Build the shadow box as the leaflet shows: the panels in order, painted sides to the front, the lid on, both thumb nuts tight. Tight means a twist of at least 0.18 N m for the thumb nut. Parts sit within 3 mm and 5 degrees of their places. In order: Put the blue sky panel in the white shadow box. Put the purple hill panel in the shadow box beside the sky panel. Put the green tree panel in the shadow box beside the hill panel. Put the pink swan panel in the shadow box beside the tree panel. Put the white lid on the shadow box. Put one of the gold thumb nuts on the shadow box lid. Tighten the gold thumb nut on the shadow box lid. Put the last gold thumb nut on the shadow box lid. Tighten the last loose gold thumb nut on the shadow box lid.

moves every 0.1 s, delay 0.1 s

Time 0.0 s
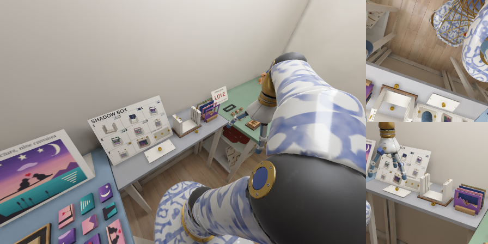C544 R570594330500600500413500451142t500418647i571541647m429541647e533537257

hold
B501496500
B504487500
B508475500
B512464500
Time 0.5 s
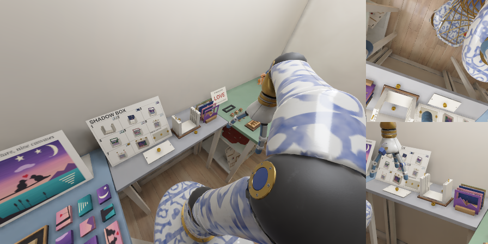C544 R570594330500600500413500451142t500418647i571541647m429541647e533537257

B515454501
B517446501
B518442500
B519440500
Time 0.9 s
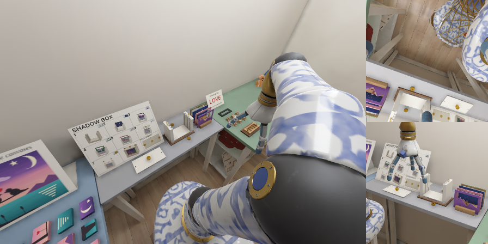C544 R570594330500600500413500451142t500418647i571541647m429541647e531537255

B519442501
B517446501
B515454500
B512464500
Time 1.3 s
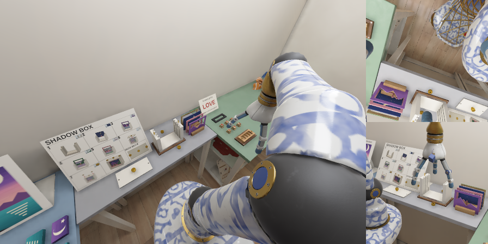C544 R570594330500600500413500451142t500418647i571541647m429541647e531537255

B508475500
B503487500
hold
hold
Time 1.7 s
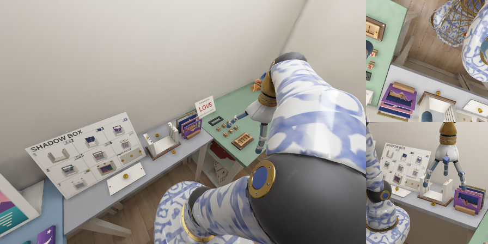C544 R570594330500600499413500451142t500418647i571541647m429541647e533537257

hold
hold
hold
hold
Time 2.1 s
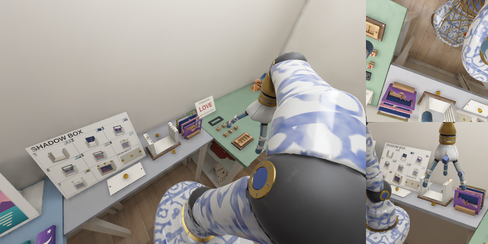C544 R570594330500600500413500451142t500418647i571541647m429541647e533537257

hold
hold
R500496500e500496500
R500489500e500489500
R500481500e500482500
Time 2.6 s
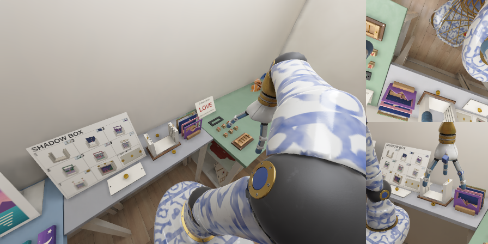C544 R570594330500600500413500451142t500418647i571541647m429541647e533537257

R500475500e500479500
R500474500e500478501
R500477500e500479501
R500480500e500479500
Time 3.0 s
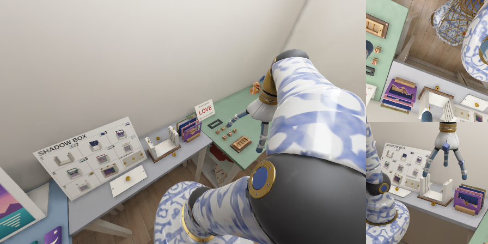C544 R570592330500600500413500451142t500418647i571541647m429541647e533538257

R500483500e500479500
R500490500e500484500
hold
hold
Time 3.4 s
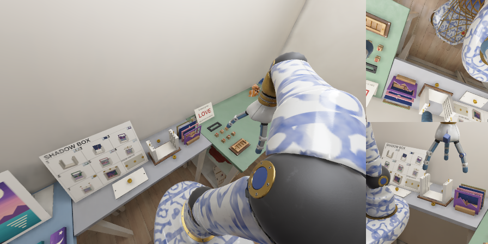C544 R570594330500600500413500451142t500418647i571541647m429541647e533537257

hold
hold
R497502505500502500500t500501500i499500500m501500500
R493506511500505500500t500507500i494497500m506497500
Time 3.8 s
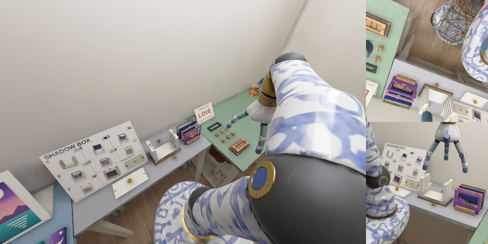C544 R570594330500600500413500451142t500418647i571541647m429541647e533537257

R486511520500510500500t500512500i490494500m510494500
R481515527500514500500t500511500i490494500m510494500
R478519531500516500500t500509499i491495499m509495499
R475521534501518500500t500506500i491495500m509495500
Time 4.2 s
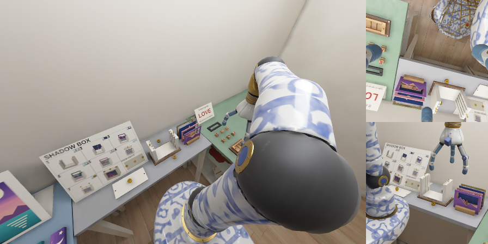C544 R564600339500600499406500466123t500430647i560535647m440535647e531535264

R474522534501519500500t500505500i491495500m509495500
R474522534501518500500t500505500i490494500m510494500
R474522535501518500500t500507500i490494500m510494500
R474521536501519500500t500508500i490494500m510494500
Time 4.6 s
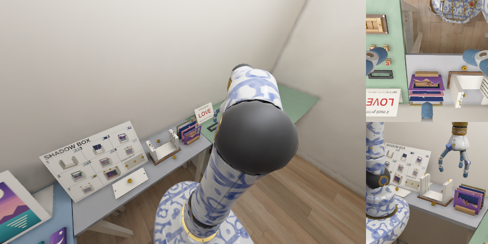C544 R553609354500600499400500493102t500437647i550529647m451529647e527534276

R474521537501519500500t500508500i490494500m510494500
R474522537501518501500t500508500i490494500m510494500
R473521537501518501500t500508500i490494500m510494500
R473520537501519500500t500509500i489494500m511494500
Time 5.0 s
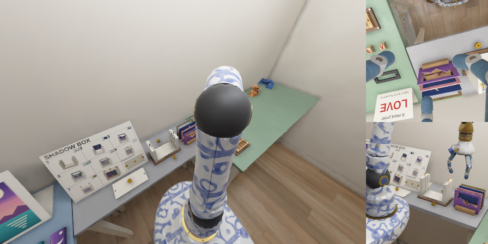C544 R542619369500600499402500520078t500447647i538522647m462522647e521536292

R473519537501519500500t500509500i489494500m511494500
R474520536501519500500t500512500i489494500m511494500
R474520536501518500500t500512500i489494500m511494500
R473520535502518500500t500512500i490494500m510494500
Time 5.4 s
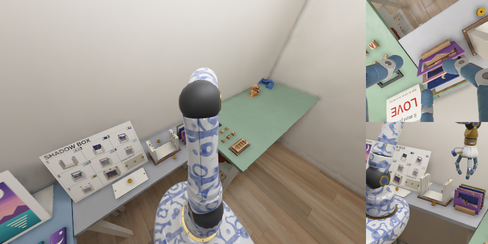C544 R530627385500600498412501547051t500459647i526515647m474515647e513542307

R473521536502518501500t500512500i495497500m505497500
R474522536501519501500t500512500i496498500m504498500e481525532
R475523535501519500500t500507500i498499499m502499499
R476524533501517500500t500505498i490494496m509494496
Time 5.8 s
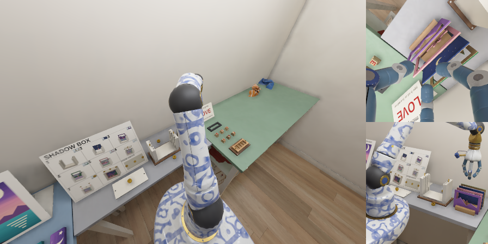C544 R519637400500600499428501569030t500474647i519511647m481511647e506551322

R482528525501513500500t500502500i500499500m500499500
R489531517501509500500t500503499i497498499m503498499
R495526508t500509497i493496496m508496496
R498518503t500501501i503502501m498502501
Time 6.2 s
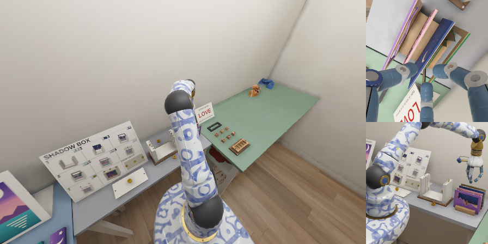C544 R512649410500600499441501581022t500477646i515508646m485508646e501562332

R500509500501500501500t500501500i501500500m500501500
Rt500498502i507504503m493504503
hold
hold
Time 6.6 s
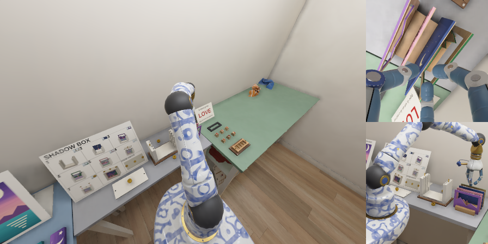C544 R512653410499600500441500581021t500480646i516509646m485509646e500564334

hold
R500509501
R501519502500501500500
R501524501
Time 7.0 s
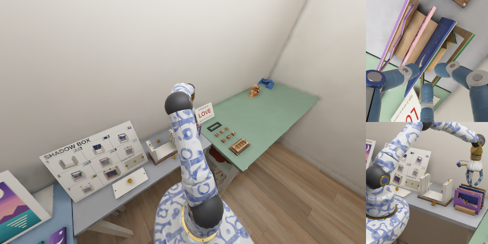C544 R512655410499600500441500581025t500480646i518510646m483510646e500564335

R500521500
R499512500
R500504500
hold
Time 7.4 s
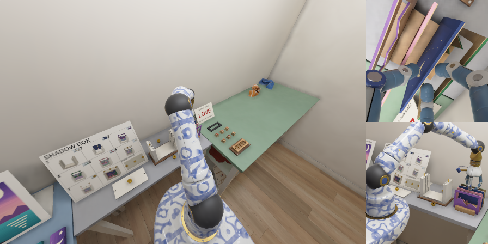C544 R512663411499600500442500581025t500480646i518510646m482510646e500567337

hold
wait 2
Rt500505500i496498500m504498500
hold
Rt500505500i496498500m504497500
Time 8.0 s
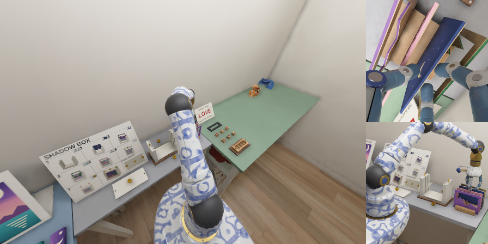C544 R512663410499600500442500581021t500482647i517509647m484510647e500567337

Rt500505500i496498500m504497500
Rt500505500i496498500m504497500
Rt500505500i496498500m504498500
Rt500505500i496497500m505498500
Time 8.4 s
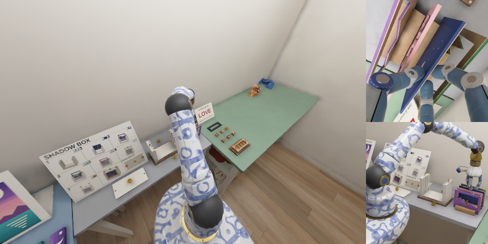C544 R512663410499600500442500581010t500488647i512507647m488507647e500567337

Rt500499500i496497500m501500500
Rt500499500i495497500m499500500
Rt500499499i494496499
R500499500i494496499
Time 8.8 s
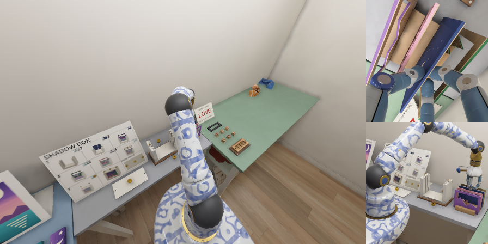C544 R512662410499600500442500581007t500487647i508506648m490507647e500567337

R500498500t500510495i490493493m511493494
R500493501t500519490i481488484m522487485
R500486501t500525485i475484477m529483478
R501473500i476484478m526485479
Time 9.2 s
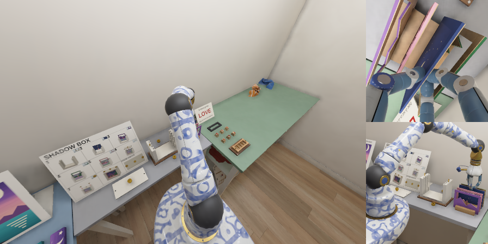C544 R512661411499600500442500581000t500489646i504504646m493504645e500567337

R500457499e500486487
R500445498t500522486m524485480e500484486
R500439499e504486488
R498439499
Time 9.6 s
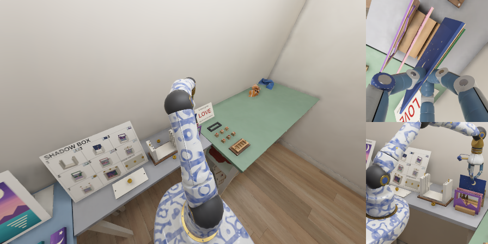C544 R513642410499600500442499581000t500490646i504504645m494504645e501562332

R492441496499500499500
R480453487
R465473477
R454488469
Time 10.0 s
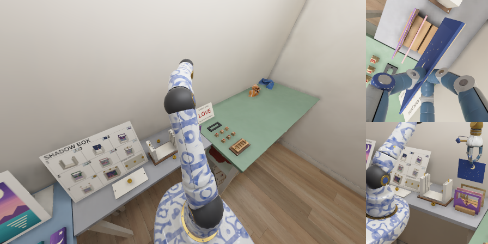C544 R506620406500600500442500581000t500490646i504504645m494504645e501556326

R449495464499501499500
R449498463498501499500
R450499464
R451501467e487493476
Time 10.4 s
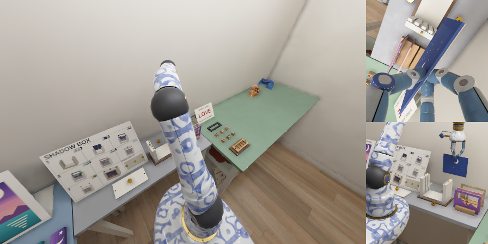C544 R485618392501600499443502582000t500490646i504504645m494504645e496549313

R452503469
R462508475
R479515486
R492514494
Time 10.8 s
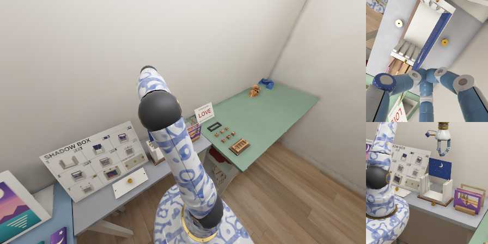C544 R467620380502600499442502582000t500493645i504502645m494502644e491546304

R498507499
R500499500500500500500t500498502i501501502m499502503
Rt500501502i499500502m501501503
Rm502500502
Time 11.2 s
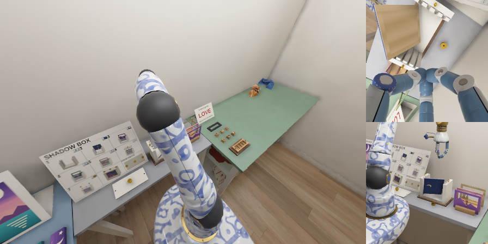C544 R466623379501600499443502582000t500491646i505503646m493503646e490546304

Rt500505500m504498500
Rt500509495i488493493m511494493
Rt500518490i478487484m522487484
Rt500524484i470483475m530483475
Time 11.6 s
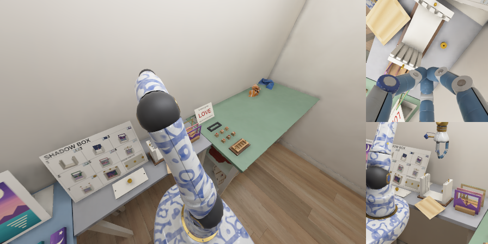C544 R466623379501600498443502582000t500493647i506503648m494503647e490546304

Rt500524484i470483473m530483474
hold
B496500500
Ri471483474 B486500500
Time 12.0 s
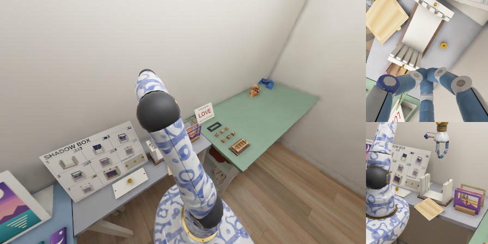C544 R466623379501600498443502582000t500494647i505503647m495503647e490546303

B474500500
B463500500
B453500500
B445500500
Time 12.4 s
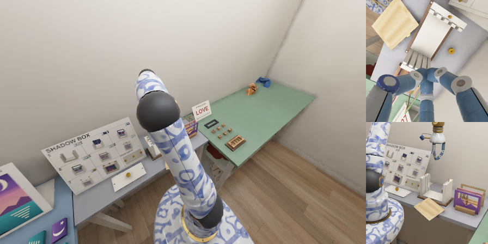C544 R466623379502600498443502582000t500494647i505503647m495503647e489546306

B439500500
B435500500
B434500500
B437500500
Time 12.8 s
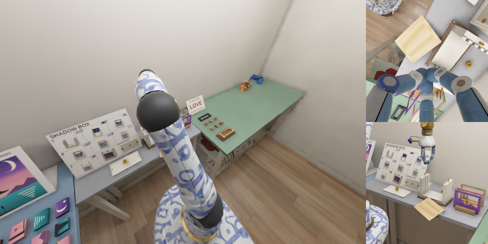C544 R466623379501600498443502582000t500494647i505503647m495503647e488546307

B441500500
B448500500
B457500500
B468500500
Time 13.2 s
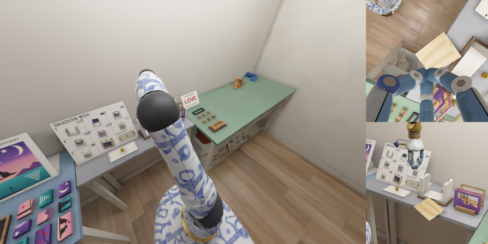C544 R466622379501600499443502582000t500494647i505503647m495503647e489546306

B479500500
hold
hold
hold
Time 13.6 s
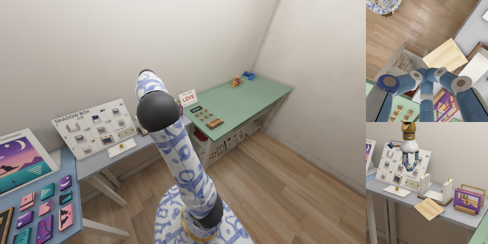C544 R466622379501600499443502582000t500494647i505503647m495503647e490546304

hold
R501500499
R500505500503501501500t500519487i475485478m525486479
R501512500506501503500t500504495i491495491m509495491
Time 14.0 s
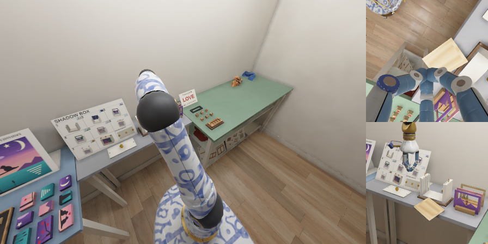C544 R466623379501600499443502582000t500494647i505503647m495503647e490546303

R502521499512502506500t500488499i509505498m491505498
R502531499517503509500t500484500i515509500m486509500
R503540499522504512500
R504545500524505513500
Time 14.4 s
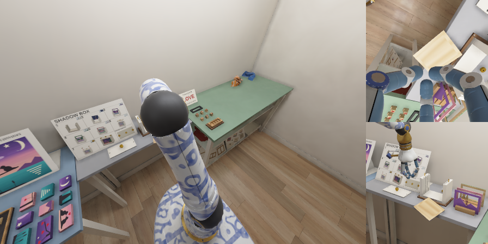C544 R467634380492598518447480582016t500482646i513508645m487507645e494542298

R504536499520504510500
R503523499514503507500
R501517500511502506500
R502517500510502505500
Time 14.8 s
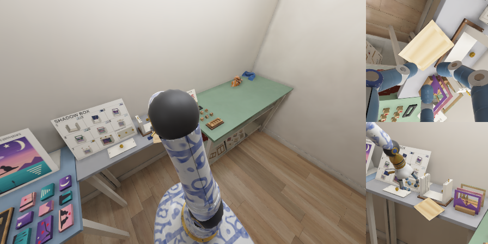C544 R467647380481588543456453576030t500477646i520512647m481511646e499540294

R503518500510502505500
R504520500511502505500
R504522500512502505500
R501523500513502507500
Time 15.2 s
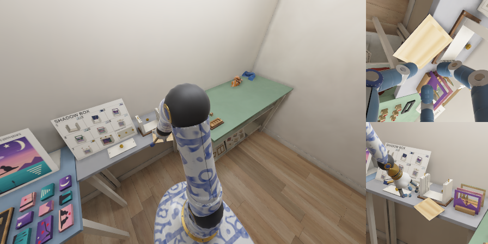C544 R469656381477579557462439569030t500477646i520512647m480511646e506540301

R499524500513502508500
R500531500516503510500
R500542501522504512500
R500549502526504514500
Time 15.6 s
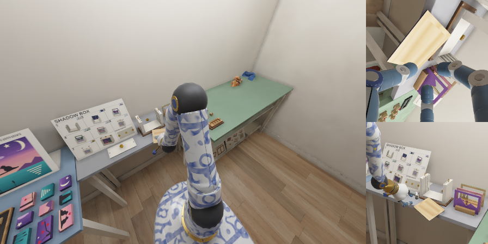C544 R469667382471561574473421555030t500477646i520512647m480512646e508549319

R500550501528505515500
R500547500529505515500
R500542501531506515500
R502540499525505512500e450599501
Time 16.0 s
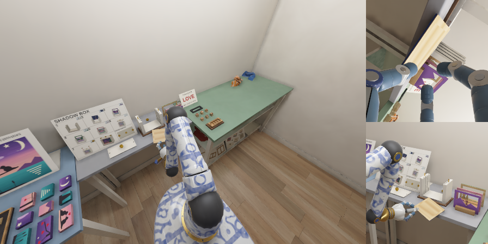C544 R469686383469521593494402520030t500477646i520512647m480512646e497590349

R502527498516503508500e413559461
R496507501513501506500e419532452
R495500504512502506500
R499505504509503505500e482526483
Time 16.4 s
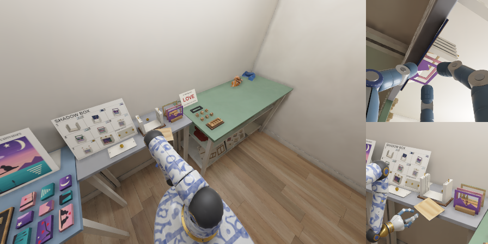C544 R469693384471493596507400495030t500477646i520512647m480512646e470618341

R499508503508503505500e483526482
R497508502508503504500e485527482
R499508502507502504500e488524484
R499504501504501503500e493514490
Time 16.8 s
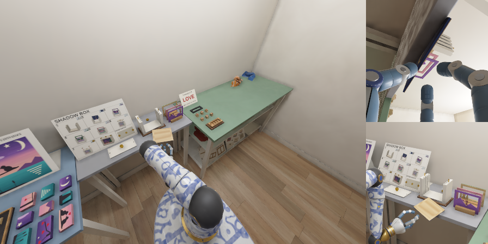C544 R469696385476480595513402483030t500477646i520512647m480512646e463630333

hold
hold
R500500501
R500500502
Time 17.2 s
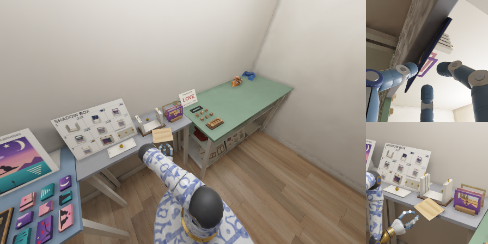C544 R469697385477477595515403480030t500477646i520512647m480512646e461633331

R499499504e495500495
R498498508e493499493
R497497511e494498493
R496497515e494498493
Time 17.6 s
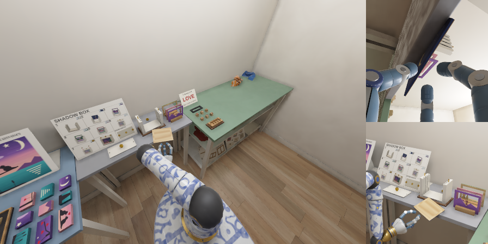C544 R468696388477477595515403480030t500477646i520512647m480512646e460633329

R496497517e493500491
R496497515e493499492
R496496512e495499494
R497497509e495500494
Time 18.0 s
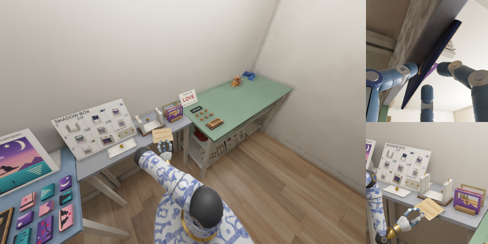C544 R466696394477477594515403480030t500477646i520512647m480512646e457633326

R498498506e496500495
Re497501496
R500499500500500500500
hold
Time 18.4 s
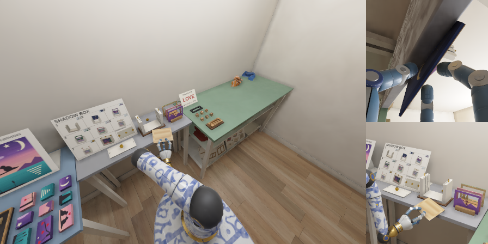C544 R466695396477477595515403480030t500477646i520512647m480512646e455633324

hold
Rt500502500i497498500m502499500
R500500500t500504500i495497500m504497500
hold
Rt500504500i495497499m504497500
Rt500504500i495497499m504498500
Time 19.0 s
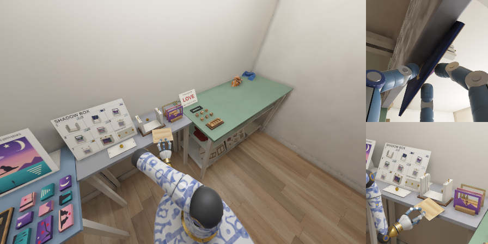C544 R466695396477477595515403480023t500480646i516510647m483510647e455633324

Rt500504500i495497500m504498500
Rt500504500m504498500
Rt500504500i496498500m504498500
Rt500504500i495497500m504498500
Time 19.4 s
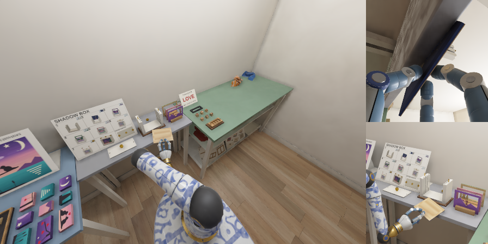C544 R466695396477477595515403480013t500485646i511507647m487507647e455633324

Rt500504500m505497500
Rt500499500i496497500m505497500
Rt500499500i500500499m505497500
Rt500502499i498498499m502499499
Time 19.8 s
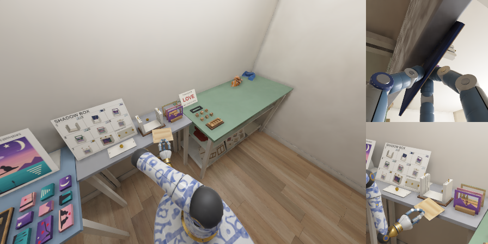C544 R466695396477477595515403480005t500487647i508505647m492505647e455633324

Rt500512495i488493493m510494493
Rt500520490i478487484m520488484
Rt500524485i472483476m527484476
R500499500t500522486
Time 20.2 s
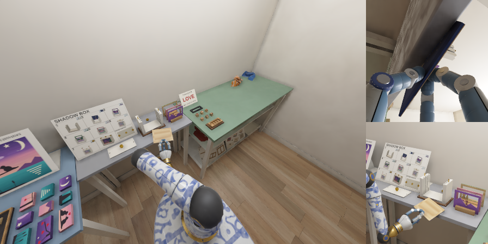C544 R466695396477477595515403480001t500489646i505504646m494504646e455633324

R501495498
R502490495m526484478
R502482493497499498500
R501474492492499496500
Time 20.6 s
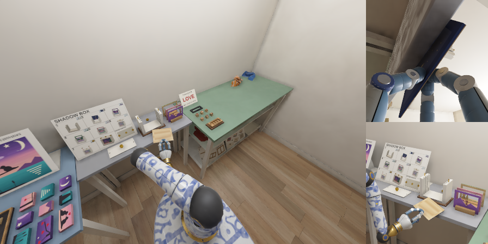C544 R466693395477477595515403480000t500490646i505504646m495504646e454631324

R501465492487497493500
R501460492482496490500
R502457492478496489500
R503457492477496488500
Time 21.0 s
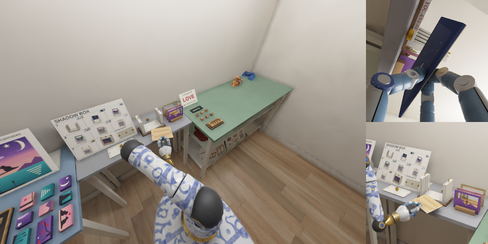C544 R466680392471498596505400499000t500490646i505504646m495504646e452607319

R503459493477495488500
R502462493476495488500
R501464493475495487500
R500464493475495487500
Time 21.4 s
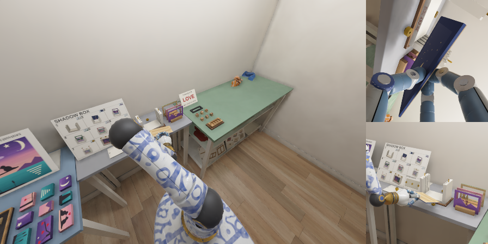C544 R467664388468535588487406533000t500490646i505504646m495504646e464568308

R499464493475495487500
R500465493476495488500
R500473495482496491500
R501481499489498493500
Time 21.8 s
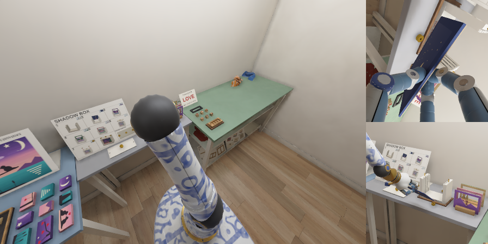C544 R467651384471569567469427561000t500490646i505504646m495504646e494542295

R500488500492499495500
R500488500492499496500
R501487500493499496500
R500487499493498496500
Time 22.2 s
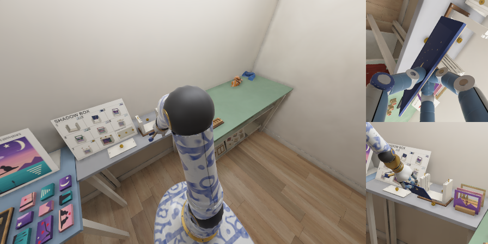C544 R468644383476580556462440570000t500490646i505504646m495504646e508538295

R498483497488497494500
R498474496481496491500
R497468495477495489500
R496467495476494488500
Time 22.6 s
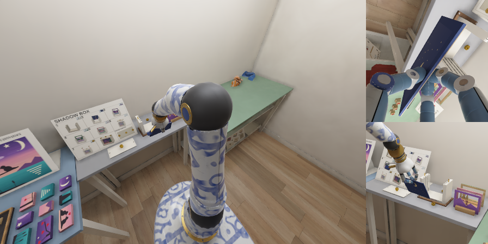C544 R468637382483590540454457577000t500490646i505504646m495504646e515538297

R497469496477495489500
R498473497479496490500
R498480498484497492500
R498487498489498495500
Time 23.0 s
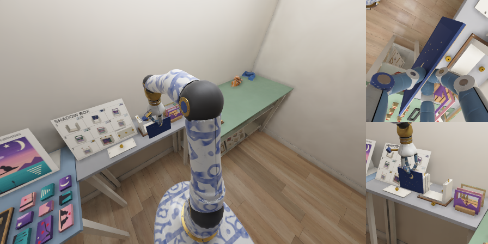C544 R467623378496600508444491582000t500490646i505504646m495504646e513542307

R499493499494499497500
hold
hold
hold
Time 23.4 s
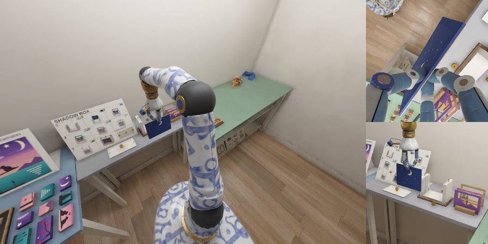C544 R467620378501600498442502581000t500490646i505504646m495504646e511544312

hold
B501500500
B505500500
B511500500
B518500500
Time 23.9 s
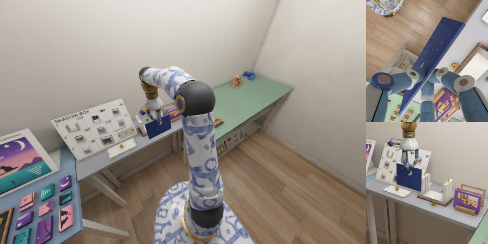C544 R467620378501600498442502581000t500490646i505504646m495504646e511544313

B523500500
B528500500
B532500501
B536500501
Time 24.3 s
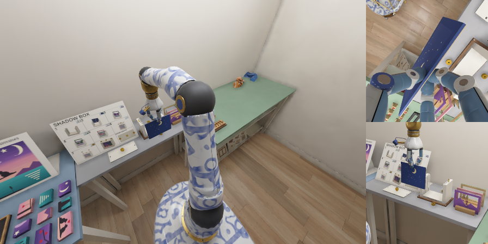C544 R467620378501600498442502581000t500490646i505504646m495504646e511544313

B539500500
B542500500
R500500500 B544500501
B545500501
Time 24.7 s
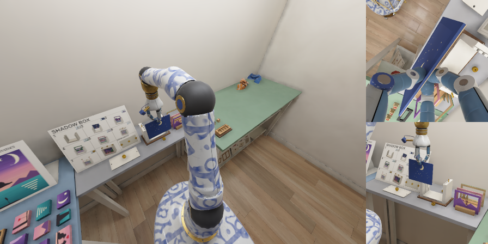C544 R467620378501600498442502581000t500490646i505504646m495504646e511544313

B545500500
B544500500
B542500500
B540500501
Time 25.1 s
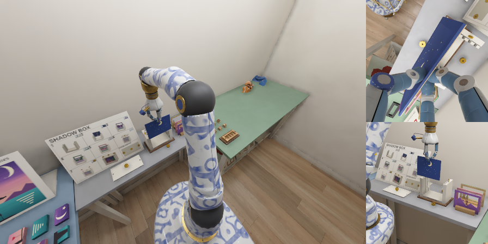C544 R467620378501600498442503581000t500490646i505504646m495504646e511544312

B537500501
B534500500
B529500500
B524500500
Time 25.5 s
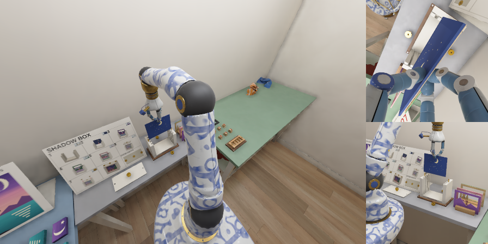C544 R467620378501600498442503581000t500490646i505504646m495504646e511544312

B518500500
B513500500
B507500500
hold
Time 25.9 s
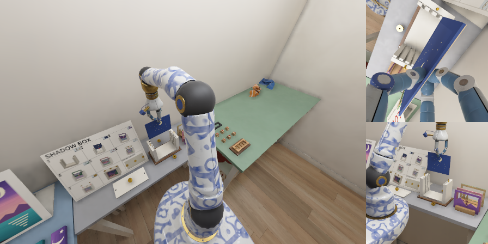C544 R467620378501600498442503581000t500490646i505504646m495504646e511544312

hold
hold
hold
R500504501501500501500
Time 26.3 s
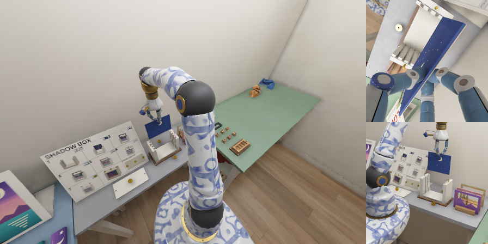C544 R467620378501600498442503581000t500490646i505504646m495504646e511544312

R500509502502500501500
R500511503502500501500
R500510502502500501500
R500505501502500501500
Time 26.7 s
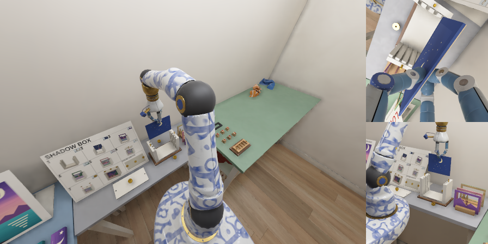C544 R467623379500600500442500581000t500490646i505504646m495504646e511544312

hold
R500500500
hold
hold
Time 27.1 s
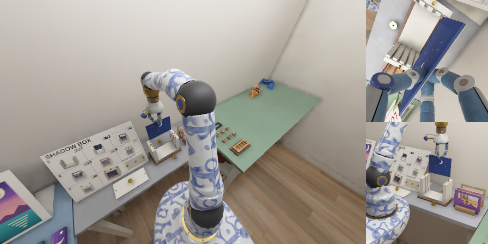C544 R467625379499600501442498581000t500490646i505504646m495504646e512544312

R500503500
R500507500
R500510500501501499500
R499510500
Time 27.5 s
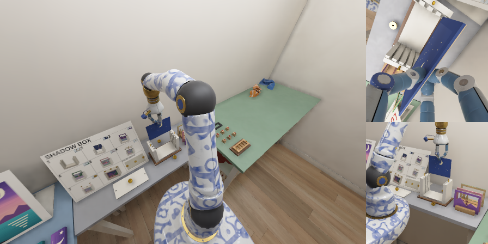C544 R467626379499600501442498581000t500490646i505504646m495504646e512544312

R499510500
R501510500
R501510500
R501508499
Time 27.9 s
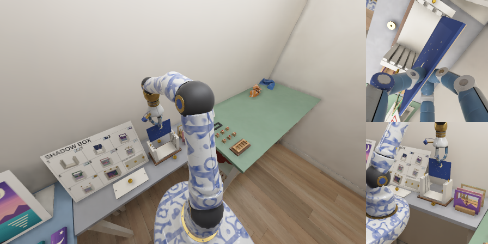C544 R467631379500600502442498582000t500490646i505504646m495504646e511545313

R500505500
hold
hold
hold
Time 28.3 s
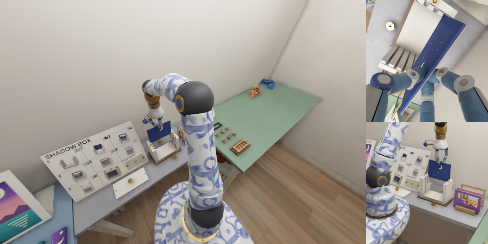C544 R467633379500600502443498582000t500490646i505504646m495504646e511545314

R501510500
R501522500
R500535500
R500543500
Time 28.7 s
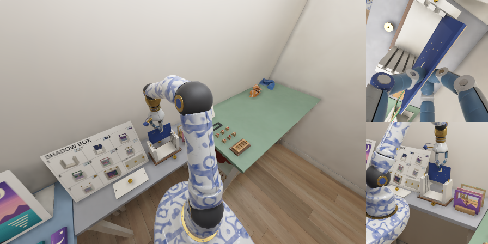C544 R467640379500600502443498582000t500490646i505504646m495504646e511546315

R500543499
R501538500
R502527501
R502518500
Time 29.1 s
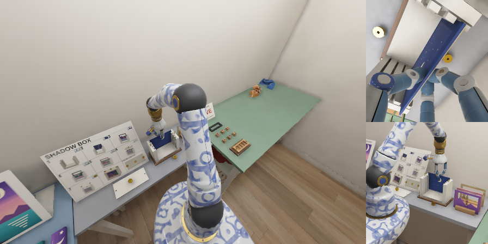C544 R467657379500600502442499582000t500490646i505504646m495504645e508551322

R502508500
hold
R501502501
hold
R500500500
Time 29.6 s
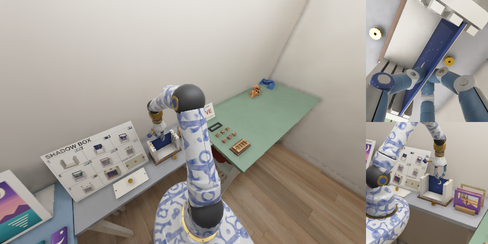C544 R467660379500600502443498582000t500490646i505504646m495504645e508552323

hold
hold
hold
R500500500
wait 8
Rt500512493i484490489m515491489
Rt500501499i498499499m502499499
Rt500499500i501500500m499500500
Rt500499500i501501500m499501500
Rt500499499i501501499m499501499
Rt500498499i502501499m499501499
Rt500495500i506503500m494503500
Rt500494501i507503501
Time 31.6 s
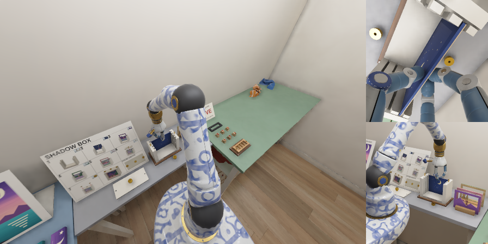C544 R467660379500600502443498582006t500487645i507506646m492506646e508552323

Rt500496501i506502501m494502501
Rt500500501
hold
R501499501
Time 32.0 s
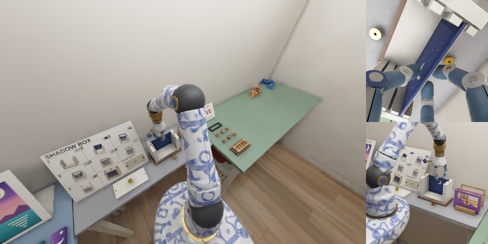C544 R467660379500600502443498582017t500482646i514508647m486508646e508552323

R501494501
R500483500499500500500
R506471501
R518461506499500501500
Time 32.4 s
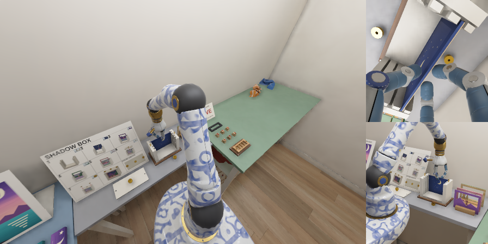C544 R467657379500600502443499582017t500483647i514508647m486508646e508551322

R533464511
R547479516499499500500
R556493518
R560498519
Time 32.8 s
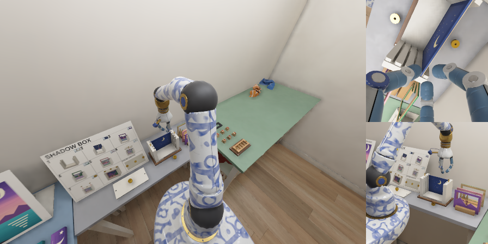C544 R480643383499600501442499581017t500483647i514508647m486508646e515546317

R561499518
R561500517
R558504516
R552512517499500499500
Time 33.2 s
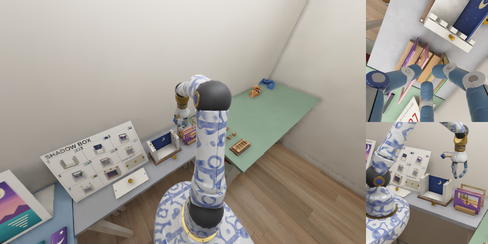C544 R506643391499600501442499581017t500483647i514508647m486508646e524547318

R539520514
R520523508
R507519502501500500500
R501509500
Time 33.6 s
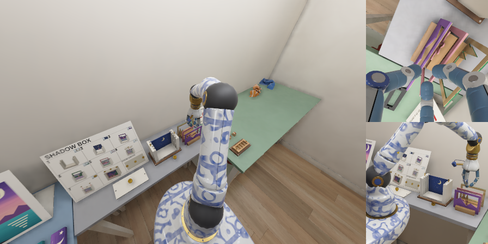C544 R522650396499600499442500581017t500483647i514508647m486508646e530551324

hold
R499500500
hold
R500505501t500498500i502501500m498501500
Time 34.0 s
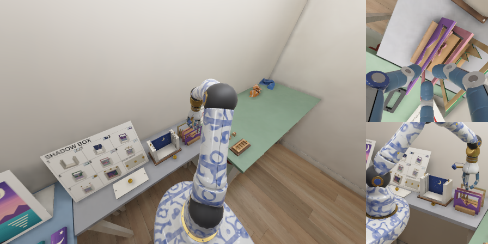C544 R523652396499600500442499581017t500483647i514508647m486508646e530552324

R500514502
R499521503500501500500
R499523502
R500519501e504508509
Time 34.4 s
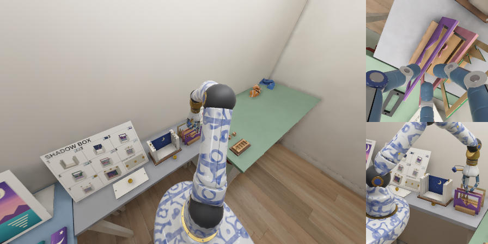C544 R523658397499600500442500581021t500481647i516509647m484509646e530554327

R501510500
hold
hold
hold
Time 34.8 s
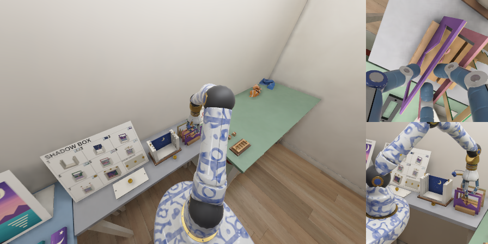C544 R523663397499600500442500582021t500481647i516509647m484509647e531556329

Rt500505500i496497500m504498500
hold
Rt500506500i495497500m504498500
Rt500506500i495498500m504497500
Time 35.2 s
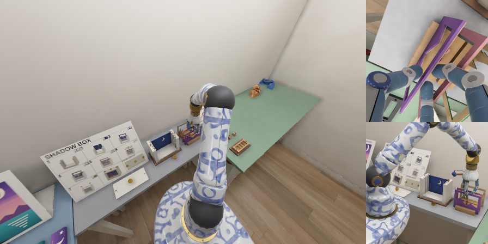C544 R523663397499600500442499582014t500485647i513507647m487508647e531556329

Rt500505500i495498500m504497500
Rt500506500i495497500m504497500
Rt500500499i495496499m500500499
Ri494496499m500500499
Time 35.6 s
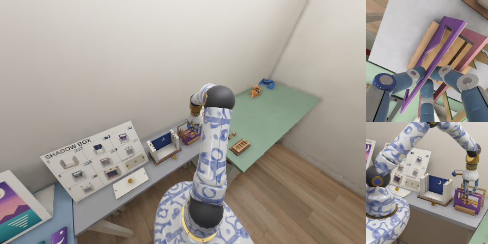C544 R523663397499600500442499582006t500489648i509506648m490506647e531556329

R500499500t500510495i490493494m510493494
R500498501t500520490i482488486m521488487
R500493501t500527483i475484477m528483478
R500486501t500526484i476483478m525484480
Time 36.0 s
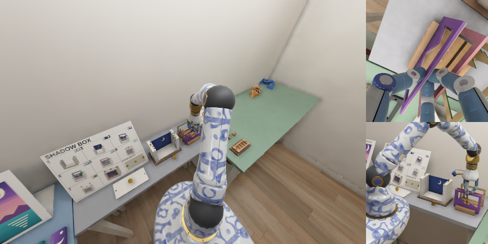C544 R523662397499600500442500582000t500490647i505505646m494505645e531556329

R500473501t500524484m525484479
R500457500t500523485
R500445500t500524485i475483477m524484480
R500440500
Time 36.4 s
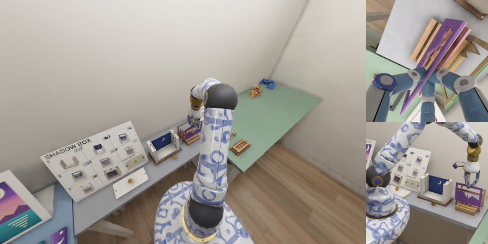C544 R523648398499600500442499582000t500491646i505505646m495505645e531552325

R497441499499500499500
R490442496
R478452490
R461469482498500500500
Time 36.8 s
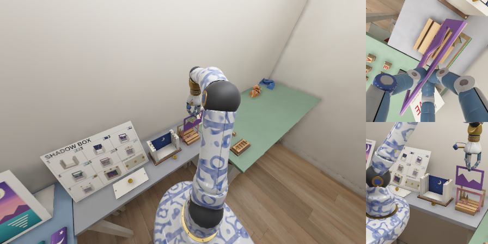C544 R520623396500600500442500582000t500491647i504505646m494505645e528547317

R448485477
R444496475
R444499475
R444499475499500500500
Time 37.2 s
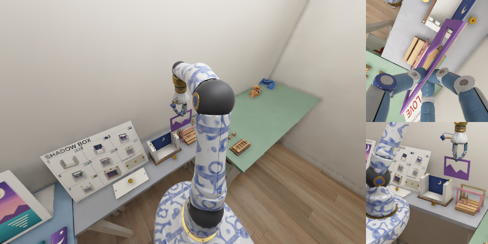C544 R498618387500600499442501582000t500491647i504505646m494505645e522543311

R443500476
R446502477499500500500
R456506480499500500500
R474513488
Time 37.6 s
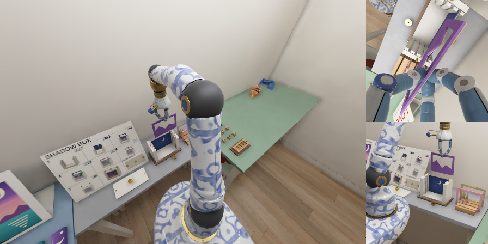C544 R475618377501600498442502582000t500491647i504505646m494505645e515542308

R489515496
R497508500
hold
hold
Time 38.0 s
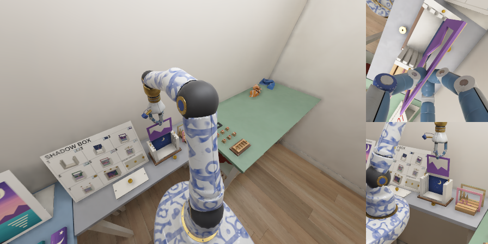C544 R470623374501600498442503582000t500491647i504505646m494505645e512543309

R501500500
R501502500
R501506501499500499500e502503507
R500510502
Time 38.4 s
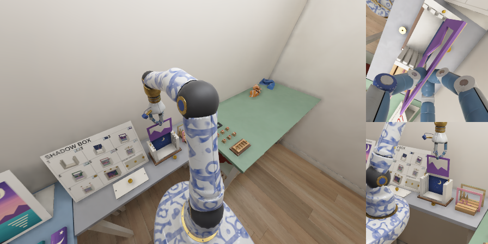C544 R470623374501600497442503582000t500491647i504505646m494505645e512543309

R500512502499500499500
R500512500499500499500
R500512500
R500512501
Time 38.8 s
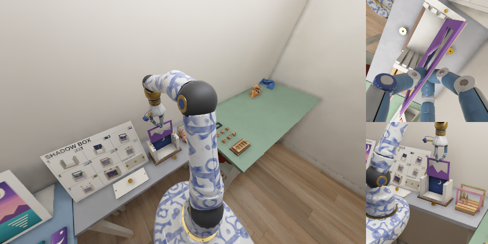C544 R470628375503600496442505582000t500491647i504505646m494505645e512544312

R500512500
R501509499
hold
hold
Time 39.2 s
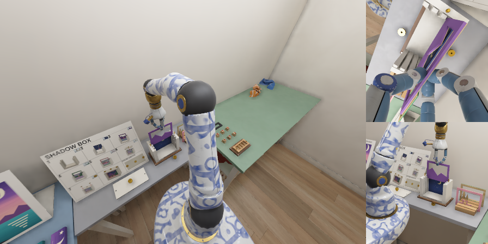C544 R470633375503600496442505582000t500491647i504505646m494505645e512545314

hold
R500509500
R500521501
R500533500
R500541499
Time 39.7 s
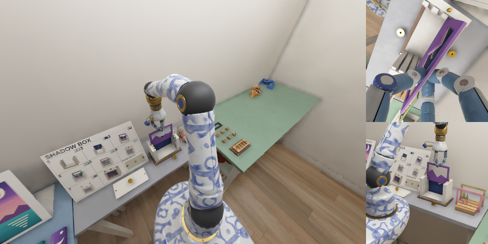C544 R470637375503600496442505582000t500491647i504505646m494505645e512546315

R499541499
R498536499
R499527500
R500517500
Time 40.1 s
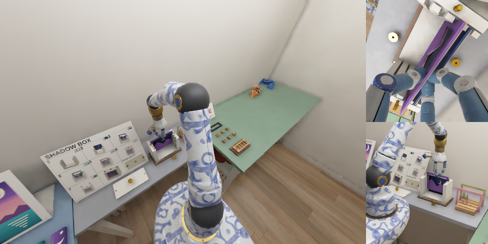C544 R470654375503600495442506582000t500491647i504505646m494505645e510550321

R500508500
hold
hold
hold
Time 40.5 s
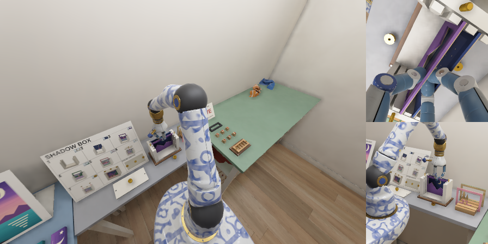C544 R470658375503600496442505582000t500491647i504504646m494504645e509551323

R500500500
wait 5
R500500500
hold
Rt500524485i476484479
Rt500516490i484489486m516490488
Rt500502497i499498497m501498498
Rt500493500i509503501m492503502
Rt500492500i510504501m491504502
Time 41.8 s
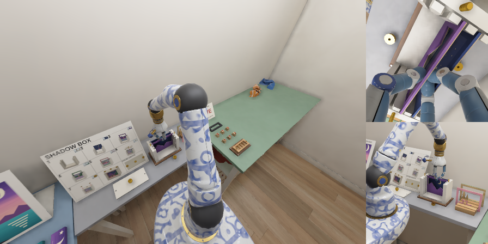C544 R470658375503600496442505582001t500489646i505505645m494505644e509551323

Ri511505502m491504503
Ri511505502m491504502
Rt500499500i510505503m490504503
Rt500501500i510505503m490504503
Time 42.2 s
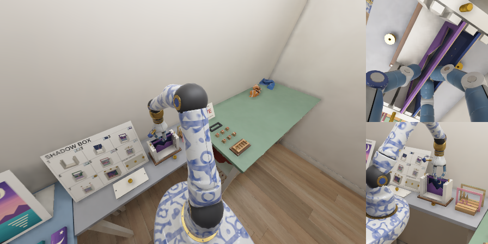C544 R470658375503600496442505582013t500482647i511506644m490506645e509551323

R500501501m491504503
R500498502500501500500i508505503m492504503
R500491502501505501500i507504503m493504503
R500482501502511501500i505504503
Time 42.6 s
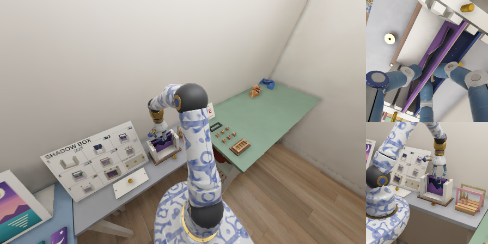C544 R470657375502600496444504582021t500483647i517509646m483509647e509551322

R502476501502525500500
R505474504501538500500i498500500m503499499
R509477508501545500500i495498499m505498499
R513481513501547499500i494497498m505497498
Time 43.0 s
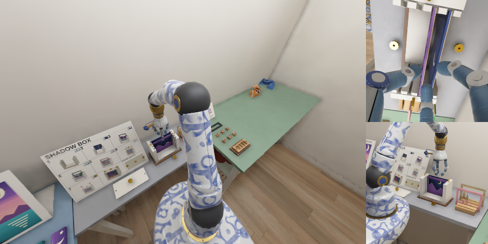C544 R472647376501600498482502598025t500483647i520511648m481511648e510547317

R517489518501547499500
R521495522501546499500m502499499
R523498524501546500500
R524499525501546500500
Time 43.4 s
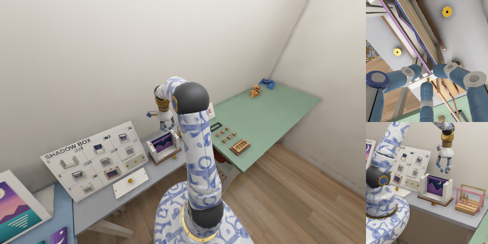C544 R479643384501600499550500587019t500483647i515509647m485508646e509547316

R524500525501547499500
R524501526501547499500
R525501525501546500500
R525501525501546500500e502510514
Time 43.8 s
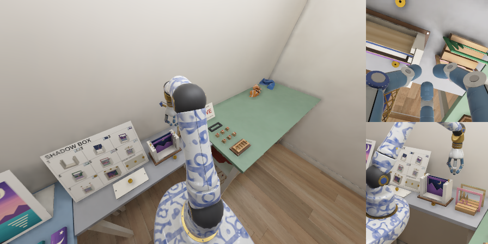C544 R490643395501600499594500534018t500483647i515509647m485509646e508550321

R525500525501546500500e502511515
R525499526501546499500e500513516
R524499525501546499500
R523502524501545500500
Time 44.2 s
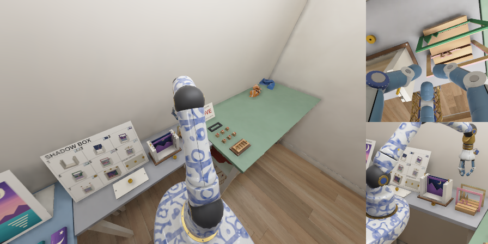C544 R501643406501600499594499467018t500483647i515509647m485509646e508556328

R522510523501542500500
R519518519501536500500
R511522511501521500500
R504520504501508500500
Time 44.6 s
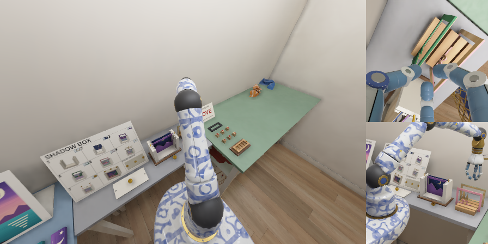C544 R509648414500600500561500421018t500483647i515509647m485509646e508563336

R501512500
hold
hold
hold
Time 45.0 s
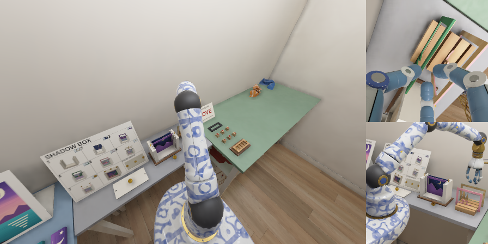C544 R510653415500600500558500419018t500483647i515509647m485509646e508565337

hold
R500510500t500498500i502501500m498501500
R501520500500501500500
R500523501
R500521501
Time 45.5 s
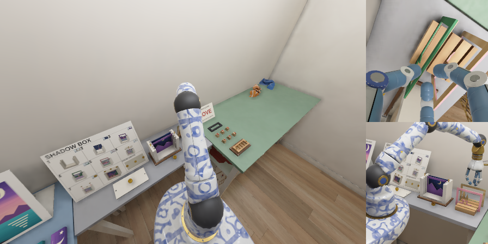C544 R510657415500600500558500419021t500482647i516509647m484509646e508566339

R500513500
hold
hold
hold
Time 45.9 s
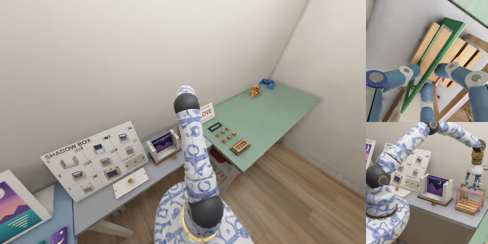C544 R510663415500600500558500418022t500481647i517510647m483510646e507569340

Rt500503500i497498500m502499500
Rt500505500i495497500m504498500
Rt500505500
R500500500t500505500i495497500m504498500
Rt500505500i495497500m504497500
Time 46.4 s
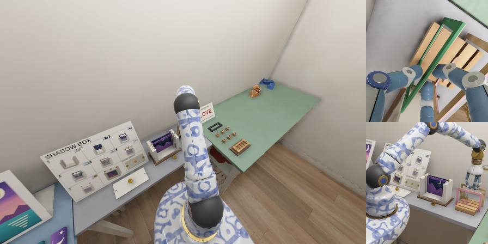C544 R510662415500600500558500418015t500485647i513508647m486508647e507569340

Rt500505500i495497500m504497500
Ri495497500m504497500
Rt500500499i494496499m501500500
Rt500505497i494496496m505497497
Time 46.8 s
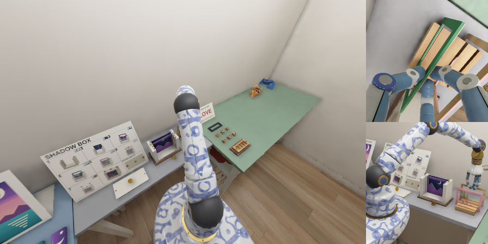C544 R510662415500600500558500418007t500489648i509506648m490506647e507569340

Rt500515492i485490489m515490490
Rt500523487i478485481m524485482
R500499500t500525485i476483479m525484480
R500496500
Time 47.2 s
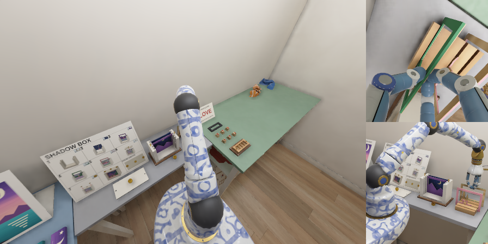C544 R510663415500600500558500418000t500490646i505505646m493505645e507569340

R500489500m524485480
R500480499
R500464499i477483480
R499449499
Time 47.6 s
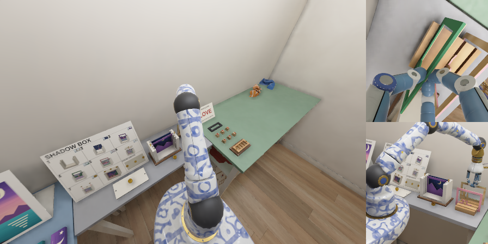C544 R510658415500600501558500418000t500491646i505505646m494505645e507567339

R499441500i475483478
R500441500499498499500
R500449499499486499500
R497458497499471500500
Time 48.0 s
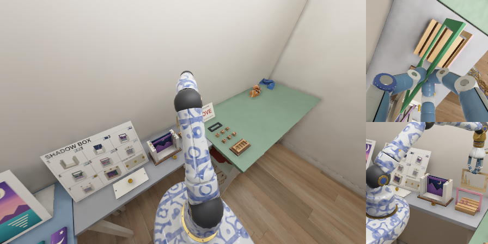C544 R509635415501600501559500419000t500491646i504505645m494505645e508561334

R494469493499460500500
R490478489499455500500
R487485483499453500500
R483490478499452500500
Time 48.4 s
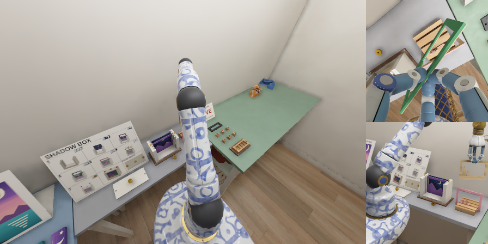C544 R507620412501600500592499461000t500491646i504505645m494505645e510558331

R480495475499452500500
R478498474499453500500
R477499474499453500500e505486481
R478498473498453500500
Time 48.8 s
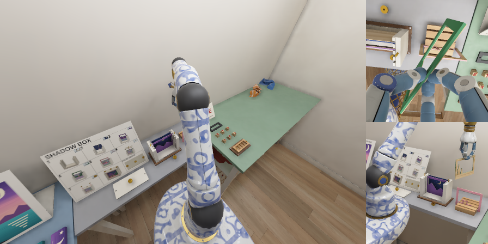C544 R499618402501600500595499530000t500491646i504505645m494505645e510550322

R478499473498453501500
R477500473498452501500
R477500473499453501500
R478500472499453501500
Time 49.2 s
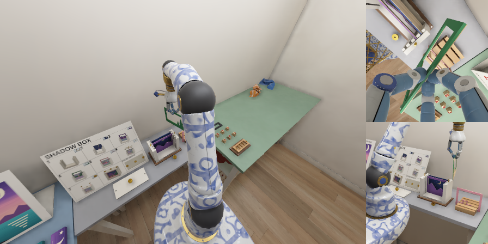C544 R489618391501600499553500585000t500491646i504505645m494505645e512545314

R478500471498453501500
R478501472498453500500
R479504474498455500500
R480506476498459501500
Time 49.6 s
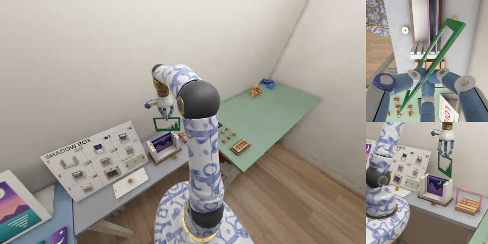C544 R479618379501600499485501599000t500491646i504505645m494505645e512542307

R486511483499471501500
R493514491499484501500
R497509496499493501500
R499503499
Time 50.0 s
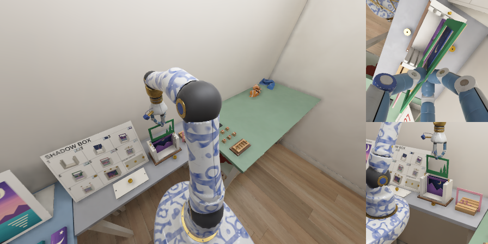C544 R473622371501600498444502583000t500491646i504505645m494505645e512541304

hold
hold
R500503500500500498500
R500507499500500497500
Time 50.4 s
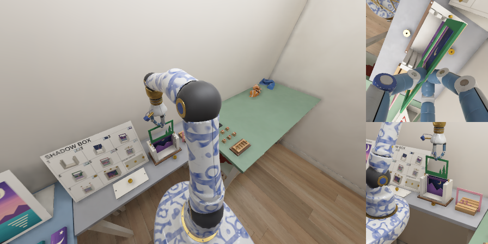C544 R473623371501600497442503582000t500491646i504505645m494505645e512541304

R499509499500500497500
R500510499
R501511499
R501511499
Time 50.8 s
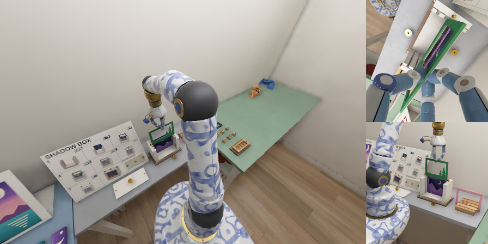C544 R473627371504600497442505582000t500491646i504505645m494505645e511541306

R501509500
R501508500
R501505500
hold
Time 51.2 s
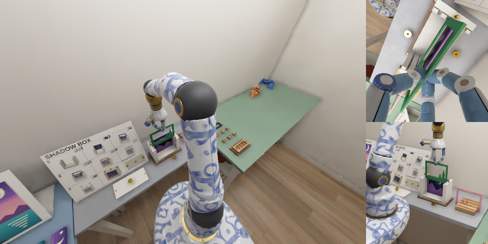C544 R473631370505600497442505582000t500491646i504505645m494505645e511542307

hold
R500509500
R500521499
R499534499
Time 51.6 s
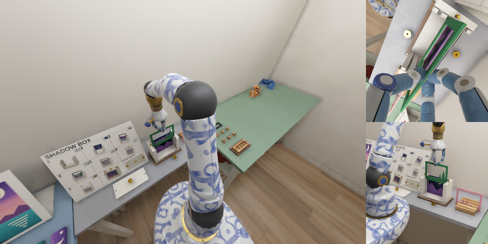C544 R473633370504600497442505582000t500491646i504505645m494505645e511542307

R498542500
R498543500
R499537500
R500526500
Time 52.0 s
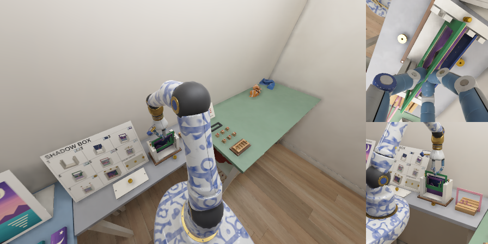C544 R472650370505600497442505582000t500491646i504505645m494505645e508546314

R500517500t500523485
R500508500500500500500
hold
R499500501
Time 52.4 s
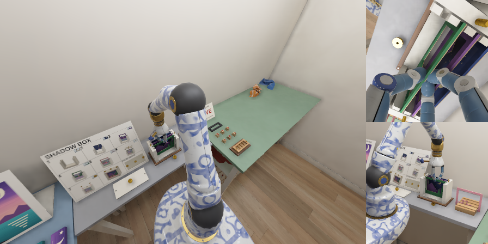C544 R472658370505600497442505582000t500491646i504505645m494505645e507548317

hold
Rt500518490i481487485m519488486
Rt500506497i493495496m507496496
Rt500499500i501500500m499500500
Ri501501500m499501500
Rt500499499i502501500m499501500
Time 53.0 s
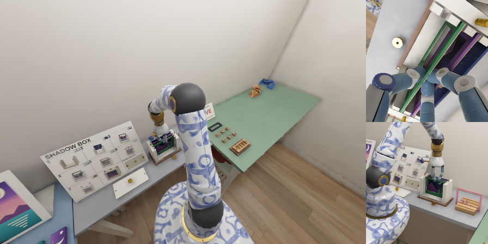C544 R472658370505600497442505582002t500489647i505505646m493505645e507548318

Rt500499499i502502500m498502500
Rt500495499i507505500m495504500
Rt500495500i510505501m492505501
Ri512505502m491505502
Rt500499500i512505503m490505503
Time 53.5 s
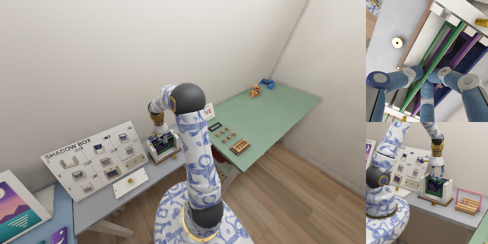C544 R472658370505600497442505582008t500484646i507506644m491506644e507548318

Ri511506503m491505503
R500500501i510506503m492506503
R500497501i509506503m493506503
R500488500501500501500i508505503
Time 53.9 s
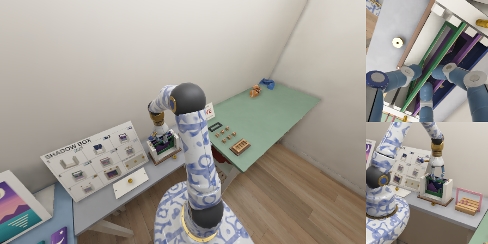C544 R472658370505600497442505582018t500483646i514508645m484508646e507548317

R503477502502500503500i505504503m496504502
R513467508m499503501
R524465516i495498499m504497499
R535477526500500501500i493496498m506496498
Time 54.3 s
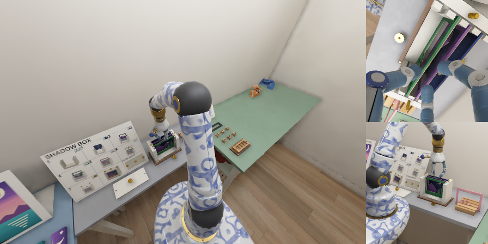C544 R475649372502600499442502582028t500483646i522513648m479513648e510545313

R544491534
R548499536
R548500536500499500500e519510520
R549500536501499500500
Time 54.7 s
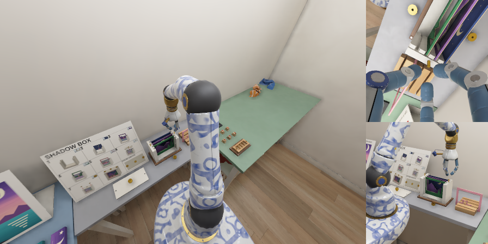C544 R492643385501600499442501582019t500483646i516509647m484509646e516546316

R549502536
R544510532501500500500
R537519527
R522523516501500500500
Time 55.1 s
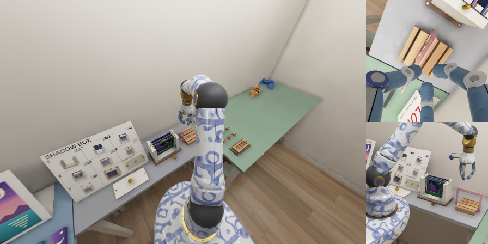C544 R512644400500600499441501581019t500483646i515509647m485509646e524552325

R508521507
R500513501501500500500
hold
hold
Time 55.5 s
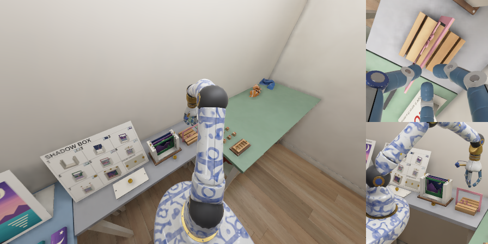C544 R518653404500600499441500581019t500483646i515509646m485509646e527556330

hold
hold
R501509499t500498500i501501500m499501500
R501519499500501500500
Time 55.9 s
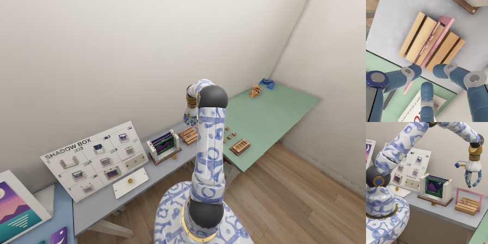C544 R518653404500600500441500581019t500483646i515509646m485509646e526556330

R500523499
R499521498
R500512499
R500504500
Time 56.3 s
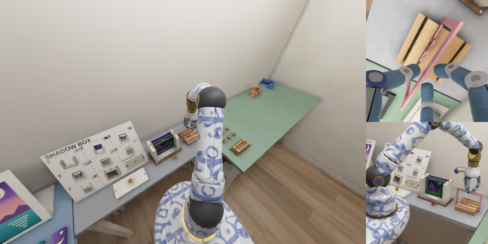C544 R518662403500600500442500582021t500481646i516510647m484510646e527559333

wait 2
Rt500504500i496497500m503498500
hold
Rt500504500i496497500m503498500
Rt500504500i495497500m504498500
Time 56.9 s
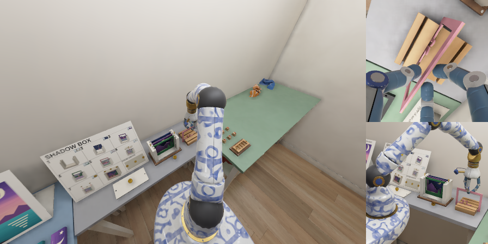C544 R518662403500600500442500582017t500484646i514508647m486509646e526559333

Rt500504500i495498500m504498500
Rt500504500i495498500m504498500
Rt500505500i495497500m504497500
Rt500499500i500499499m504497500
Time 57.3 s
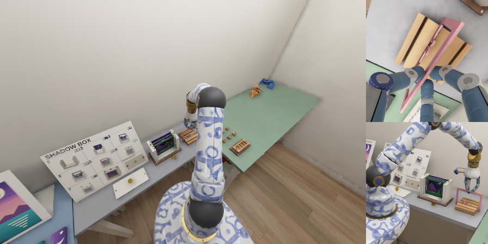C544 R518662403500600500442500582008t500488647i509506647m489507646e526559333

Rm504497500
Rm505497499
Rt500505498i495496498m505497497
R500498500t500515493i484490490m514491489
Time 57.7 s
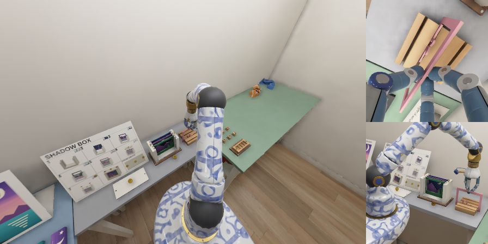C544 R518662403500600500442500582005t500486647i509505646m493505647e526559333

R500493500t500522487i475485481m523486480
R501486500t500523486i473484478m525484478
R501473499
R501456499t500522486
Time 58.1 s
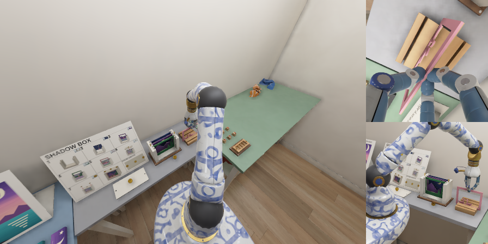C544 R518660403500600500442500582000t500489646i506504645m495504645e527558332

R500445499i475485479
R499441499
R496441498
R492441494499500499500
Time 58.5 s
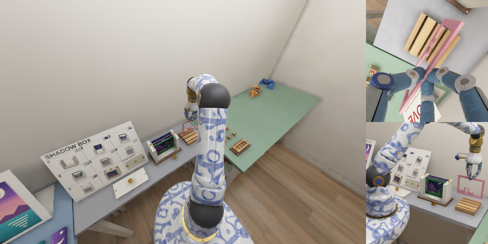C544 R518638403500600500442499582000t500489646i505504645m495503645e526552325

R482452484
R468472471
R458488462498500500500
R455496460
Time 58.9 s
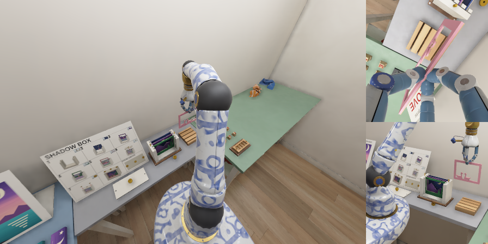C544 R510619396500600500442500582000t500489646i505504645m495503645e522546316

R454500460
R453501460
R454501462499500499500
R456503463
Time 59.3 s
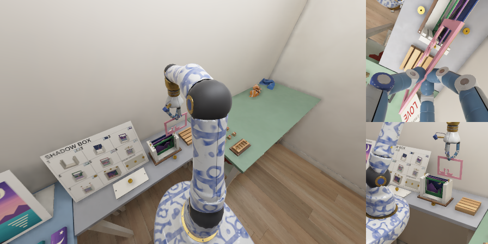C544 R490618379500600499442501582000t500489646i505504645m495503645e517540304

R465508471
R480514483
R493514493
R498508499499500501500
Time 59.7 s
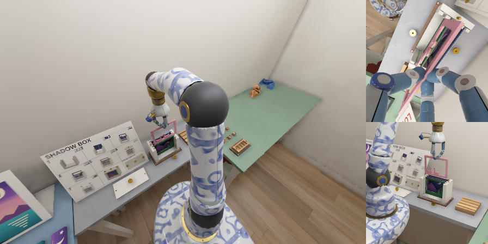C544 R476622367502600499442502582000t500489646i505504645m495503645e514539299

hold
hold
R501499500
R501501500
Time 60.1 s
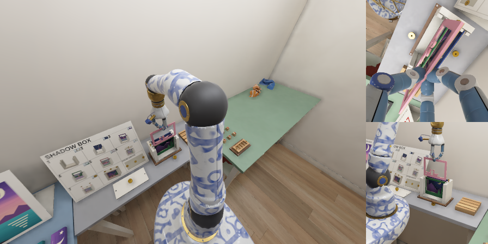C544 R475624366501600498442502582000t500489646i505504645m495503645e514539300

R500505500499500500500
R500508501498500500500
R500510502
R500510501
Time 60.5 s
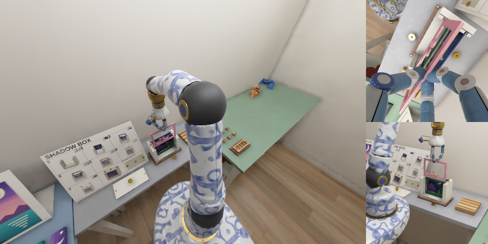C544 R476626367501600496442504582000t500489646i505504645m495503645e514539301

R500510500
R501510500
R501509500
R500507499
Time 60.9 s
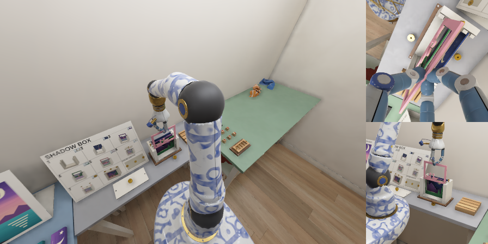C544 R476631367501600496442504582000t500489646i505504645m495503645e513540303

hold
hold
hold
R500510500
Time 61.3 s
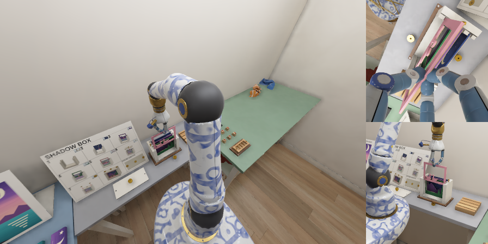C544 R476632367501600496442504582000t500489646i505504645m495503645e513540303

R499521500
R499534501
R500541502e499509520
R501542502
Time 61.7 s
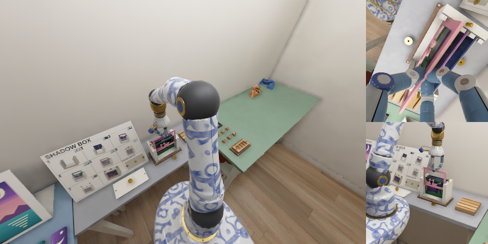C544 R475643367501600496442504582000t500489646i505504645m495503645e512542307

R501537500500500501500
R501527500m524485479
R501517500
R501508500
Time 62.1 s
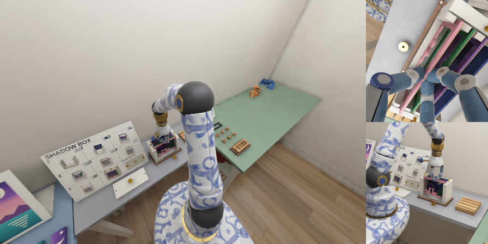C544 R475657367501600495442504582000t500489646i505503645m495503645e511546315

hold
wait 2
Rt500512494i486492491m513492491
Rt500501500i499500500m501500500
Rt500499500i501500500m499500500
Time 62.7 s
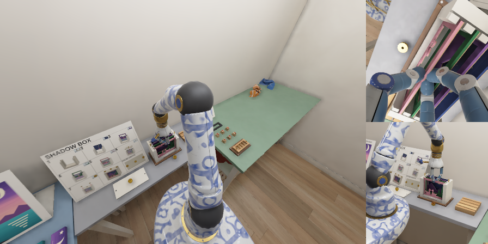C544 R476658367500600496442504582000t500489646i505503645m495503645e511546316

Rt500499500i501501500m499501500
Rt500499499i501501499m498501499
R500500501t500498499i502502500m497502500
Rt500495499i507504500m492505501
Rt500495500i508506501m490506502
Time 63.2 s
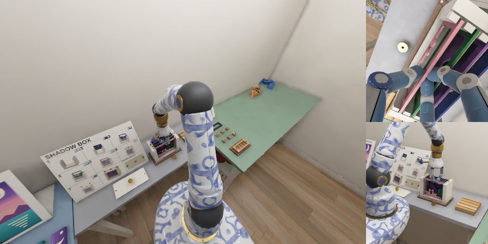C544 R476658367500600496442504582004t500486646i507504645m494504644e511546316

Rt500497501i510507502m488507503
Rt500501501i509507503m488507504
R499500501i509507503m489507503
R499499501i508506503m490507503
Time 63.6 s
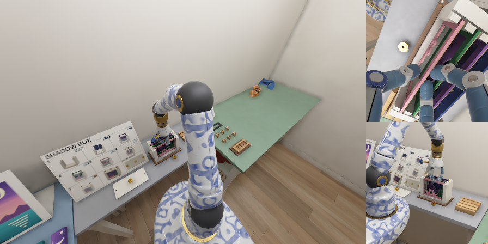C544 R476658367501600496442504582014t500482647i513506645m488506645e511546316

R499493501500499500500i507506503m491507503
R499483501502497500500i505505503m493506503
R492475494502490501500m496505503
R480471482501481501500i498500501m500502502
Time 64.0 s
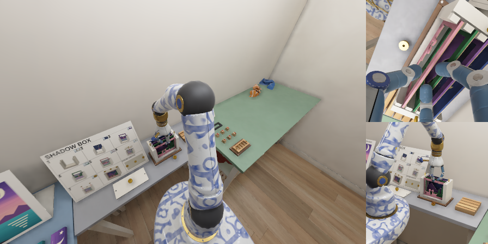C544 R476654367501600497441503580026t500483647i520511647m479511647e512545313

R469476471500476501500i495497499m506497499
R463487463500476500500i495496499m507495498
R460495458500476500500m506496498
R458498457500477501500i498498499
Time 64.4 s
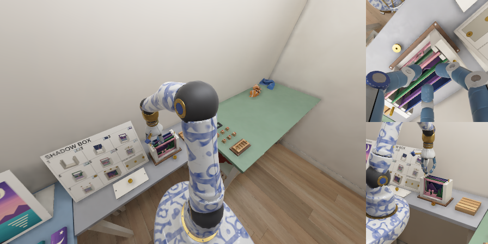C544 R464645356500600499419501558022t500483647i517510648m482511648e510541304

R457499457500477501500
R457500458500477500500
R458503459500478500500
R459507460500478501500
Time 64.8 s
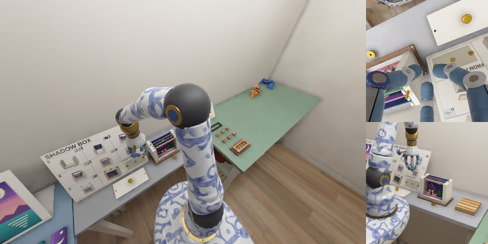C544 R445645337501600500404501527018t500483647i515509647m485509647e505541301

R464519464499480501500
R471534471499483501500
R480546482500489501500
R490551491500494501500
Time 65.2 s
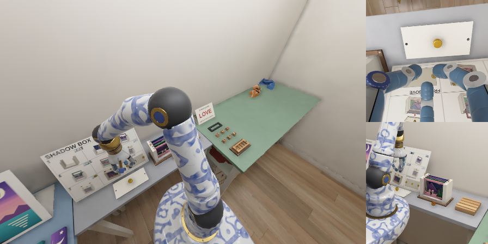C544 R430653322501600499400501498018t500483647i515509647m485509647e495545305

R497546496
R500535499
R501521500
R501509500
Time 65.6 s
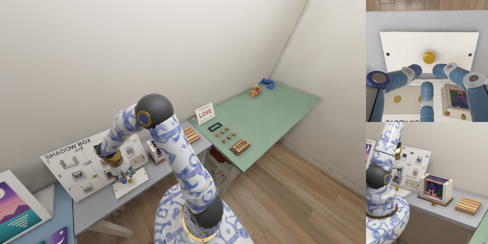C544 R427672319500600499400500492018t500483647i515509647m485509647e485553311

hold
R500499501
hold
R499503500t500495500i504502500m496502500
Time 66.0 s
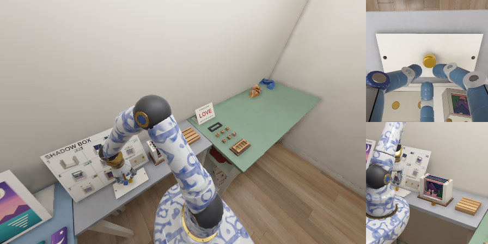C544 R427674319500600499400500492018t500483647i515509647m485509647e484554312

R499510500t500489500i509505500m492505500e495506505
R498517499e491510507
R498522499m494503500e488512507
R498523499
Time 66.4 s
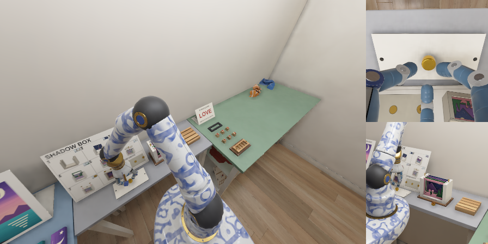C544 R426678319500600499400500492033t500475647i521512647m479512647e482556314

R499520500
R500513500
hold
R501501500
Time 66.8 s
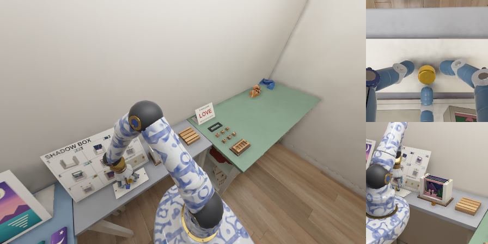C544 R426687319500600499400500492039t500473647i524514647m476513647e477561316

hold
R500500500
Rt500506500i495497500m505497500
hold
Rt500506500m505497500
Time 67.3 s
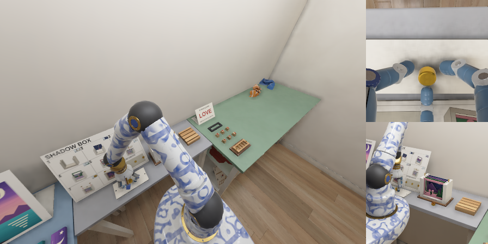C544 R426687319500600499400500492037t500473647i523513647m477513647e477561316

Rt500506500i495497500m505497500
Rt500506500i495497500m505497500
Rt500506500i495497500m505497500
Rt500501499i495497499m505497499
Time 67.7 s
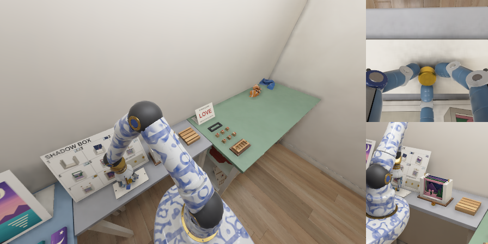C544 R426687319500600499400500492023t500481647i517510647m483510647e477561316

Rt500506497i494497497m506497497
Rt500514493i483490490m516491490
Rt500523488i474485482m526485482
Rt500525486i471483479m528484479
Rt500521488i474485482m525486482
R500499500t500516492i479487487m520488488
R500498500
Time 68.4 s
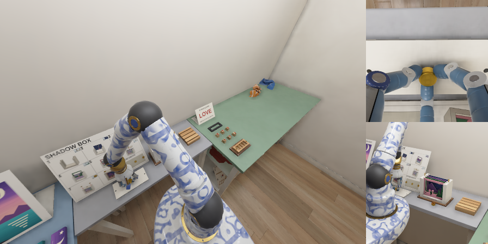C544 R426687319500600499400500492017t500484646i515509647m486508646e477561316

R500492500
R500484500m520488487
R500471499
R499453498t500518491i478486486m522488486
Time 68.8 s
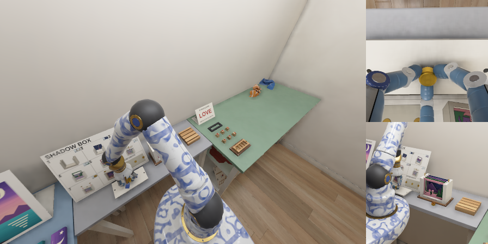C544 R426682319500600499400500492017t500484646i515509647m486508646e479559315

R501441501t500520489i475485483m524486483
R504437507t500522488i473483481m527485481
R511440515t500523487i472483479m528484480
R521447524
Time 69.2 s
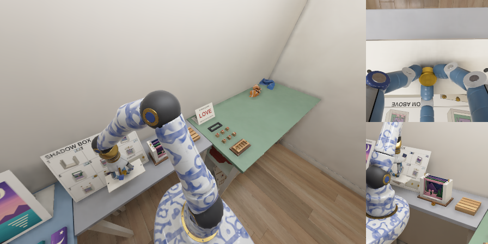C544 R427658321499600500400499492017t500484646i515509647m486508646e490548308

R530458535m527484480
R536471544500499499500
R541484549
R543493550
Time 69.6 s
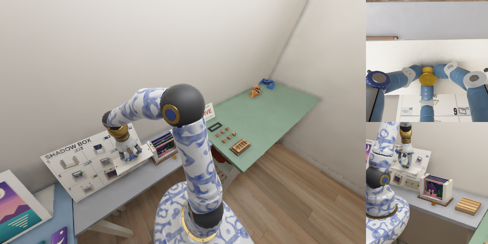C544 R440642336499600500400499491017t500484646i515509646m486508646e504542303

R543497550500500500500
R540499548
R540500548
R541500547
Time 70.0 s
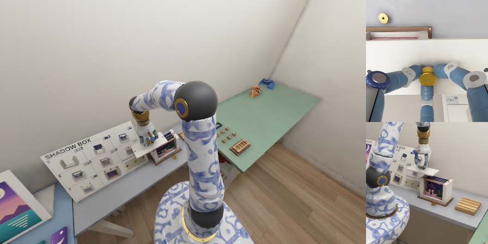C544 R458641357499600499400499491017t500484646i515509646m486508646e511542306

R536502539
R523507525e509507515
R510509512
R504505504
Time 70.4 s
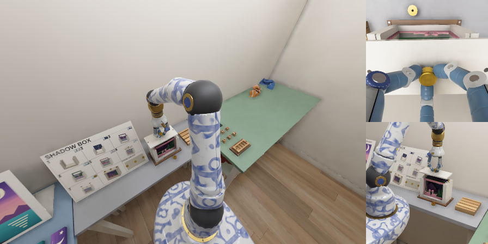C544 R471643371499600499400499491017t500484646i515509646m486508646e516544313

hold
hold
hold
R500502501
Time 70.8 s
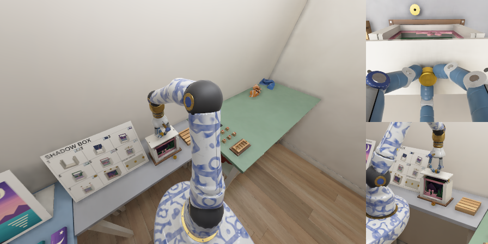C544 R471644372500600500400499491017t500484646i515509646m486508646e516545314

R501505501500501499500
R501506500
R500506499
R500506499
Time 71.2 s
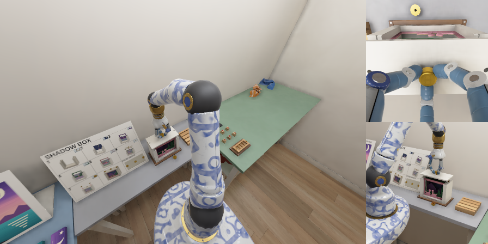C544 R472646372500600499400500492017t500484646i515509646m486508646e516545315

R500505500
R500503500
hold
hold
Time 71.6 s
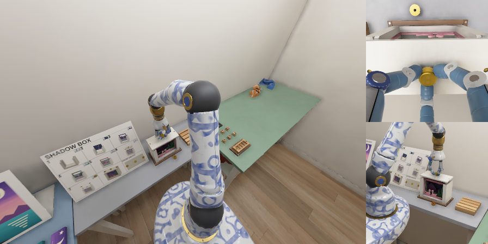C544 R472648372500600499400500492017t500484646i515509646m486508646e516546316

hold
R499503500
R499507500
R500508500
R500506500
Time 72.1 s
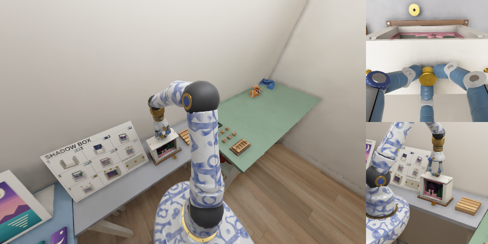C544 R471650372500600499400500492017t500484646i515509646m486508646e515546317

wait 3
R500500500t500517491i478486486m522488487
Rt500506497i492495496m508496496
Rt500499500i501500500m499500500
Rt500499500i501501500m499501500
Rt500498500i501501500m499501500
Rt500498500i501501500m499501500
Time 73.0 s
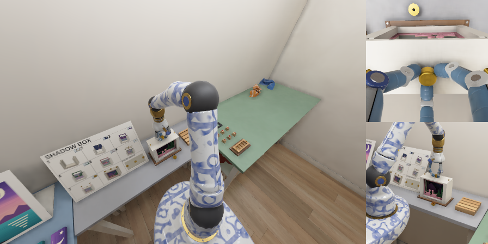C544 R471651372500600500400500492022t500481647i517510647m484509647e515547318

Rt500494500i504502500m495503500
Rt500492500i507504500m492504500
Ri505503500m494504500
Rm496502500
Rt500499500m499501500
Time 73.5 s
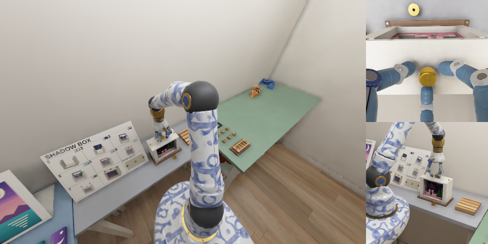C544 R471651372500600499400500492036t500474647i523513647m478513647e515547318

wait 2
R501498499
R501495499500501500500
R500490500500505500500
R499485501500511500500
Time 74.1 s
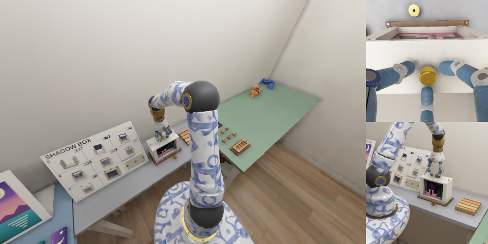C544 R472650372500600500400500494037t500473647i523513647m477513647e515547317

R497484504500526500500
R495486509500539500500
R490492515500545500500
R487496519500547500500
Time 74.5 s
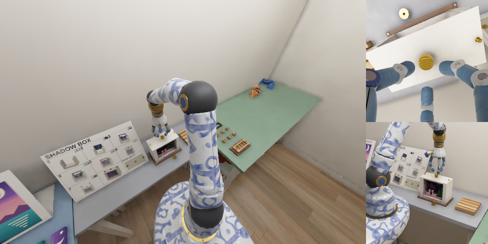C544 R470644375500600500407500536037t500473647i523513647m477513647e513546315

R486500520500548500500
R487503521501548500500
R487506522501547500500
R487510523501547501500
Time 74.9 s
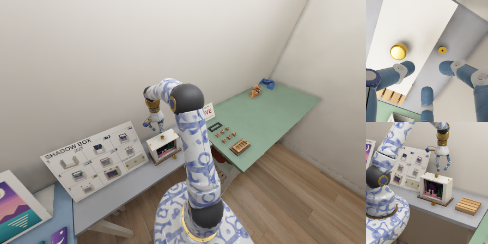C544 R464644384500600499453501588037t500473647i523513647m477513647e506550320

R487519522501546501500
R488528520501543500500
R491540515501533500500
R495550509501521500500
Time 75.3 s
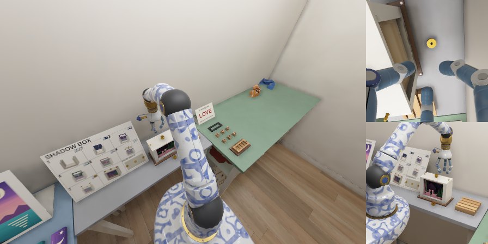C544 R459654393500600500516500599037t500473647i523513647m477513647e498558327

R499554504501510500500
R500552501
R500541499e498517513
R499528499501499501500
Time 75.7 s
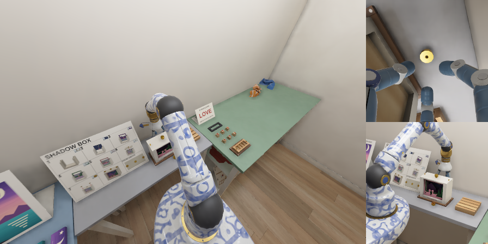C544 R458676394501600500530500595037t500473647i523513647m477513647e492568334

R500514499
hold
hold
hold
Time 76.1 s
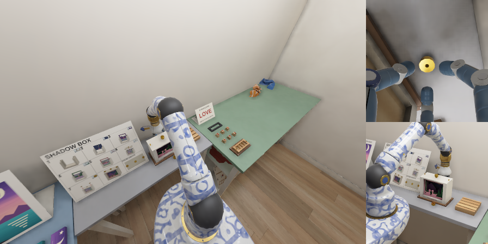C544 R458681394500600500529500596037t500473647i523513647m477513647e492571337

R500508500
R500516500
R500519500
R501518500
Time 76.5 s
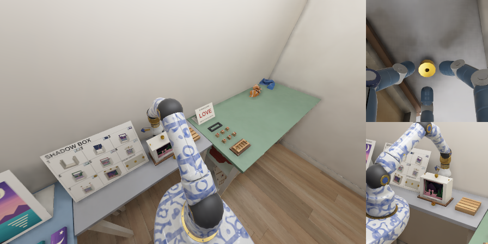C544 R458686394500600500529500596037t500473647i523513647m477513647e492573338

R501511500
hold
R500500499
hold
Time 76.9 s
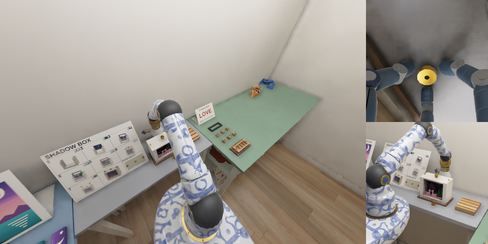C544 R458689394500600500529500596037t500473647i523513647m477513647e491576340

Rt500503500i497498500m503498500
Rt500506500i495497500m505497500
hold
Rt500506500i495497500m505497500
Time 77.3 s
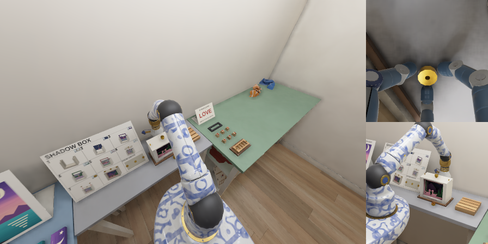C544 R458690394500600500529500596030t500477647i520512647m480512647e491576339

Rt500506500i495497500m505497500
Rt500506500i495497500m505497500
Rt500501499i498499499m502499499
Rt500507496i491495495m509495495
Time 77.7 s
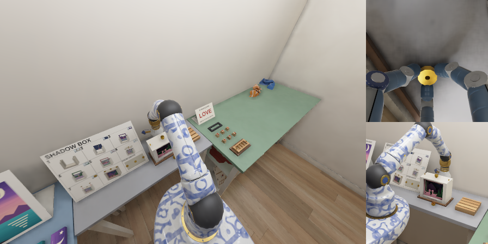C544 R458689394500600501529500596022t500482648i517510648m483510648e491576339

Rt500513493i483490490m516490490
Rt500517492i479488487m521488487
hold
Rm520489488
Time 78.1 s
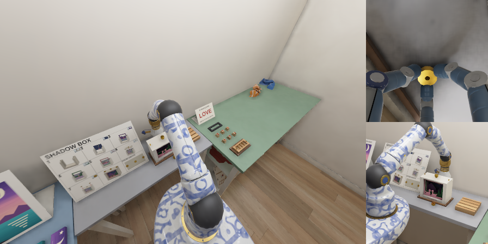C544 R458690394500600500529500596019t500483646i516509646m485509646e491576339

hold
R500498500
R500496500
R500489500
R500479500
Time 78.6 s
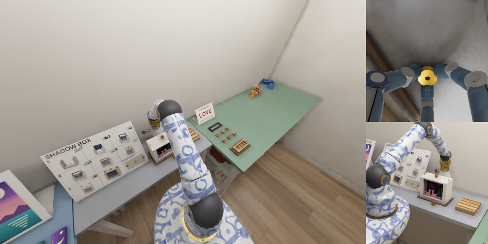C544 R458688394500600500529500596019t500483646i516509646m485509646e491575339

R498462500
R497448500500498500500
R498446499500490500500
R500452500499480500500
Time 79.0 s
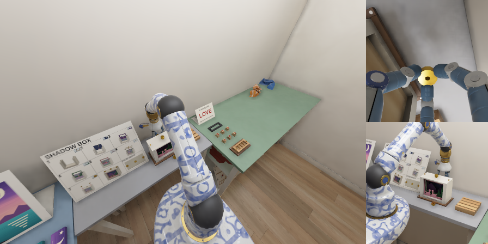C544 R457671394499600501526499596019t500483646i516509646m485509646e493568335

R501461501499466500500
R501469501500455499500
R501474500500450499500
R501475499499448500500
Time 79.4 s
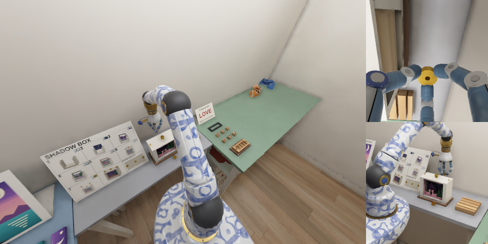C544 R457655394500600501473499596019t500483646i516509646m485509646e498561331

R500477497499448500500
R499478494500448500500
R498482490500448500500
R498487486500448500500
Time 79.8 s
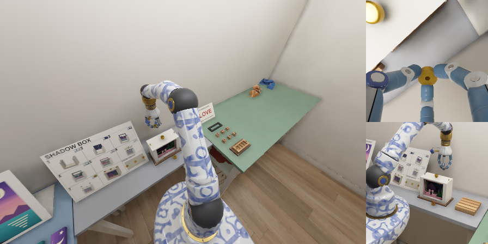C544 R457645392499600500413499549019t500483646i516509646m485509646e504558330

R498491482500449499500e514493496
R499494478500449499500e514493495
R499497475499448500500e513492493
R498499473499448500500e512491492
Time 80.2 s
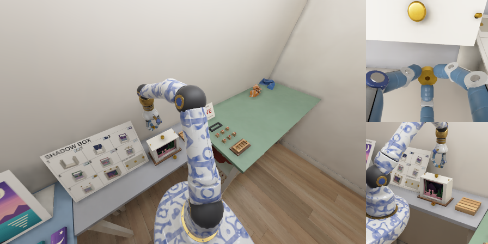C544 R456642384500600500403500475019t500483646i516509646m485509646e509555328

R498500473500449500500e512492493
R498500473500449500500
R498500473499449500500
R498500473499449499500
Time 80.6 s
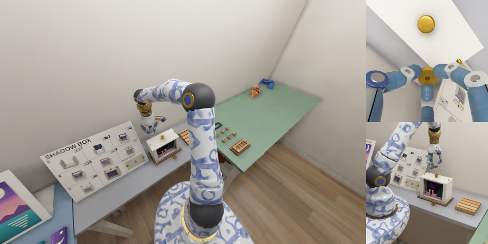C544 R456642372500600500448500415019t500483646i516509646m485509646e515551324

R498500474500449499500
R497501476499452500500
R497507482499466500500
R499513490499480500500
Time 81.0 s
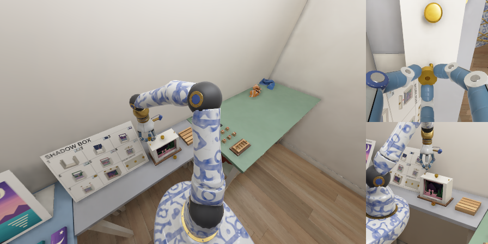C544 R454643361501600500516500401019t500483646i516509646m485509646e519550322

R499510495
R500504498500498500500
hold
hold
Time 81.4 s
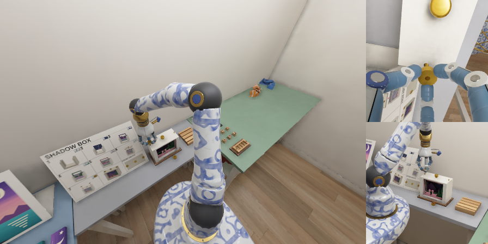C544 R454646359501600500528500404019t500483646i516509646m485509646e519551324

hold
R500501501
R499504502
R499505501
R499504500
R500504499
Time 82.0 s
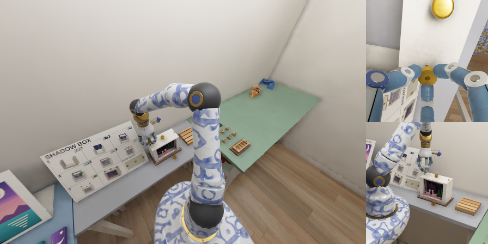C544 R454648359501600500528500404019t500483646i516509646m485509646e519551324

R500504500
R500504501
R500504500
R500505500
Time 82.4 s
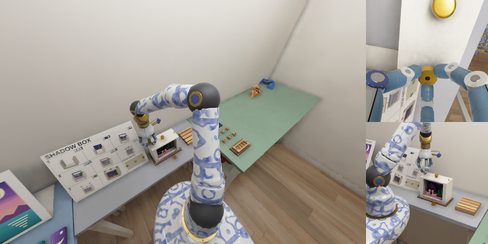C544 R454650359501600500528500404019t500483646i516509646m485509646e518552325

R500505501
R500503501
hold
hold
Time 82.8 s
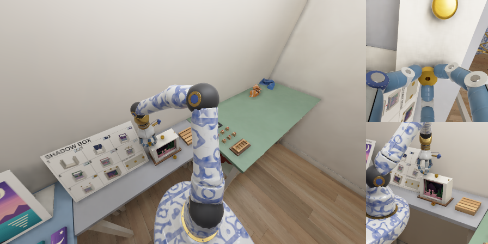C544 R454651360501600500528500404019t500484646i516510646m485510646e518552326

R499502500500506501500t500514493m519488489
R499502500500513501500t500513493i482489489m518489489
R500501501500523500500t500513494i482489490m517489491
R500501501500533500500t500512494i482490490m516489491
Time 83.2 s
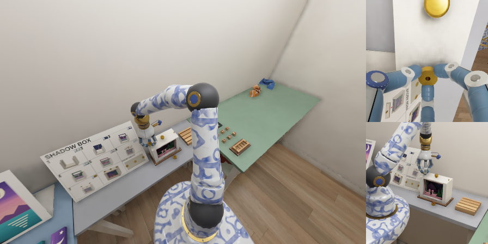C544 R454651360500600500515500401019t500484646i516509646m485510646e518552325

R500501501500543500500
R500501500500551500500i482491490m515489491
R500502500500554500500
R500502500500554500500
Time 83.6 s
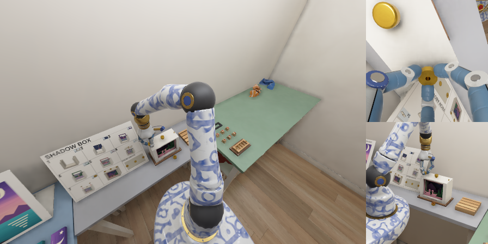C544 R454651360500600500451500413019t500483646i516509646m485510646e514549321

R500501500500553500500
R500501499500553500500e492497493
R500501499500554500500
R500501500500554500500
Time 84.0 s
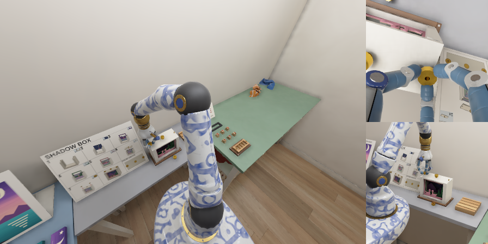C544 R454651359500600500404500472019t500483646i516509646m485509646e510547317

R500501500500554500500
R500501500500554500500i483492491
R500501499500554500500
R500501499500553501500
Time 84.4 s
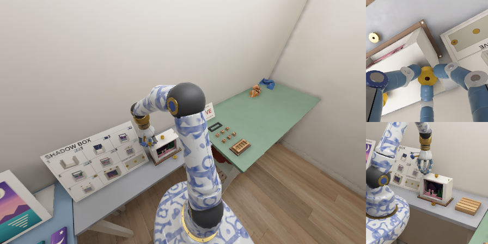C544 R454651360500600500413500549019t500483646i516509646m485509646e506546313

R499501499500553501500
R499501500500554500500
R499501500500554500500
R499501500500553500500
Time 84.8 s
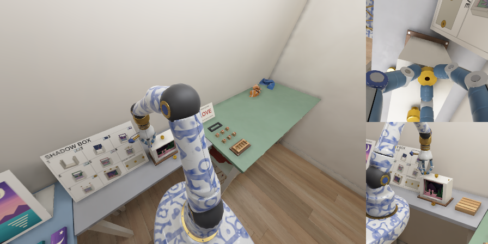C544 R454651360500600500473500596019t500483646i515509646m484509646e502545310

R498501500500553500500
R498501500500554500500i484491491m516491491
R498501500500554500500
R499501500500553500500
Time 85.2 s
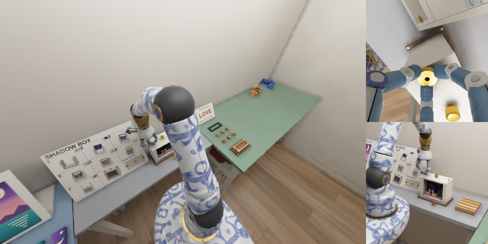C544 R454651359500600500549500587019t500483646i515510646m484509646e498545308

R499501500500554500500
R499501500501554500500
R498501501501554500500e495500497
R498501501500553500500
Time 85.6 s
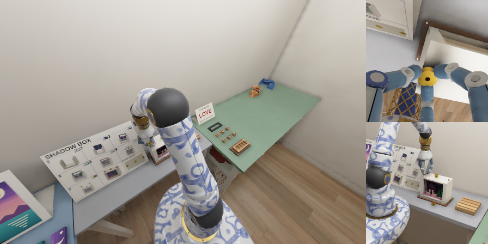C544 R454652359501600500597499526019t500483646i515510646m484510646e495545305

R499501501500553501500
R499501501500553500500
R499501500500554500500t500511495i485490492
R499501501501550500500
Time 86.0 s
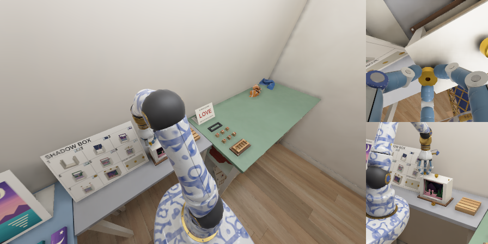C544 R454652360501600500587499450019t500484646i516510646m484510646e493545304

R499500501501532500500e491501493
hold
hold
R499501500
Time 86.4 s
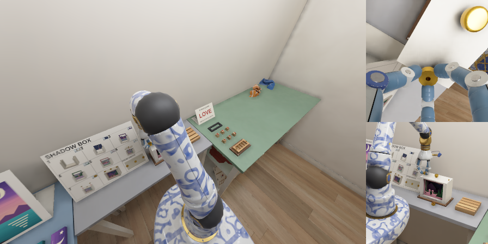C544 R454652360501600500562500422020t500484646i516510646m485510646e490545301

R500500500
hold
Ri483491491
hold
R500500500
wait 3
Rt500511495m515490492
R500500500500501500500t500505498i492496497m507495497
R499501501t500499500i500500501m500500501
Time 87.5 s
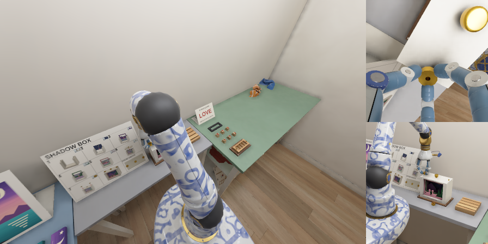C544 R454652359500600500562500422020t500483646i516510646m485510646e490545301

R499501501500497500500i501501500m499501500
R500501500500490500500t500498500i501501500m499501500
R500501500500478500500t500498500i501501499m498501499
R500500500500467500500t500496500i503501499m497501499
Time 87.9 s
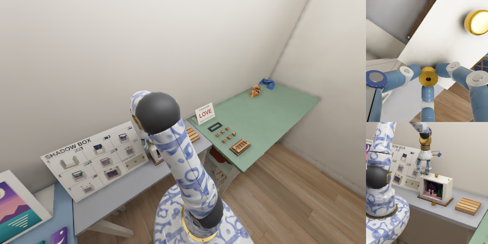C544 R454652359501600500570500428024t500481646i518511647m483511647e490545301

R501500500500455500500i503501499
R501500500500447500500m498501500
R500499500500444500500t500498500i501500500
R500499499499443500500t500498500
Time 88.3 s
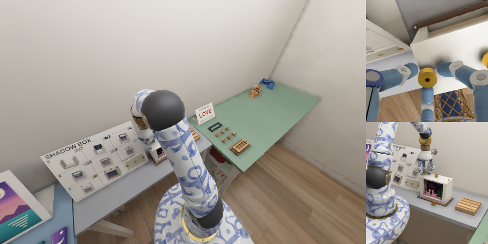C544 R454652360500600501599500489030t500478646i521512646m480512646e493545303

R500500500499442500500
R500500501500443500500m499500500
R500500500500443500500
R500500499500443500500
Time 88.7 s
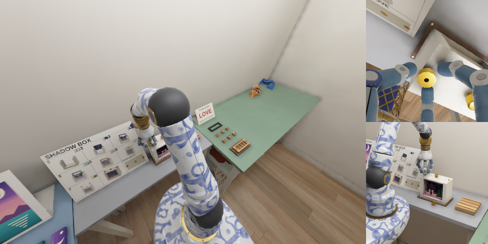C544 R454652360500600501574499568032t500476646i521512646m480512646e496545306

R500500500500443500500
R500500501500442500500
R500500500499442500500
R500500500499443500500
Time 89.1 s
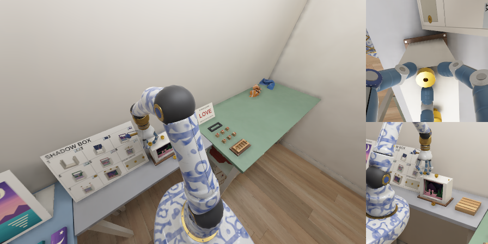C544 R454652360500600501497499600032t500476646i521512646m479512646e499545308

R500500500500443500500
R500500500500443500500
R500500500500443500500
R500500501500443500500
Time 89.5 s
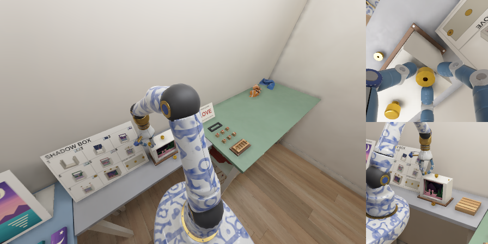C544 R453652360500600500423500564032t500476646i521512646m479512646e502545311

R500500500499443500500
R500500500499442500500
R501500500500442500500
R501500499500443500500
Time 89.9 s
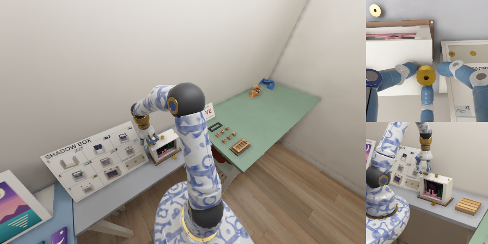C544 R453652360500600499401500483032t500476646i521512646m479512646e506546314

R500500499500443500500
R500499500500443500500
R500499501500443500500e513505512
R500500500500443500500
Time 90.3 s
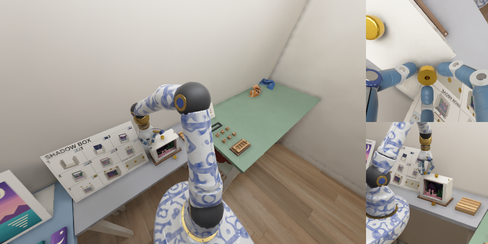C544 R454652359500600500447500415032t500476646i521512646m479512646e510548318

R500500500500443500500
R500500500500446500500
R500500500500466500500
R500501500500488501500
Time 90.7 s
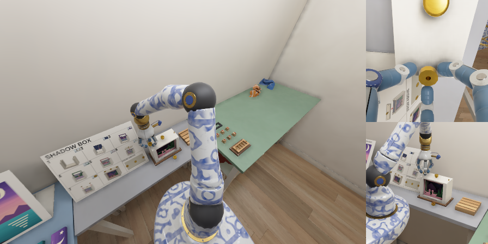C544 R454652359501600500524500403032t500476646i521512646m479512646e515551323

R500500500
R500499500500500500500
hold
R500500500
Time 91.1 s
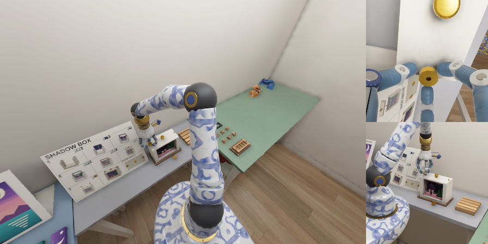C544 R454652359500600500528500404032t500476646i521512646m479512646e516551324

Rt500502500i499499500m501499500
R501500499500501500500t500504500i497498500m503498500
R500500499500503500500
R500500500500506500500t500504500i497498500m503498500
R501500500500509500500t500504500i497498500m503498500
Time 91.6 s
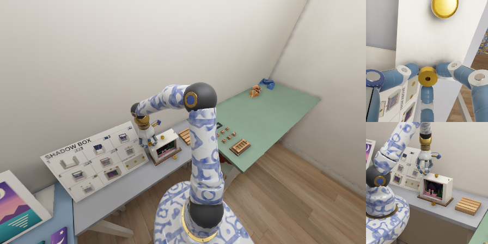C544 R454652359500600500526500404027t500479646i519511646m481511646e516551324

R501500499500515500500t500504500i501501500m503498500
R501500499500522500500t500499500i501501500m503498500
R500500500500535500500t500502499i497499499m502499499
R500500500500547500500t500507497i491495497m507496497
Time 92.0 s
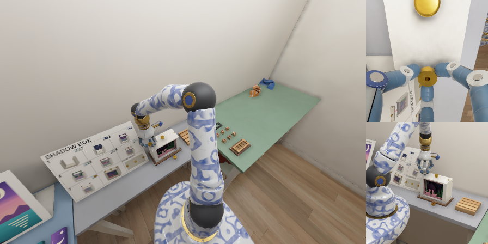C544 R454652359500600500504500400024t500481647i519511646m484510647e515550322

R500499500500553500500t500513494i485492493m512492493
R500499500500554500500t500514494i484491492m514490492
R500499500500554500500
R500499499500554500500
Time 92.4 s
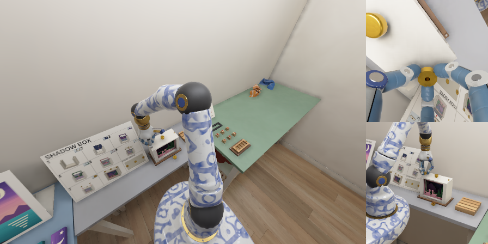C544 R454652359500600500436500423020t500482646i517509646m485509646e510548318

R500499499500554500500
R500499500500554500500
R500499500500554500500
R500499500500554500500
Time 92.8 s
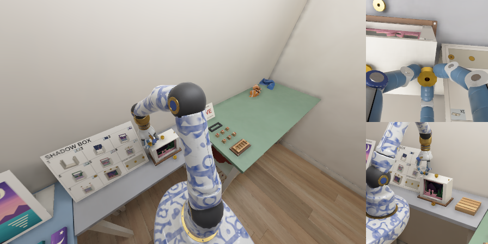C544 R454652359500600500400500493020t500482646i516509646m485509646e506546314

R499499500500555500500
R499499500500555500500
R499499500500554500500
R499499500500554500500
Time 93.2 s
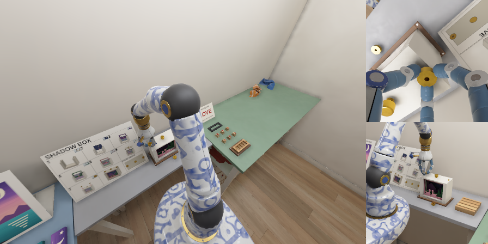C544 R454652360500600500427500568020t500482646i516508646m485509646e502546311

R499499500500554500500i486493493m512490493
R499499500501554500500
R499499500501554500500
R499499500500554500500e496500496
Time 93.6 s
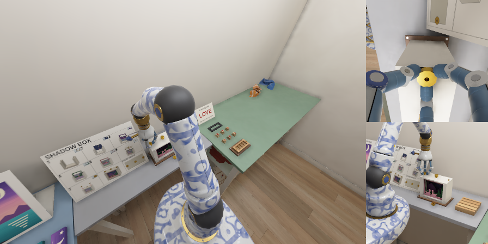C544 R454652360500600500498500600020t500482646i515509646m484508646e498545308

R500499500500554500500i487492493m514491492
R500499500500554500500
R500499500501554500500
R500499500501554500500
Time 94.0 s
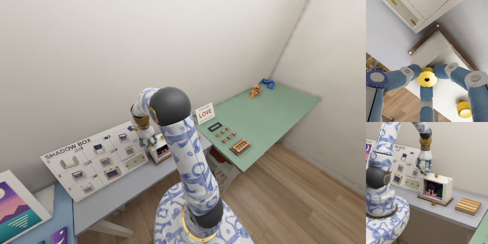C544 R454652359500600500571500571020t500482646i515509646m484509646e496545306

R500499500500554500500
R500500500500554500500
R500499500500554500500
R500499500500554500500
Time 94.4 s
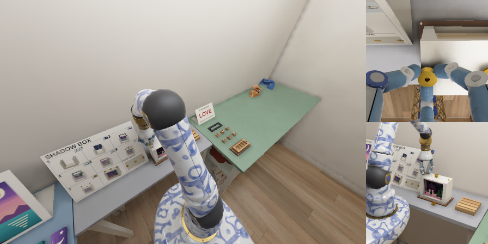C544 R454652359500600500600500498020t500483646i516509646m484509646e493545303

R500500500500554500500
R500499500500550499500
R500499500500532499500i487491493m513489492
hold
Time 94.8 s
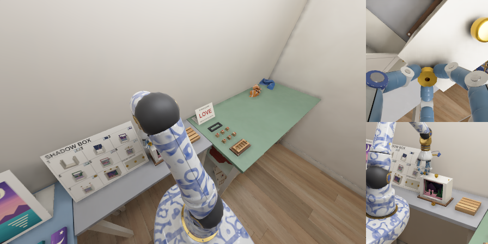C544 R454652359500600500570500428020t500483646i516509646m484509646e489546301

hold
hold
R500499500500501500500t500506497i493495496m507494496
Rt500499500i499500500m501500500e496500496
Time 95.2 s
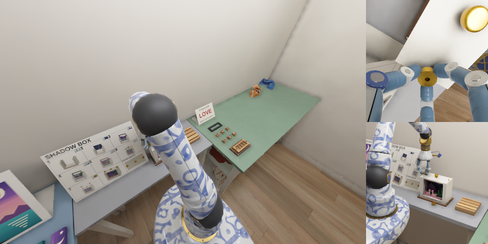C544 R454652359501600500562499421020t500483646i516509646m484509646e489546301

R500499500500496500500i501500500m499500500
R499499500500489500500t500499500i501501500m498501500
R500500500500478500500t500498500i501501500
R500500500500467500500t500497500i502501500m498501500
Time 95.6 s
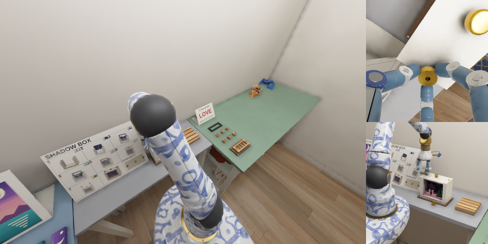C544 R454652359501600500570499428024t500481647i518511647m483510646e488546300

R500500500500456500500t500497500i503501500m497502500
R500499500500447500500m498501500
R500499500500443501500t500498500m498501500
R500500500500443501500
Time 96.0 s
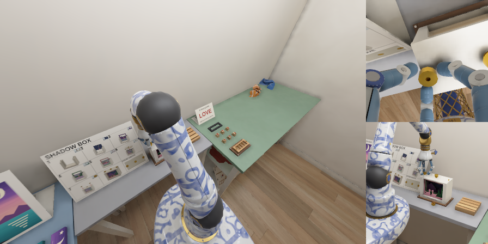C544 R454652359501600500599499489030t500477647i521512647m480511646e490545302

R500500500500443500500m499501500
R501499500500443500500
R501499500500443500500
R501500500500442500500
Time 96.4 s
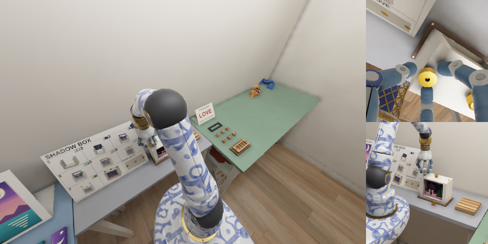C544 R454652359500600501574500568032t500476647i521512647m479512646e494545304

R500500500500442500500
R500500500500443500500
R500500500499443500500
R500500500499443500500
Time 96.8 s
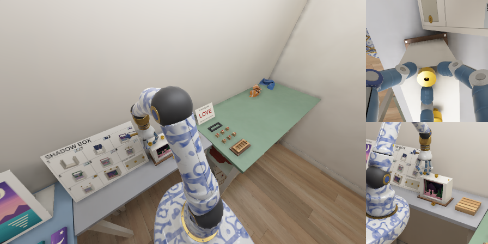C544 R454652359500600501497499600032t500476647i521512647m479512646e497545307

R500500500500443500500
R500500500500443500500
R500500500500443500500
R500500500500442500500
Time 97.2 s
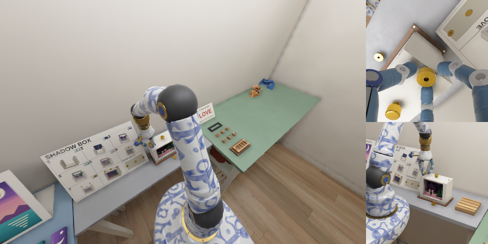C544 R454652360500600500423500564032t500476647i521512647m479512646e501545310

R500500500500442500500
R500500500500443500500
R500500500500443500500
R500500500500443500500
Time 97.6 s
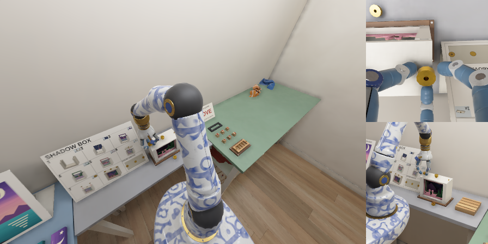C544 R454652359500600500401500483032t500476647i521512647m479512646e504546312

R500500500500443500500
R500500500500443500500
R500500500500443500500
R500499500500443500500
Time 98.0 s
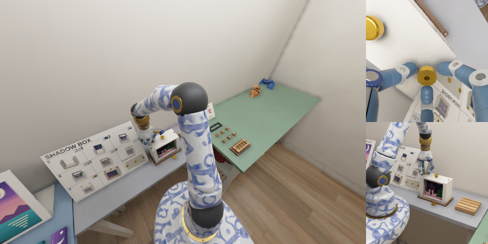C544 R454652359500600500448500415032t500476647i521512647m479512646e508547316

R500499500500443500500
R500500500500446500500
R500500500500466500500
hold
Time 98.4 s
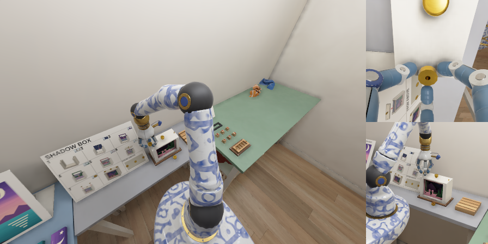C544 R454652359500600500524500403032t500476647i521512647m479512646e512549320

hold
R500500500500500500500
hold
Rt500503500i497499500m502499500
R501500500500501500500t500505500i495498500m504498500
R501500500500503500500t500505500
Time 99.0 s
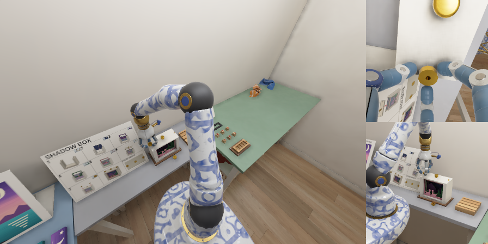C544 R454652359500600500528500404031t500477647i521512647m479512646e513549321

R501499500500506500500t500505500i495497500m504498500
R501499500500509500500i499499500m504497500
R501500500500515500500t500500499m504497500
R500500500500522500500t500504499i495497498m503498499
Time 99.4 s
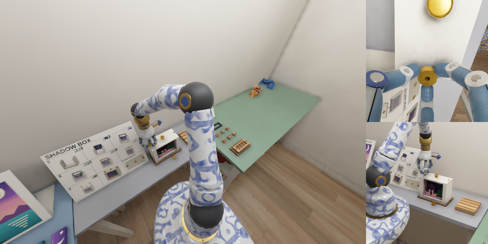C544 R454652359500600500520500402023t500481647i517510648m483510647e512549320

R500500500500535500500t500508497i490495496m508495496
R501500501500547500500t500512495i485492493m511493493
R501500500500553500500m512492493
R500500500500554500500t500511495i485492492m513491492
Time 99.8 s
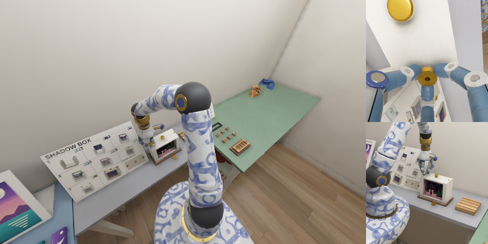C544 R454652359500600500471500404020t500483647i516509647m484510647e510547317

R500500500500554500500t500512494i483491491m515490491
R500500500500554500500t500513494i483490490
R500500500500555500500
R500499499500554500500
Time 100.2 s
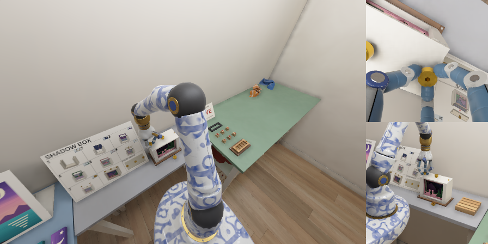C544 R454652359500600500411500455020t500483646i516509647m485510646e506546314

R500499499500554500500
R500499500500554500500
R500499500500554500500
R500499500500554500500
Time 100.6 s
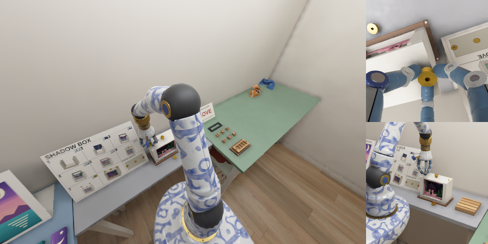C544 R454652359500600500406500533019t500483646i516509647m485510646e502545310

R500499500500554500500
R500499500500554500500
R500499500500554500500i483492491m515489491
R500499500500554500500
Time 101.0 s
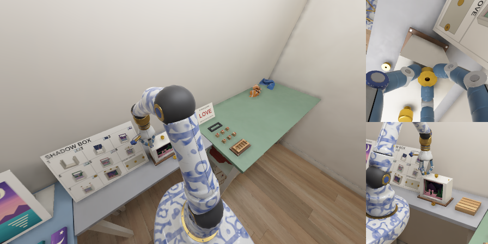C544 R454652359500600500458500591019t500483647i516509647m485510646e499545308

R500499501500554500500
R501499501500554500500
R501499501500554500500
R501499500501555500500
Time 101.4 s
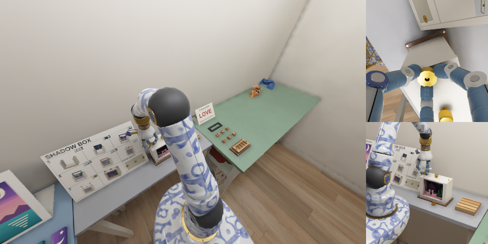C544 R454652360500600500537500593020t500483647i515509647m484509646e495545306

R500499500501555499500
R500499500500554500500
R501499500500554500500
R501499500500554500500
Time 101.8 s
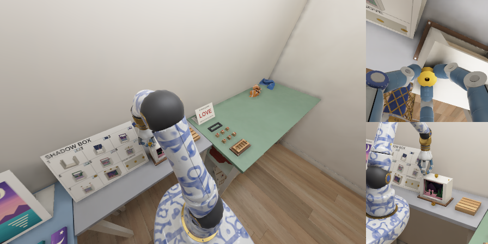C544 R454652359500600500593500537020t500483647i515509647m484509646e492545303

R500500500500554500500
R500500500500554500500e495501496
R500499500500554499500
R500499500500550499500
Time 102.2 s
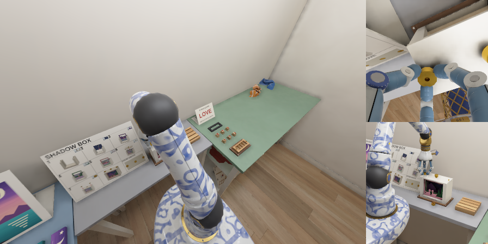C544 R454652359500600500591500459020t500483647i515509647m484509646e489546301

R500500500500532500500
hold
Ri484490491m516491491
Rt500509496i489493495m511493494
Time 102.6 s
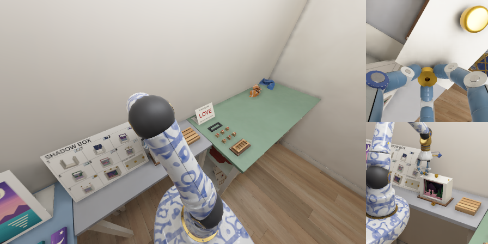C544 R454652359500600500562500421019t500483647i515509647m484509646e487546299

R500499500500500500500t500507497i492495496m508495496
R500499500500501500500t500502499i497498499m503498499
Rt500499500i500500499m499500500
R500500500500496500500t500499500i501501500m499500500
R500500500500490500500t500498500m499501500
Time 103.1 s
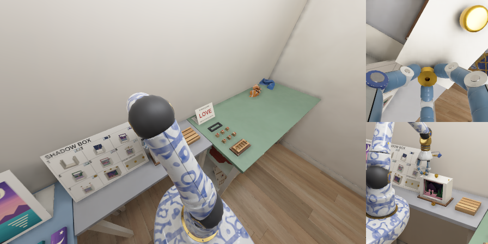C544 R454652359500600500561500421022t500482647i516510647m483510647e487546299

R500500500500478500500t500498500i501501500m498501500
R500500500500466500500t500495500i504502500m496502500
R500499500500455500500i505502500m496502500
R500499500500447500500m498501500
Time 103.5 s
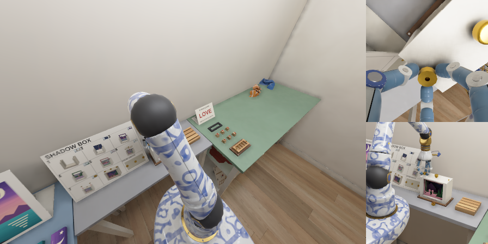C544 R454652359500600500582500443027t500479647i518511647m481511647e488546300

R500500500500444500500i501500500
R500500500500443500500
R500499500500443500500
R501499500500443500500
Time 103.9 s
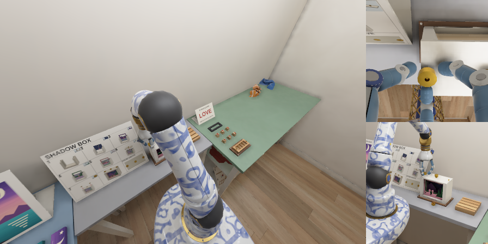C544 R454652359501600500598499521033t500476647i521513647m479512647e492545303

R500500500500442500500
R500500500499442500500
R500500500499443500500
R500500500500443500500
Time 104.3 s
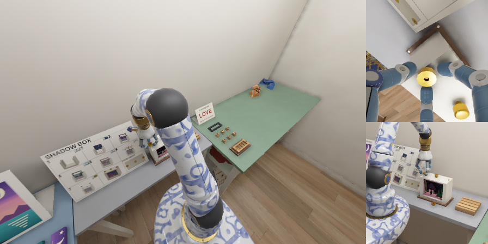C544 R454652360500600501548499588032t500476647i521512647m479512647e495545305

R500499500500443501500
R500499500500443500500
R500500500500443500500
R500500500499443500500
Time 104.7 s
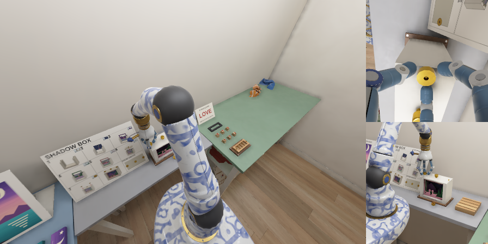C544 R454652360500600501466499594032t500476647i521512647m479512647e499545307

R501500500500443500500
R500500500500442500500
R500500500500442500500
R500500500500443500500
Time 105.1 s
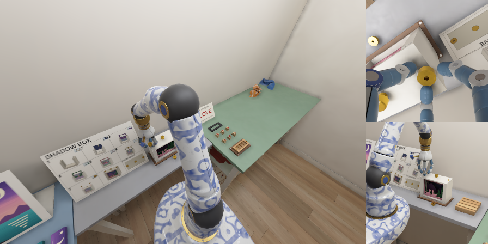C544 R454652359499600500407499536032t500476647i521512647m479512647e502545310

R500500500500443500500
R500499500500443500500
R500499500500443500500
R500500500500443500500e512504511
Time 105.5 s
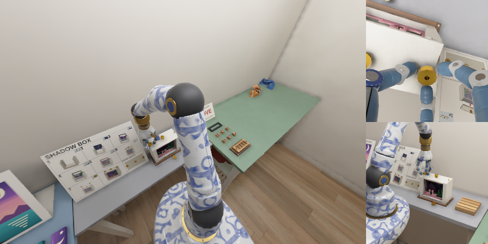C544 R454652359500600500412500453032t500476647i521512647m479512647e506546313

R500500500500442500500
R500500500500442500500
R500500500500443500500
R500500500500447500500
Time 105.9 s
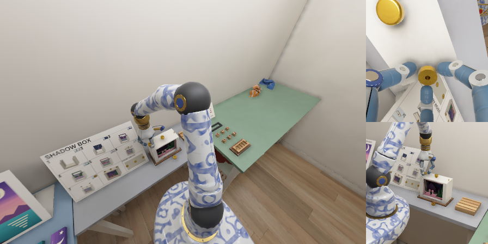C544 R454652359500600500478500403032t500476647i521512647m479512647e510548318

R501500500500467500500
R500500500500488500500
hold
hold
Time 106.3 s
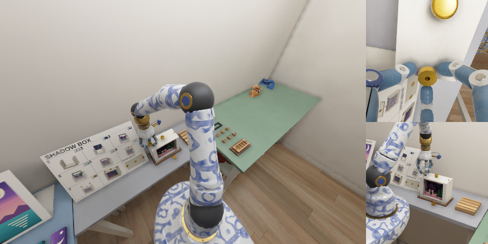C544 R454652359501600500528499404032t500476647i521512647m479512647e513549321

R500500500500501500500t500504500i497498500m503499500
R501500499500503500500t500506500i495497500m505498500
R501500500500506500500t500506500
R500500500500509500500t500506500i495497500m505497500
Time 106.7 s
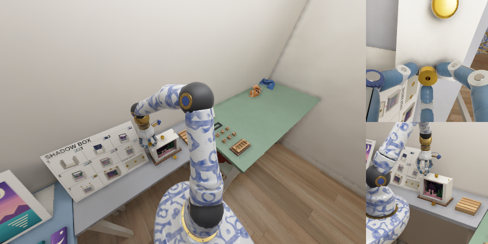C544 R454652359501600500526499404028t500479647i519511647m481511647e513549321

R500500500500515500500t500501500i499499500m505497500
R500500500500522500500t500504498i495497497m504497498
R500500499500535500500t500509495i488494493m510494494
R501500500500548500500t500511495i486493493m511493493
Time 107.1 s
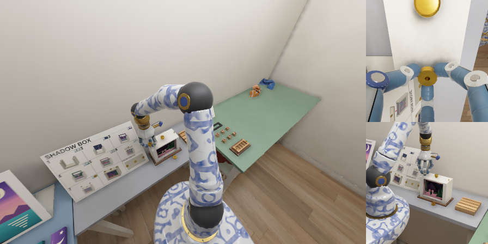C544 R454652359500600499505499400022t500481647i518509647m484510648e512548319

R500499500500553500500t500511495i486494493m511492493
R500499500500554500500t500511495i485493493m513491493
R500499500500554500500t500513494i483492492m514491492
R500499500500554500500i483492491m515490492
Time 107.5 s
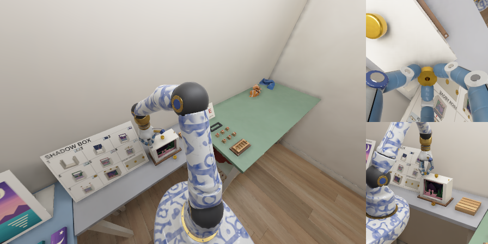C544 R454652359500600499435499424020t500482647i516509646m485509646e508547316

R500499500500554500500
R500499500500554500500
R500499500500554500500
R500499500500554500500
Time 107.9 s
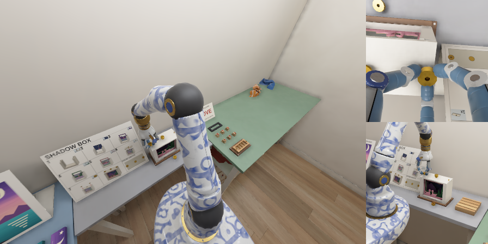C544 R454652359499600500400499494020t500482647i516509646m485509646e504546312

R499499500500554500500
R499499500500554500500
R499499500500554500500
R500499500500554500500
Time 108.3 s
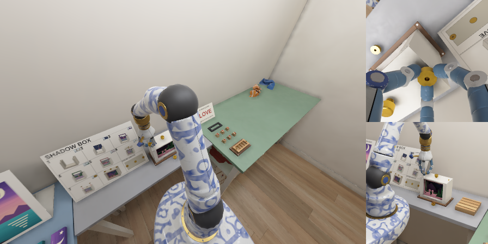C544 R454652359499600500426500567020t500482647i516509646m485509646e500545309

R500499500500554500500
R500499500500554500500
R500499500500554500500
R500499500500554500500
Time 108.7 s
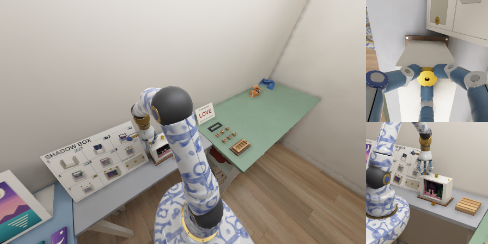C544 R454652359500600500497500600020t500482647i515509646m484509647e497545307

R500499500500554500500
R500499500500554500500
R500499500500554500500
R500499500500555500500
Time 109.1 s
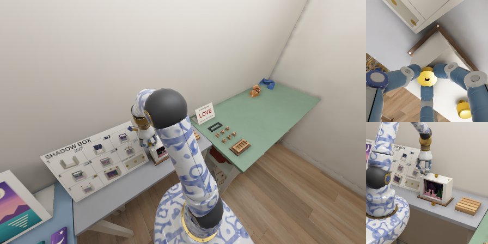C544 R454652359500600500570500571020t500482647i515509646m484509647e494545304

R500499500500554500500
R500499500500554500500
R500499500500554499500
R500499500500554499500m516490491
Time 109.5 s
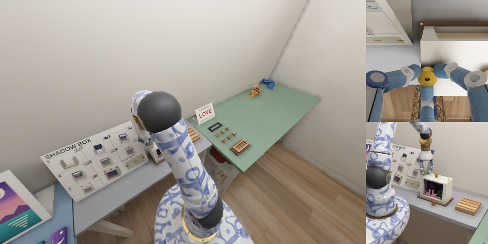C544 R454652359500600500600500499020t500483646i515509646m484509647e490545302

R500499500501554500500
R501499500501551500500
R501498500500532500500e498500498
hold
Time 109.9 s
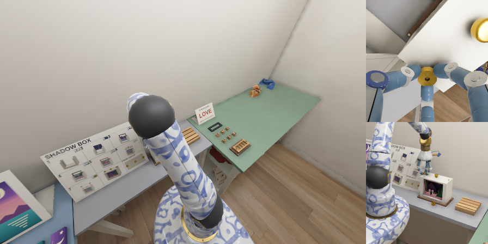C544 R454652359500600500569500428020t500483646i515509646m484509647e487546299

R500499500t500511495i486493493m513491492
Rt500509496i489494495m511492494
R500498500500500500500
hold
R500499500500501500500t500505498i494497497m506496497
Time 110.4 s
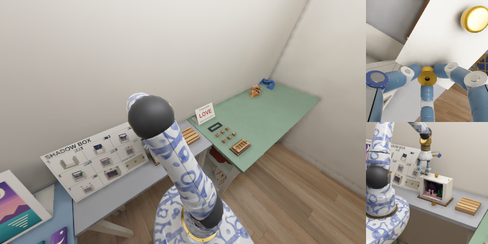C544 R454652359500600500562500422020t500482647i516509647m484509647e487546299

Rt500501500i499500500m501500500
R501499500500499500500t500499500i501500500m499500500
R501499499500494500500t500498500i501501500m499500500
R501499499500484500500t500498499i502501499m498501499
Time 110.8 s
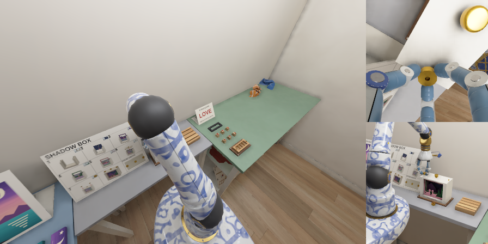C544 R454652359500600500562500421023t500481647i517510647m483510647e487546299

R500500500500472500500t500498499i502501499m498501499
R500500500500461500500t500496500i503502500m496502500
R500500500500451500500t500496500m497502500
R500500499500444500500i502501500
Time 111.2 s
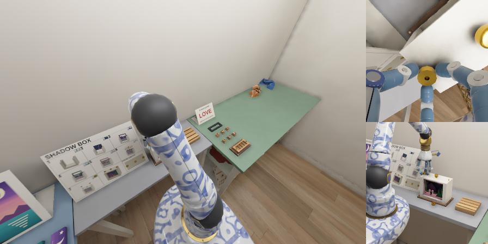C544 R454652359500600500587500451028t500478646i519511646m481511646e489546300

R500500499500442500500t500499500
R500500500500442500500
R500500501500442500500
R500499501500442500500
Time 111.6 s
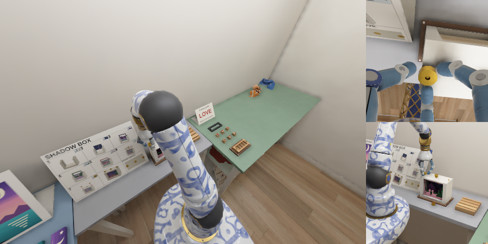C544 R454652359501600500595499532032t500475647i521512646m479512647e492545303

R500499500500442500500
R500499500499443500500
R500500500499443500500
R500500500500442500500
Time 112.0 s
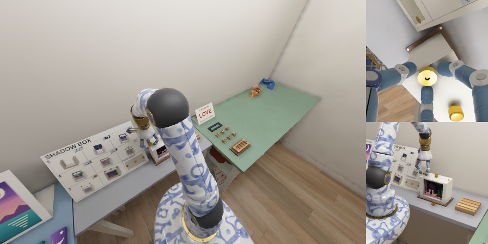C544 R454652359500600501537499593033t500476647i521512646m479512647e495545305

R500500500500442500500
R500499500500442500500
R501500500499442500500
R501500500499443500500
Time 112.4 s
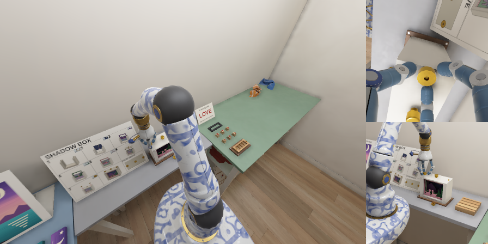C544 R454652360500600501454499589033t500476647i521512646m479512647e499545308

R500500500500442500500
R500500500500442500500
R500500500500443500500
R500499500500443500500
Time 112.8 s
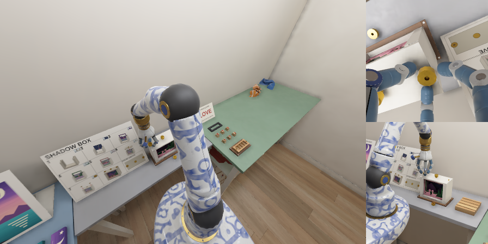C544 R454652359500600500403500523033t500476647i521512646m479512647e502545311

R500500500500442500500
R500500500500442500500e512503511
R500500500500442500500
R501500500500442500500
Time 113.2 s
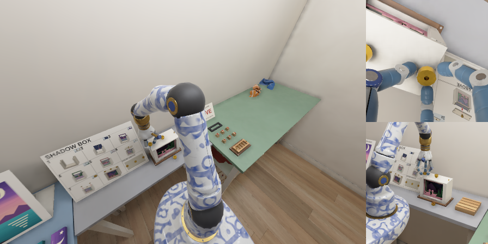C544 R454652359500600500419500441033t500476647i521512646m479512647e507546314

R500500500500442500500
R500500500500455500500
R500500500500478500500
hold
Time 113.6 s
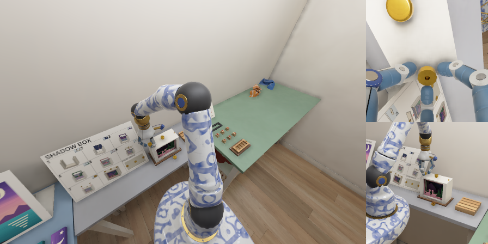C544 R454652359500600500485500401033t500476647i521512646m479512647e511548318

hold
hold
R501500500500502500500t500505500i496498500m504497500
R501500500500503500500
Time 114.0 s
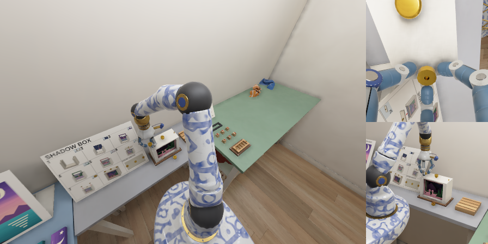C544 R454652359500600500490500400033t500476647i521512646m479512647e511548318

R500500500500505500500t500505500i496498500
R500499500500509500500t500505500i496498500m504498500
R500499500500515500500t500501500i496498500m505498500
R500500500500522500500t500501500i499500500m501500500
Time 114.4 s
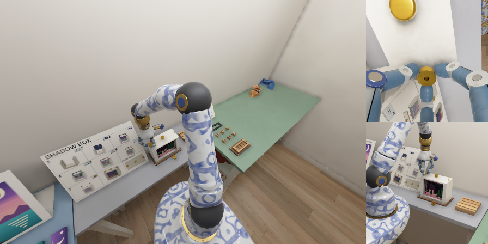C544 R454652359500600500482500402024t500480647i517510647m482510647e511548318

R500500500500533500500t500510495i489494494m511493494
R500500500500543500500t500519490i479488486m521487486
R500500500500547500500t500524486i472484480m528482479
R500499500500547500500t500523487m526482480
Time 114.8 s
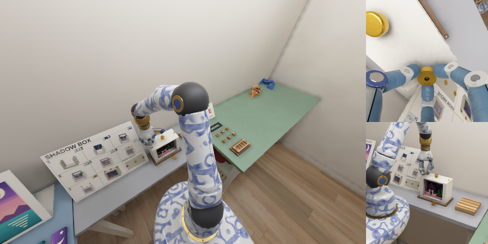C544 R454652359500600500439500420020t500482646i515509646m485510646e508547316

R499499500500548500500t500522488m526482481
R499498500500548500500i473486482
R500498500500548500500
R500498500500548500500
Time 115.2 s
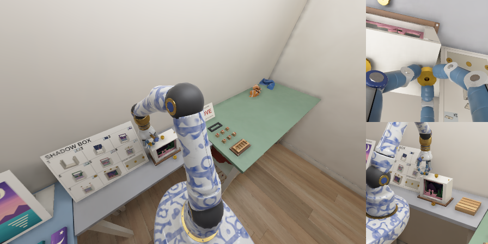C544 R454653359500600500402500479019t500483646i515508646m485509646e504546313

R500498500500548500500
R500498500500548500500
R500498500500547500500
R499498500500547500500
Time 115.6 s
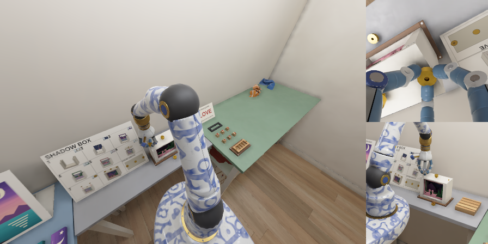C544 R454653359500600500413500549019t500483646i515509646m485509646e501545310

R499498500500548500500
R500498500500548500500
R500499500501545500500
R500499500501542500500
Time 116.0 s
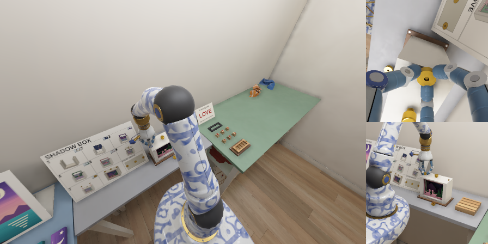C544 R454653359500600500465500594019t500483646i514509645m485509646e498545308

R501499500500538500500
R501499500500533500500
R501498500500531500500
R501498500500530500500m525482481
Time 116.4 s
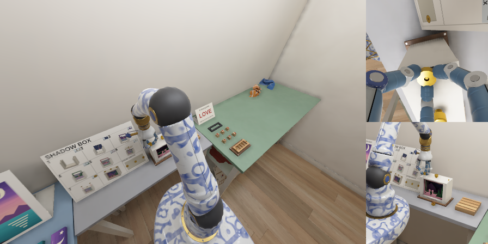C544 R454653360500600500521500598019t500483646i515509645m485509646e496545306

R501499500500530500500
R501499500500530500500
R501498500500530500500
R501498500500531500500
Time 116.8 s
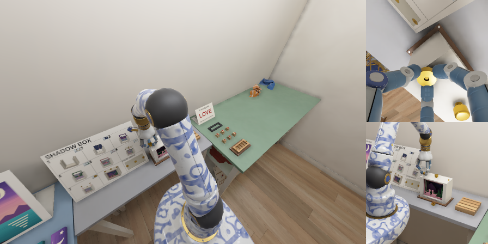C544 R454653360500600500562500579019t500483646i515508646m485509646e494545305

R500498500500531500500
R500499500500530500500
R500499500500530500500
R500498500500529500500i472488482m523479481
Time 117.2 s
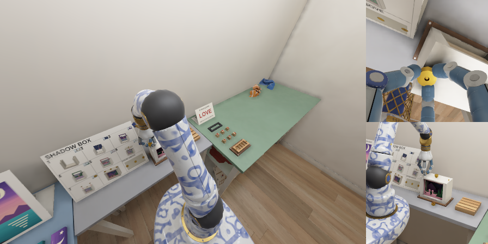C544 R454653359500600500590500544019t500482646i516507646m486510646e492545303

R500498500501523500500
R501498500500515499500i472491482m522476481
R500498499500511499500i472494483m521475481
R500499500500510500500
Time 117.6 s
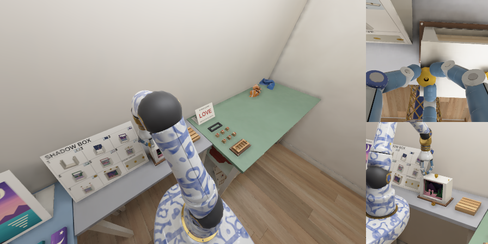C544 R454653359500600500599500512018t500482646i516503645m487513646e491545302

R500498499500510500500i471496483m520473481
R500498499500511500500i471497483m520472481
R500500500500498500500m519471480
R501500500500494500500i470498483m519470480
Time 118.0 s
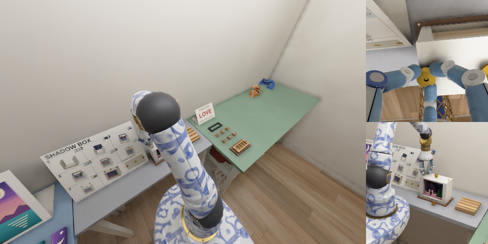C544 R454653359500600500600500497018t500483646i516503645m487513646e490546302

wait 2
R500499499i471499484m520470479
R500499499500500500500t501517491i478496488m518477484
R500499499501498500500t500506497i492499497m506493496
R500499499501495500500t500499500i501500500m500500501
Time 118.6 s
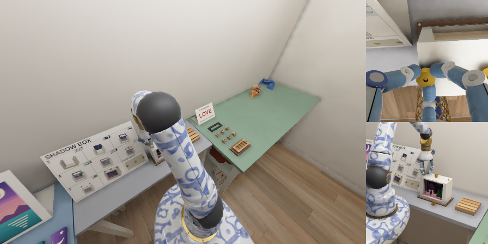C544 R454653360500600500600500503018t500482646i515504645m486512646e490546302

R500499499500495500500t500499500i501501500m499500500
R500498500500496500500t500498500i501501500m498500500
R500491500500499500500t500498499i501501499m498500499
R501483500500498500500t500494500i505504500m495501500
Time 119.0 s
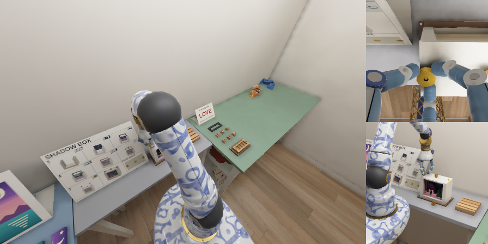C544 R454652360500600500599500510023t500480646i517505646m484514647e491545302

R505479499502483501500i506506500m494501500
R511481498503465501500i505506501m495500500
R521488497503456501500i502505501m497499500
R527495496503455501500t500499500i501503501m498499500
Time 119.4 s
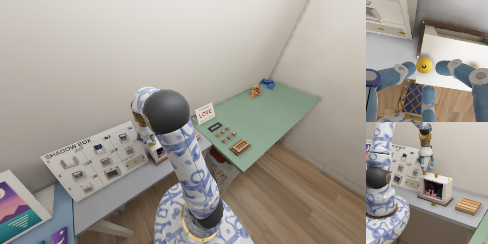C544 R457645359499600503594500535034t500474646i522510646m479514646e497542299

R531498497504454500500
R533499497504454499500
R534500497504454498500
R533501496505454498500
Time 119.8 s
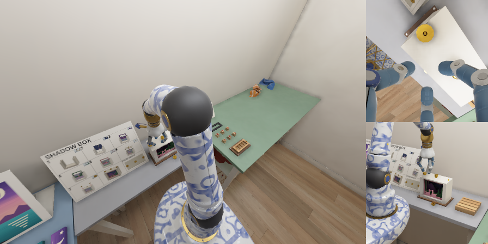C544 R469643358495600507551497586036t500474646i523513646m477513646e507538294

R533505495505454498500
R532511496505455497500
R531521498506457497500
R528530499506461497500
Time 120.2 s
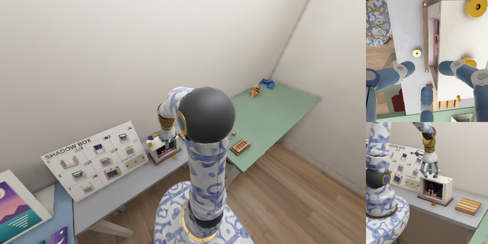C544 R483646356492599510485489598037t500474646i523513646m477513646e514536289

R520540500504471497500
R510548502502483498500
R502551503501492499500
R499549503
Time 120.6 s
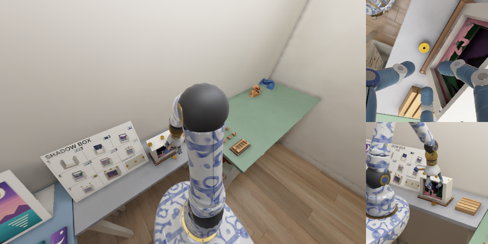C544 R491662357490599512445485582037t500473646i523513647m477513646e512538298

R498539502
R498527501
R499513500
hold
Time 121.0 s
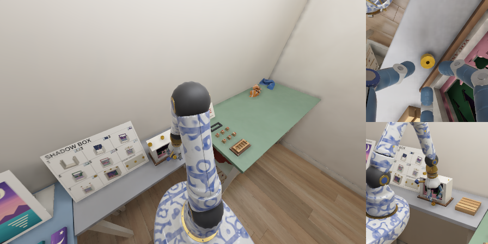C544 R491679357490599512443485581037t500473646i523513647m477513646e508545313

hold
R499500500
R499502500
R498509502
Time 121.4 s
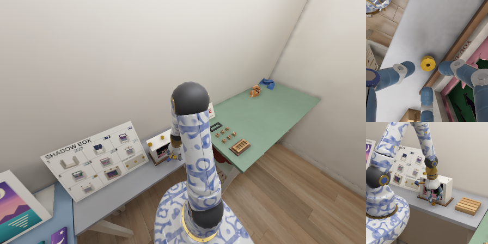C544 R491680357490599512443484581037t500473646i523513647m477513646e508546314

R498516504
R498520504501500500500
R498520503
R499512501
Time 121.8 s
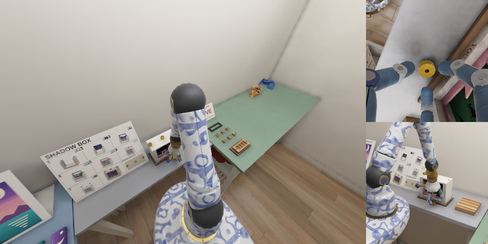C544 R490687359490599512443484581037t500473646i523513647m477513646e507550320

hold
hold
Rt500504500i496498500m504498500
hold
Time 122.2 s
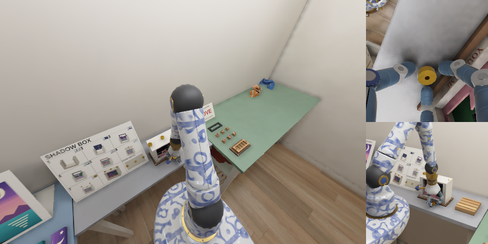C544 R490690359490599513443484581036t500474646i523513647m477513646e506552323

Ri496498500m504498500
Rt500504500i496498500m504498500
R500500500t500504500i496498500m504498500
Ri496498500m504498500
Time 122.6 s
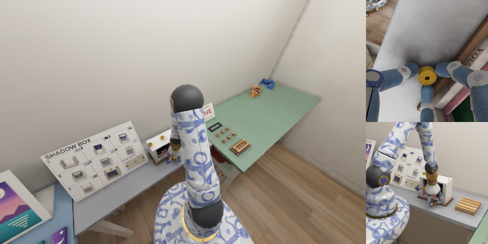C544 R490690359490599513443484581026t500479646i518510647m482511647e506552323

Rt500504501i495497500m500499500
Rt500504498i493496496m507496496
Rt500510495i486492492m515491492
Rt500513493i483490489m519490489
Rt500510495i487493493m514492493
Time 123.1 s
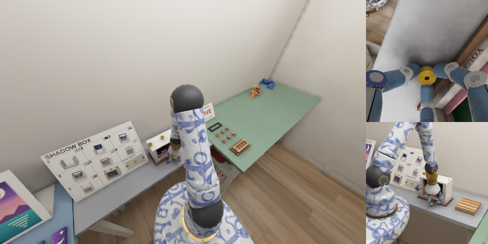C544 R490690359490599513443484581021t500481646i516509646m483510646e507552323

hold
Ri488494494
R500498500
R501493500
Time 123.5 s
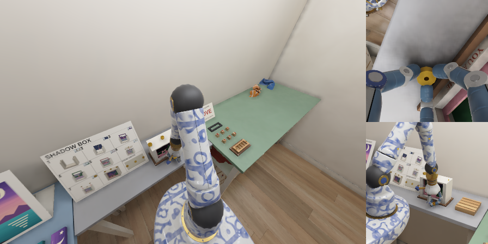C544 R490690359490599513443484581021t500481646i515508646m483509646e507552323

R501485500
R502470499
R502454497
R502446496500495499500t500511495i487494493m515492492
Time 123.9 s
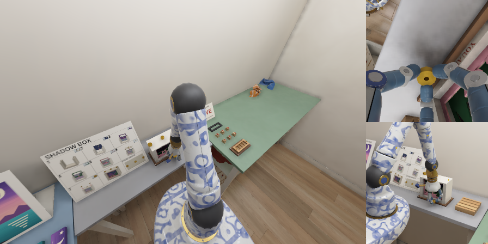C544 R490683359490599513443484581021t500481646i515508646m483509646e508548317

R503447497499488497500t500512494i485492492m517491491
R503453499499476496500t500514493i483491491m519490490
R502460499499462495500t500515493i483490490m520489489
R501465500498454494500
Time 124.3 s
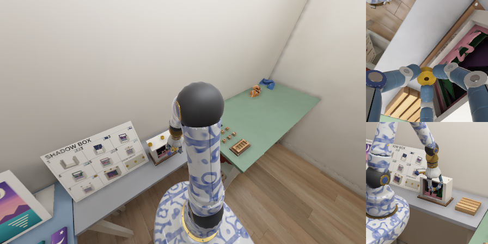C544 R491661357491599511429485569020t500482646i515509646m483509646e513538298

R501468502498450494500
R500472507498449495500
R500477513498449496500
R498485521497450498500
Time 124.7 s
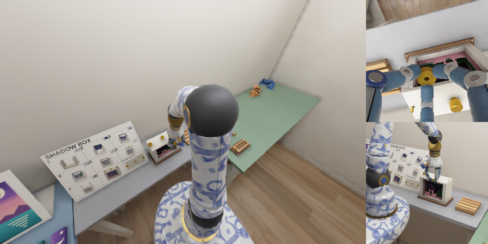C544 R492647358493600504400493505020t500482646i515508646m484510646e516537293

R497493528497450499500
R496498533497450500500
R496500534497451500500
R497500534497452501500i482492490m518488489
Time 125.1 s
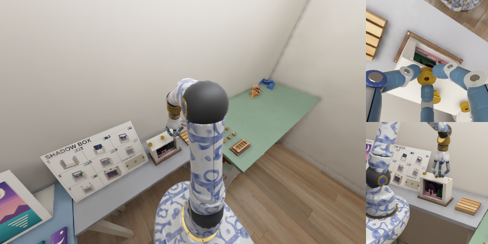C544 R491643369496600495423494436020t500482646i515508646m484510646e515540304

R497500534497452503500
R498505528498461503500
R498512519499476502500
R499513509500488501500i484489491m520490489
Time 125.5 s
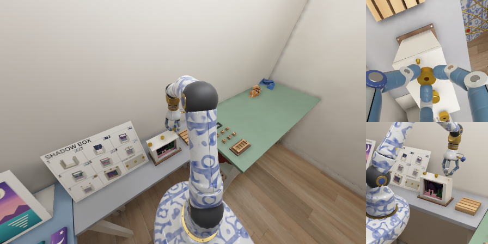C544 R490644382499599488480488403020t500482646i514510646m483508646e515548319

hold
R500501500
hold
hold
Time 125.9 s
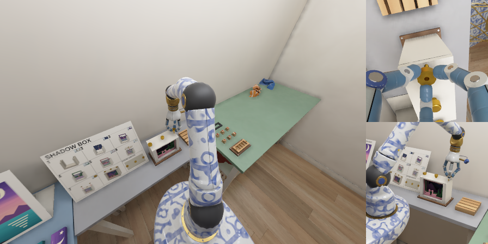C544 R489647385499599488491488401020t500482646i514509646m483508646e515550323

R500501499
R501503498
R501503498i484488490m520491489
R500503499
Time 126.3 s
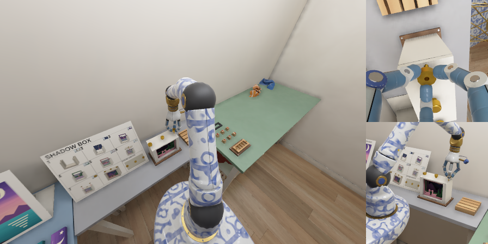C544 R489648384499599488490488401020t500482646i514509646m483508646e515550323

R500503500
R500504500
R500504500
R500504500
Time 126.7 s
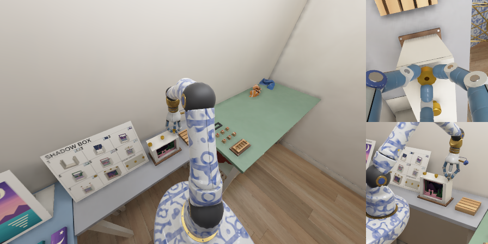C544 R490649384499599488490488401020t500482646i515509646m484509646e515551323

R500505500
R500505500
R499504500
hold
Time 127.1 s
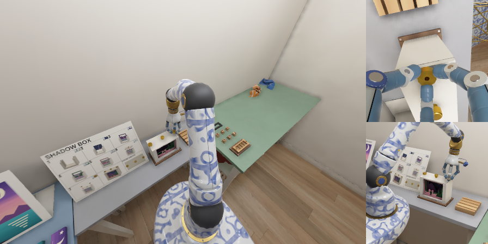C544 R489651384499599488490488401020t500483646i515509646m484509646e514551324

R500502501
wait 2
R500501500502505500500t499512493i484489490m518490490
R500501499504513499500t499512494i485489491m517490491
R500501499505524498500
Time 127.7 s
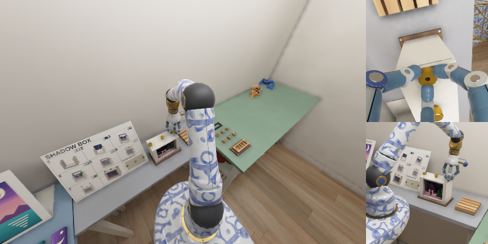C544 R489651384499599489487489401020t500483645i515509646m484510646e514551323

R500501499505533497500t499511495i485490492m516490492
R500501499505543497500t499511495i485491492m515490492e487494488
R500502499505550498500t499511495
R500501499503553499500t499511494i485492492
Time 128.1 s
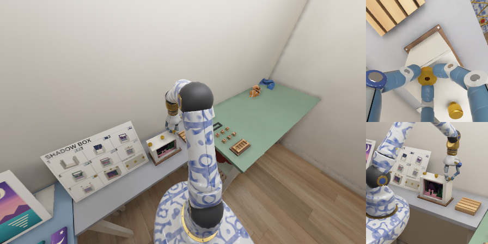C544 R489651384500600497444497417020t500482645i516508646m485510646e511548319

R500501499501554499500
R500501499500554499500t499512494m514492492
R500501499500554500500
R500501499500553500500
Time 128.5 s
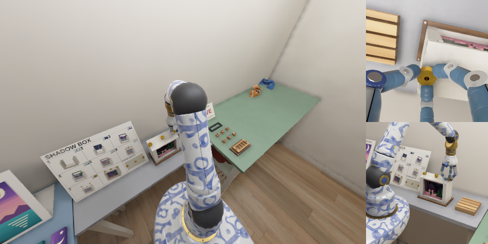C544 R489651384500600500402500481020t500482645i515508646m484509646e507547316

R500501499500553500500
R499501499500553500500
R499501499499553500500t499512494i486493493m514491493
R499501500499553500500
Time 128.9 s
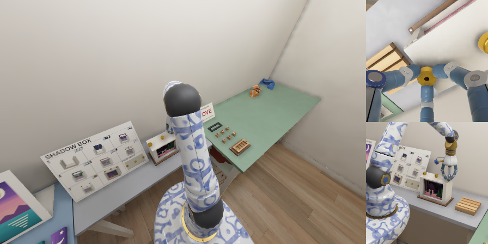C544 R489652384499600501417499556020t500482645i515508646m484510645e503547314

R499501500500554500500
R499501500500553500500e485503497
R499501500500553500500
R499501500500553500500
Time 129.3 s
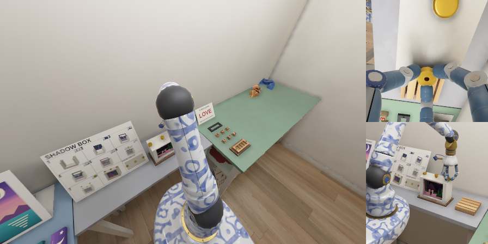C544 R489652384500600501481499598020t500482645i515509646m484509646e498548314

R499501500500553500500
R499501500499553500500
R499501500499554500500
R499501501500554500500
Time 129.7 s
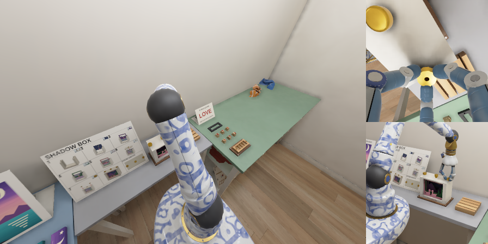C544 R489652384500600500556500583020t500482645i515509646m483509646e492550313

R499500500500553500500
R499501500500553500500e483507497
R499501500500553500500e482508497
R499501500500553500500e483508497
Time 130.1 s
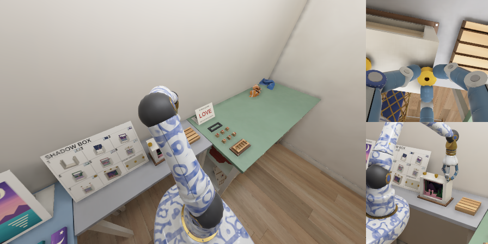C544 R489652384500600500598500518020t500482645i515509646m483509646e486552312

R500501500500553500500e484509497
R500501500500553500500e484509497
R500501500500553500500e483510498
R500501500500553500500
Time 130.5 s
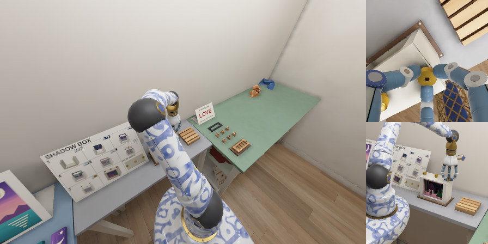C544 R489652384500600500582500443020t500482645i515509646m484509646e479556311

R500501500500550500500
R500501500500531500500
R500501500500511500500
hold
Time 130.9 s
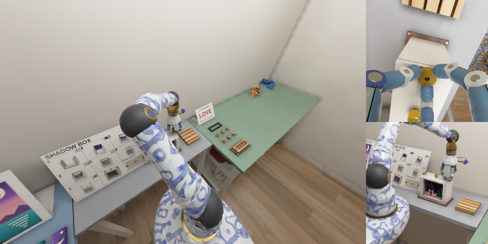C544 R489652384500600500530500405020t500482645i515509646m484509646e473560310

hold
R500500500500500500500t499508497i489494495m511494495
Rt500503499i496498499m504498499
R499500500500496500500t500499500i501500500m499500500
R499501500500490500500i501501500m499501500
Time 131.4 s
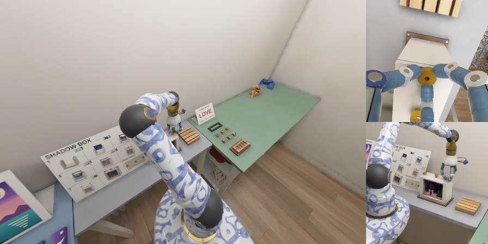C544 R489652384500600500528500404021t500482646i516509646m483510646e473560310

R500501500500478500500t500498500i501501500m498501500
R500500500500466500500t500498500i501501500m498501500
R500499501500455500500
R500499501500447500500i501500499
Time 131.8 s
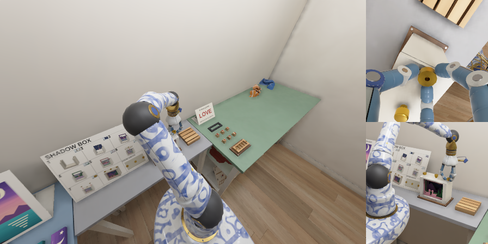C544 R489652384500600499563499422026t500479646i518511647m481511646e476558310

R500500500501444500500i502501499
R500500499500443500500t500499500i502501500m499501500
R501499499500443500500
R501499501500443501500t500498501
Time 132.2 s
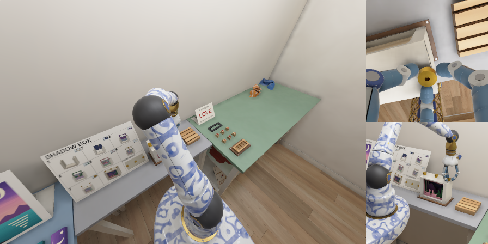C544 R489652384501600500600499494028t500479646i519511646m481511646e483553311

R501500500500443501500t500498501e514495503
R500500500500443500500i501501501m499500501
R500500500500443500500i501501500
R501500500500443500500t500499500
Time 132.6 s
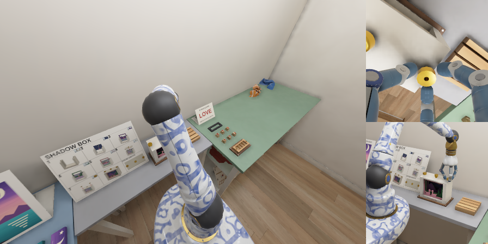C544 R489652384500600501570499571031t500477646i520512647m480512646e490551312

R500499500500443500500
R500499500500442500500
R500500500500442500500
R500500500499443500500
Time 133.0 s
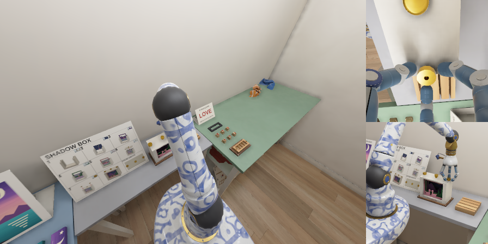C544 R489652384500600501492499600032t500476646i521512646m479512647e496549313

R500500500499443500500
R500500500500443500500
R500500500500443500500
R500499500500443500500
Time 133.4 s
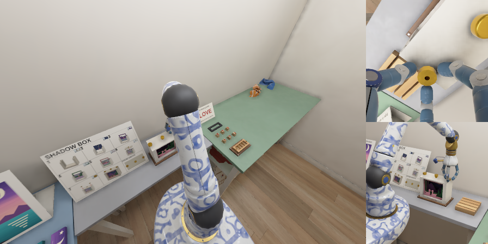C544 R489652384500600500420500560032t500476646i521512646m479512647e502548315

R500500500500443500500
R500500500500443500500
R500500500500443500500e508500502
R500500500500443500500e507500502
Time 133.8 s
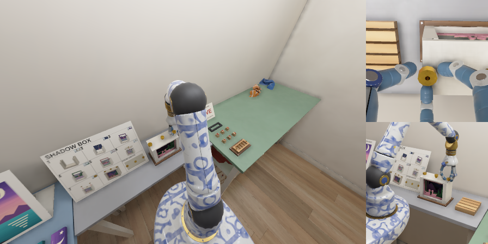C544 R489652384500600500402500479032t500476646i521512646m479512647e507547316

R500500499500442500500
R500500500500442500500
R500500500500443500500
R500500500500447500500
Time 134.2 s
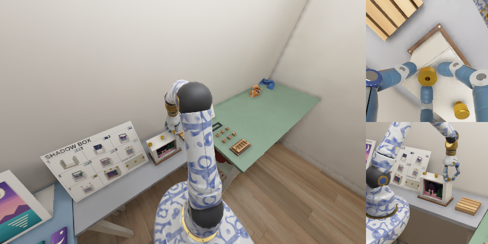C544 R489652384500600500452500412032t500476646i521512646m479512647e511547317

R500500500500466500500
hold
hold
hold
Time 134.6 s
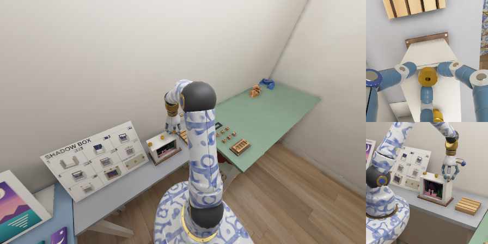C544 R489652384500600500491500400032t500476646i521512646m479512647e514548318

Rt500505500i496497500m505497499
R500499500500502500500
R500500500500506500500m505497500
R500500499500509500500t500505500i496498500m504498500
R501500499500515500500t500505500i500501500m500501500
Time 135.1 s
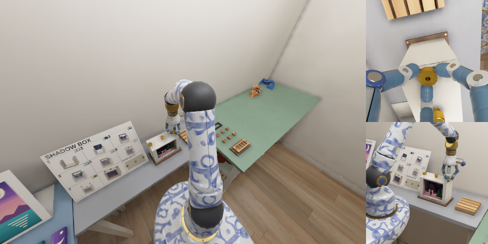C544 R489652384500600500487500401024t500480646i518510647m483510647e513548318

R501500500500523500500t500501500i499500500m502499499
R500500500500536500500t500505498i493496497m508495496
R500500499500547500500t500509495i486492493m515490492
R500500499500553500500t500513493i483490490m518488490
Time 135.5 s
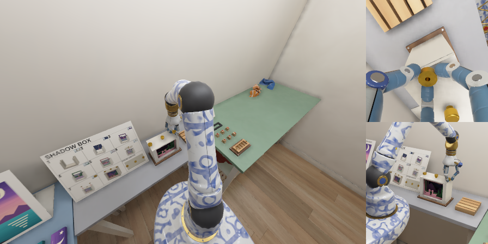C544 R489652384500600500453500412023t500482647i517510647m483510647e512547318

R500499500500554500500i484492491
R500499500500554500500m516490491
R500499500500554500500
R500499500500554500500
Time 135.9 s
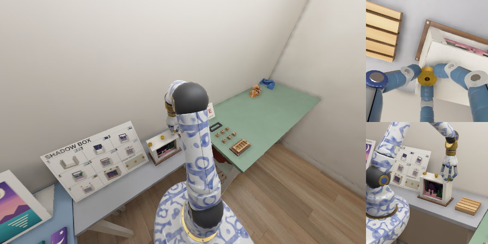C544 R489652384500600500404500471020t500482646i516509646m485509646e508547316

R500499500500554500500e487501496
R500499500500554500500e486501496
R500499500500554500500
R500499500500554500500
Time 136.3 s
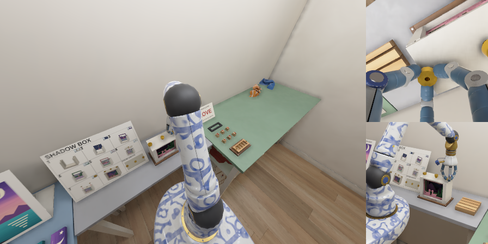C544 R489652384500600500413500549020t500482646i516509646m485509646e503548315

R500499500500554500500
R500499500500554500500
R500499500500554500500
R500499500500554500500
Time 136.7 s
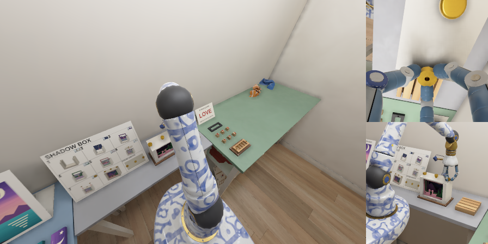C544 R489652384500600500475500597020t500482646i516509646m485509646e498548314

R500499500500554500500
R500499500500555500500
R500499500500554500500
R500499500500554500500e483505496
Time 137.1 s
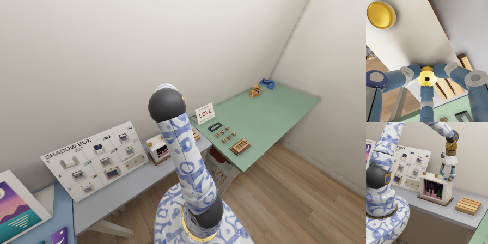C544 R489652384500600500553500585020t500482646i516509646m484509646e493550313

R500499500500554500500i485493492m515489491
R499499500500554499500
R500498500500554499500
R500499500500554500500
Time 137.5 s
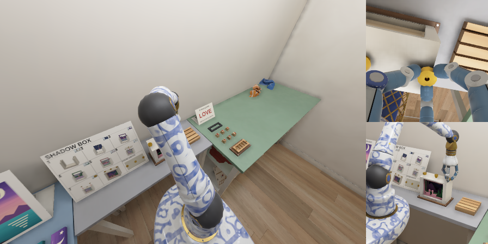C544 R489652384500600500598500521020t500482646i516509646m484509646e486552312

R500499500501554500500
R500499500500554500500
R500499500500554500500
R500499500500554499500
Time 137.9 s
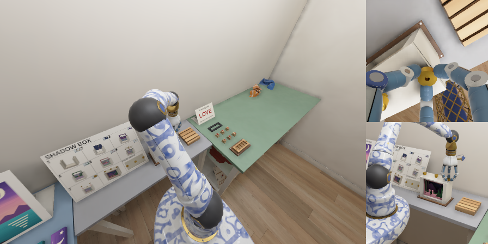C544 R489652384500600500583500444020t500482646i516509646m484508646e480555311

R500499499500550499500
R500499499500532500500e488508498
hold
Rt500510495i488493494m513492493
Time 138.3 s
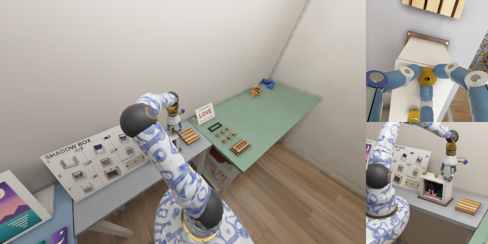C544 R489652384500600500530500405020t500482646i516509646m484508646e474559310

Rt500509496i489494495m512493494
R500499500500500500500t500506497i493496497m508495496
R500499500500501500500t500502499i497499499m503498499
Rt500499500i500500499m499500500
R500499500500497500500t500499500i501501500m499500500
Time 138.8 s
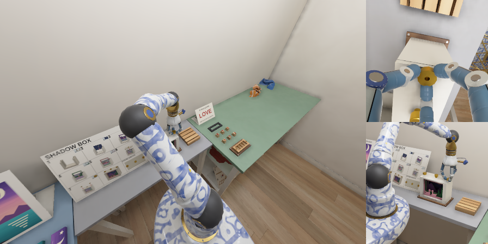C544 R489652384500600500528500404021t500482646i516509646m484509647e473560310

R500499500500490500500t500499500i501501500m498501500
R500499500500478500500t500498500i501501500
R500499500500466500500t500497500i503501500m497502500
R500499500500455500500
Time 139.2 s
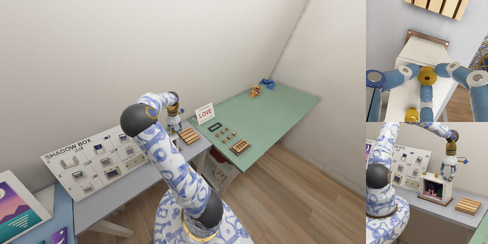C544 R489652384500600500543500410025t500480646i518511646m482509647e475559310

R500500500500447500500i502501500
R500500500500444500500t500499500
R501500500500443500500t500499500m499501500
R501499500500443500500t500499500
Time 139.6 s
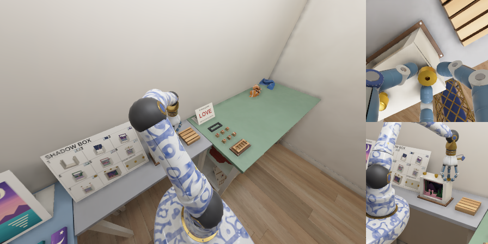C544 R489652384501600500593499463030t500477646i520512646m480511647e482554311

R500499500500443501500t500499500
R500499500500442501500
R501500500500443500500e512495502
R500500500500443500500i501500500
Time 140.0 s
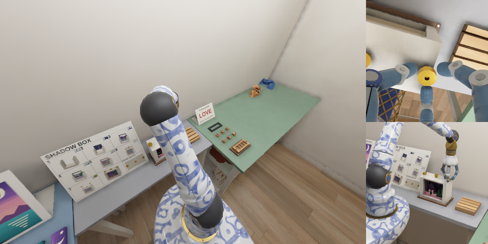C544 R489652384500600500589500546032t500476646i520512646m479512647e489551312

R500500499500443500500
R501499500500443500500
R500499500500443500500
R500499501500443500500
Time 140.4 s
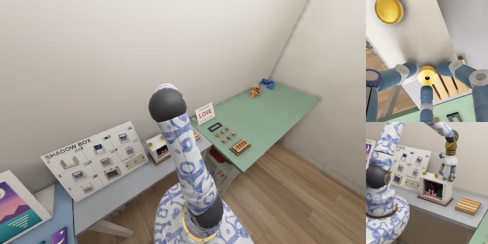C544 R489652384500600500524500597032t500476647i521512647m479512647e495549313

R500500500500443500500
R500500500499443500500
R500500500499442500500
R500500500500442500500
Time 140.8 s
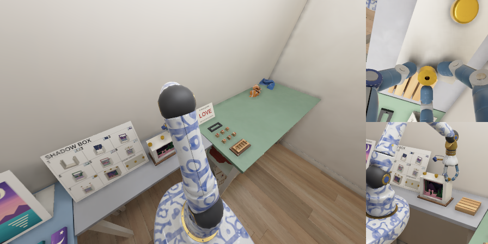C544 R489652384500600500443500582032t500476646i521512647m479512647e500548315

R501500500500443500500
R500500500500443500500
R500500500500443500500e508500502
R500500500500443500500e508500502
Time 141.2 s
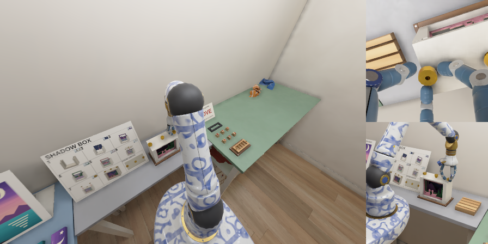C544 R489652384500600500401500511032t500476646i521512647m479512647e506547316

R500500500500443500500e510500503
R500500500500443500500e510500503
R500499500500442500500
R500499500500442500500
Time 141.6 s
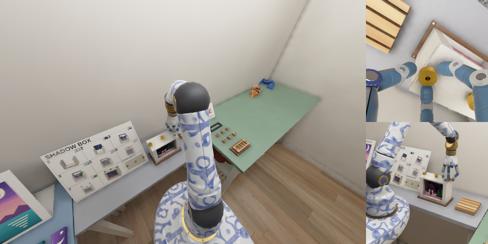C544 R489652384500600500426500432032t500476646i521512647m479512647e509547317

R500499500500447500500
R500500500500467500500
R500500499500488500500
hold
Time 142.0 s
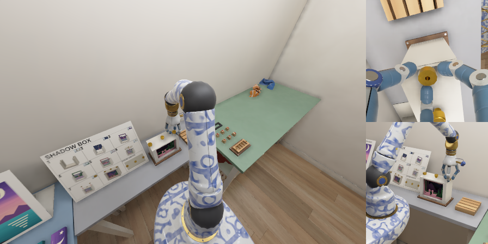C544 R489652384500600500489500401032t500476646i521512647m479512647e513547318

hold
Rt500503500i498499500m503499500
R500500500500502500500t500505500i496498500m505497500
R500500500500506500500i496498500
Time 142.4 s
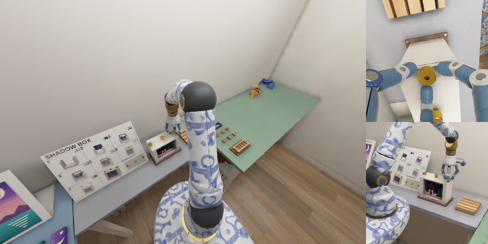C544 R489652384500600500490500400030t500477646i521512647m480511647e514547318

R500500500500509500500t500505500i496498500m505497500
R500500500500515500500t500505500i496498500m505497500
R500500500500523500500t500499500i496498500m501500499
R500500500500536500500t500503499i497498499m505497498
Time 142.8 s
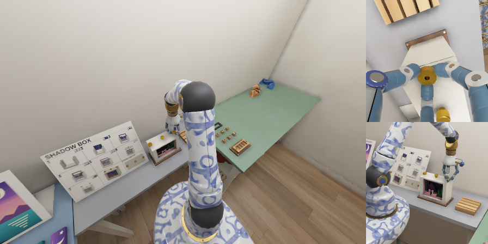C544 R489652384500600500472500404022t500481647i517509647m484510648e513547318

R501500500500547500500t500508496i490495495m510493494
R500500501500553500500t500514494i485493492m516489491
R500500501500554500500t500514493i483492490m518488489
R500500500500554500500t500513494m517488490
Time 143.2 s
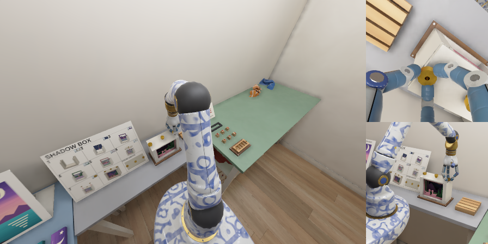C544 R489652384500600500417500444020t500482646i516508647m485510647e510547317

R500500500500554500500
R500500500500554500500
R500499500500554500500m516488490
R500499500500554500500e486501496
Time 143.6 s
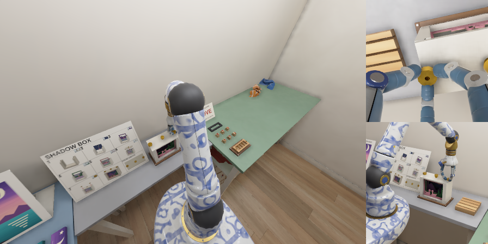C544 R489652384500600500402500521020t500483646i516508646m485510647e506547316

R500500500500554500500
R500500500500554500500
R500500500500554500500
R500499500500554500500
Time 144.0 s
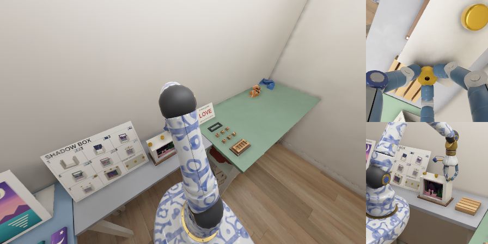C544 R489652384500600500448500585020t500482646i516508646m485509647e500548315

R500499500500554500500
R500499500500554500500
R500499500500554500500
R500499500500554500500i484493492m516487491
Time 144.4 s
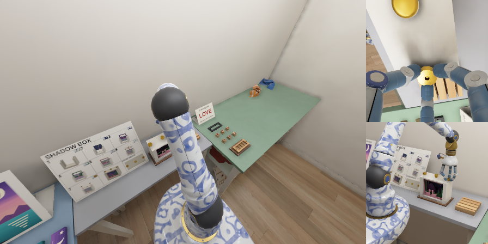C544 R489652384500600500525500597020t500482646i516508646m485509647e496549313

R500499500500554500500
R500500500500554500500e483505496
R500500500500554500500
R500500500500554499500
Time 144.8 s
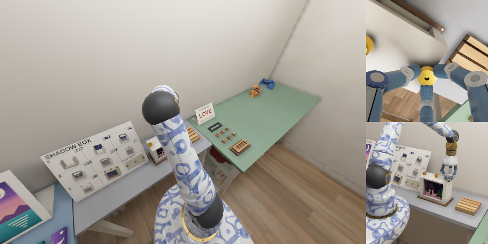C544 R489652384500600500587500549020t500482646i515509646m484509647e490551312

R500500500500554499500
R500500499500554500500
R500500499501554500500
R500500500500554500500
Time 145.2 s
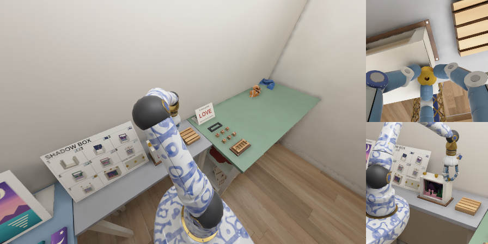C544 R489652384500600500596500472020t500482646i515509646m484508647e483554311

R500499500500555500500
R500500500500555499500
R500500500500550499500e481513497
R500499500500531500500
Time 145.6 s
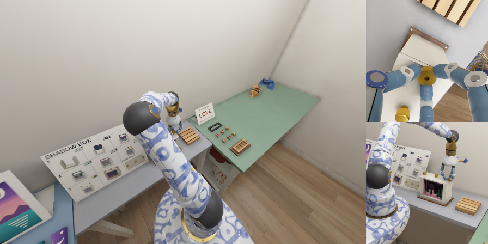C544 R489652384500600500546500411020t500482646i515509646m484508647e476558310

R500499500500511500500
R500500500500502500500i485491492m517489490
Rt500509496i490494495m512492493
Rt500507497i492496496m509494495
R500499500500501500500t500502499i497499499m503498499
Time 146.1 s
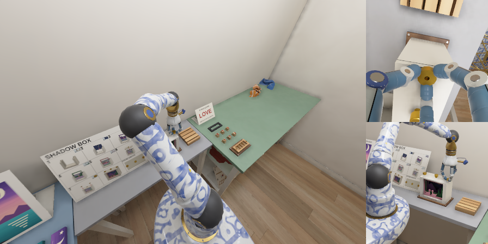C544 R489652384500600500528500404020t500482646i516509646m484509647e473560310

Rt500499500i500501500m499500500
R500500500500496500500t500499500i501501500m499500500
R500500500500489500500t500498500i501501500m498500500
R501500500500478500500t500498500i502501500m498501500
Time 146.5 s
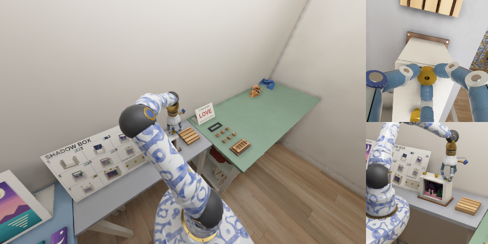C544 R489652384500600500530500404023t500481647i517510647m483509648e473560310

R501500499500467500500t500495500i504502500m495503500
R500500499500455500500t500496500m496503499
R500500500500447500500i502501500m498502499
R500500500500443500500
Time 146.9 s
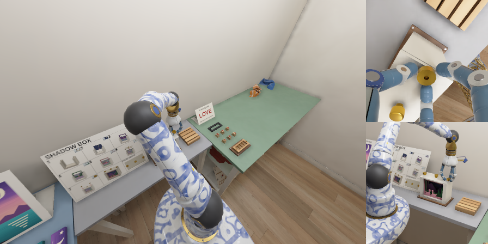C544 R489652384500600500570500428031t500476647i520512647m479511647e478557310

R500499500500443500500
R500499500500443500500
R500499500500443500500
R500500500500443501500e514494502
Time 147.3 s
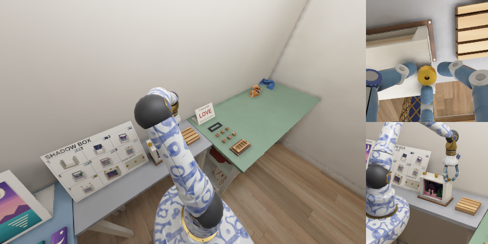C544 R489652384501600500600499505033t500475647i521512647m479512647e485552312

R500500500500443501500
R501500500500443500500
R501499500500443500500
R500499500500443500500
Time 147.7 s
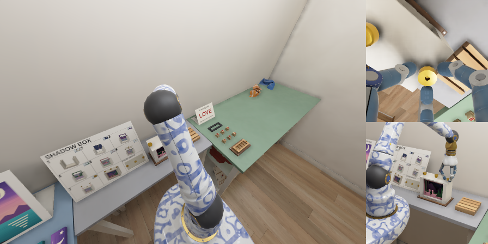C544 R489652384500600500562500578033t500475647i521512647m479512647e492550313

R500500500500443500500
R500500500500443500500
R500500500500442500500
R500500500500442500500
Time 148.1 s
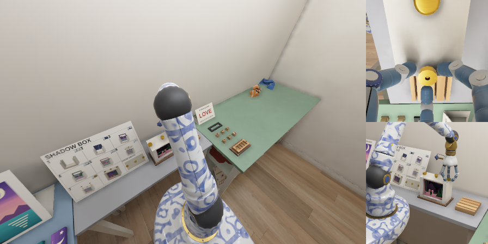C544 R489652384500600501482499598033t500475647i521512647m479512647e498548314

R500499501500443500500
R500499501500443500500
R500500500500443500500
R500500499500443500500
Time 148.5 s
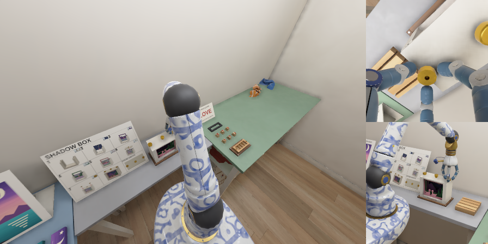C544 R489652384500600500414499551033t500475647i521512647m479512647e503548315

R500500499500443500500e507500502
R500500500500443500500
R500500500500443500500
R501499500500442499500
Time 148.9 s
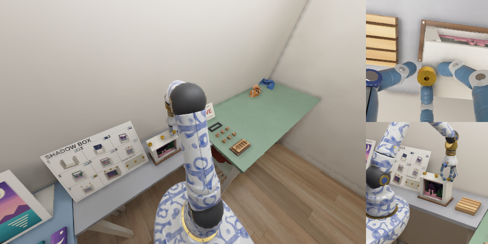C544 R489652384499600500405499469033t500475647i521512647m479512647e507547316

R501499500500442500500
R500500500500443500500
R500501500500447500500
R499500500500466500500
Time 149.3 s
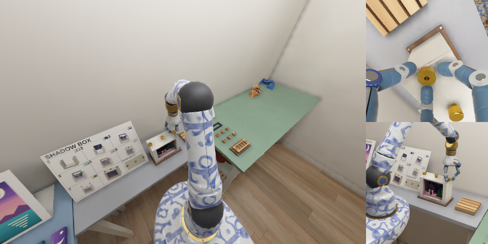C544 R489652384500600500462500408033t500475647i521512647m479512647e512547318

hold
hold
hold
R501500500500501500500t500506500i496497500m504498500
R501500500500502500500
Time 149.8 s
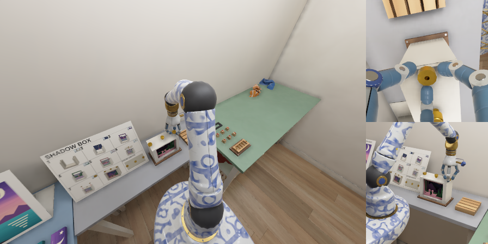C544 R489652384500600500491500400033t500475647i521512647m479512647e514548318

R500499500500505500500i495497500m504498500
R500499499500509500500t500506500i495497500m505497500
R500500499500516500500t500501500i495497500
R500500499500523500500t500502499i498499499m501499499
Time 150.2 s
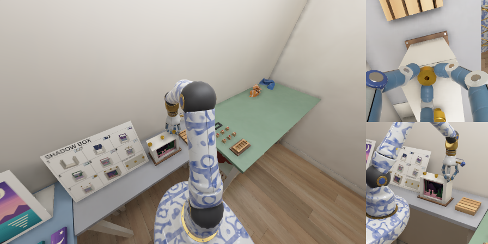C544 R489652384500600500483500401023t500481647i517509647m482510647e513547318

R500501500500535500500t500507496i492496496m507496496
R500501500500547500500t500513494i486494492m513492493
R500500500500553500500t500515493i483492490m517490491
R500500500500554500500m516489491
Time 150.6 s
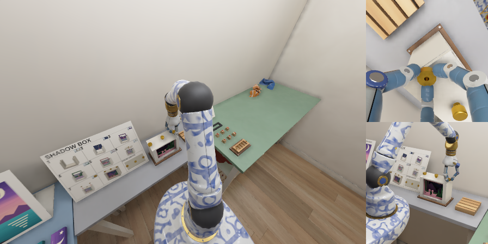C544 R489652384500600500438500422020t500482647i516508647m484510646e511547317

R500500500500554500500
R500499500500554500500t500513494m515489491
R500499500500554500500
R500499500500554500500e486501497
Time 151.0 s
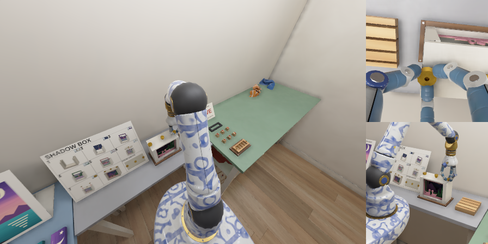C544 R489652384500600500400500491020t500483646i515508646m484510646e507547316

R500499501500554500500
R500500501500554500500
R500499500500555500500
R500499500500554500500
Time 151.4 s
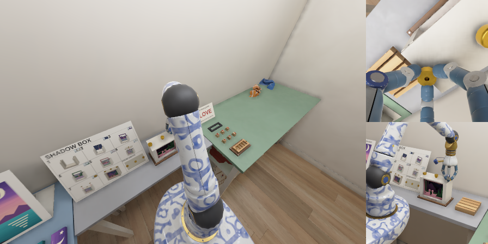C544 R489652384500600500424500565020t500483646i515508646m484510646e502548315

R501499500500554500500
R501499500500554500500
R501500500500554500500
R501500500500554500500
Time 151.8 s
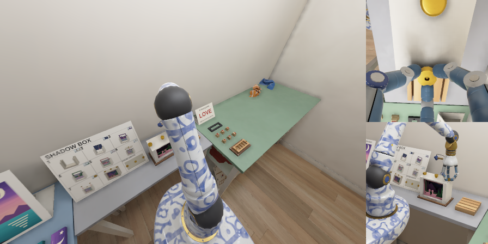C544 R489652384500600500495500600020t500483646i515508646m484510646e497549314

R501499500500554500500
R500499500500554500500e484505496
R501499500500554500500
R500499500500554500500
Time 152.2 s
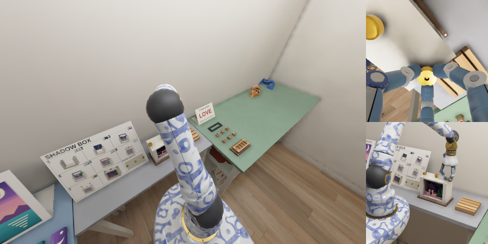C544 R489652384500600500569500573020t500482646i515508646m484510646e491550313

R500499500500554500500
R500499499500554499500
R500499499500554499500
R500499499500554500500
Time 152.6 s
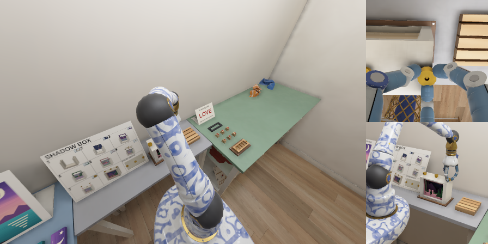C544 R489652384500600500600500501020t500482646i515508646m484510646e485553312

R500500499500554500500
R499499500500554500500e480511497
R499499500500554500500i483492491m514488491
R500500499500550500500
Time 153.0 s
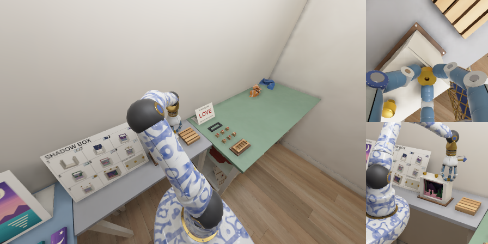C544 R489652384500600500570500428020t500483646i515508646m484510646e478557310

R500500499500532500500
hold
hold
hold
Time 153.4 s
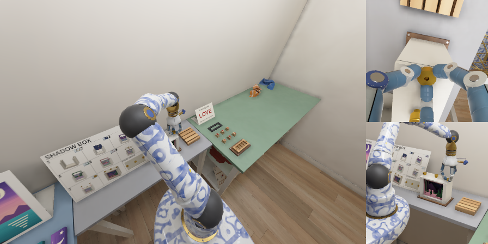C544 R489652384500600500528500404020t500482647i515508646m484509646e473560310

R500500500500500499500t500507497i491496496m508494496
Rt500499500i499500500m501500500
R500499500500496500500i501500500m499500500
R500499500500490500500t500498500i501501500m499501500
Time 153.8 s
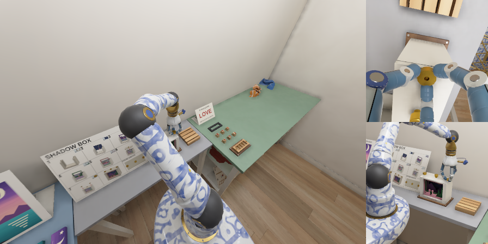C544 R489652384501600500528500404022t500481647i516509647m483510646e473560310

R500500500500478500500t500498500i501501500m498501500
R500500500500466500500t500498500i502501500m498501500
R500500500500455500500t500497500i504501500m497502500
R500500500500447500500i503501499m498501499
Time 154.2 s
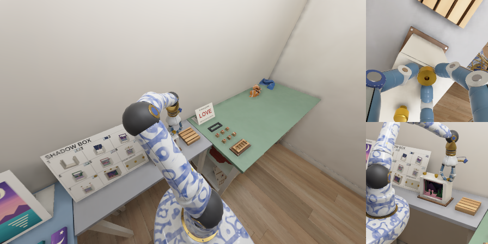C544 R489652384500600500562500422026t500479647i518511647m481511647e476558310

R500499500500443500500t500498500m499501500
R500499500500442500500i501501500
R500499500500442500500
R500500500500442500500m499500500
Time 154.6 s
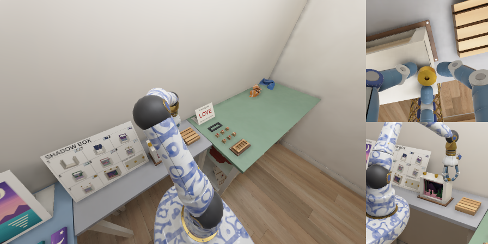C544 R489652384500600501600500495031t500476647i520512646m480512646e484553311

R500500500499442500500t500499500
R501500500499443500500e512496503
R500499500500443500500
R500499500500442500500
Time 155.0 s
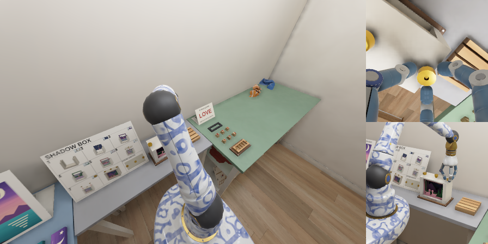C544 R489652384500600500569500572032t500476647i521512647m479512646e490551313

R501499500500442500500
R501500500500442500500
R500500500499442500500
R500500500499442500500
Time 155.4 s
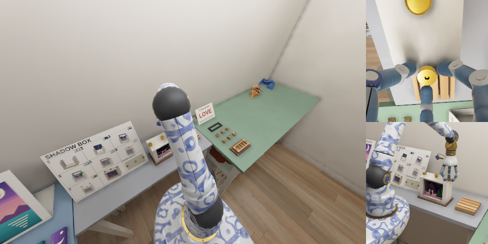C544 R489652384500600501490499599032t500475647i521512647m479512646e496549314

R501500500500443500500
R501500500500443500500
R500499500500442500500
R499499500500442500500
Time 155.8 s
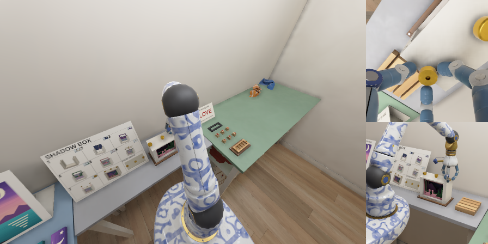C544 R489652384500600500418500557032t500475647i521512647m479512646e502548315

R500500500500443500500
R500500500499442500500
R500500500499442500500e508500503
R500500500500442500500e508500502
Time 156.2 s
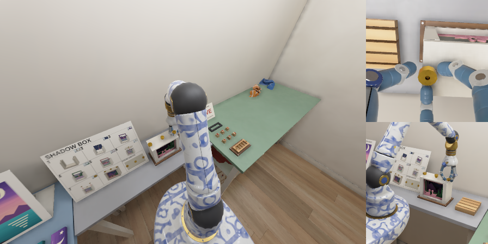C544 R489652384500600500403500475032t500475647i521512647m479512646e507547317

R500500499500443500500e510500502
R501500500500446500500e510500503
R501500500500466500500
hold
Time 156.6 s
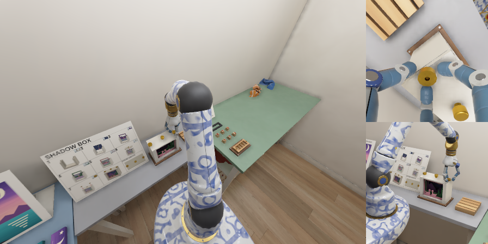C544 R489652384500600500450500413032t500475647i521512647m479512646e511548318

hold
R500499500500500501500
hold
R500500500500500500500
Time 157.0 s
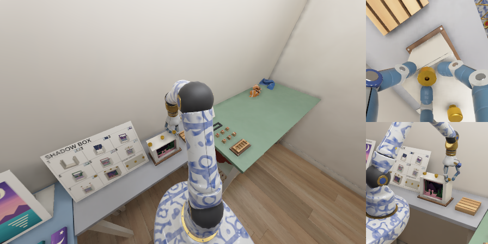C544 R489652384500600500454500411032t500475647i521512647m479512646e512547318

Rt500504500i497499500m502499500
R499500500500501500500t500506500i495497500m504498500
R499499500500503500500
R499499500500505500500t500506500i495497500m504498500
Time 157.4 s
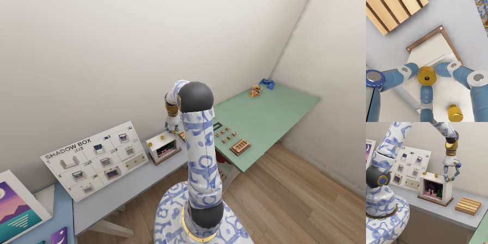C544 R489652384500600500453500412026t500480647i518511647m481511646e512547318

R499500500500509500500t500501499i499500499m504498500
R499500500500515500500t500501499i499500499m504498500
R499500499500522500500t500506497i493496497m504498498
R499500500500533500500t500515494i482490491m514492492
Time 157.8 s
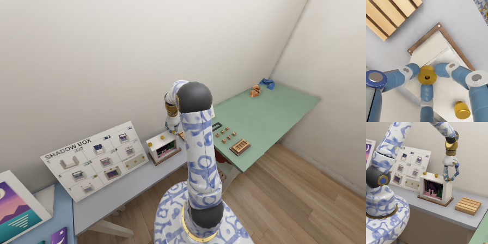C544 R489652384500600500438500421023t500480647i518510647m484509647e511547318

R500500500500543500500t500523489i474485484m522487485
R500500500500547500500i474485483m522486485
R499500499500548500500t500524487i472484481m524485483
R499500499500548500500t500525486i471483480m525484482
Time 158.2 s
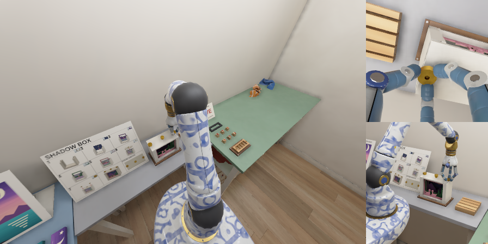C544 R489652384500600500404500473019t500482647i516509646m486509646e508547317

R499499500500548500500i472483480
R499499500500547500500
R499500500500547500500t500524487
R499499500500548500500
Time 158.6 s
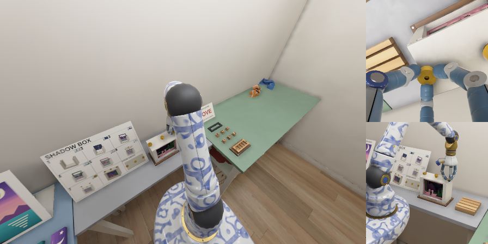C544 R489652384500600500409500542019t500482647i515509646m485508646e504548316

R499499500500548500500
R500499500500548500500e488502496
R500499500500548501500e487502496
R499500500500548500500e489502497
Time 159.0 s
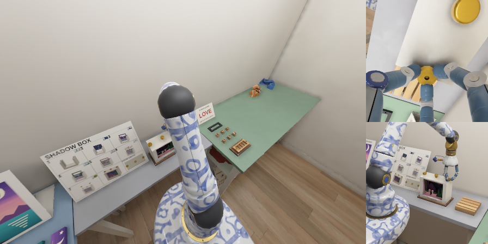C544 R489652384500600500459500591019t500482647i515509646m485508646e499548315

R499500500500547500500e490502497
R499499499501546500500
R499500499501543500500
R499500500500537500500
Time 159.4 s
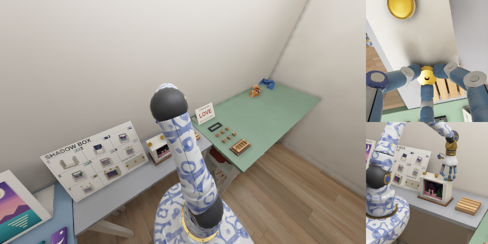C544 R489652384500600501527500596019t500483646i515509646m485509646e495549313

R499500500500533500500
R499499500500531500500m524482482
R499499500500530500500
R499499500500530500500
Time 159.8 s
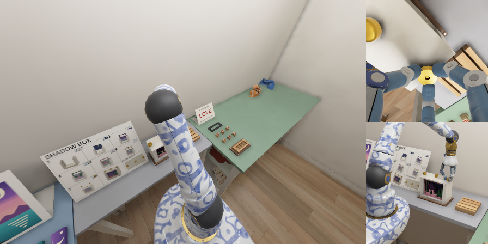C544 R489652384500600500569500572019t500483646i516507646m487511645e491550313

R499499500500531500500m522480482
R499500500500531500500i470487480m521479482
R500500500500529500500
R500500499500522500500i471491482m521474481
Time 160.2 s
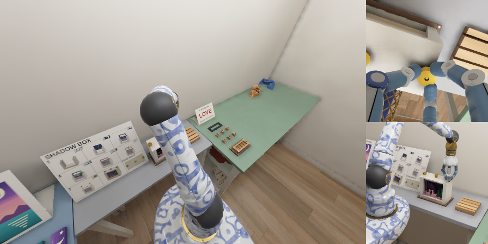C544 R489652384500600500594500535018t500483646i516503646m488514645e488551312

R500499499500514500500i470494482m519472481
R500499499500511500500m518470481
R499500500500510500500i469496482m517469480
R499500500500510499500t501524486i469497483m517468480
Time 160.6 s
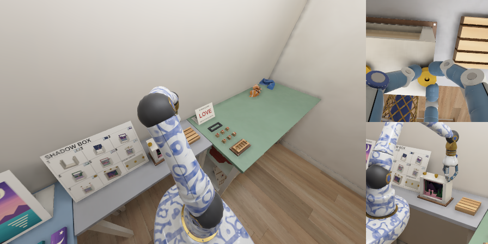C544 R489652384500600500599500514018t500483646i516502645m489515645e487552312

R500499499500496500500t501524487i469498483m517467480
Rt501523487i469499483
Rt501524486i469499483m517466479
Rt501524487
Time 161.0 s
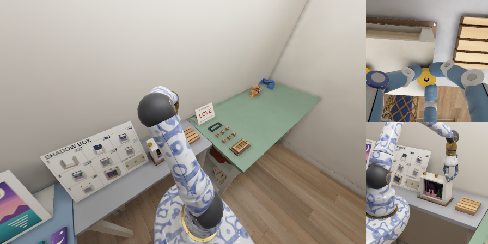C544 R489652384500600500599500516018t500483646i515503645m487514646e487552312

Rt501524487i469500484m517466479
R500500499t501524487
Rt501524486i469501483
hold
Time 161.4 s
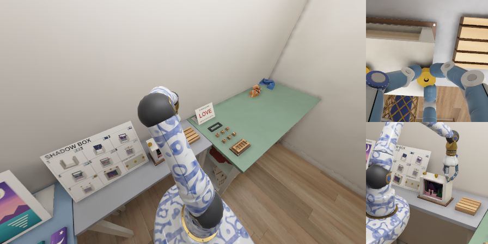C544 R489652384500600500599500516018t500483646i514504646m486513646e487552312

hold
R500500498500498500500t501515492i481497490m514478488
R500500498500495500500t500503499i497499499m503496499
R500499498500494500500t500499500i501499500m500501500
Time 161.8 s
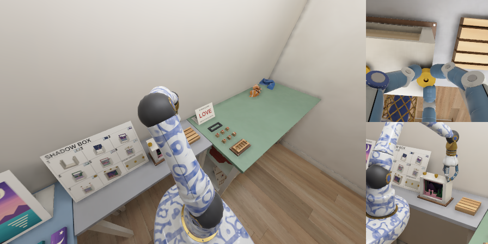C544 R489652384500600500598500518019t500483646i514505646m485513646e487552312

R500497498500495500500t500498500i501501500m499501500
R500487498t500498500i501501500m498500500
R501475499t500498500i501501499m498500500
R510462498t500493500i506505500m493502500
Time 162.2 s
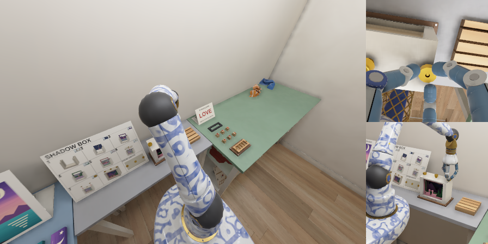C544 R489648384500600500597500524023t500481647i517506646m484514646e488551311

R521456497t500490500i509508500m490503500
R539465494t500491500m492501500
R554479491i505505500
R560487491m498499500
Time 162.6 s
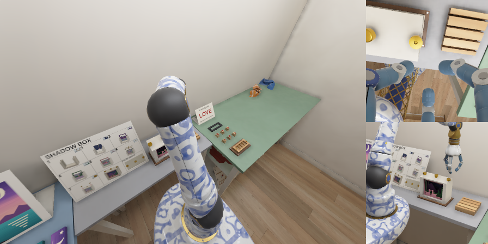C544 R501633382499600501597500524042t500471647i525513646m475516646e496545305

R557490492
R545493494
R530496496
R515498498
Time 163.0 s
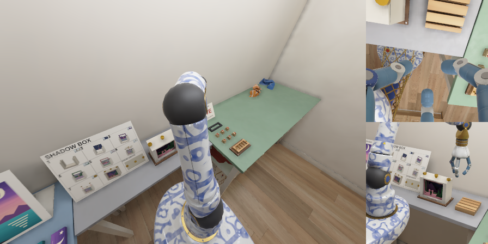C544 R523629379499600501597501524044t500470647i526514646m474516647e505541303

hold
hold
hold
hold
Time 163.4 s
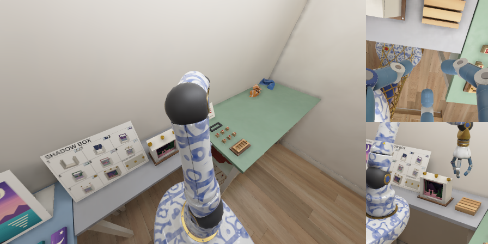C544 R525629378500600500597500524044t500470647i526514646m474515647e506541303

hold
hold
hold
hold
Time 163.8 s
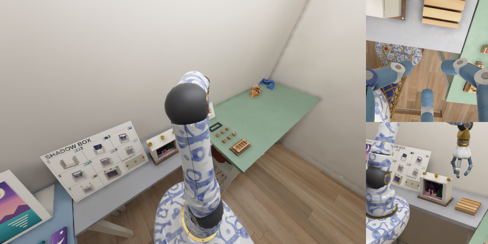C544 R525629378500600500597500524044t500470647i526514646m474515647e506541303

hold
hold
hold
hold
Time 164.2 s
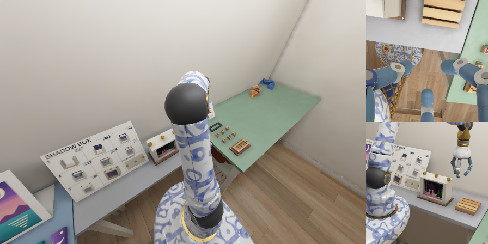C544 R525629378500600500597500524044t500470647i526514646m474515647e506541303

done
